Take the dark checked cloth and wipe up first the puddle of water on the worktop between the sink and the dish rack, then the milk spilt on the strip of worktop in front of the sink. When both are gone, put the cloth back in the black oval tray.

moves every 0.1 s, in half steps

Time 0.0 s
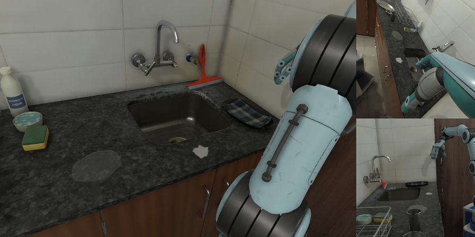C534 R599568408500600503406499534114t518487647i525624648m505625649r485625645l467623622e554525322

hold
R499508510500504500500t500503501i500496501m500496500r500496500l500497501
R497522525500508500500t500507501i500493501m500493500r500493500l500495503
R494542547500516500500t500510501i500491500m500490500r500490500l500493504
R493558566500522500500t500511500i500491500m500490500r500490500
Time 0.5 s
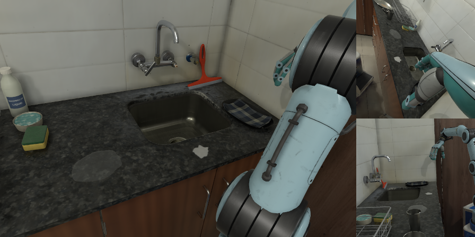C534 R599571412500600503407499538104t518495648i525616650m505618649r485618645l466618625e554525324

R490570578500528500500t500510500i500490500m500489500r500490500l501494503
R490578588502532500500t500510500i500490500m500489500r500490500l500494502
R488582592502534500500t500510500i500489500m500489500r500489500l500493503
R489584594502534500500t500511500i500490500m500490500r500489500l500491502
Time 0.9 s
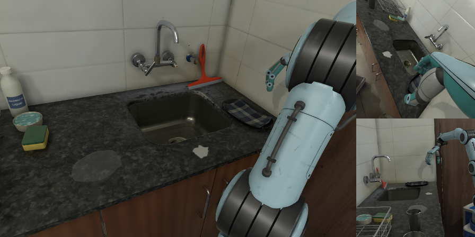C534 R598583425501600502415500553078t518507648i525603649m505603649r485604645l467609629e555527329

R487584597502534500500t500506500i500498500m500498500r500495500l500492501
R489586596502534500500t500498500i500500499m500499500r500499500l500498500
R489586598502534500500t500499500i500498500m500498500r500499500l500498500
R491586596504534497500t500501500i500499500m500499500l500498500
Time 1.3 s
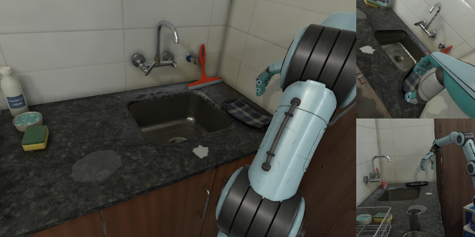C534 R596597441501600501427500568070t518511648i525599649m505599649r485599645l467603630e557530336

R489590596504534497500t501513499i500494500m500497499
R488590592504534497500t500500499i500499500m500499500
R489588586502530500500t500501500i500499500
R492582574502524500500t499496500
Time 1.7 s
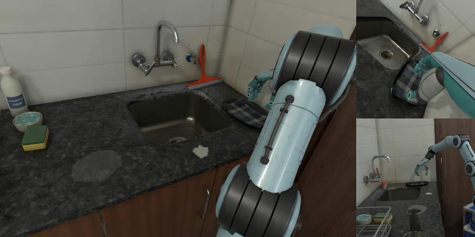C534 R594612456502600501441500581063t518516648i525596649m505597649r485598645l467600630e558535344

R494568559
R494554543504508499500
R496538529
hold
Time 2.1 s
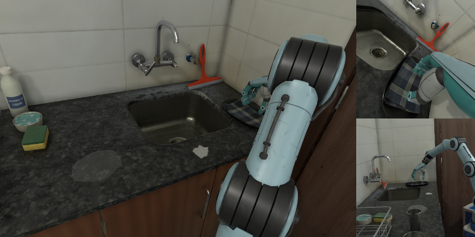C534 R593622464502600502447500585064t518515648i525596649m505597649r485598645l467600630e559539350

hold
R500500502
hold
hold
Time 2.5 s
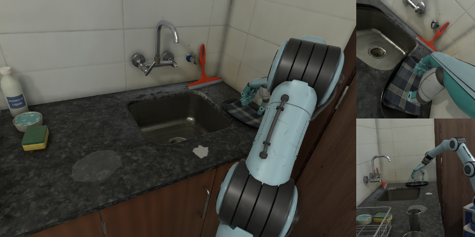C534 R593623465502600502447499585064t518515648i525596649m505597649r485598645l467600630e559539350

R501516496
R503532492
R503544490
R501544492
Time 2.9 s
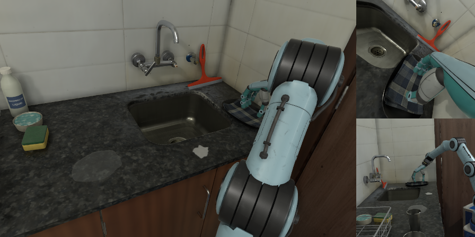C534 R594627464502600502447499585064t518515648i525596649m505597649r485598645l467600630e559540350

R501538496
R502532498
R500522498
R500516498
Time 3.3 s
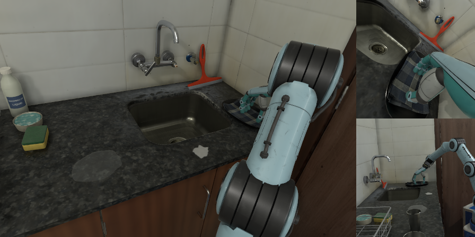C534 R594633463502600502447499585064t518515648i525596649m505597649r485598645l467600630e560541351

hold
Ri500501500
Rm500499500
hold
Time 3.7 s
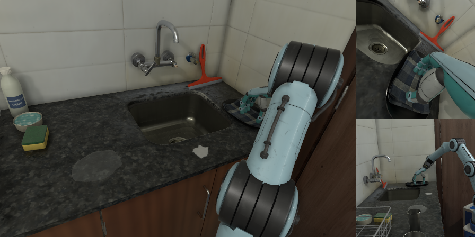C534 R594633463502600503447499585064t518515648i525596649m505597649r485598645l467600630e560541351

hold
R500508500t500504500i500497500m500497500r500497500l500496500
Rt500505500i500495500m500495500r500495500l500495500
Ri500495500r500495500l500495500
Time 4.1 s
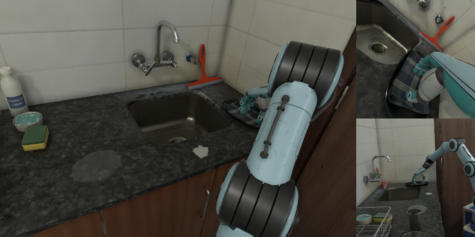C534 R594633463502600503447499585061t518516648i525594649m505595649r485595645l467597630e560541351

Rt500505500i500495500m500495500r500495500l500495500
R500510500i500495500m500495500r500495500l500495500
Rt500504500i500495500m500495500r500495500l500495500
Rt500504500i500495500m500495500r500495500l500495500
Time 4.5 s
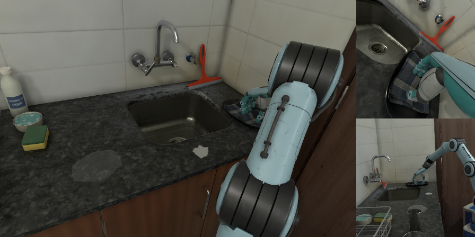C534 R594633464502600503447499585052t518519648i525588649m505589649r485589645l467590630e560541351

Rt500505500i500495500m500496500r500495500l500495500
Ri500495500m500496500r500495500l500495500
Rt500505500i500495500m500496500r500495500l500495500
Rt501505500i500495500m500496500r500495500l500495500
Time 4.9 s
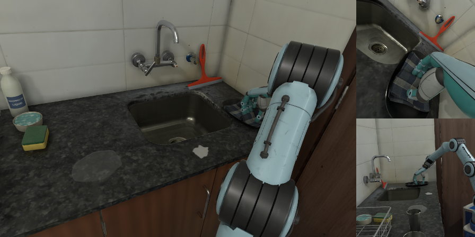C534 R594633464502600503447499585044t517522648i525583649m505584649r485582645l467584630e560541351

Rt501505500i500495500m500496500r500495500l500495500
Rt500505500i500495500m500496500r500495500l501495500
Rt500505500i500495500m500496500r500495500l501495500
Rt500506500i500495500m500496500r500495500l500495500
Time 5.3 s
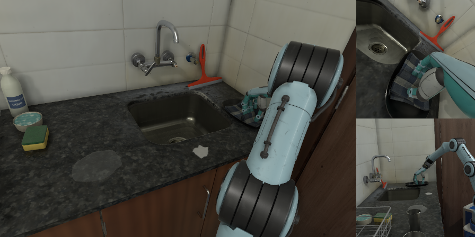C534 R594633464502600503447499585035t517526648i525577649m505579649r485576645l467577630e560541352

Rt500506500i500495500m500496500r500495500l500495500
R500508498t500506500i500495500m500496501r500495500l500495500
Rt501506500i500495500m500496501r500495500l500495500
R500510498t501507500i500494500m500495500r500495500l500495500
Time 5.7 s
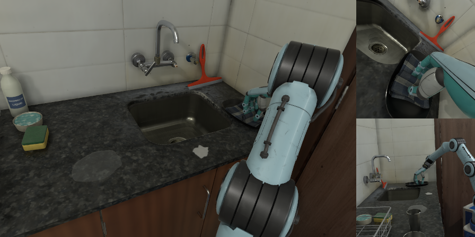C534 R594633463502600502447499585024t517531648i525572649m505574649r485570645l467571630e560541351

Rt501507500i500494500m500495500r500495500l500495500
Rt500507500i500494500m500495500r500495500l500495500
Rt500507500i500494500m500495500r500494500l500495500
Rt500507500i500494500m500495500r500494500l500495500
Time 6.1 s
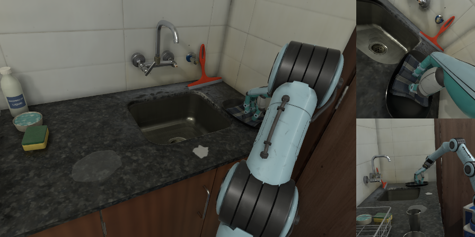C534 R594633463502600503447499585010t518538648i525565650m505567649r485563645l467565630e560541351

Rt500507500i500493499m500495500r500494500l500495500
R498510500t500508499i500493498m500495500
Rt500503499m500495500
R498510500i500497499m500494500
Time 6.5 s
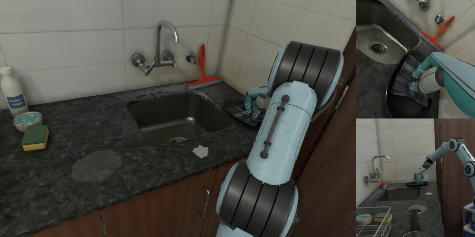C534 R594633463502600502447499585004t517540649i525561650m505562650r485558645l467560630e560541351

Rt501511498i499496499m500498499
Rt502522494i499491497m500497497
Rt503532489i498484494m501494496
Rt504534486i498482492m501492495
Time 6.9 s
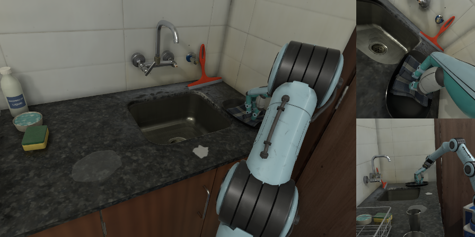C534 R594633463502600502447499585002t518542649i525561650m505562649r485557645l467560630e560541351

Ri498482493
R500508500
Rm500491496
hold
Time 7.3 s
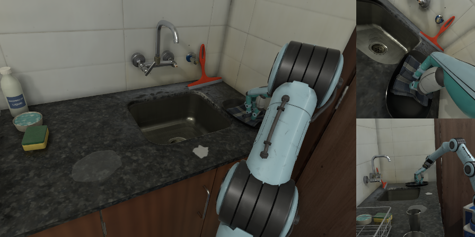C534 R594633463502600502447499585002t517543649i523562650m505562649r485557645l467560630e560541351

hold
R500488500
R498472498500502500500
R496444497500506500500
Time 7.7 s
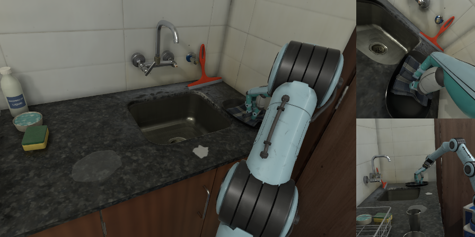C534 R594632463502600502447499585002t517543649i523562650m504562649r485557645l467560630e560540351

R491418491500508500500
R483396478500508500500
R471384462500510500500
R457392439500510500500
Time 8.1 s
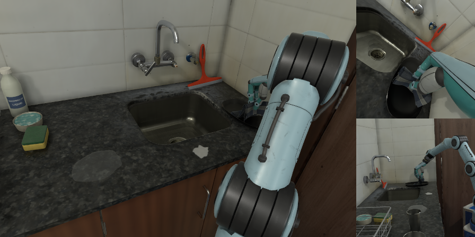C534 R591617460502600502451499587002t517543649i523562650m504562649r485557645l467560630e555535344

R447408422500510500500
R447430420498510500500
R452450430498508500500
R468470454
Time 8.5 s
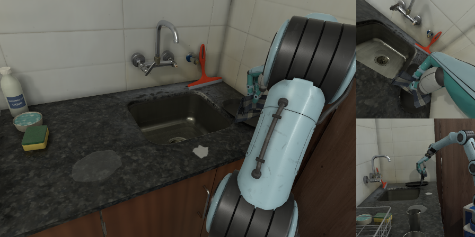C534 R583604448502600502457499590002t517543649i523562650m504562649r485557645l467560630e546526329

hold
hold
hold
hold
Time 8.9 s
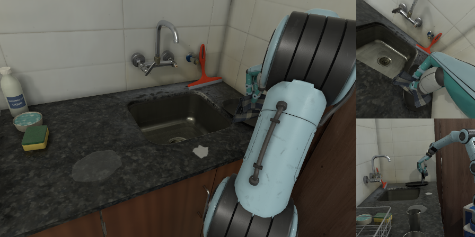C534 R581602445502600502457499590002t517543649i523562650m504562649r485557645l467560630e544525326

hold
hold
hold
R476498483
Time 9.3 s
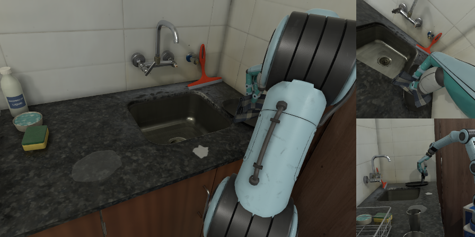C534 R581602445502600502457499590002t517543649i523562650m504562649r485557645l467560630e544525326

R449498467
R423498450
R407500442
R394500434
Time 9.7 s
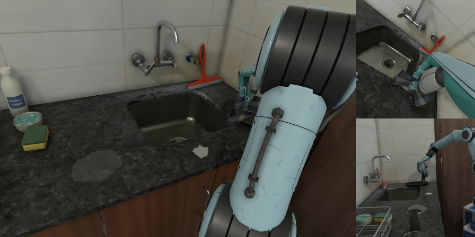C534 R570602438502600502457499590002t517543649i523562650m504562649r485557645l467560630e538522318

R387500426
R381500425
R379502424
R379502424
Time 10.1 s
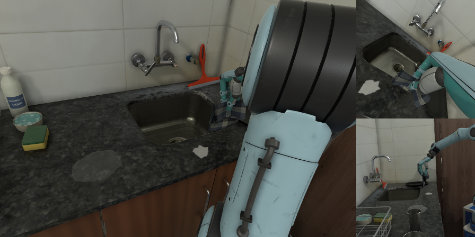C534 R551602426503600502457499590002t517543649i523562650m504562649r485557645l467560630e529520302

R379502424
R379502424
R379500426
R381500423
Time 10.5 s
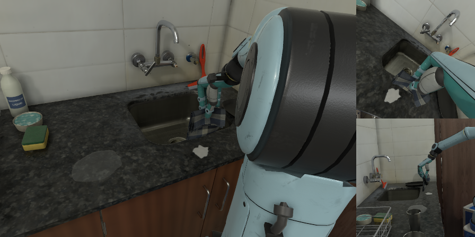C534 R530602413503600502457500590002t517543649i523562650m504562649r485557645l467560630e524519285

R381498423
R380500421
R378500422
R378500422
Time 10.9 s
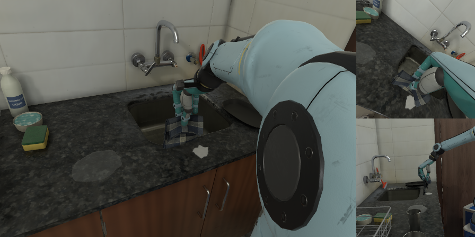C534 R510602400503600502457500590002t517543649i523562650m504562649r485557645l467560630e525521269

R381500423
R379502424
R379504426
R377506428
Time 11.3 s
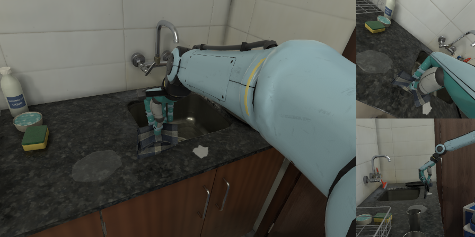C534 R490603387503600502457500590002t517543649i523562650m504562649r485557645l467560630e535524260

R376510432
R372518437
R371526441
R372538451
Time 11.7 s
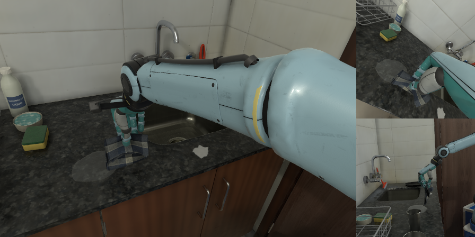C534 R469606376503600502457499590002t517543649i523562650m504562649r485557645l467560630e545524264

R376550466
R395572498
R415588530
R439594553
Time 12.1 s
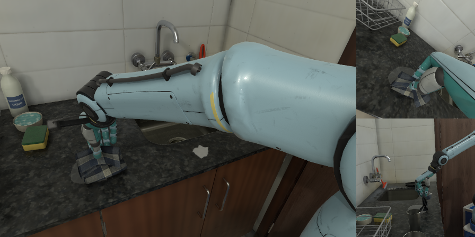C534 R451616374503600502457499590002t517543649i523562650m504562649r485557645l467560630e540521278

R456588560
R469576557
R476564550
R483550539
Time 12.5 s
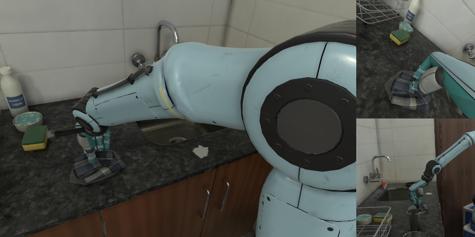C534 R445629383503600501457500590002t517543649i523562650m504562649r485557645l467560630e527521290

R486536530
R492520519
hold
hold
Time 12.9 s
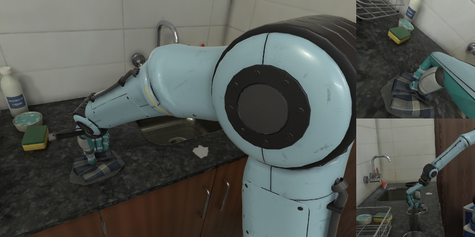C534 R443633387502600501457500590002t517543649i523562650m504562650r485557645l467560630e523521294

R500504502
hold
hold
R500504502
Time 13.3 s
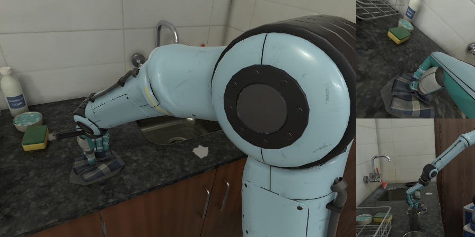C534 R443633387502600502457500590002t517543649i523562650m504563650r485557645l467560630e523522294

R495506511
R489508520
R485508526
R482508529
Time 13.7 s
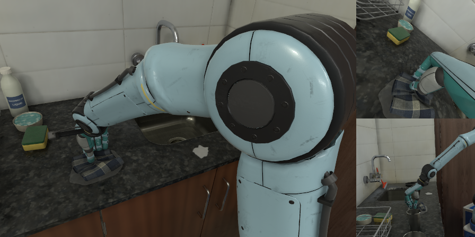C534 R441634389502600501457500590002t516543649i523562650m504563650r485557645l467560630e521522296

R482508531
R482508531
R480508529
R477508523
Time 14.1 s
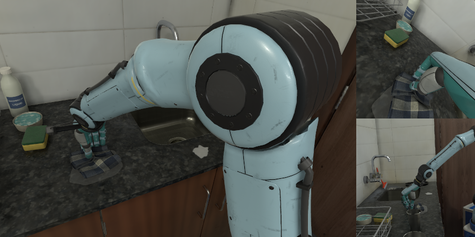C534 R438634394502600501457500590002t516543649i523562650m504563650r485557645l467560630e517522301

R472508516
R469510508
R468510500
R469508492
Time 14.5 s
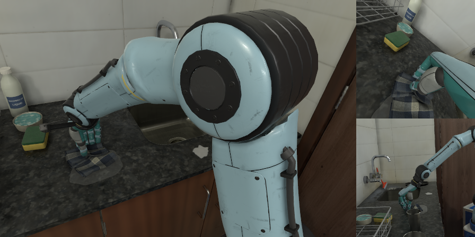C534 R433634396502600501457500590002t516543649i523562650m504563650r485557645l467560630e514523303

R468508486
R471510482
R477510477
R482510472
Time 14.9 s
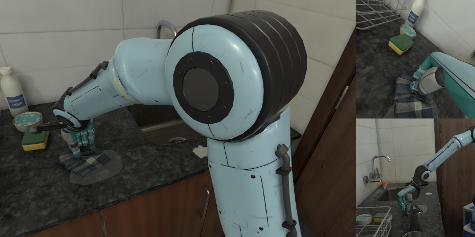C534 R429634393503600502457499590002t516543648i523562650m504563650r485558645l467560630e513523304

R491510467
R499510466
R505510465
R509510464
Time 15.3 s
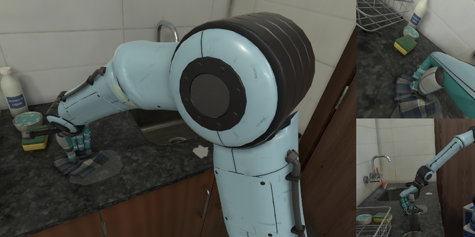C534 R427634388502600502457499590001t516543648i523562650m504563650r485558645l467560630e514523301

R513510464
R513510464t505532487
R513510464
R514512466
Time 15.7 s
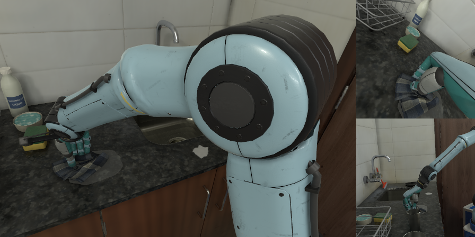C534 R429634382502600502457499590001t516543648i523562650m504563650r485558645l467560630e518523298

R514512466
R513512464
R513510464
R515510464
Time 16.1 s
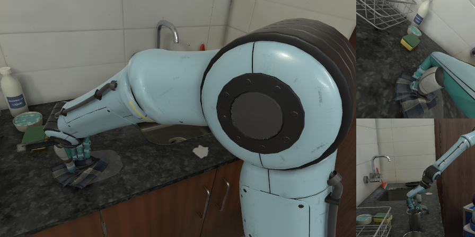C534 R431634377502600502457499590001t516543648i523562650m504563650r485558645l467560630e521523295

R516510466
R518512467
R522510471
R527512476
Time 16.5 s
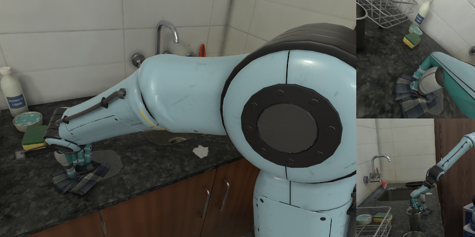C534 R433634372502600502457499590001t516543648i523562650m504563650r485558645l467560630e525523292

R533512488
R534510499
R536512509
R532512516
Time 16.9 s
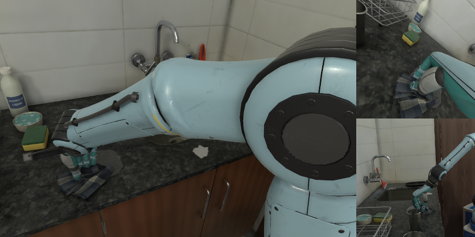C534 R438634371502600502457499590002t516543649i523562650m504563650r485557645l467560630e529523290

R527510523
R522510527
R512510533
R503510534
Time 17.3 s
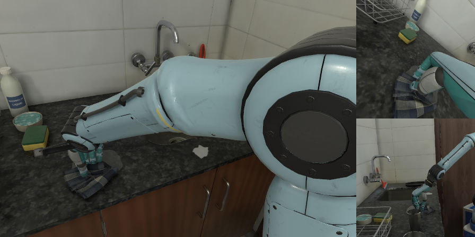C534 R441634375502600501457499590002t516543649i523562650m504563650r485557645l467560630e528522290

R497510535
R493510535
R491510536
R489508536
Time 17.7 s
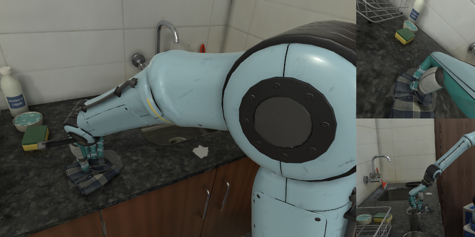C534 R440634380502600501457500590002t516543649i523562650m504563650r485557645l467560630e525522293

R488508534
R488508534
R488508534
R490508534
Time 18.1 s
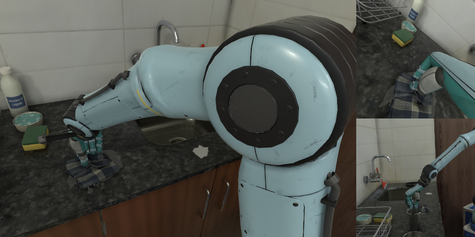C534 R438634385502600501457500590002t516543649i523562650m504563650r485557645l467560630e521522296

R493508525
hold
hold
hold
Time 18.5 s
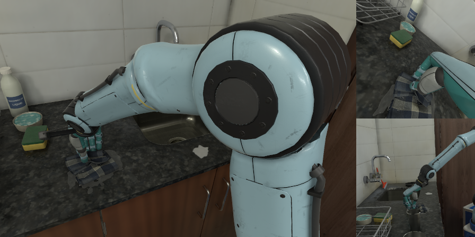C534 R437634388502600501457500590002t516543649i523562650m504563650r485557645l467560630e519522298

hold
R499508508
R494510517
R492510527
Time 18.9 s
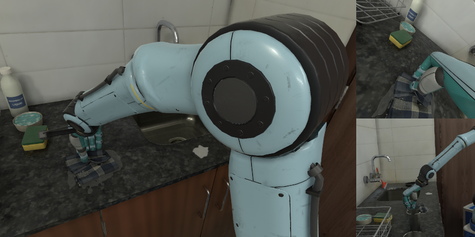C534 R436634389502600501457500590002t516543649i523562650m504563650r485557645l467560630e518522299

R490510532
R491510536
R493510535
R497510535
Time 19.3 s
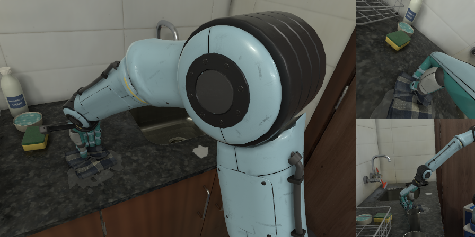C534 R434634394502600501457500590002t516543649i523562650m504563650r485557645l467560630e515523302

R505508534
R514510530
R526510527
R531510518
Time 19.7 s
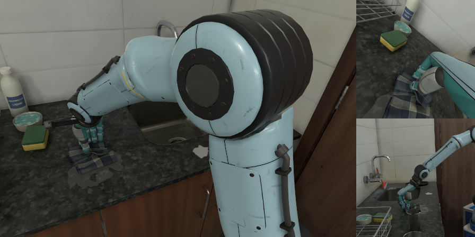C534 R436634399502600501457500590002t516543649i523562650m504563650r485557645l467560630e514523305

R536510511
R537510503
R536510495
R532510486
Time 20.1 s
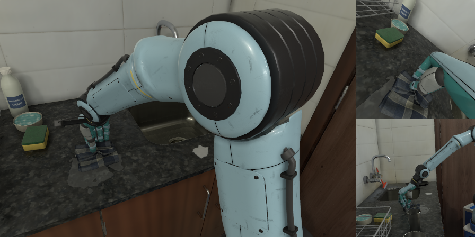C534 R441634400502600502457499590002t516543649i523562650m504563650r485557645l467560630e516522303

R527510476
R522510471
R520512467
R518512465
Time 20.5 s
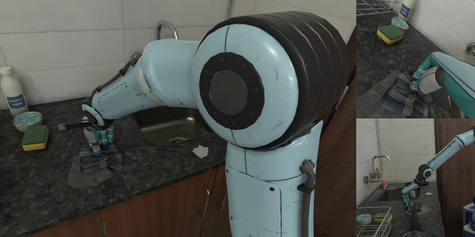C534 R444634396502600502457499590001t516543648i523562650m504563650r485557645l467560630e519522299

R518512465
R516510466
R516510466
R515512464
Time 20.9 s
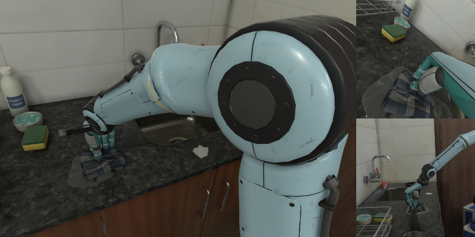C534 R446634391502600502457499590001t516543648i523562650m504563650r485557645l467560630e523522295

R515512464
R517510463
R516510466
R518512465
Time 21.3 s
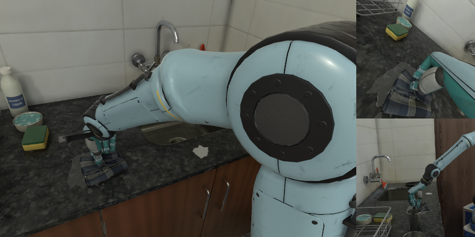C534 R448634386502600502457499590001t516543648i523562650m504563650r485557645l467560630e526522291

R518512465
R520512469
R525512472
R528510484
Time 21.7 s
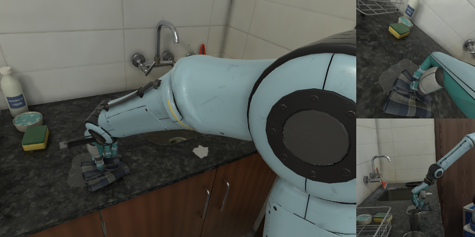C534 R451634381502600502457499590001t516543648i523562650m504563650r485557645l467560630e530522287

R532510496
R532512510
R529512520
R522510527
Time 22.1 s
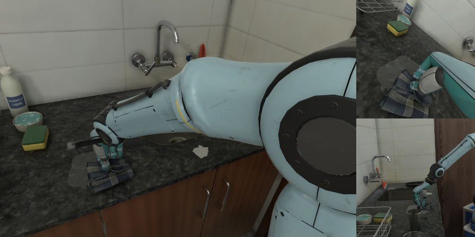C534 R455634381502600502457499590002t516543649i523562650m504563650r485557645l467560630e531522285

R516510532
R509510533
R501510534
R495510535
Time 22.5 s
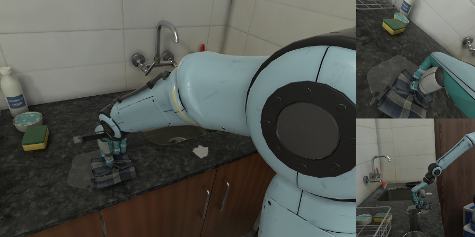C534 R457634386502600501457500590002t516543649i523562650m504563650r485557645l467560630e529521288

R491510536
R489508536
R488508534
R488508534
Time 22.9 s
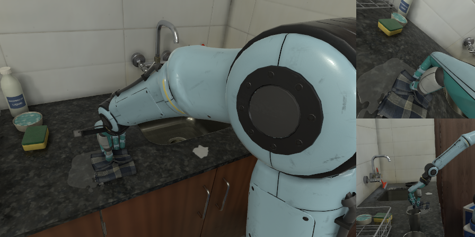C534 R455634392502600501457500590002t516543649i523562650m504563650r485557645l467560630e525521292

R488508534
R488508534
R488508534
R486508534
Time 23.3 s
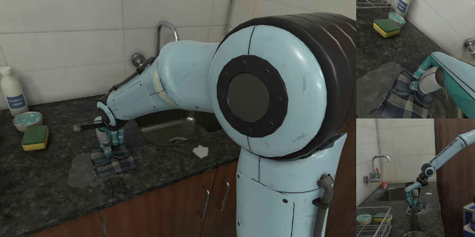C534 R453634397502600501457500590002t516543649i523562650m504563650r485557645l467560630e522521297

R486508534
R490508528
R494508519
hold
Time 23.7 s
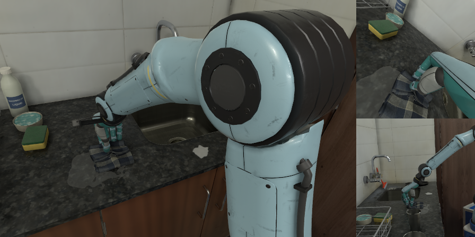C534 R451634402502600501457500590002t516543649i523562650m504563650r485557645l467560630e519521300

hold
hold
hold
R495510509
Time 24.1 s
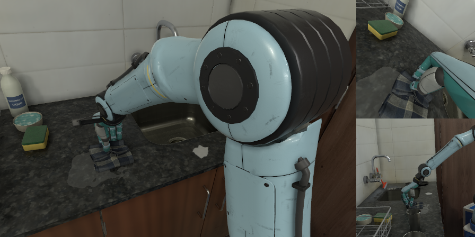C534 R451634402502600501457500590002t516543649i523562650m504563650r485557645l467560630e519521301

R485510524
R474510534
R465508537
R461510525
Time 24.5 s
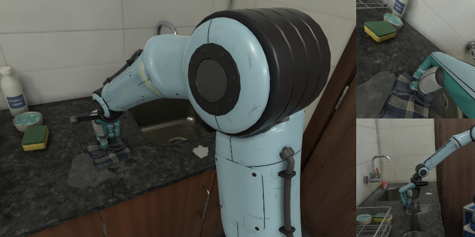C534 R447634406502600501457500590002t516543649i523562650m504563650r485557645l467560630e516522305

R457510510
R466508486
R484510468
R504510455
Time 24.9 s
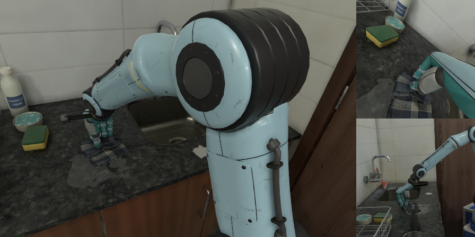C534 R442634406503600502457500590001t516543648i523562650m504563650r485557645l467560630e514523306

R517510449
R525510448
R527510448
R527510448
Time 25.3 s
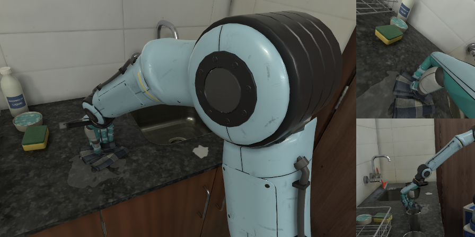C534 R444634398502600502457499590001t516543648i523562650m504563650r485557645l467560630e519522300

R527512448
R527512448
R529510446
R529512448
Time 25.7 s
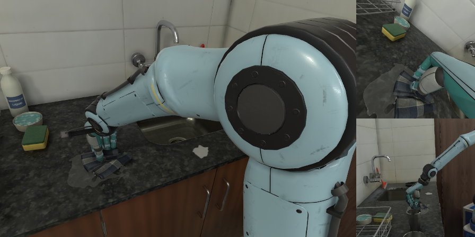C534 R448634390502600502457499590001t516543648i523562650m504563650r485557645l467560630e524522293

R529512446
R527512448
R527512446
R527512446
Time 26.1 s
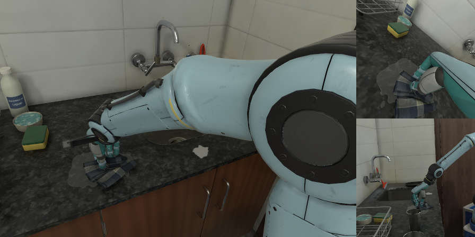C534 R452634382502600502457499590001t516543648i523562650m504563650r485557645l467560630e530522286

R527510446
R517510447
R500510452
R483510466
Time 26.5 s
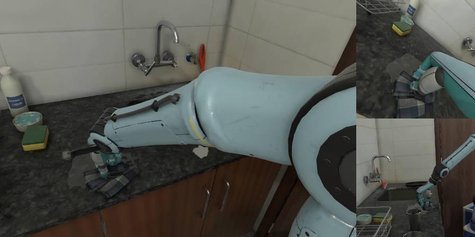C534 R455634373502600502457499590002t516543648i523562650m504563650r485557645l467560630e536523281

R470510488
R465510511
R464510529
R467510541
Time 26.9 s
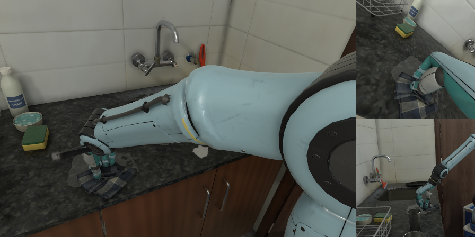C534 R450634373503600502457500590002t516543649i523562650m504563650r485557645l467560630e534523284

R472508548
R474508550
R477508552
R477508552
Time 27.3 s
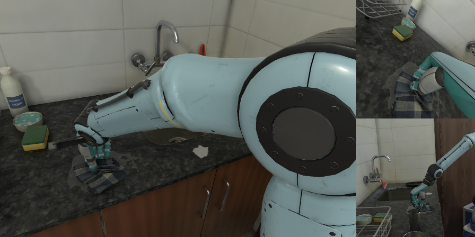C534 R445634381503600501457500590002t516543649i523562650m504563650r485557645l467560630e527522290

R477508554
R477508552
R475508552
R475510552
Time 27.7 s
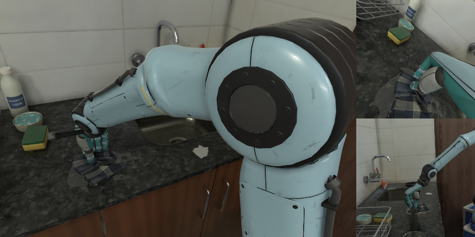C534 R441634389502600501457500590002t516543649i523562650m504563650r485557645l467560630e521522296

R475508554
R477508552
R477510552
R474508548
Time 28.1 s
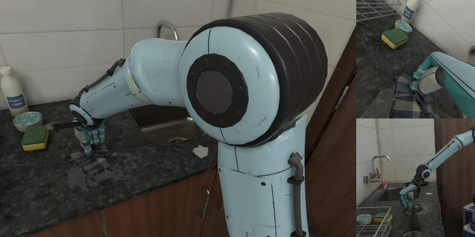C534 R437634397502600501457500590002t516543649i523562650m504563650r485557645l467560630e515523303

R468508545
R464510529
R460510505
R469510482
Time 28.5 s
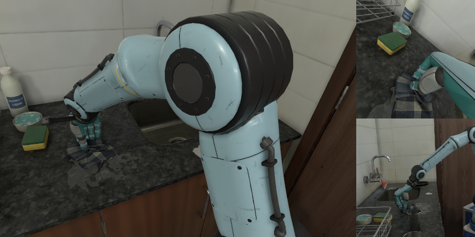C534 R431634402503600501457500590002t516543649i523562650m504563650r485557645l467560630e511524308

R485510462
R504510453
R517510447
R520510455
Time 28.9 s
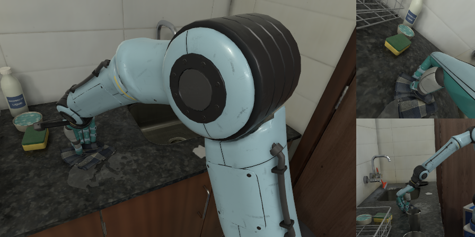C534 R430634396502600502457499590001t516543648i523562650m504563650r485557645l467560630e513524304

hold
hold
hold
hold
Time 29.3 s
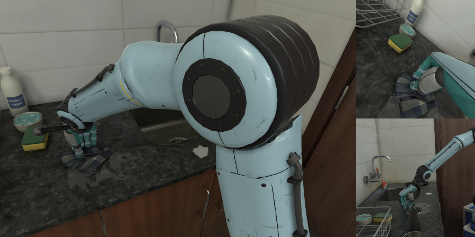C534 R431634393502600502457499590001t516543648i523562650m504563650r485557645l467560630e515524302

hold
R503510496
R510510483
R518510467
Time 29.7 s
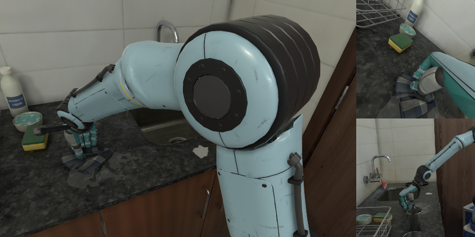C534 R432634392502600502457499590001t516543648i523562650m504563650r485557645l467560630e515523302

R524510454
R528510450
R527510448
R530512450
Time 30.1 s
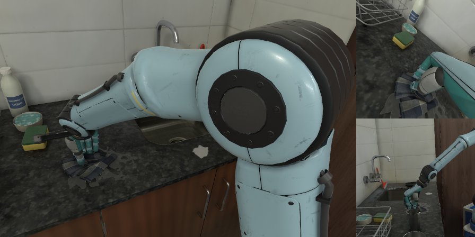C534 R435634385502600502457499590001t516543648i523562650m504563650r485557645l467560630e521523296

R529512448
R529510448
R529510448
R529512448
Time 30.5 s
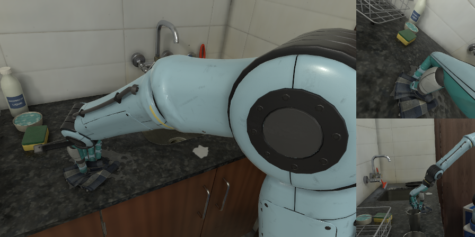C534 R440634377502600502457499590001t516543648i523562650m504563650r485557645l467560630e527523290

R527510448
R523512446
R511510448
R494510452
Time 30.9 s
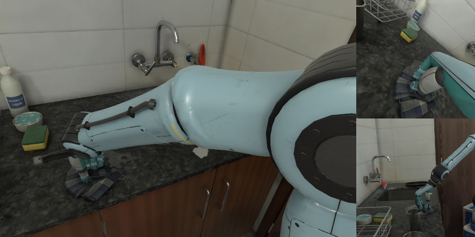C534 R443634368502600502457499590001t516543648i523562650m504563650r485557645l467560630e534524286

R478512471
R465510493
R464510515
R464510533
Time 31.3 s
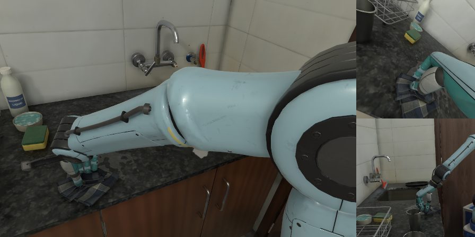C534 R439634366502600502457499590002t516543649i523562650m504563650r485557645l467560630e532524287

R470510544
R472510550
R474508550
R477508552
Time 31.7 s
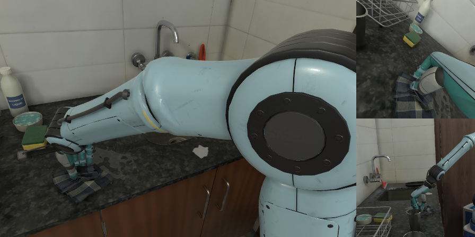C534 R434634373502600501457500590002t516543649i523562650m504563650r485557645l467560630e525524292

R477508552
R477508552
R475508552
R475508552
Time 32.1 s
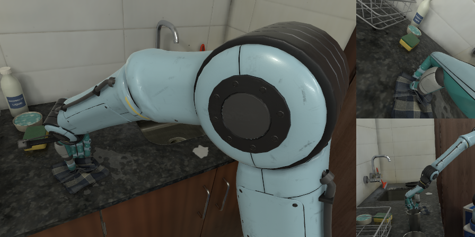C534 R429634381502600501457500590002t516543649i523562650m504563650r485557645l467560630e519524297

R475510554
R477510554
R477508552
R476508550
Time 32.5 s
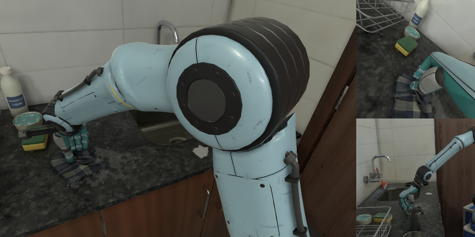C534 R425634389502600501457500590002t516543649i523562650m504563650r485557645l467560630e513524303

R473510540
R471510526
R476510499
R484508474
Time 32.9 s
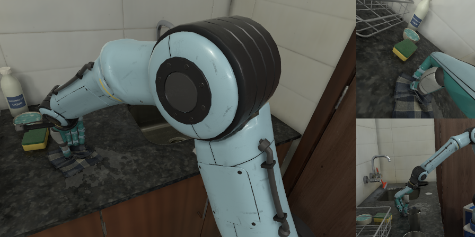C534 R421634394503600501457500590002t516543648i523562650m504563650r485557645l467560630e508525307

R496508456
R505510447
R515510446
R521510447
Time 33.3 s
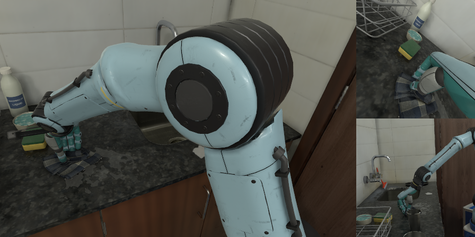C534 R421634386502600502457499590001t516543648i523562650m504563650r485557645l467560630e511525303

R525510446
R527510448
R527512448
R527512448
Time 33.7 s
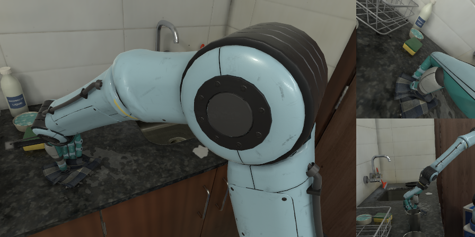C534 R424634378502600502457499590001t516543648i523562650m504563650r485557645l467560630e517525298

R527512448
R529512448
R529512448
R529510448
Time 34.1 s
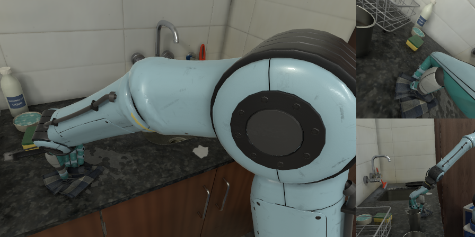C534 R428634370502600502457499590001t516543648i523562650m504563650r485557645l467560630e524525293

R527512448
R528510450
R521510463
hold
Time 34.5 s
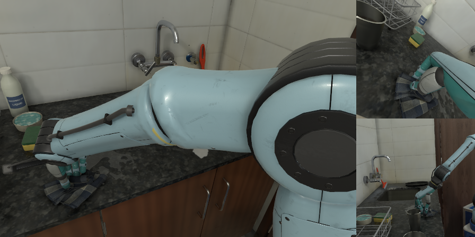C534 R432634362502600502457499590001t516543648i523562650m504563650r485557645l467560630e530525289

hold
hold
hold
hold
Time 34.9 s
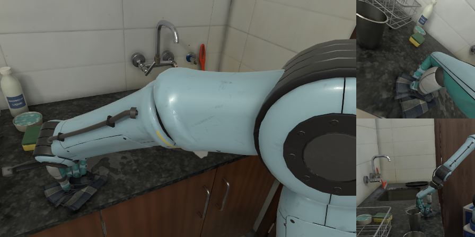C534 R433634361502600502457499590001t516543648i523562650m504563650r485557645l467560630e531525289

R494512499
R482512500
R472510502
R466510505
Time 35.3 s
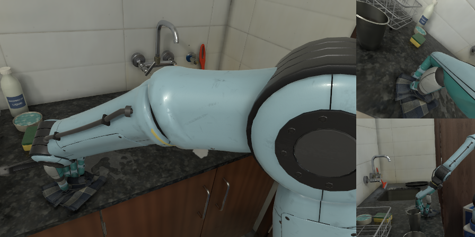C534 R431634361502600502457499590002t515543648i523562650m504563650r485557645l467560630e529525290

R467510510
R470510516
R473510524
R478510529
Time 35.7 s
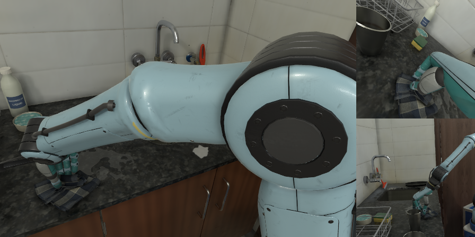C534 R425634363503600501457500590002t516543649i523562650m504563650r485557645l467560630e524525293

R480510533
R484508534
R486508534
R487510536
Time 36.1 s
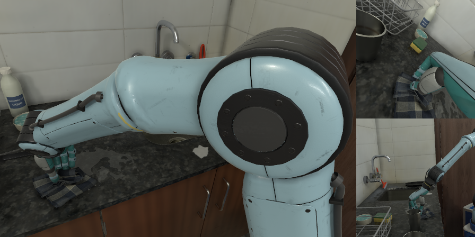C534 R422634368502600501457500590002t516543649i523562650m504563650r485557645l467560630e520525295

R485510536
R487508536
R487508536
R487508536
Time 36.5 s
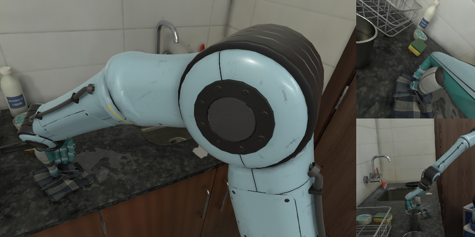C534 R420634374502600501457500590002t516543649i523562650m504563650r485557645l467560630e515525298

R487510536
R487510536
R487508536
R489508538
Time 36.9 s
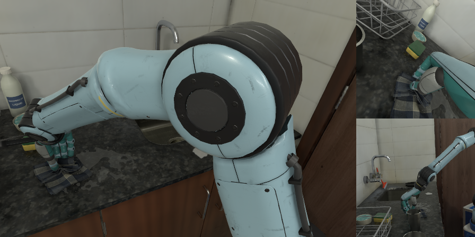C534 R418634380502600501457500590002t516543649i523562650m504563650r485557645l467560630e512525301

R493510537
R495510537
R499510538
R501510538
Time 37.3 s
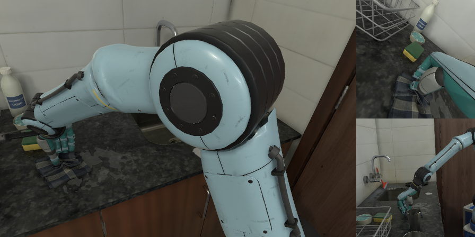C534 R416634385502600501457500590002t516543649i523562650m504563650r485557645l467560630e509526304

R505510540
R509510537
R516510530
R521510517
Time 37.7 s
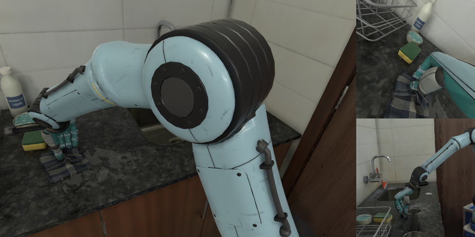C534 R417634391502600501457500590002t516543649i523562650m504563650r485557645l467560630e507526306

R524510499
R524510485
R525510474
R522510471
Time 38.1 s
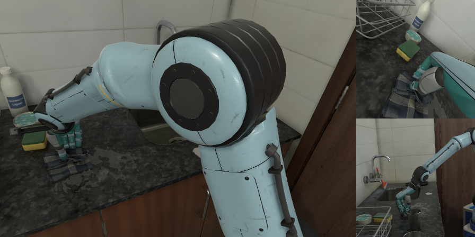C534 R420634390502600502457499590001t516543648i523562650m504563650r485557645l467560630e510526305

R522510469
R522512467
R522512467
R521512465
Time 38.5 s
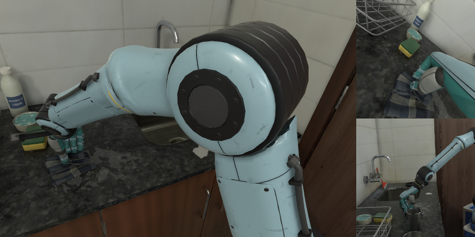C534 R423634385502600502457499590001t516543648i523562650m504563650r485557645l467560630e514525301

R521512465
R521512465
R522512467
R522512467
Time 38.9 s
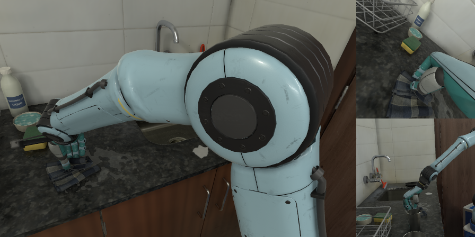C534 R426634380502600502457499590001t516543648i523562650m504563650r485557645l467560630e518525297

R522512467
R521510465
R520512465
R522512467
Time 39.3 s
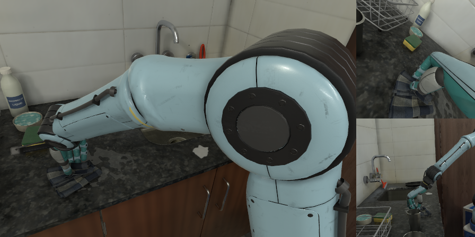C534 R429634374502600502457499590001t516543648i523562650m504563650r485557645l467560630e522525294

R524512469
R528510472
R532512482
R535512491
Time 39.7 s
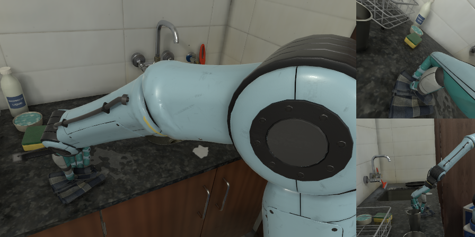C534 R433634370502600502457499590001t516543648i523562650m504563650r485557645l467560630e527525291

R528512498
hold
hold
hold
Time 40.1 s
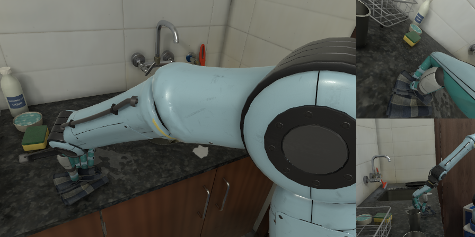C534 R436634370501600502457499590001t516543648i523562650m504563650r485557645l467560630e529525290

R506512499
hold
hold
R511510509
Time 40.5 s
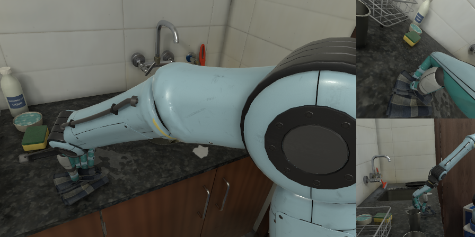C534 R436634370502600502457499590001t516543648i523562650m504563650r485557645l467560630e529525290

R517512518
R514512526
R506510531
R497510535
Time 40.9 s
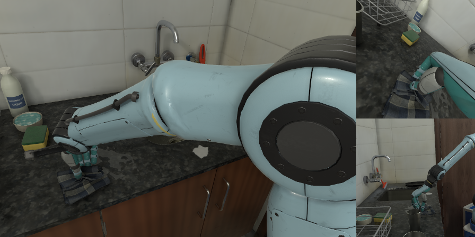C534 R437634373502600501457500590002t516543649i523562650m504563650r485557645l467560630e528524290

R491510536
R487510536
R487508536
R487510536
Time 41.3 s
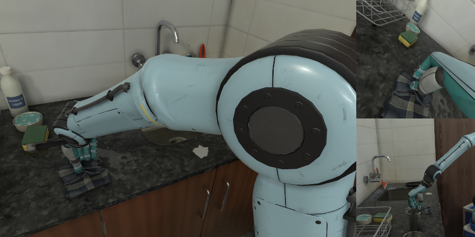C534 R435634378502600501457500590002t516543649i523562650m504563650r485557645l467560630e524524293

R486510534
R484508534
R484510534
R484508534
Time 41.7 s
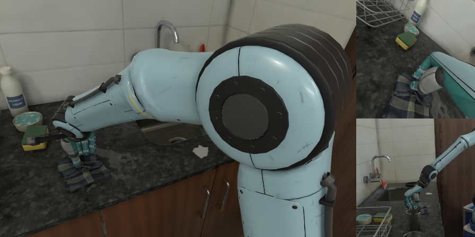C534 R433634384502600501457500590002t516543649i523562650m504563650r485557645l467560630e519524297

R484508534
R485508536
R485510536
R484508534
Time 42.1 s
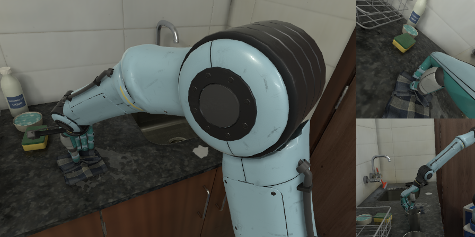C534 R430634389502600501457500590002t516543649i523562650m504563650r485557645l467560630e516524301

R484508534
R484510534
R484510534
R487510536
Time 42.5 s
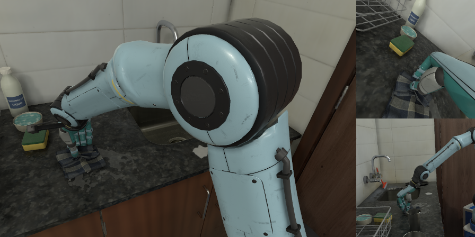C534 R427634394502600501457500590002t516543649i523562650m504563650r485557645l467560630e512525305

R489510536
R497510537
R507510535
R520510528
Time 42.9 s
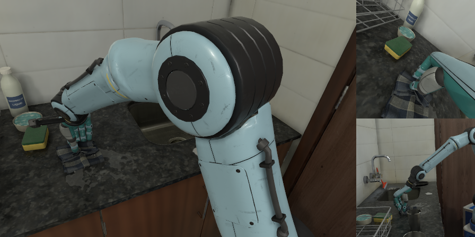C534 R426634400502600501457500590002t516543649i523562650m504563650r485557645l467560630e509525308

R529510520
R533510508
R534510495
R532510484
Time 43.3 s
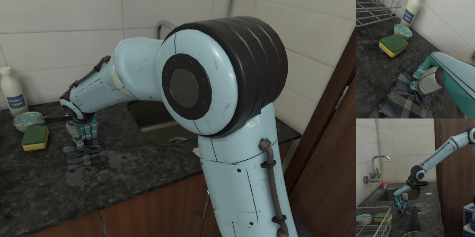C534 R430634402502600501457499590001t516543649i523562650m504563650r485557645l467560630e511525308

R527510474
R524510469
R522512467
R520512465
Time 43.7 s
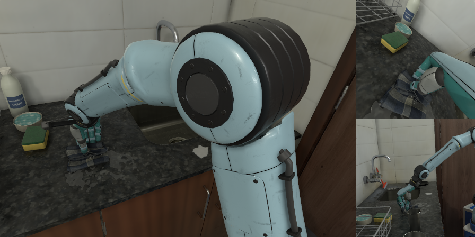C534 R434634398502600502457499590001t516543648i523562650m504563650r485557645l467560630e514524304

R520512465
R520512465
R521512465
R521512463
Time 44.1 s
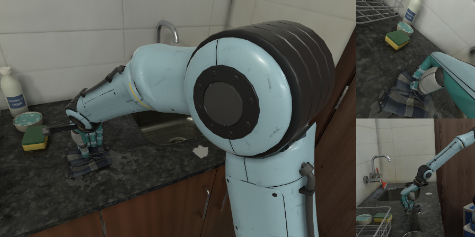C534 R436634393502600502457499590001t516543648i523562650m504563650r485557645l467560630e518524299

R519512463
R520512465
R520512465
R520512465
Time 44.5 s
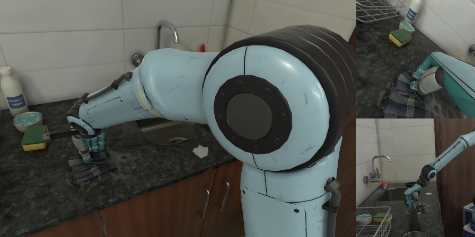C534 R439634387502600502457499590001t516543648i523562650m504563650r485557645l467560630e522524295

R520512465
R520510465
R519512463
R519512463
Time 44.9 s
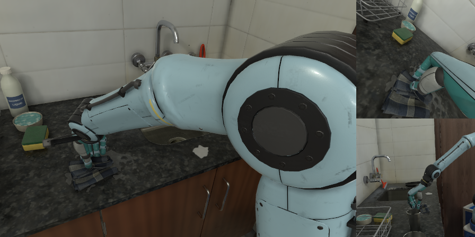C534 R442634382502600502457499590001t516543648i523562650m504563650r485557645l467560630e526524291

R519512463
R520512465
R520510467
R517512474
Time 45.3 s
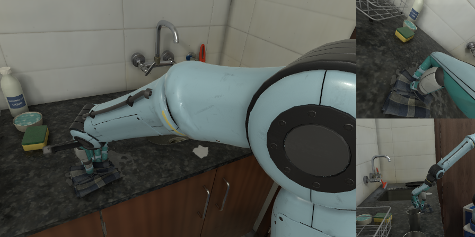C534 R444634376502600502457499590001t516543648i523562650m504563650r485557645l467560630e530524288

hold
hold
hold
hold
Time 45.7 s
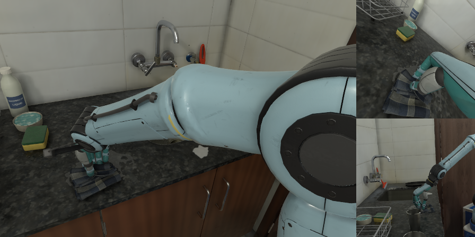C534 R445634375502600502457499590001t516543648i523562650m504563650r485557645l467560630e532525286

R499512494
R490512489
R484512484
R477512481
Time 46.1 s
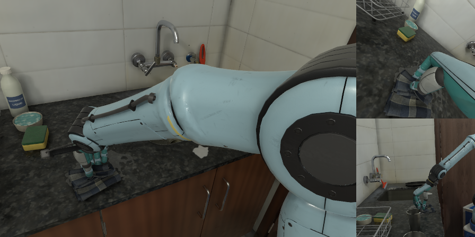C534 R444634374502600502457499590001t516543648i523562650m504563650r485557645l467560630e532525287

R475512481
R473512479
R475512481
R473512479
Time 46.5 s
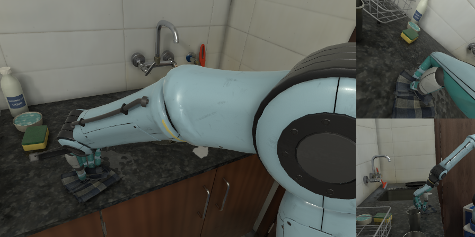C534 R440634371502600502457499590002t515543648i523562650m504563650r485557645l467560630e531525288

R473512479
R473512479
R473512481
R473512481
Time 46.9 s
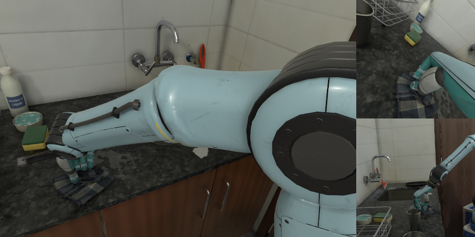C534 R435634368503600502457499590002t515543648i523562650m504563650r485557645l467560630e530525289

R472512486
R471512492
R470512502
R473512512
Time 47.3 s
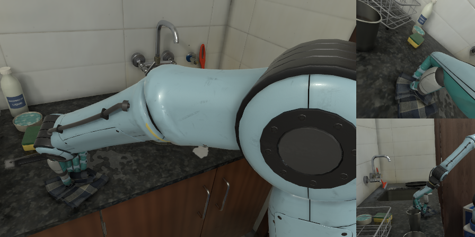C534 R431634366503600502457500590002t515543648i523562650m504563650r485557645l467560630e527526291

R476512519
R481510525
R484510528
R486512530
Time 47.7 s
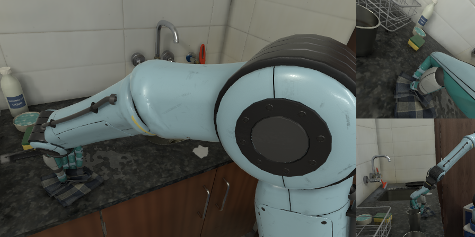C534 R427634369503600501457500590002t516543649i523562650m504563650r485557645l467560630e523526293

R488512532
R492512533
R498510533
R505510534
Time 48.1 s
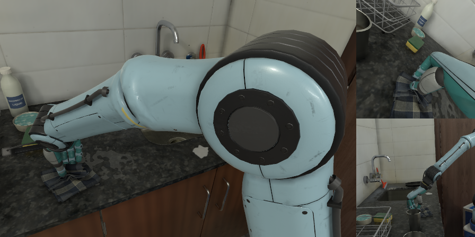C534 R425634374502600501457500590002t516543649i523562650m504563650r485557645l467560630e520525296

R512512531
R518512528
R522510527
R520512530
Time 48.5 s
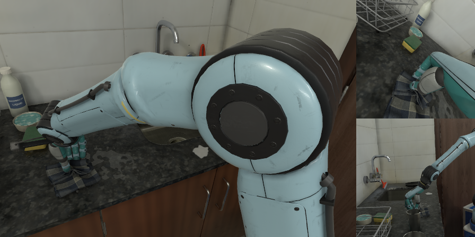C534 R427634379502600501457500590002t516543649i523562650m504563650r485557645l467560630e519525297

R514512530
R505512534
R498512533
R492512533
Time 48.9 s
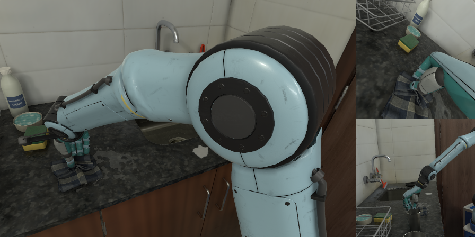C534 R428634383502600501457500590002t516543649i523562650m504563650r485557645l467560630e517525298

R490512532
R488512532
R486512530
R486512530
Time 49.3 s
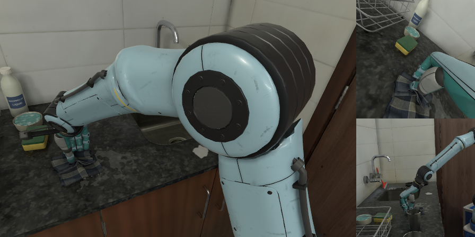C534 R426634388502600501457500590002t516543649i523562650m504563650r485557645l467560630e514525302

R488510532
R492510533
R499512534
R506512531
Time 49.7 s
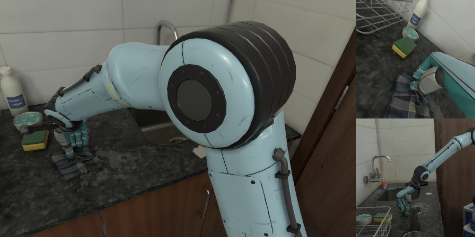C534 R424634393502600501457500590002t516543649i523562650m504563650r485557645l467560630e511526305

R516512526
R523512521
R530512512
R530512500
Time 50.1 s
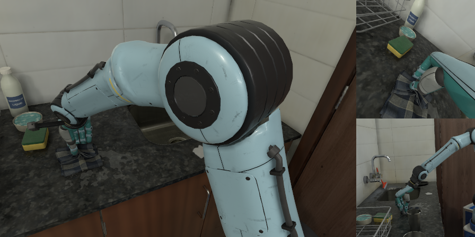C534 R427634397502600501457500590002t516543649i523562650m504563650r485557645l467560630e511526305

R528512486
R525514478
R523514473
R520514471
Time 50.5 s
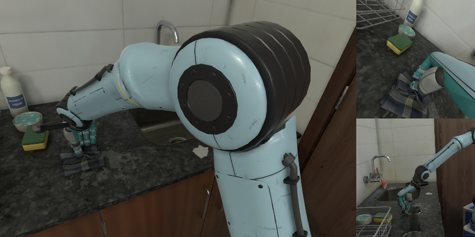C534 R430634394501600502457499590001t516544648i523562650m504563650r485557645l467560630e514525303

R519514473
hold
hold
hold
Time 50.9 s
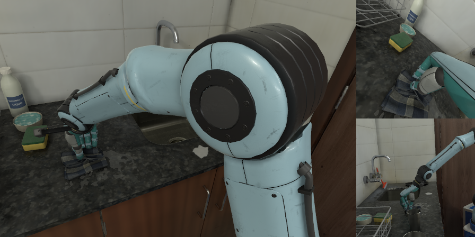C534 R432634391502600502457499590001t516544648i523562650m504563650r485557645l467560630e517525300

hold
R503514496
R508514487
R513514478
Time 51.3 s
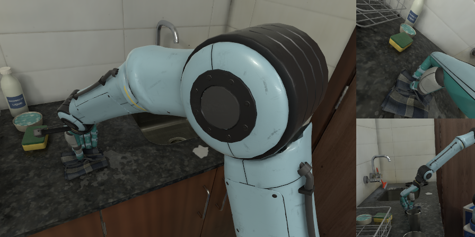C534 R432634391502600502457499590001t516544648i523562650m504563650r485557645l467560630e517525300

R516514472
R518514469
R518514469
R520514469
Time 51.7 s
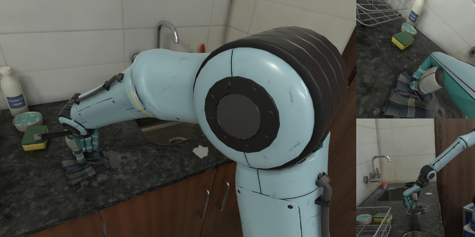C534 R435634387502600502457499590001t516544648i523562650m504563650r485557645l467560630e520525297

R522514471
R525514472
R528514480
R531514488
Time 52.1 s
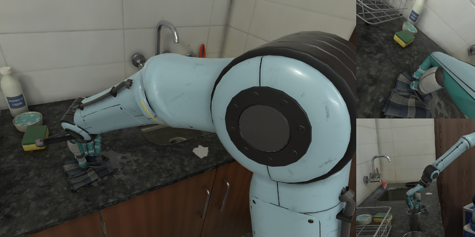C534 R438634383502600502457499590001t516544648i523562650m504563650r485557645l467560630e524525293

R530514500
R530514510
R523514519
R514514526
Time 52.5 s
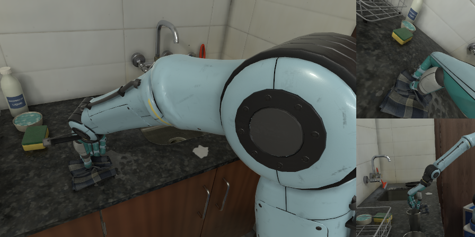C534 R441634383502600502457499590002t516543649i523562650m504563650r485557645l467560630e525524292

R504512530
R496512533
R492512533
R488512532
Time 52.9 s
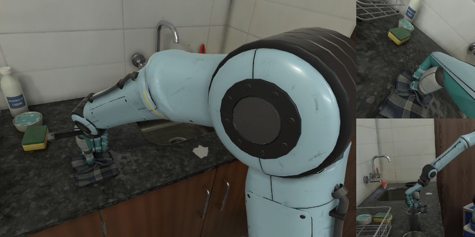C534 R441634388502600501457500590002t516543649i523562650m504563650r485557645l467560630e522524295

R488512532
R488512532
R488510532
R488510532
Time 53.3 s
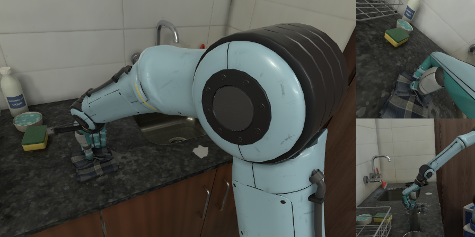C534 R439634393502600501457500590002t516543649i523562650m504563650r485557645l467560630e519524299

R486510532
R486512532
R488512532
R488510532
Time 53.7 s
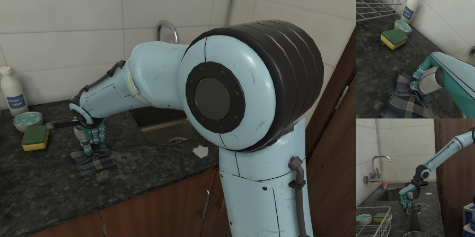C534 R437634398502600501457500590002t516543649i523562650m504563650r485557645l467560630e516525303

R492510533
R498512533
R508512529
R519512522
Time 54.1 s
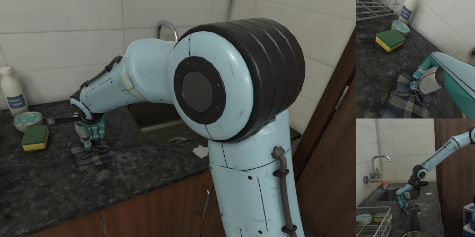C534 R436634403502600501457500590002t516543649i523562650m504563650r485557645l467560630e513525306

R528512512
R533512504
R531512492
R528512484
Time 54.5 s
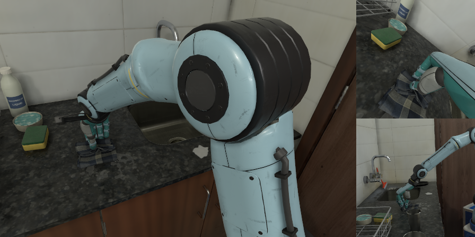C534 R440634404502600502457499590001t516543648i523562650m504563650r485557645l467560630e515525305

R525514476
R525514472
R522514469
R520514469
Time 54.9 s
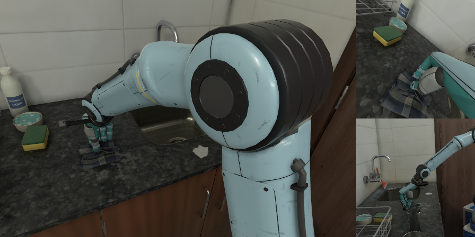C534 R443634400502600502457499590001t516544648i523562650m504563650r485557645l467560630e518524301

R518514467
R518514467
R518514467
R520514467
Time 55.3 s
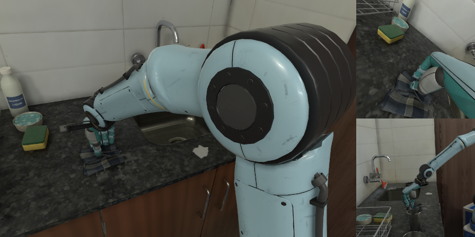C534 R445634396502600502457499590001t516544648i523562650m504563650r485557645l467560630e521524297

R518514467
R518514467
R518514467
R520514467
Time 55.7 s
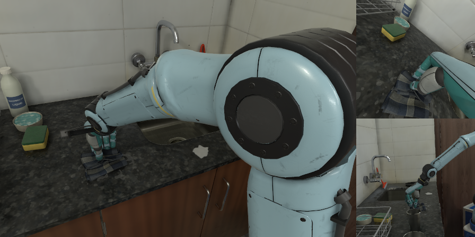C534 R448634391502600502457499590001t516544648i523562650m504563650r485557645l467560630e524524293

R520514467
R518514469
R515514476
hold
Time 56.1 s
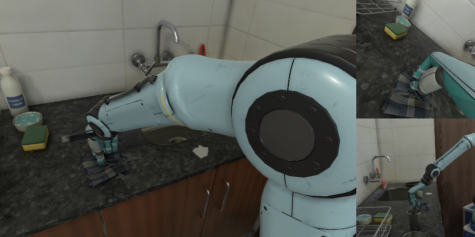C534 R450634386502600502457499590001t516544648i523562650m504563650r485557645l467560630e527524290

hold
hold
hold
hold
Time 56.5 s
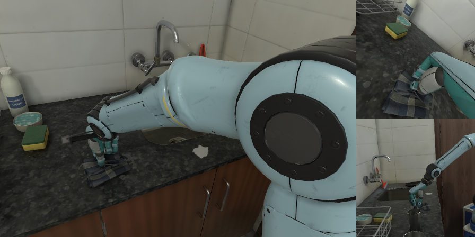C534 R450634386502600502457499590001t516544648i523562650m504563650r485557645l467560630e528524289

R509514489
R513514480
R517512474
R518512471
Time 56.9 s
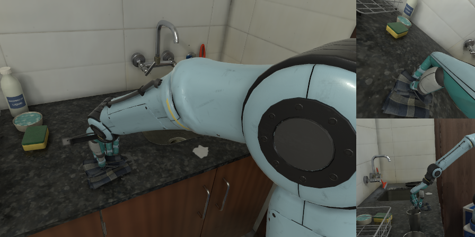C534 R451634384502600502457499590001t516544648i523562650m504563650r485557645l467560630e529524287

R518514471
R520514471
R520514471
R520512469
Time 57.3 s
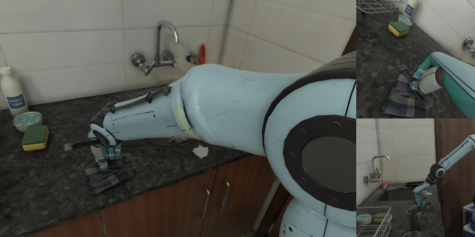C534 R454634380502600502457499590001t516544648i523562650m504563650r485557645l467560630e533525284

R520514469
R520514469
R520514471
R523512473
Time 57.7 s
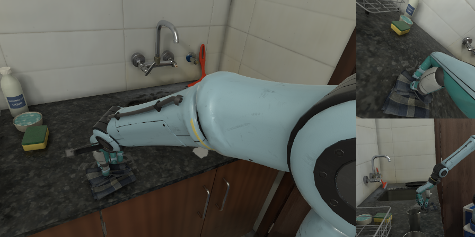C534 R456634375502600502457499590001t516544648i523562650m504563650r485557645l467560630e537525280

R525514478
R530514484
R531512492
R532512500
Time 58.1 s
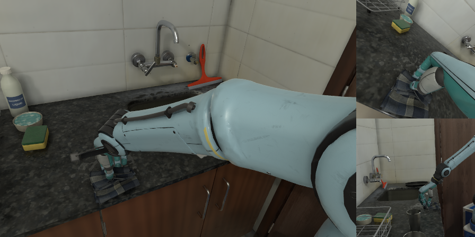C534 R460634372502600502457499590001t516544648i523562650m504563650r485557645l467560630e540526276

R526512513
R521514519
R510512527
R502512528
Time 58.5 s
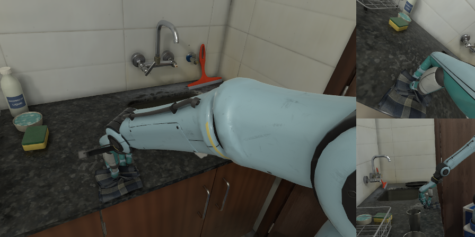C534 R463634375502600501457499590002t516543649i523562650m504563650r485557645l467560630e538525276

R496512529
R492512529
R488510530
R488510530
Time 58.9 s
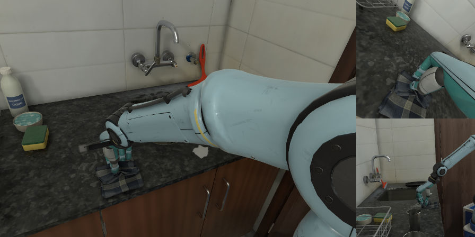C534 R462634379502600501457500590002t516543649i523562650m504563650r485557645l467560630e535524280

R486510530
R486510530
R486510530
R488510528
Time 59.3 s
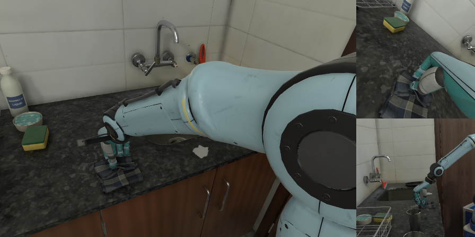C534 R459634384502600501457500590002t516543649i523562650m504563650r485557645l467560630e532524284

R486510528
R486510528
R486510528
R488510530
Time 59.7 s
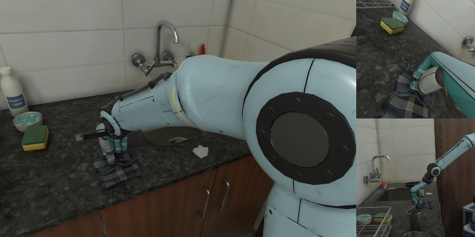C534 R457634388502600501457500590002t516543649i523562650m504563650r485557645l467560630e528523288

R488510530
R488510528
R486510528
R486510528
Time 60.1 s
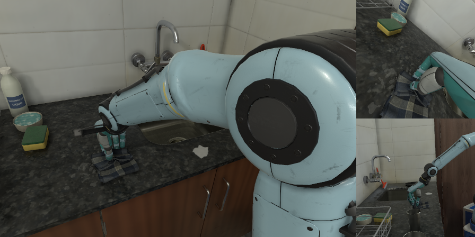C534 R455634393502600501457500590002t516543649i523562650m504563650r485557645l467560630e525523292

R486510530
R486510530
R486512530
R488510528
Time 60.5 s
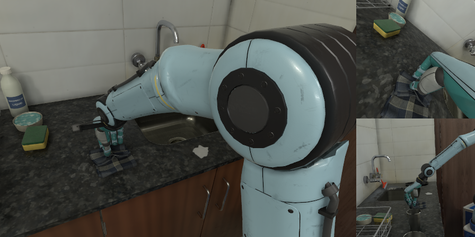C534 R452634397503600501457500590002t516543649i523562650m504563650r485557645l467560630e522523296

R488510528
R490510528
R498512527
R507512523
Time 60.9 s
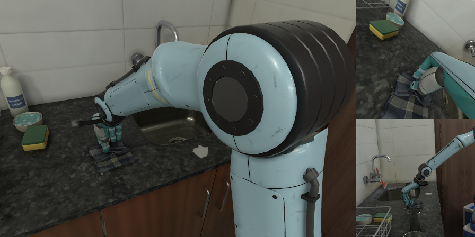C534 R450634401502600501457500590002t516543649i523562650m504563650r485557645l467560630e520523300

R518512514
R525510503
R529512494
R529512488
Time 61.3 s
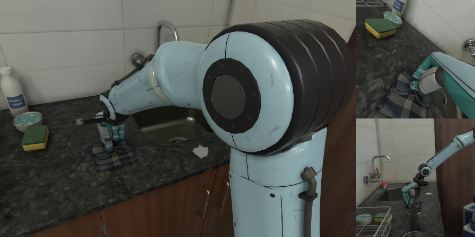C534 R453634403502600502457499590001t516543648i523562650m504563650r485557645l467560630e520523299

R523512489
hold
hold
hold
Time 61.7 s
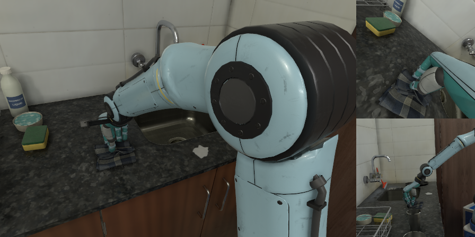C534 R455634402502600502457499590001t516544648i523562650m504563650r485557645l467560630e522523297

hold
R506512497
R511512490
R518514483
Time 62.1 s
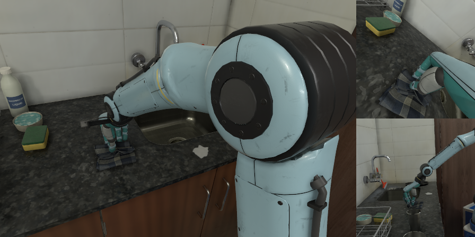C534 R455634402502600502457499590001t516544648i523562650m504563650r485557645l467560630e522523297

R521514477
R521514473
R520514471
R520514469
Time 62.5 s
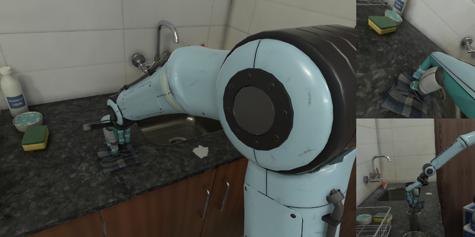C534 R458634398502600502457499590001t516544648i523562650m504563650r485557645l467560630e524523293

R520514469
R518514469
R518514469
R518514469
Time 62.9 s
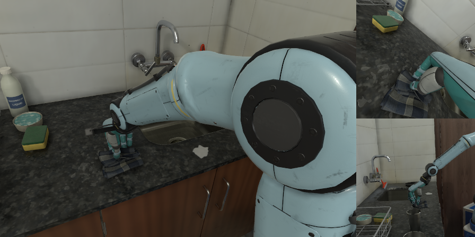C534 R461634394502600502457499590001t516544648i523562650m504563650r485557645l467560630e527523289

R520514469
R518514469
R518514469
R518514467
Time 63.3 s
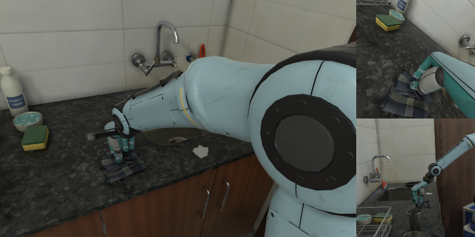C534 R463634389502600502457499590001t516544648i523562650m504563650r485557645l467560630e530523285

R520514469
R520514469
R520514469
R520514471
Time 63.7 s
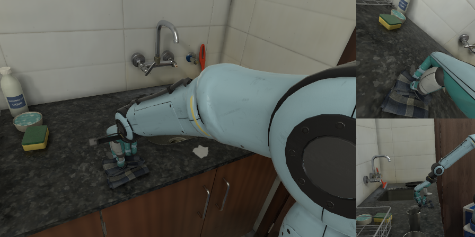C534 R466634385502600502457499590001t516544648i523562650m504563650r485557645l467560630e533524280

R523514475
R527514478
R530514486
R533514493
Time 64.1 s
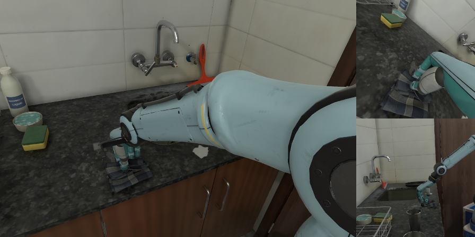C534 R469634382502600502457499590001t516544648i523562650m504563650r485557645l467560630e535524276

R529514504
R524512513
R515512522
R506512527
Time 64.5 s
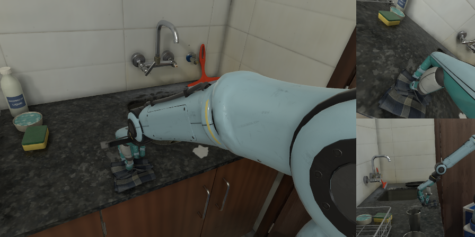C534 R473634383502600502457499590002t516543649i523562650m504563650r485557645l467560630e534524276

R498512529
R492512529
R490512528
R488510528
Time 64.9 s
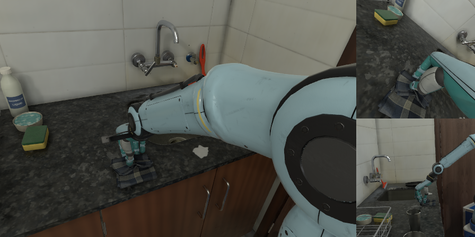C534 R472634388502600501457500590002t516543649i523562650m504563650r485557645l467560630e532523280

R486510528
R486510528
R484510528
R486512528
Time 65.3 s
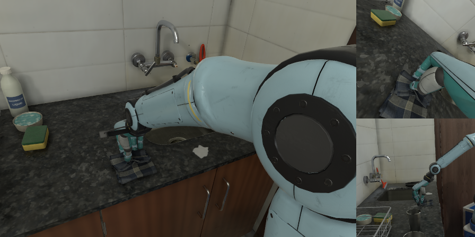C534 R469634392502600501457500590002t516543649i523562650m504563650r485557645l467560630e529523285

R486510528
R486510528
R483510526
R481512525
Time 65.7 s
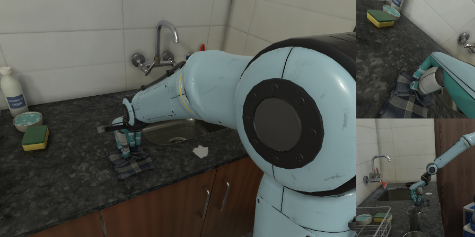C534 R467634397502600501457500590002t516543649i523562650m504563650r485557645l467560630e527523289

R479510523
R476510519
R474512516
R471512512
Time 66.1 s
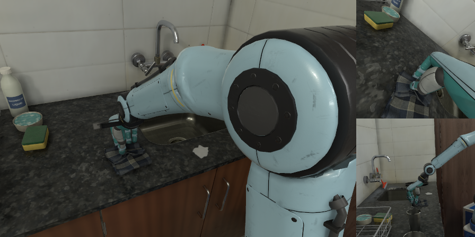C534 R463634400503600501457500590002t516543649i523562650m504563650r485557645l467560630e525523293

R471510506
R470512502
R468512500
R468512500
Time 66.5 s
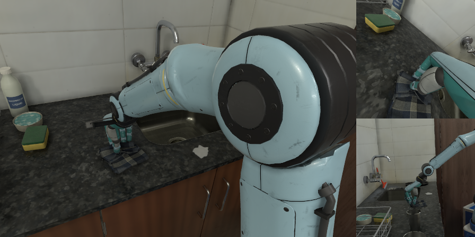C534 R459634401503600502457500590002t516543648i523562650m504563650r485557645l467560630e523523296

R467512498
R469512498
R478512499
hold
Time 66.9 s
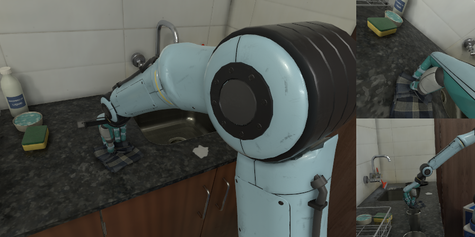C534 R454634401503600502457500590002t516543648i523562650m504563650r485557645l467560630e521523298

hold
hold
hold
R494512501
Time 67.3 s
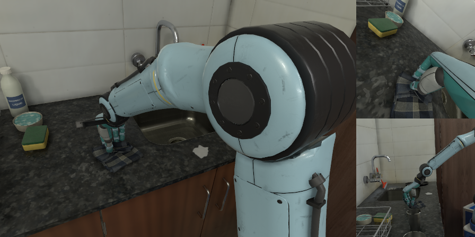C534 R453634401503600502457500590002t516543648i523562650m504563650r485557645l467560630e521523298

R487512506
R477512509
R472512514
R470512514
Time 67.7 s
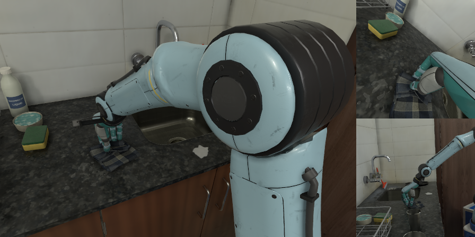C534 R450634402503600502457500590002t516543648i523562650m504563650r485557645l467560630e520524300

R470512516
R470512514
R468512516
R468512514
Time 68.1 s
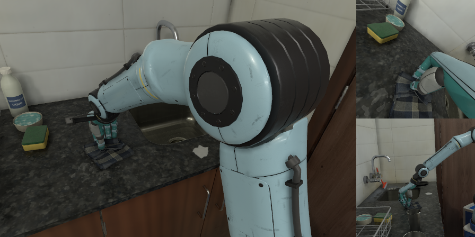C534 R445634404503600501457500590002t516543648i523562650m504563650r485557645l467560630e517524304

R467512512
R467512509
R468512504
R467512498
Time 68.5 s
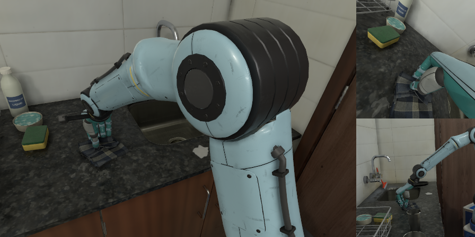C534 R440634406503600501457500590002t516543648i523562650m504563650r485557645l467560630e514525306

R468512490
R471512482
R476512475
R486512472
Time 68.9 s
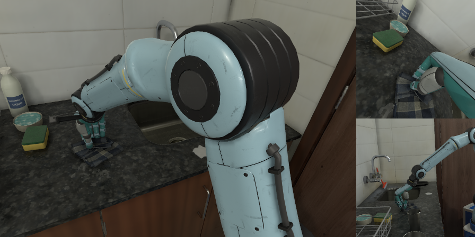C534 R435634404503600502457499590001t516544648i523562650m504563650r485557645l467560630e513525307

R491512467
R497512464
R501512464
R503514463
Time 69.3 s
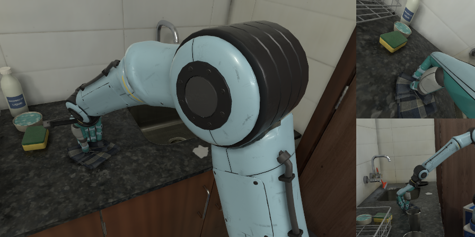C534 R434634399502600502457499590001t516544648i523562650m504563650r485557645l467560630e514525304

R503514463
R501514464
R501514464
R499514462
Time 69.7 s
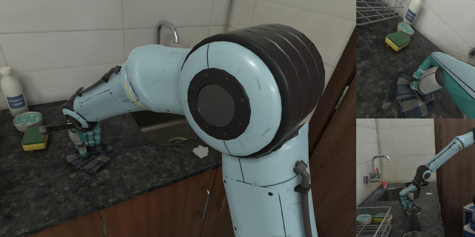C534 R434634394502600502457499590001t516544648i523562650m504563650r485557645l467560630e517525301

R497514462
R497514462
R497514462
R497514462
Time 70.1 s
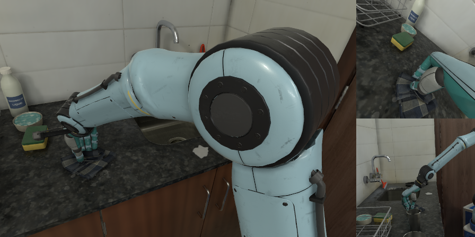C534 R433634388502600502457499590001t516544648i523562650m504563650r485557645l467560630e519525298

R497514464
R497514464
R497514464
R497512462
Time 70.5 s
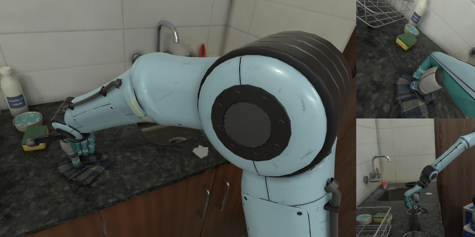C534 R432634382502600502457499590001t516544648i523562650m504563650r485557645l467560630e521526296

R497514462
R495514464
R493514465
R489514465
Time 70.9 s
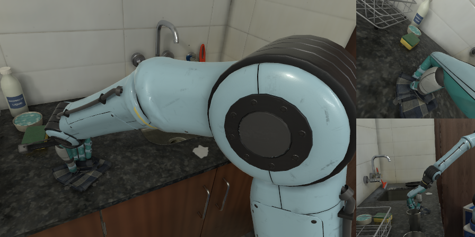C534 R431634377502600502457499590001t515544648i523562650m504563650r485557645l467560630e523526294

R486512468
R484512468
R486514468
R487512465
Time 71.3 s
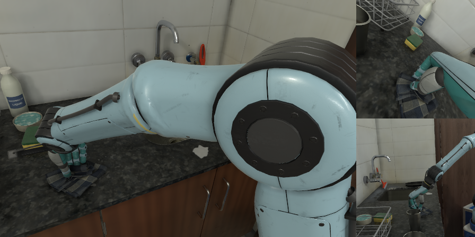C534 R429634372502600502457499590001t515544648i523562650m504563650r485557645l467560630e524526293

R493512465
R497512464
R503514465
R507512465
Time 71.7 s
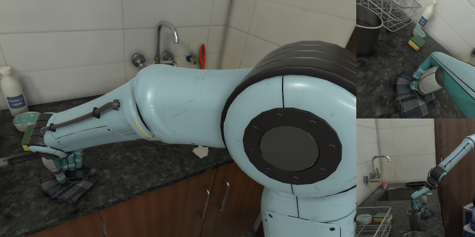C534 R428634367502600502457499590001t516544648i523562650m504563650r485557645l467560630e525527292

R512512466
R518512469
R525512476
R526514484
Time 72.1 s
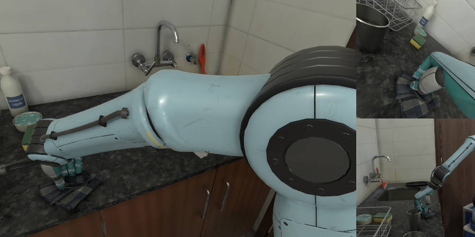C534 R430634362502600502457499590001t516544648i523562650m504563650r485557645l467560630e529527290

R521512491
hold
hold
hold
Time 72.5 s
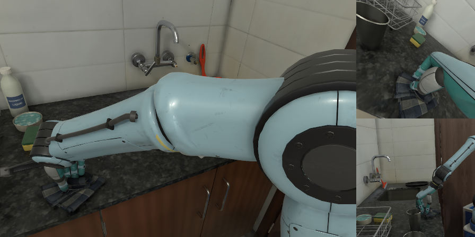C534 R432634361502600502457499590001t516544648i523562650m504563650r485557645l467560630e531527289

hold
R508514499
R516514502
R527514504
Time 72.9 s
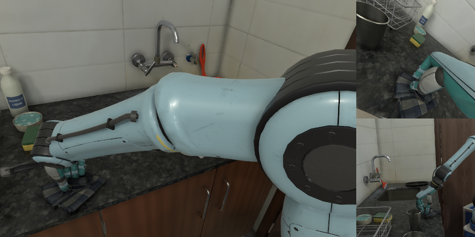C534 R432634361502600502457499590001t516544648i523562650m504563650r485557645l467560630e531527288

R535512507
R536512511
R531512518
R524512525
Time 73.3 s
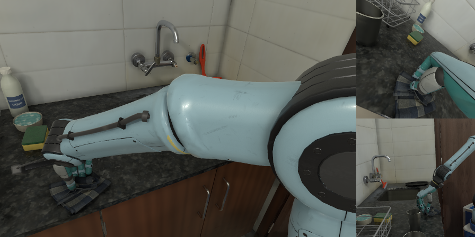C534 R437634362502600501457499590002t516543648i523562650m504563650r485557645l467560630e534527287

R516512530
R509512533
R505512536
R503512536
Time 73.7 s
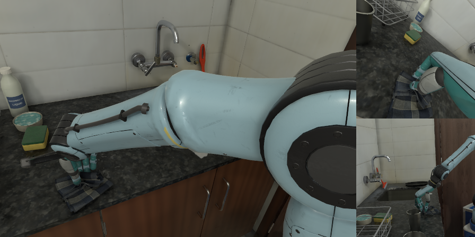C534 R438634367502600501457500590002t516543649i523562650m504563650r485557645l467560630e532526287

R501512536
R499512536
R495512537
R493510537
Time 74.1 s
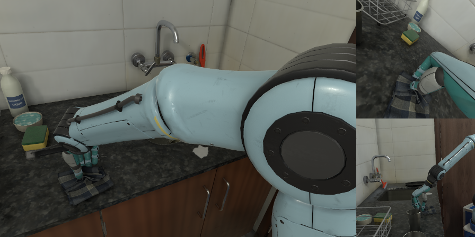C534 R438634373502600501457500590002t516543649i523562650m504563650r485557645l467560630e528526289

R493510535
R490510534
R490510534
R488512534
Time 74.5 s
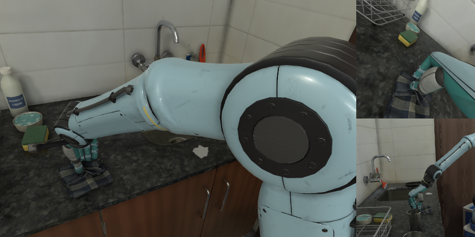C534 R436634378502600501457500590002t516543649i523562650m504563650r485557645l467560630e525525292

R491512536
R494512533
R504510532
R514510528
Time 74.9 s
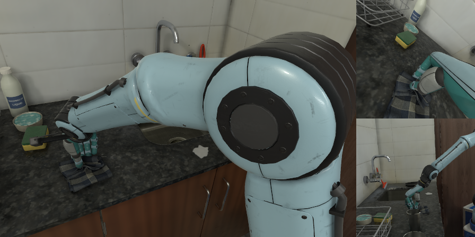C534 R435634383502600501457500590002t516543649i523562650m504563650r485557645l467560630e521525295

R525512519
R529512506
R531512494
R530512484
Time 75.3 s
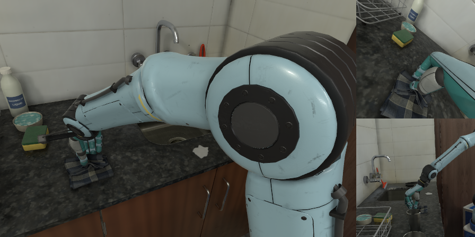C534 R438634385502600501457499590001t516544648i523562650m504563650r485557645l467560630e523525295

R527512476
R524512470
R522512469
R520512467
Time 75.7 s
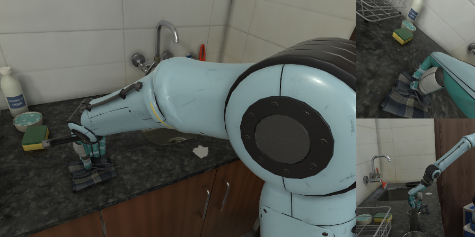C534 R441634381502600502457499590001t516544648i523562650m504563650r485557645l467560630e527525291

R520514467
R518514467
R518512465
R516514466
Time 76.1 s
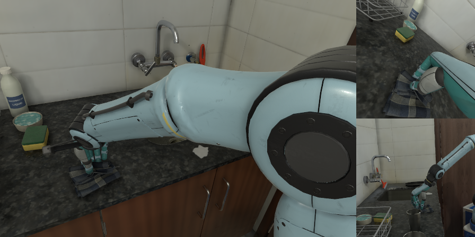C534 R444634376502600502457499590001t516544648i523562650m504563650r485557645l467560630e531526287

R513514464
R509514464
R509514462
R507514463
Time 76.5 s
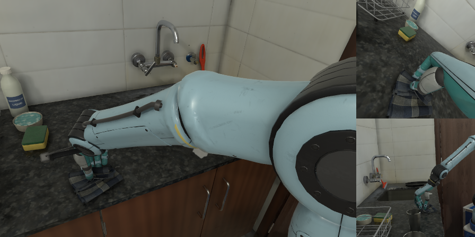C534 R445634371502600502457499590001t516544648i523562650m504563650r485557645l467560630e535526284

R507512463
R510512466
R517512474
R522512483
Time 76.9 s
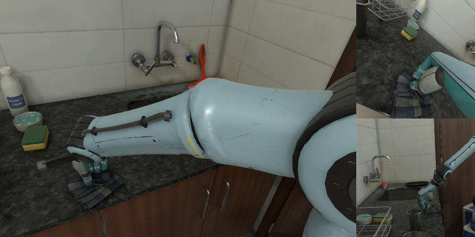C534 R446634366502600502457499590001t516544648i523562650m504563650r485557645l467560630e538527282

R526512499
R528512510
R529512520
R529512522
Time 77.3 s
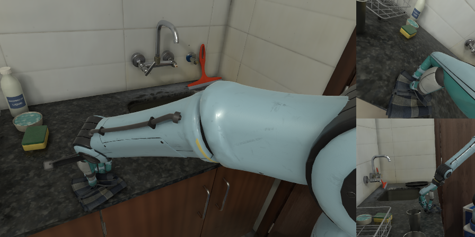C534 R450634366502600502457499590002t516543648i523562650m504563650r485557645l467560630e540527280

R530512524
R525512523
R519512518
hold
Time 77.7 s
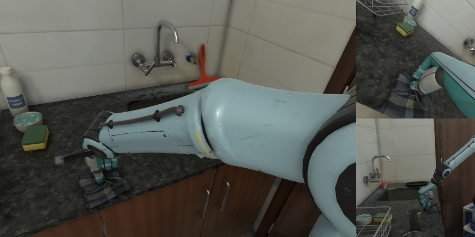C534 R453634370502600501457500590002t516543649i523562650m504563650r485557645l467560630e539526279

hold
hold
hold
R504512503
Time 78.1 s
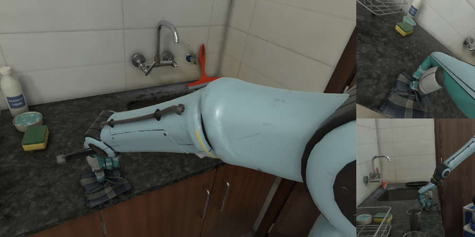C534 R454634370502600501457500590002t516543649i523562650m504563650r485557645l467560630e539526279

R504512512
R501512520
R500512526
R498512531
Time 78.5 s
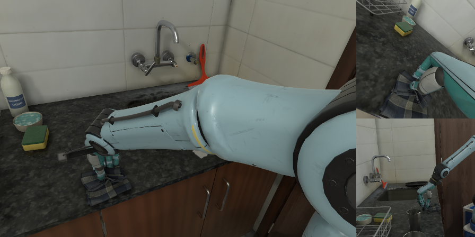C534 R454634373502600501457500590002t516543649i523562650m504563650r485557645l467560630e537526281

R498512533
R496510533
R496510531
R496510531
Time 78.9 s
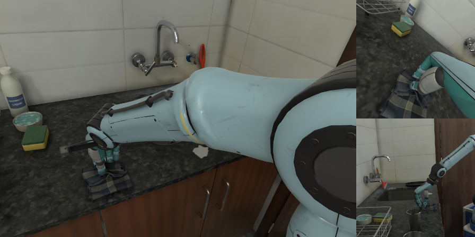C534 R453634377502600501457500590002t516543649i523562650m504563650r485557645l467560630e533525283

R494510531
R492510531
R492510529
R490510530
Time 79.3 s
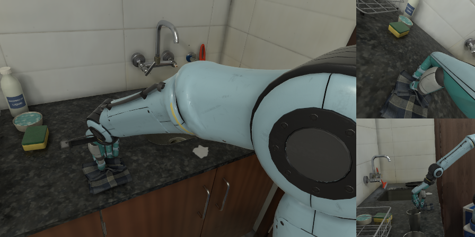C534 R451634382502600501457500590002t516543649i523562650m504563650r485557645l467560630e530525287

R490510530
R490510530
R490510528
R488510528
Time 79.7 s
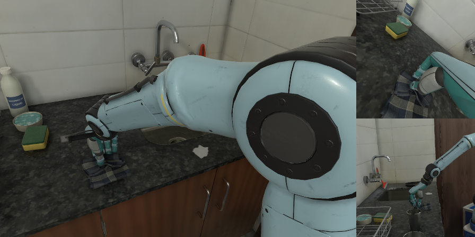C534 R449634386502600501457500590002t516543649i523562650m504563650r485557645l467560630e527524290

R488510528
R488512528
R490510530
R490510530
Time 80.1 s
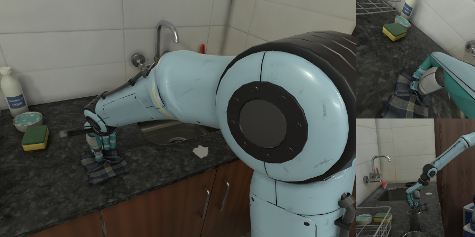C534 R447634391502600501457500590002t516543649i523562650m504563650r485557645l467560630e524524294

R490512530
R490512530
R494512529
R500512528
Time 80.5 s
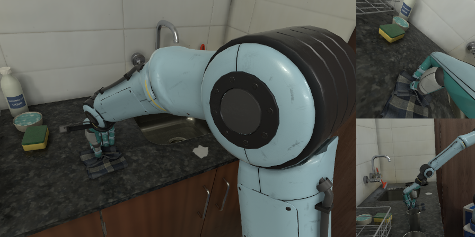C534 R445634395502600501457500590002t516543649i523562650m504563650r485557645l467560630e521524297

R509510525
R517512522
R524512515
R529512508
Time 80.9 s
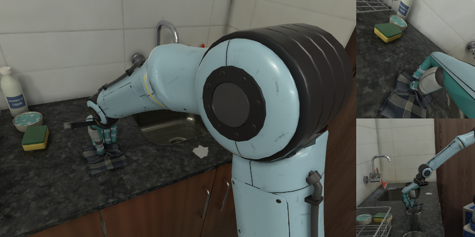C534 R447634399502600501457500590002t516543649i523562650m504563650r485557645l467560630e520524299

R532512500
R531512492
R528512484
R523512479
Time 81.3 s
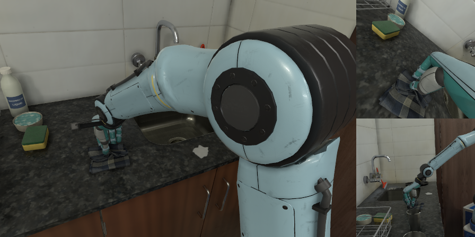C534 R451634398502600502457499590001t516544648i523562650m504563650r485557645l467560630e522524297

R521514473
R518514471
R518514471
R518514469
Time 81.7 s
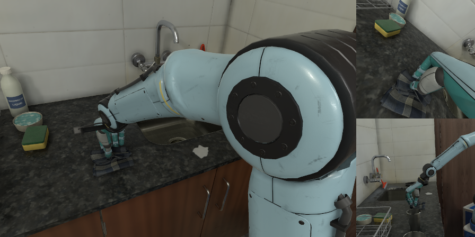C534 R454634395502600502457499590001t516544648i523562650m504563650r485557645l467560630e525524293

R518514469
R516514470
R516512470
R516514470
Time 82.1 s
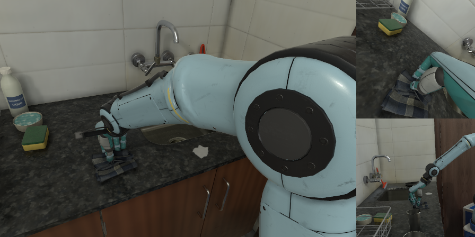C534 R456634390502600502457499590001t516544648i523562650m504563650r485557645l467560630e528524289

R518514469
R518514471
R518512471
R518514471
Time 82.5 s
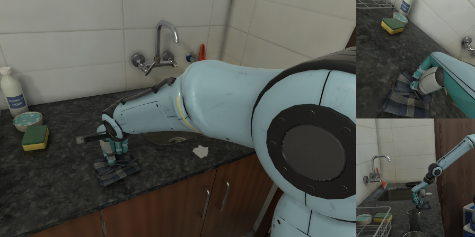C534 R458634386502600502457499590001t516544648i523562650m504563650r485557645l467560630e531524285

R518514471
R520512471
R523512473
R521514475
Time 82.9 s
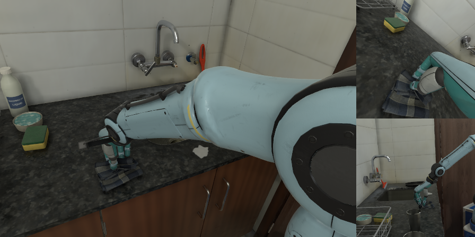C534 R461634382502600502457499590001t516544648i523562650m504563650r485557645l467560630e534525281

R516514484
hold
hold
hold
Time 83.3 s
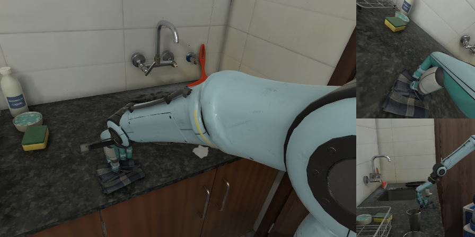C534 R462634380502600502457499590001t516544648i523562650m504563650r485557645l467560630e535525279

hold
R507514493
R515512488
R522512485
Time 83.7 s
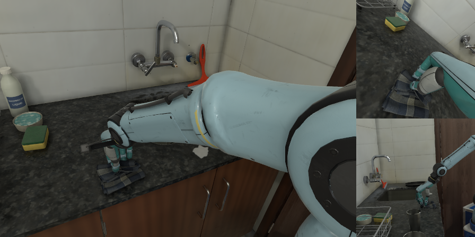C534 R463634380502600502457499590001t516544648i523562650m504563650r485557645l467560630e536525278

R529512488
R531514494
R533514502
R531512508
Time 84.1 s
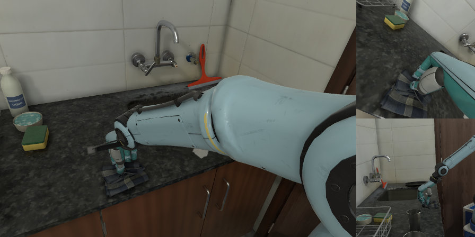C534 R467634379502600502457499590001t516544648i523562650m504563650r485557645l467560630e537525275

R528512512
R526512517
R527512519
R527512521
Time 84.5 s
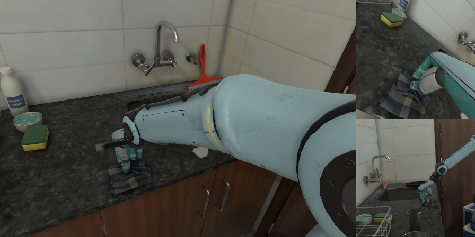C534 R471634381502600502457499590002t516543649i523562650m504563650r485557645l467560630e536525275

R525512521
R525512521
R525512521
R525512521
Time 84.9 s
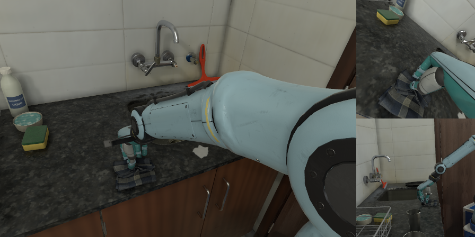C534 R474634384502600501457500590002t516543649i523562650m504563650r485557645l467560630e534524276

R525512521
R525512521
R523512521
R523512521
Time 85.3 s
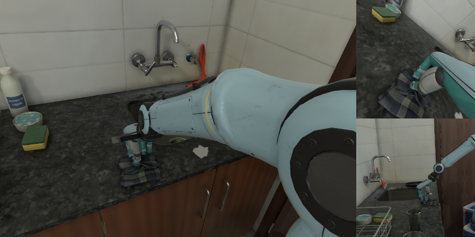C534 R478634388502600501457500590002t516543649i523562650m504563650r485557645l467560630e532524276

R523512521
R521512519
R516512514
hold
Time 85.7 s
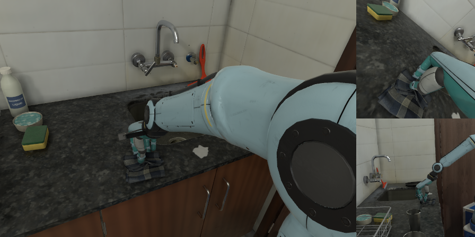C534 R481634391502600501457500590002t516543649i523562650m504563650r485557645l467560630e531524278

hold
hold
hold
R512488502
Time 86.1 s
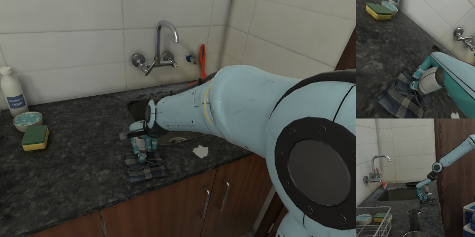C534 R481634391502600501457500590002t516543649i523562650m504563650r485557645l467560630e531524278

R525472505
R540448509
R552430511
R571422519
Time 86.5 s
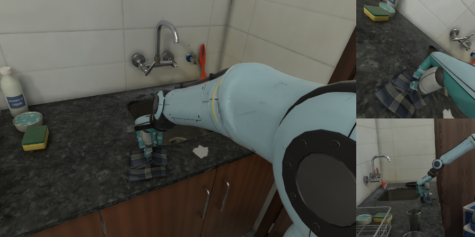C534 R487627392502600502457499590002t516543649i523562650m504563650r485557645l467560630e531524273

R590424524
R605436530
R614448535
R620460536
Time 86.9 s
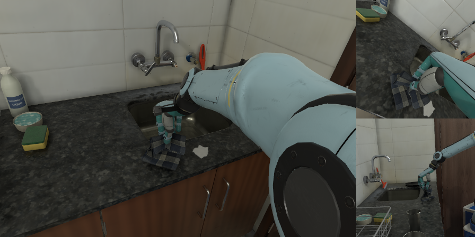C534 R503616397501600502457499590001t516543649i523562650m504563650r485557645l467560630e527525269

R622472538
R617498541
R606528540
R581562531
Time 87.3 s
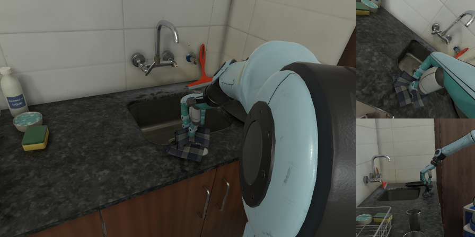C534 R522614404501600502457499590001t516543649i523562650m504563650r485557645l467560630e523524276

R555582521
R528588510
R513582504
R504564501
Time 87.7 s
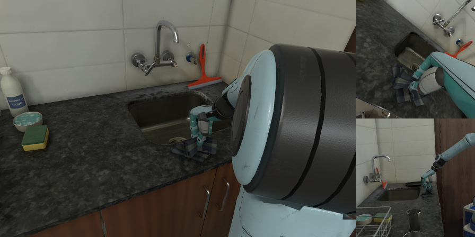C534 R529628406502600501457499590001t516543649i523562650m504563650r485557645l467560630e524525285

R502546500
R500526500
hold
R500508500
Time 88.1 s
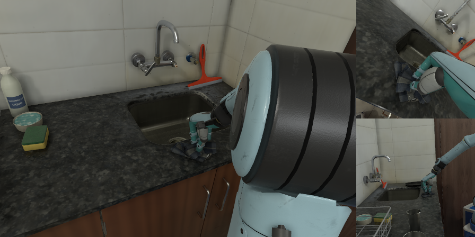C534 R529633406502600502457499590002t516543649i523562650m504563650r485557645l467560630e524525287

hold
hold
hold
R498506498
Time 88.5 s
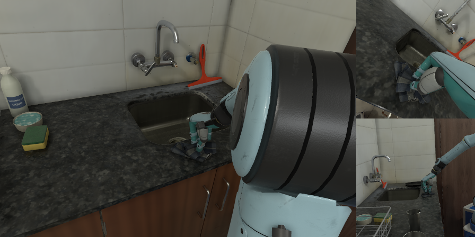C534 R529633406502600502457499590002t516543649i523562650m504563650r485557645l467560630e524525287

R492506497
R486508498
R484508504
R485506512
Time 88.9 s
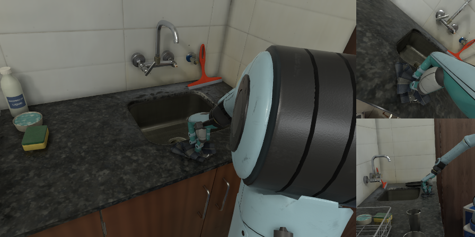C534 R528633406503600502457499590001t516543649i523562650m504563650r485557645l467560630e524525287

R490504517
R497506521
R501506522
R507506521
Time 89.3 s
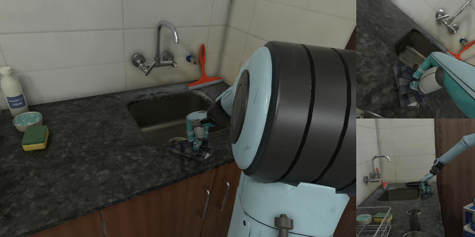C534 R527633409502600502457500590001t516543649i523562650m504563650r485557645l467560630e525525290

R510506517
R516506514
R519508509
R523508503
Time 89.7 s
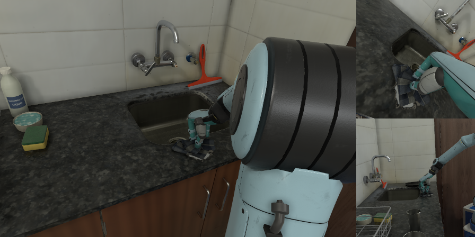C534 R529633412502600502457499590001t516543649i523562650m504563650r485557645l467560630e526525293

R522506497
R521508491
R518508487
R518508483
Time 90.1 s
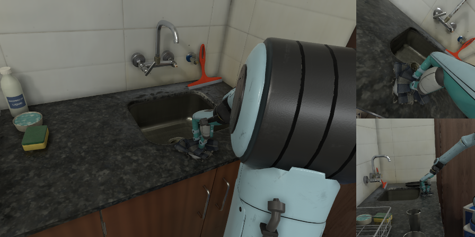C534 R532633411502600502457499590001t516543649i523562650m504563650r485557645l467560630e526526293

R515508480
R513508478
R509508477
R507508477
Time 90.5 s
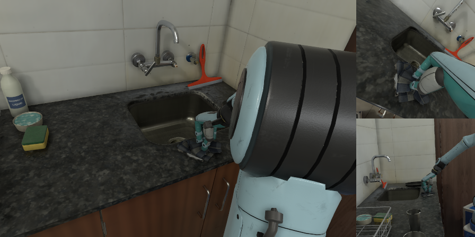C534 R534633408502600502457499590001t516543648i523562650m504563650r485557645l467560630e525526290

R503508475
R499508474
R495508475
R491508477
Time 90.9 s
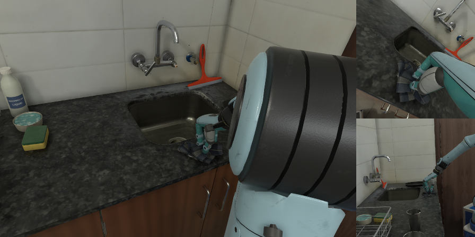C534 R534633405502600502457499590001t516543649i523562650m504563650r485557645l467560630e524526287

R485508482
R482508486
R479508491
R477508497
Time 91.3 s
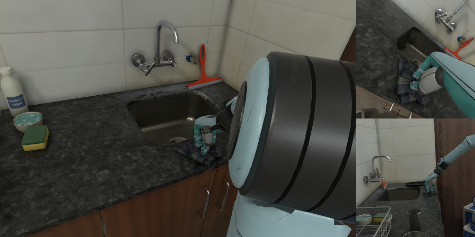C534 R532633403503600502457499590001t516543649i523562650m504563650r485557645l467560630e523526284

R476508503
R477508507
R479508511
R482508515
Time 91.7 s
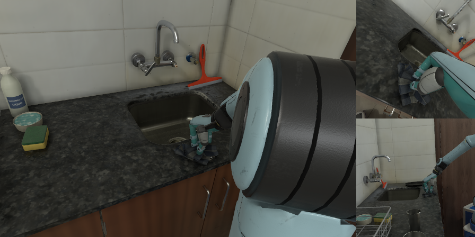C534 R529633404503600502457499590001t516543649i523562650m504563650r485557645l467560630e524526285

R484508518
R487508520
R491508521
R493508521
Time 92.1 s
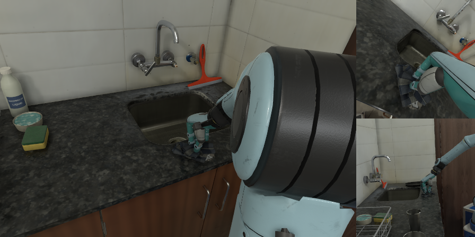C534 R527634407503600502457500590001t516543649i523562650m504563650r485557645l467560630e525526287

R497508523
R501508522
R507508521
R511508519
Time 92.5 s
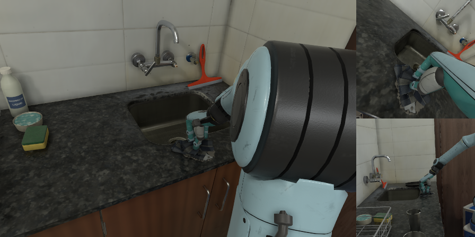C534 R527634410502600502457500590001t516543649i523562650m504563650r485557645l467560630e525525291

R516508514
R519508509
R523508503
R522508497
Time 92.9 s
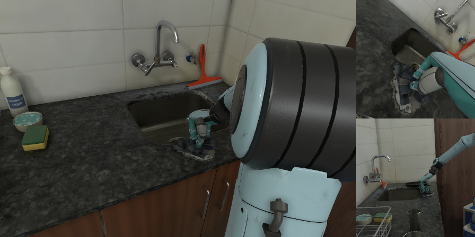C534 R529633412502600502457499590001t516543649i523562650m504563650r485557645l467560630e526526293

R521508491
R520508487
R518508483
R516508482
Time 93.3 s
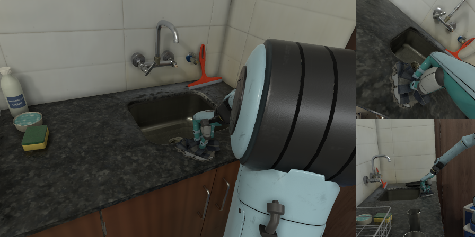C534 R533633411502600502457499590001t516543649i523562650m504563650r485557645l467560630e525526292

hold
R507508491
hold
hold
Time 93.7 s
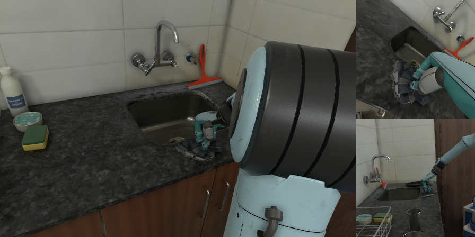C534 R534633409502600502457499590001t516543649i523562650m504563650r485557645l467560630e525526291

hold
hold
hold
hold
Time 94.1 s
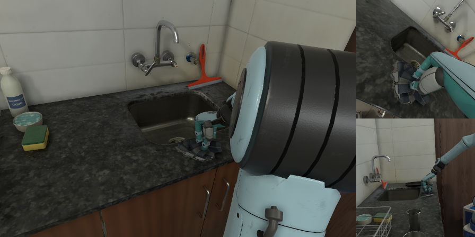C534 R534633409502600502457499590001t516543649i523562650m504563650r485557645l467560630e525526291

hold
hold
R498508502
R493510509
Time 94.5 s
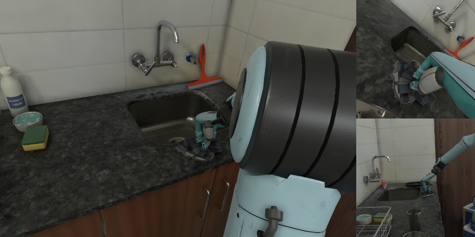C534 R534633409502600502457499590001t516543649i523562650m504563650r485557645l467560630e525526291

R490510515
R489510520
R489510522
R487510522
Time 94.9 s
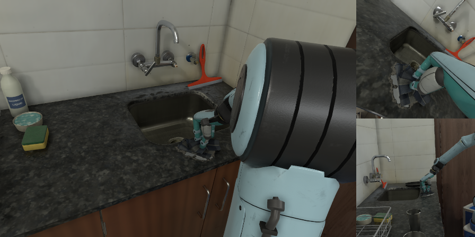C534 R533634412503600502457500590001t516543649i523562650m504563650r485557645l467560630e526526294

R482508519
R480508515
R477510507
R476510501
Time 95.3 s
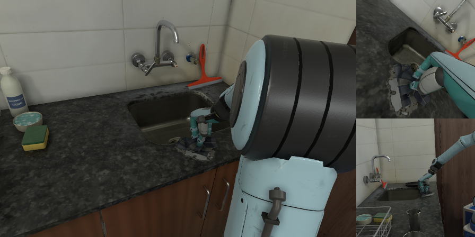C534 R530634415503600502457500590001t516543649i523562650m504563650r485557645l467560630e526526296

R475510495
R474510489
R476510487
R476510485
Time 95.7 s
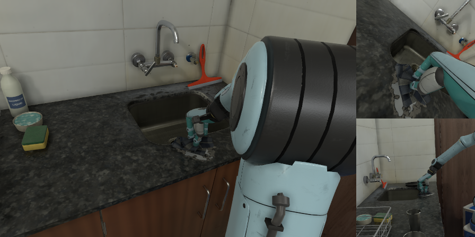C534 R527634414503600502457499590001t516543649i523562650m504563650r485557645l467560630e526526294

R476510485
R476510485
R476510485
R476510485
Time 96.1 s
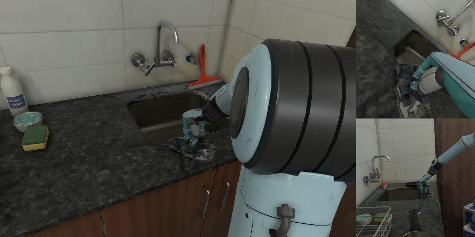C534 R523634412503600502457499590001t516543649i523562650m504563650r485557645l467560630e525525292

R476510485
R476510483
R479510481
R481512478
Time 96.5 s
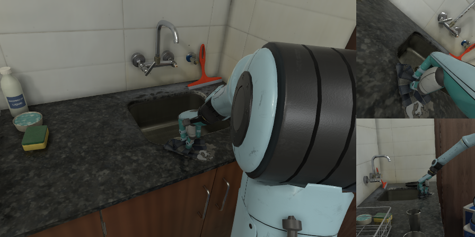C534 R520634410503600502457499590001t516543649i523562650m504563650r485557645l467560630e525525289

R483510478
R487510476
R488510473
R492510473
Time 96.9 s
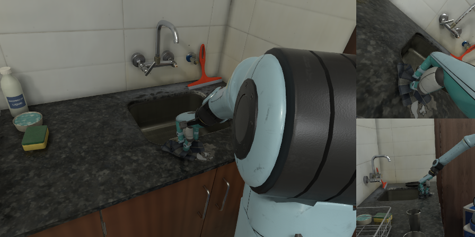C534 R518634407503600503457499590001t516543648i523562650m504563650r485557645l467560630e525525286

R496510472
R502510473
R506512473
R511510476
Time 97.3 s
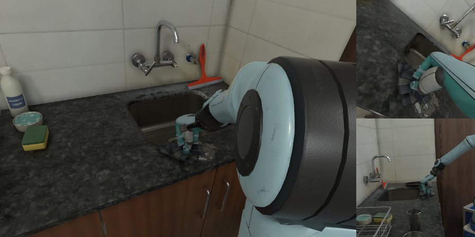C534 R518634403502600503457499590001t516543648i523562650m504563650r485557645l467560630e525526282

R515510480
R520510481
R522512485
R522510485
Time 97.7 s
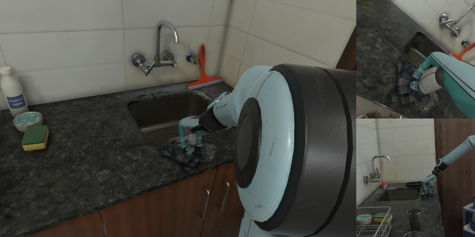C534 R520634400502600503457499590001t516543648i523562650m504563650r485557645l467560630e524526280

R523510489
R523510491
R525510493
R525510495
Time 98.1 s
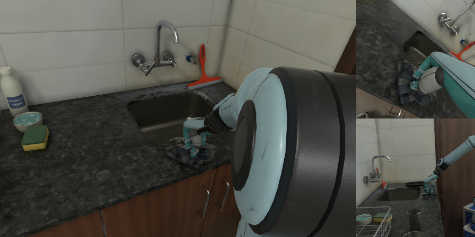C534 R524634399502600502457499590001t516543649i523562650m504563650r485557645l467560630e523526279

R526510499
R525510503
R525510507
R523510507
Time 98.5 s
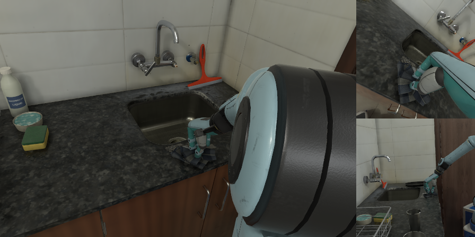C534 R528634399502600502457499590001t516543649i523562650m504563650r485557645l467560630e523527280

R525510509
R523510509
R523510509
R524510511
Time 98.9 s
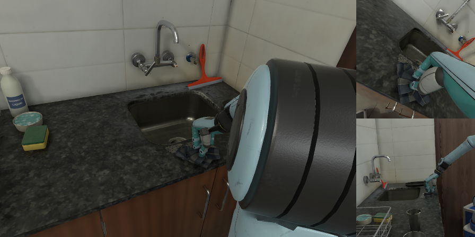C534 R531634401502600502457499590001t516543649i523562650m504563650r485557645l467560630e523526282

R522508511
R520508513
R515510510
hold
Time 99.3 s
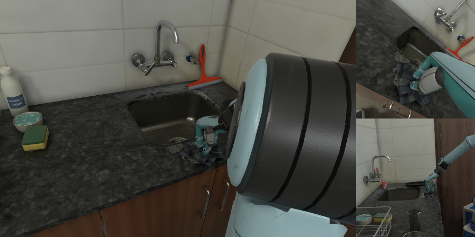C534 R535634403502600502457499590001t516543649i523562650m504563650r485557645l467560630e523526285

hold
hold
hold
R503508504
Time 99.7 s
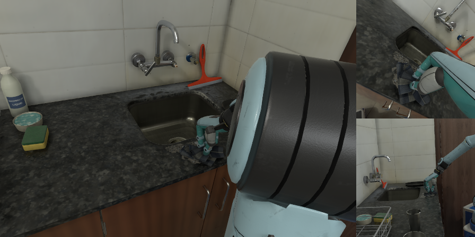C534 R535634403502600502457499590001t516543649i523562650m504563650r485557645l467560630e524526285

R503510510
R504510518
R501510522
R497508523
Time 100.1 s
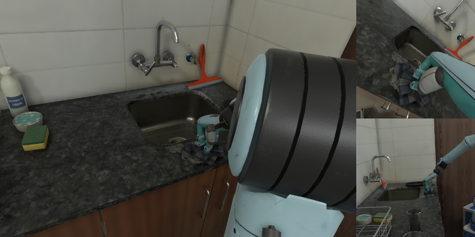C534 R535634405502600502457499590001t516543649i523562650m504563650r485557645l467560630e524526288

R491508521
R486510518
R482510513
R476508505
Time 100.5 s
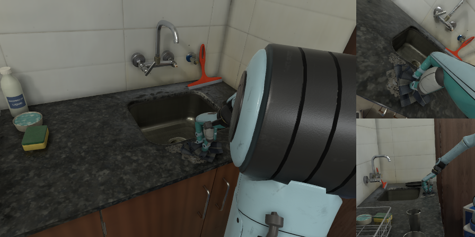C534 R534634408503600502457500590001t516543649i523562650m504563650r485557645l467560630e525526290

R473508498
R475510493
R474510489
R474510487
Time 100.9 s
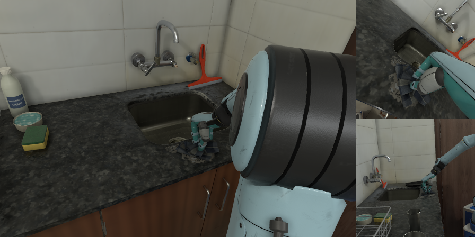C534 R530634408503600502457499590001t516543649i523562650m504563650r485557645l467560630e525526289

R474510487
R476510487
R474510487
R474510487
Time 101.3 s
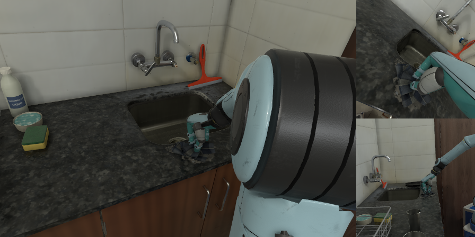C534 R527634406503600502457499590001t516543649i523562650m504563650r485557645l467560630e524526286

R474510487
R474510489
R475510491
R475510497
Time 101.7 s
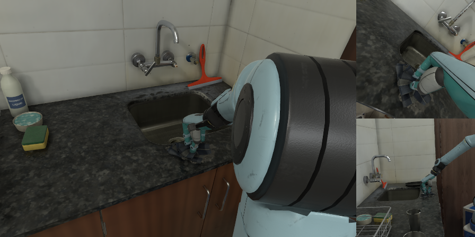C534 R523634405503600502457499590001t516543649i523562650m504563650r485557645l467560630e524526285

R479510507
R484510514
R491510519
R497510521
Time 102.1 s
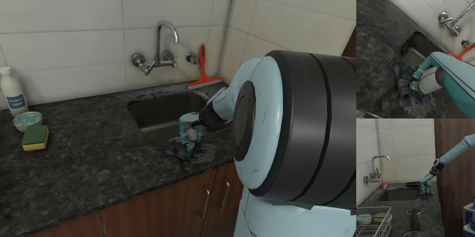C534 R520634407503600502457499590001t516543649i523562650m504563650r485557645l467560630e525526286

R505510520
R511510519
R516510516
R520510513
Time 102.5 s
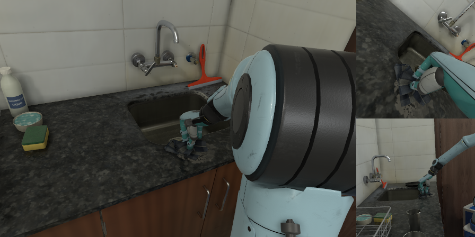C534 R522634410502600502457500590001t516543649i523562650m504563650r485557645l467560630e525526290

R522510511
R523508509
R523510509
R523510509
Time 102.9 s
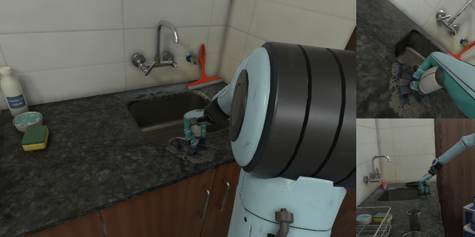C534 R525634411502600502457499590001t516543649i523562650m504563650r485557645l467560630e525526292

R523510509
R523510509
R523510509
R525510509
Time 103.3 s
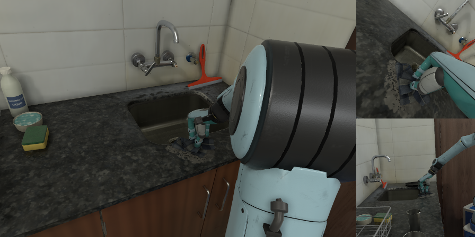C534 R529634413502600502457499590001t516543649i523562650m504563650r485557645l467560630e526526294

R525510509
R525510507
R525510507
R525510505
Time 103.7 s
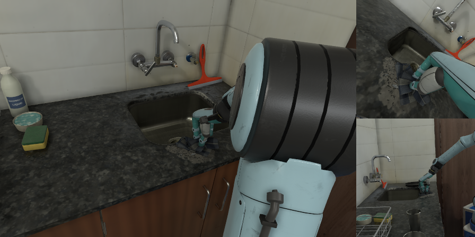C534 R533634414502600502457499590001t516543649i523562650m504563650r485557645l467560630e526526296

R525510503
R524510501
R526510499
R526510497
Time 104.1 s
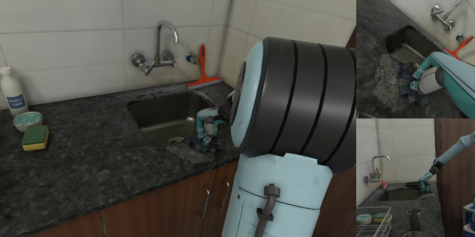C534 R536634415502600502457499590001t516543649i523562650m504563650r485557645l467560630e527526297

R525510495
R525510495
R525510493
R521510493
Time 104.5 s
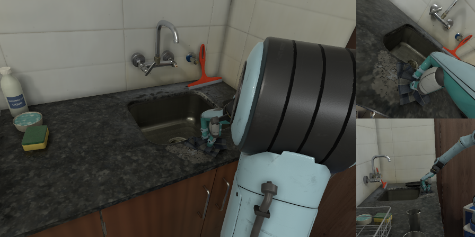C534 R540634414502600502457499590001t516543649i523562650m504563650r485557645l467560630e527527297

R516510496
hold
hold
hold
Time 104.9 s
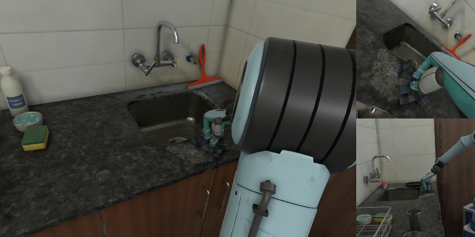C534 R542634414502600502457499590001t516543649i523562650m504563650r485557645l467560630e527527297

R502510498
hold
R499510496
R491510493
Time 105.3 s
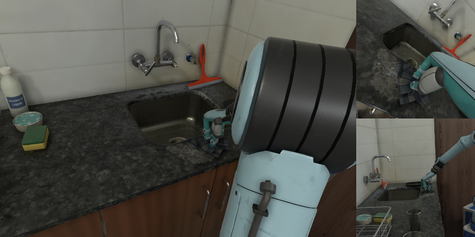C534 R542634414502600502457499590001t516543649i523562650m504563650r485557645l467560630e527527297

R482510488
R476510485
R472510484
R470510484
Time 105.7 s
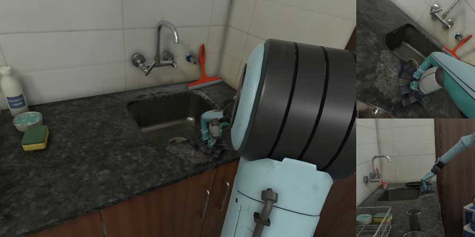C534 R539634412503600502457499590001t516543649i523562650m504563650r485557645l467560630e526527295

R469510482
R469510482
R469510482
R470510484
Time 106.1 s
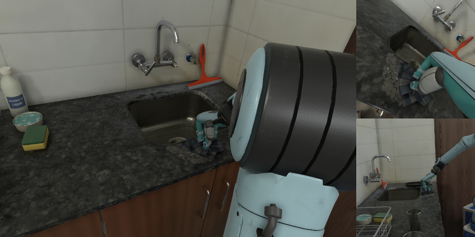C534 R535634410503600502457499590001t516543649i523562650m504563650r485557645l467560630e525526291

R470510484
R470510484
R469510482
R469510482
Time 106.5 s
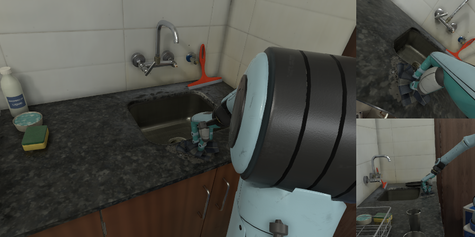C534 R530634408503600502457499590001t516543649i523562650m504563650r485557645l467560630e525526288

R470510484
R470510484
R470512484
R470510484
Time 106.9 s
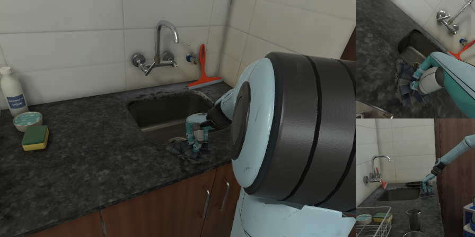C534 R526634406503600502457499590001t516543649i523562650m504563650r485557645l467560630e524526285

R470510484
R467510482
R470510484
R470510484
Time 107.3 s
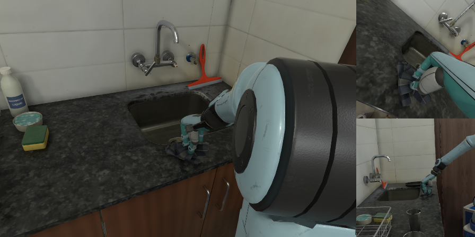C534 R521634403503600502457499590001t516543649i523562650m504563650r485557645l467560630e524526283

R470510484
R470510484
R468510484
R468510486
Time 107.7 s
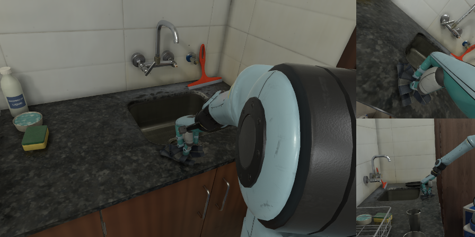C534 R517634401503600502457499590001t516543649i523562650m504563650r485557645l467560630e525526280

R468510490
R467510496
R468510502
R469510508
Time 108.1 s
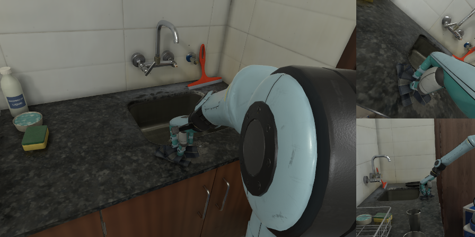C534 R512634401503600502457499590001t516543649i523562650m504563650r485557645l467560630e525526280

R471510512
R472510516
R474510518
R479510521
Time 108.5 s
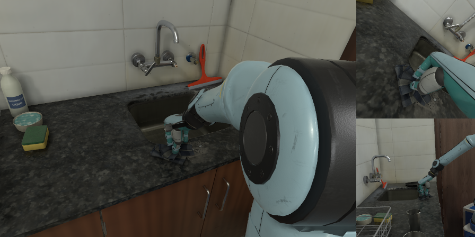C534 R508634403503600502457500590001t516543649i523562650m504563650r485557645l467560630e526525283

R487510524
R501510524
R511510521
R521508519
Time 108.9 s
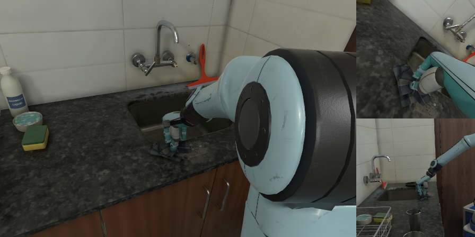C534 R507634407503600502457500590001t516543649i523562650m504563650r485557645l467560630e526525286

R524510517
R526510515
R528510512
R530508512
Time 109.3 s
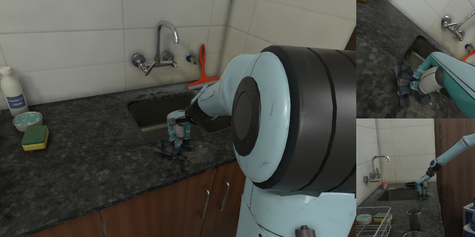C534 R511634409502600502457499590001t516543649i523562650m504563650r485557645l467560630e525525289

R532510510
R531510506
R531510502
R532510498
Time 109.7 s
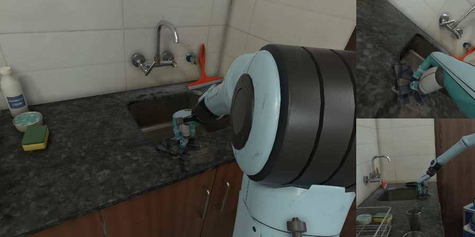C534 R516634411502600502457499590001t516543649i523562650m504563650r485557645l467560630e525526290

R531510494
R529510490
R527510488
hold
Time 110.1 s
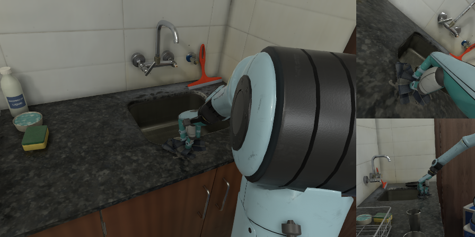C534 R520634410502600502457499590001t516543649i523562650m504563650r485557645l467560630e525526289

hold
hold
hold
hold
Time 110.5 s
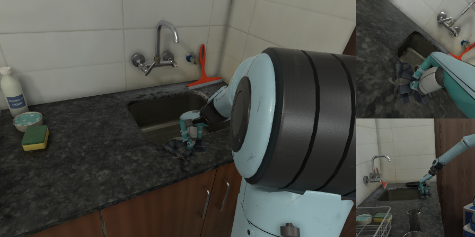C534 R521634409502600502457499590001t516543649i523562650m504563650r485557645l467560630e525526289

R499510492
R494510485
R489510477
R484510474
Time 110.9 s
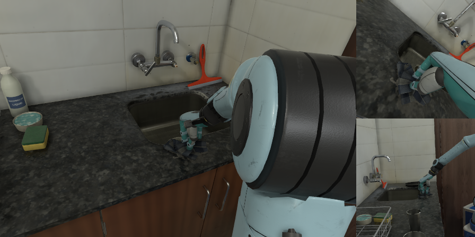C534 R521634408502600502457499590001t516543648i523562650m504563650r485557645l467560630e525526287

R480510474
R478510475
R482510472
R490510469
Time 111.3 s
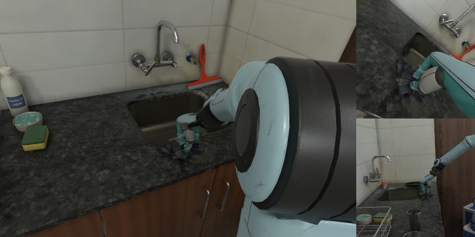C534 R518634404503600502457499590001t516543648i523562650m504563650r485557645l467560630e525526283

R498510468
R506510469
R514510472
R519510473
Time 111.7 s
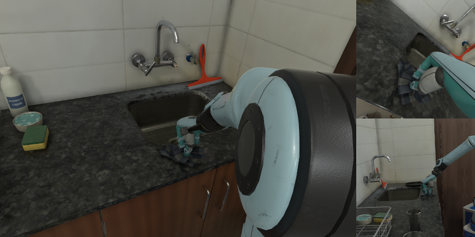C534 R518634400502600503457499590001t516543648i523562650m504563650r485557645l467560630e524527279

R523510477
R526510482
R529510488
R530510496
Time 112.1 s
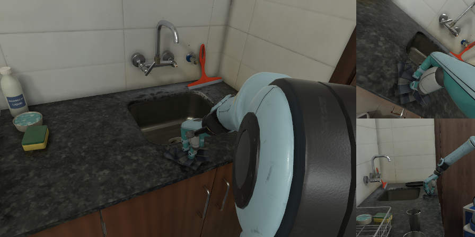C534 R522634397502600502457499590001t516543649i523562650m504563650r485557645l467560630e523527276

R531510502
R529510508
R530510512
R528510512
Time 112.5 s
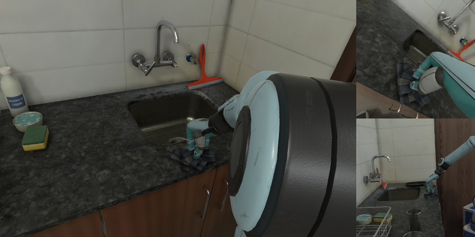C534 R527634398502600502457499590001t516543649i523562650m504563650r485557645l467560630e523527278

R526510515
R524510517
R519510522
R514510526
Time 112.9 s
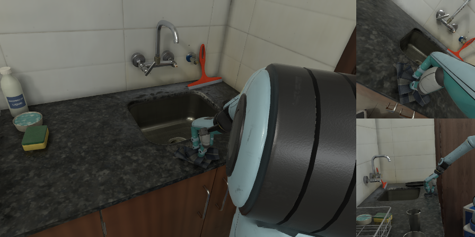C534 R531634401502600502457499590001t516543649i523562650m504563650r485557645l467560630e523527282

R506508529
R500508530
R496508531
R494510529
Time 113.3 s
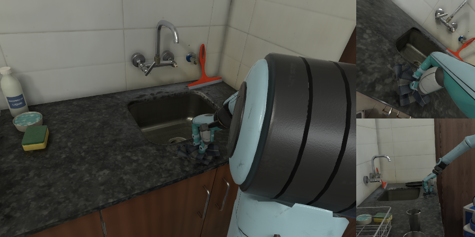C534 R531634406502600502457500590001t516543649i523562650m504563650r485557645l467560630e524527287

R496508531
R500508530
R508508527
R515508522
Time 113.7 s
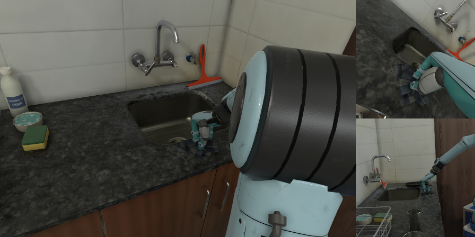C534 R531634410502600501457500590001t516543649i523562650m504563650r485557645l467560630e525527291

R523508519
R526510517
R528510514
R528508514
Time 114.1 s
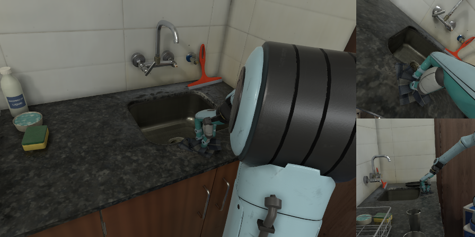C534 R535634413502600502457499590001t516543649i523562650m504563650r485557645l467560630e526527295

R528510512
R528510512
R530510512
R530510512
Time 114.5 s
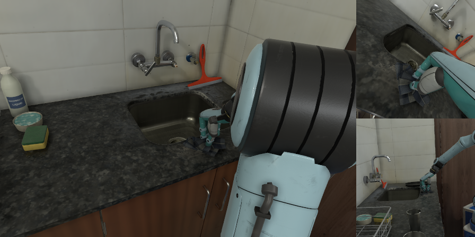C534 R539634415502600502457499590001t516543649i523562650m504563650r485557645l467560630e527527298

R530510510
R531510508
R531510506
R531510506
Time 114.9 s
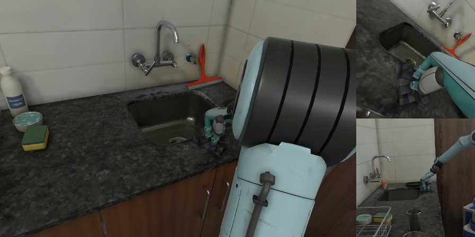C534 R544634417502600502457499590001t516543649i523562650m504563650r485557645l467560630e528527300

R531510506
R533510506
R533510504
R531510504
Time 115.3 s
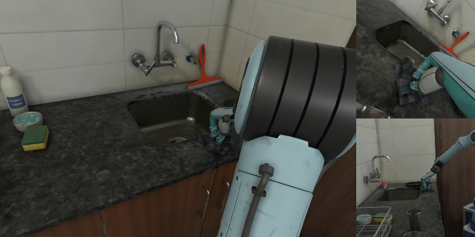C534 R549634418502600502457499590001t516543649i523562650m504563650r485557645l467560630e529528302

R527510502
hold
R508510501
hold
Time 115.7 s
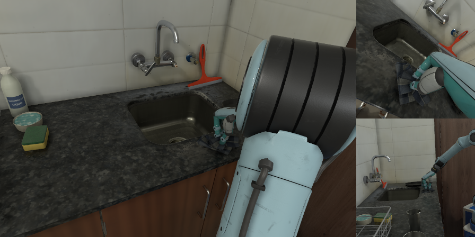C534 R552634418502600502457499590001t516543649i523562650m504563650r485557645l467560630e530528304

hold
hold
R496510501
R486510502
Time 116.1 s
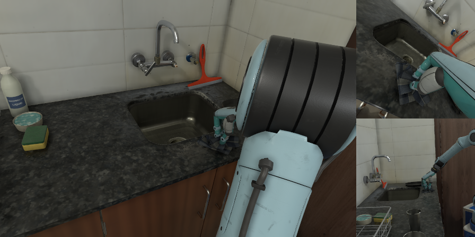C534 R552634419502600502457499590001t516543649i523562650m504563650r485557645l467560630e530528304

R476510503
R468510504
R464510503
R462510503
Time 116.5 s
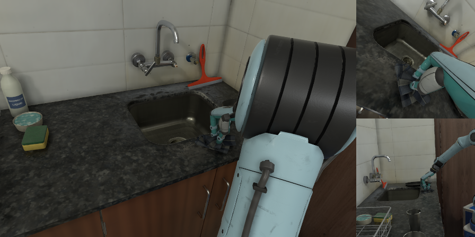C534 R548634419503600502457499590001t516543649i523562650m504563650r485557645l467560630e530528303

R462510503
R462510503
R462510503
R462510503
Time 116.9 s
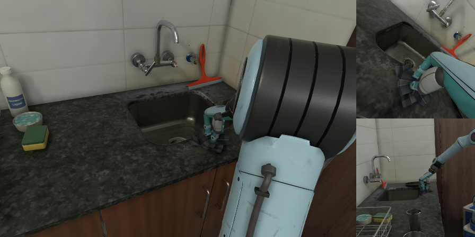C534 R543634420503600502457500590001t516543649i523562650m504563650r485557645l467560630e529527302

R462510503
R462510501
R463510497
R463510493
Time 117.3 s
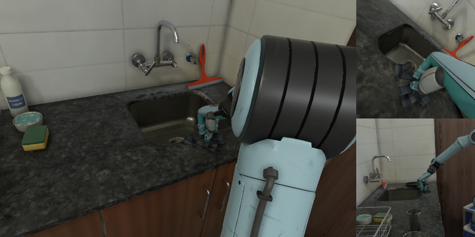C534 R537634421503600502457499590001t516543649i523562650m504563650r485557645l467560630e528527302

R464510489
R464510487
R466510484
R466510484
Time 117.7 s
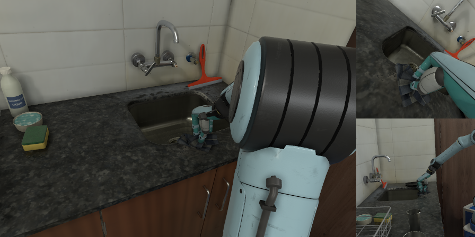C534 R532634419503600502457499590001t516543649i523562650m504563650r485557645l467560630e527527299

R465510482
R465510482
R465510482
R465510482
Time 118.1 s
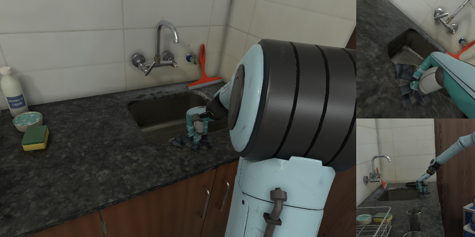C534 R527634417503600502457499590001t516543649i523562650m504563650r485557645l467560630e526527296

R465510482
R465510482
R465510482
R465510482
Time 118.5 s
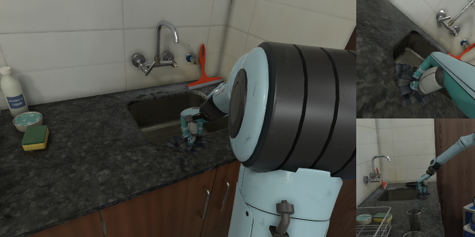C534 R521634414503600502457499590001t516543649i523562650m504563650r485557645l467560630e526526293

R467510480
R467510480
R469510478
R470512476
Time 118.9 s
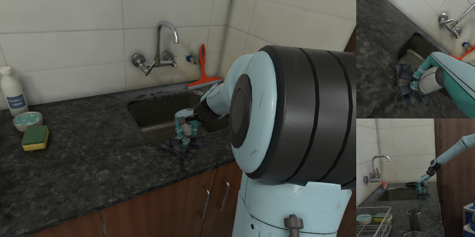C534 R516634412503600502457499590001t516543649i523562650m504563650r485557645l467560630e525526290

R472510473
R476510471
R478510469
R479512466
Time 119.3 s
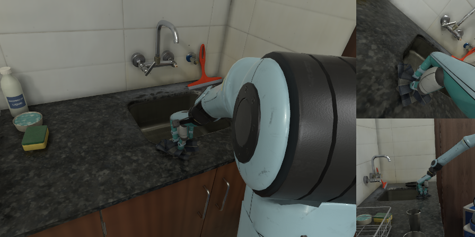C534 R513634408503600502457499590001t516543648i523562650m504563650r485557645l467560630e525526286

R486510470
R494510473
R504510481
R515512494
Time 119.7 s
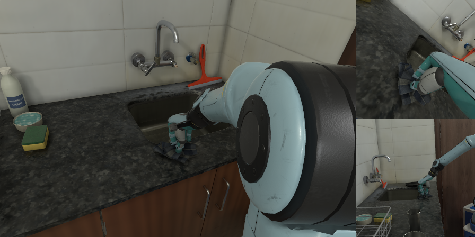C534 R511634404503600503457499590001t516543648i523562650m504563650r485557645l467560630e525526282

R523510505
R530510512
R530510516
R530510516
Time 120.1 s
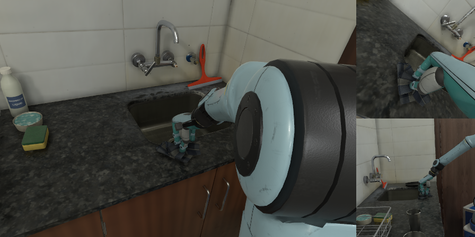C534 R515634405502600502457499590001t516543649i523562650m504563650r485557645l467560630e525526284

R530510516
R530510516
R532510516
R532510516
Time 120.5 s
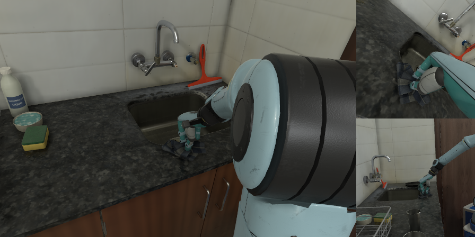C534 R520634408502600502457499590001t516543649i523562650m504563650r485557645l467560630e525527287

R532510516
R532510516
R526510513
R517510508
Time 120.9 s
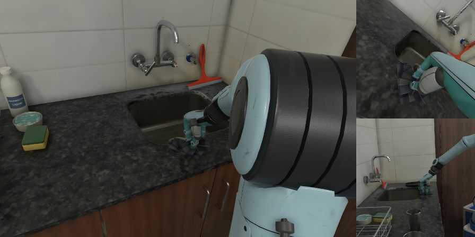C534 R525634411502600502457499590001t516543649i523562650m504563650r485557645l467560630e525527290

hold
hold
hold
R504510501
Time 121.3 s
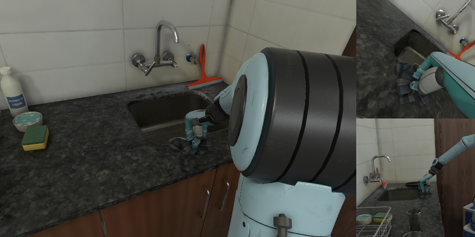C534 R526634411502600502457499590001t516543649i523562650m504563650r485557645l467560630e525527291

R511510505
R521510509
R528510512
R530510516
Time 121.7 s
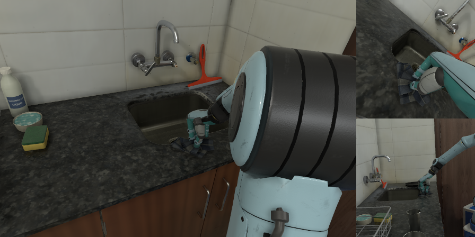C534 R528634412502600502457499590001t516543649i523562650m504563650r485557645l467560630e525527292

R532510516
R532510516
R532510514
R532510514
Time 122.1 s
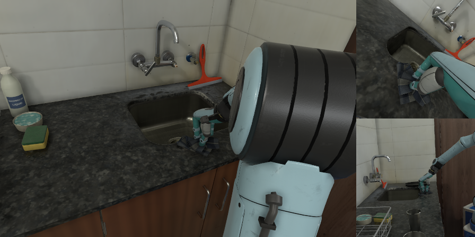C534 R533634415502600502457499590001t516543649i523562650m504563650r485557645l467560630e526527296

R532510514
R534510512
R533510508
R535510505
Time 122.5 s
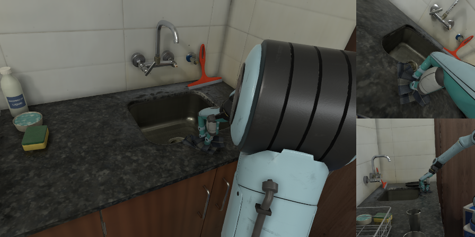C534 R538634417502600502457499590001t516543649i523562650m504563650r485557645l467560630e527528299

R537510505
R537510503
R536510501
R534510501
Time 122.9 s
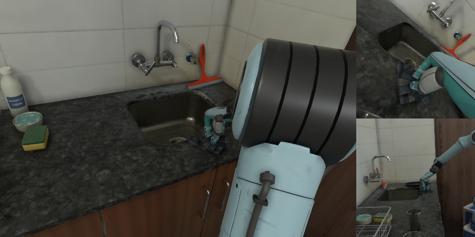C534 R544634418502600502457499590001t516543649i523562650m504563650r485557645l467560630e528528301

R524510501
hold
hold
hold
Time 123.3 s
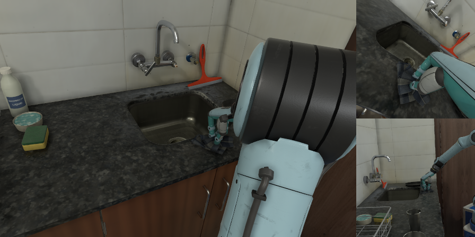C534 R547634418502600502457499590001t516543649i523562650m504563650r485557645l467560630e529528302

hold
R505482505
R512462511
R519432520500498500500
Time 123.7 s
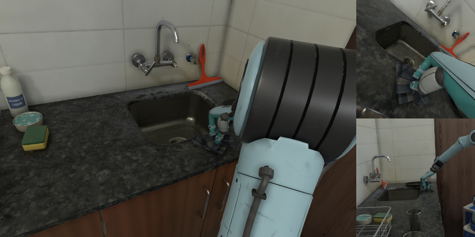C534 R548631419502600502457499590001t516543649i523562650m504563650r485557645l467560630e529528302

R524410527500496500500
R536392540
R548388554500496500500
R562404572500496500500
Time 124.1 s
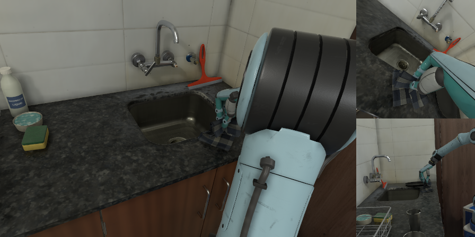C534 R553615425502600502455499589001t516543649i523562650m504563650r485557645l467560630e530526303

R572424587500494500500
R580452600
R587472605500496500500
R590486611500496500500
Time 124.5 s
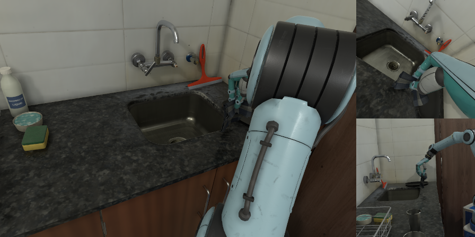C534 R565605440502600502453499588001t516543649i523562650m504563650r485557645l467560630e538527319

R594492610500496500500
R594494612500496500500
R591502609502496500500
R583530594502496500500
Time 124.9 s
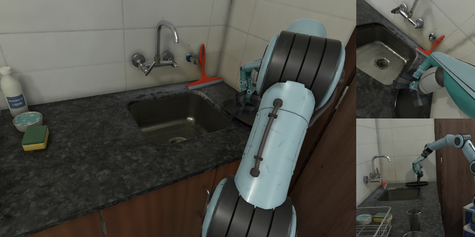C534 R581604459502600501450500587001t516543649i523562650m504563650r485557645l467560630e549535339

R570564571502496500500
R546594540502496500500
R526608517502496498500
R512602498
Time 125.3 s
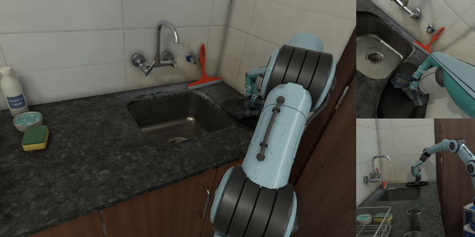C534 R590617468502600502448499586001t516543649i523562650m504563650r485557645l467560630e557543351

R507588493500498498500
R505566493500498500500
R503548494
R501530496
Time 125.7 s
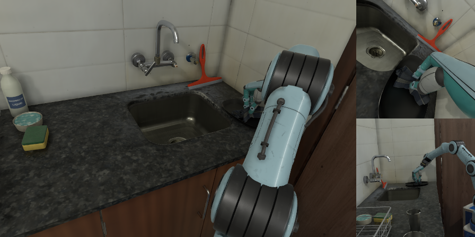C534 R591629468502600502447500585001t516543649i523562650m504563650r485557645l467560630e559545352

hold
hold
hold
hold
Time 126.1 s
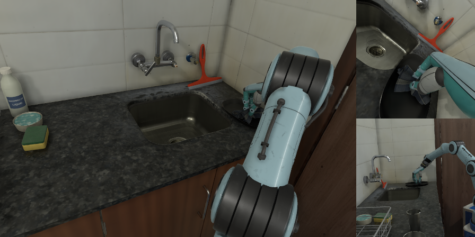C534 R591631467502600502447499585001t516543649i523562650m504563650r485557645l467560630e559546352

Rt504527490i501486495m501494497r499504500l499504501
Rt502503498i502506501m500511500r498520502l497517503
Rt501478500i502531502m500529501r498533503l498534502
Rt501469500i500532500m500534500r500531500l501535499
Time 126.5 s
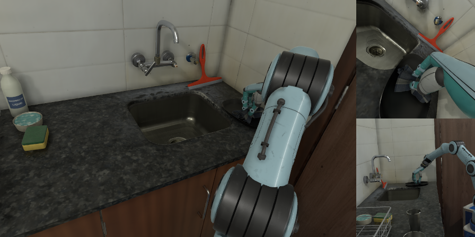C534 R591631467502600502447500585014t518541648i525571652m504574650r483576647l464578633e559546352

Rt500467500i500531497m501528499r503521497
Rt500484499i500517496m501518497r502510498l503510498
Rt500495499i500506498m501511497r501508499l502504499
Rm500502500
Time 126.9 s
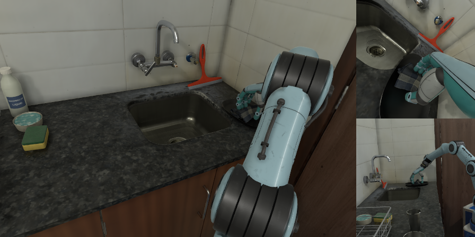C534 R591631467502600502447500585075t518511648i525602648m505605648r485598645l467601631e559546352

Rt500501500i500498501m500496501
Rm500494502
hold
hold
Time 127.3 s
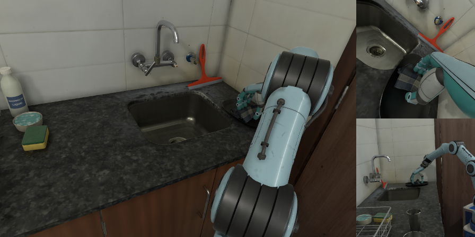C534 R591631467502600502447500585071t518512648i525600649m505600649r485601645l468602630e559546352

hold
hold
R500494500
R500486500
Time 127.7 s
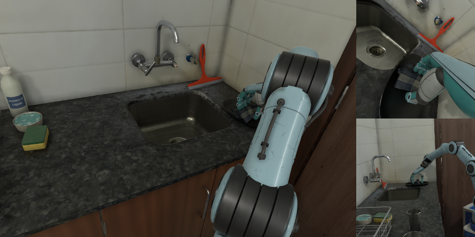C534 R591631467502600502447500585070t518512648i525600649m505600649r485601645l468602630e559546352

R500472500
R500458498
R497440490
R493426479
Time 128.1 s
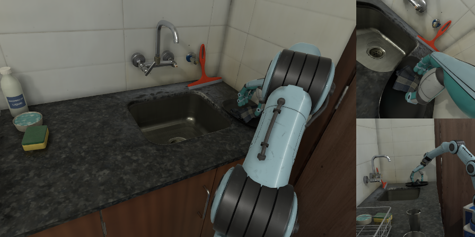C534 R591625467502600502447499585070t518512648i525600649m505600649r485601645l468602630e558544351

R489416461
R484410440
R481410420
R477418406
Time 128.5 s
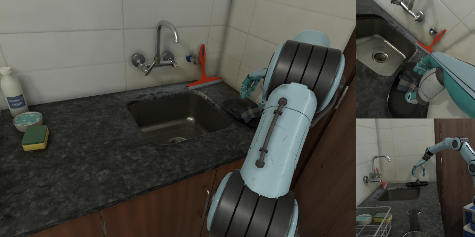C534 R589610458502600502447499585070t518512648i525600649m505600649r485601645l468602630e554537342

R477428404
R478440410
R480450426
R484460440
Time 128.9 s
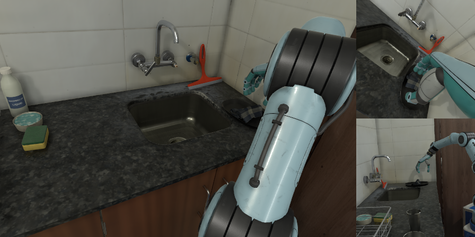C534 R585599443502600503447499585070t518512648i525600649m505600649r485601645l468602630e547530328

R488472459
R495484476
hold
hold
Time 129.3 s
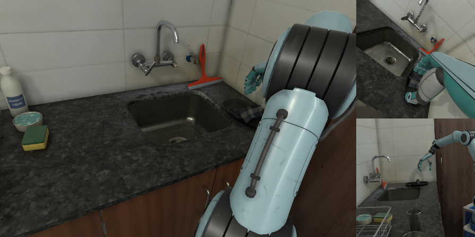C534 R584596438502600502447499585070t518512648i525600649m505600649r485601645l468602630e545528323

hold
hold
hold
hold
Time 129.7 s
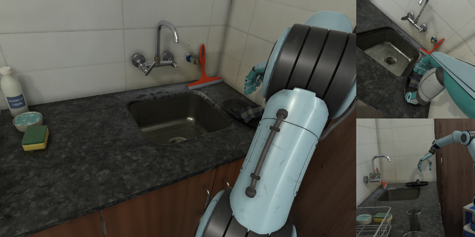C534 R584596438502600502447500585070t518512648i525600649m505600649r485601645l468602630e545528323

hold
hold
hold
hold
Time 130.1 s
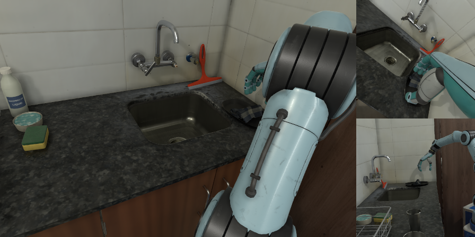C534 R584596438502600502447500585070t518512648i525600649m505600649r485601645l468602630e545528323

hold
hold
hold
hold
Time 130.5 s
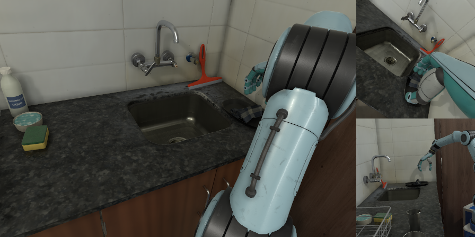C534 R584596438502600502447500585070t518512648i525600649m505600649r485601645l468602630e545528323

hold
hold
hold
hold
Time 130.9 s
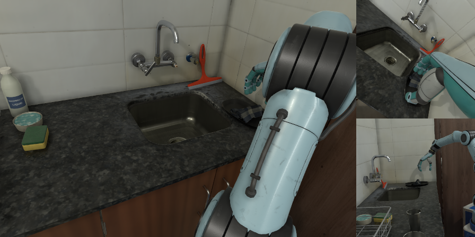C534 R584596438502600502447500585070t518512648i525600649m505600649r485601645l468602630e545528323

done
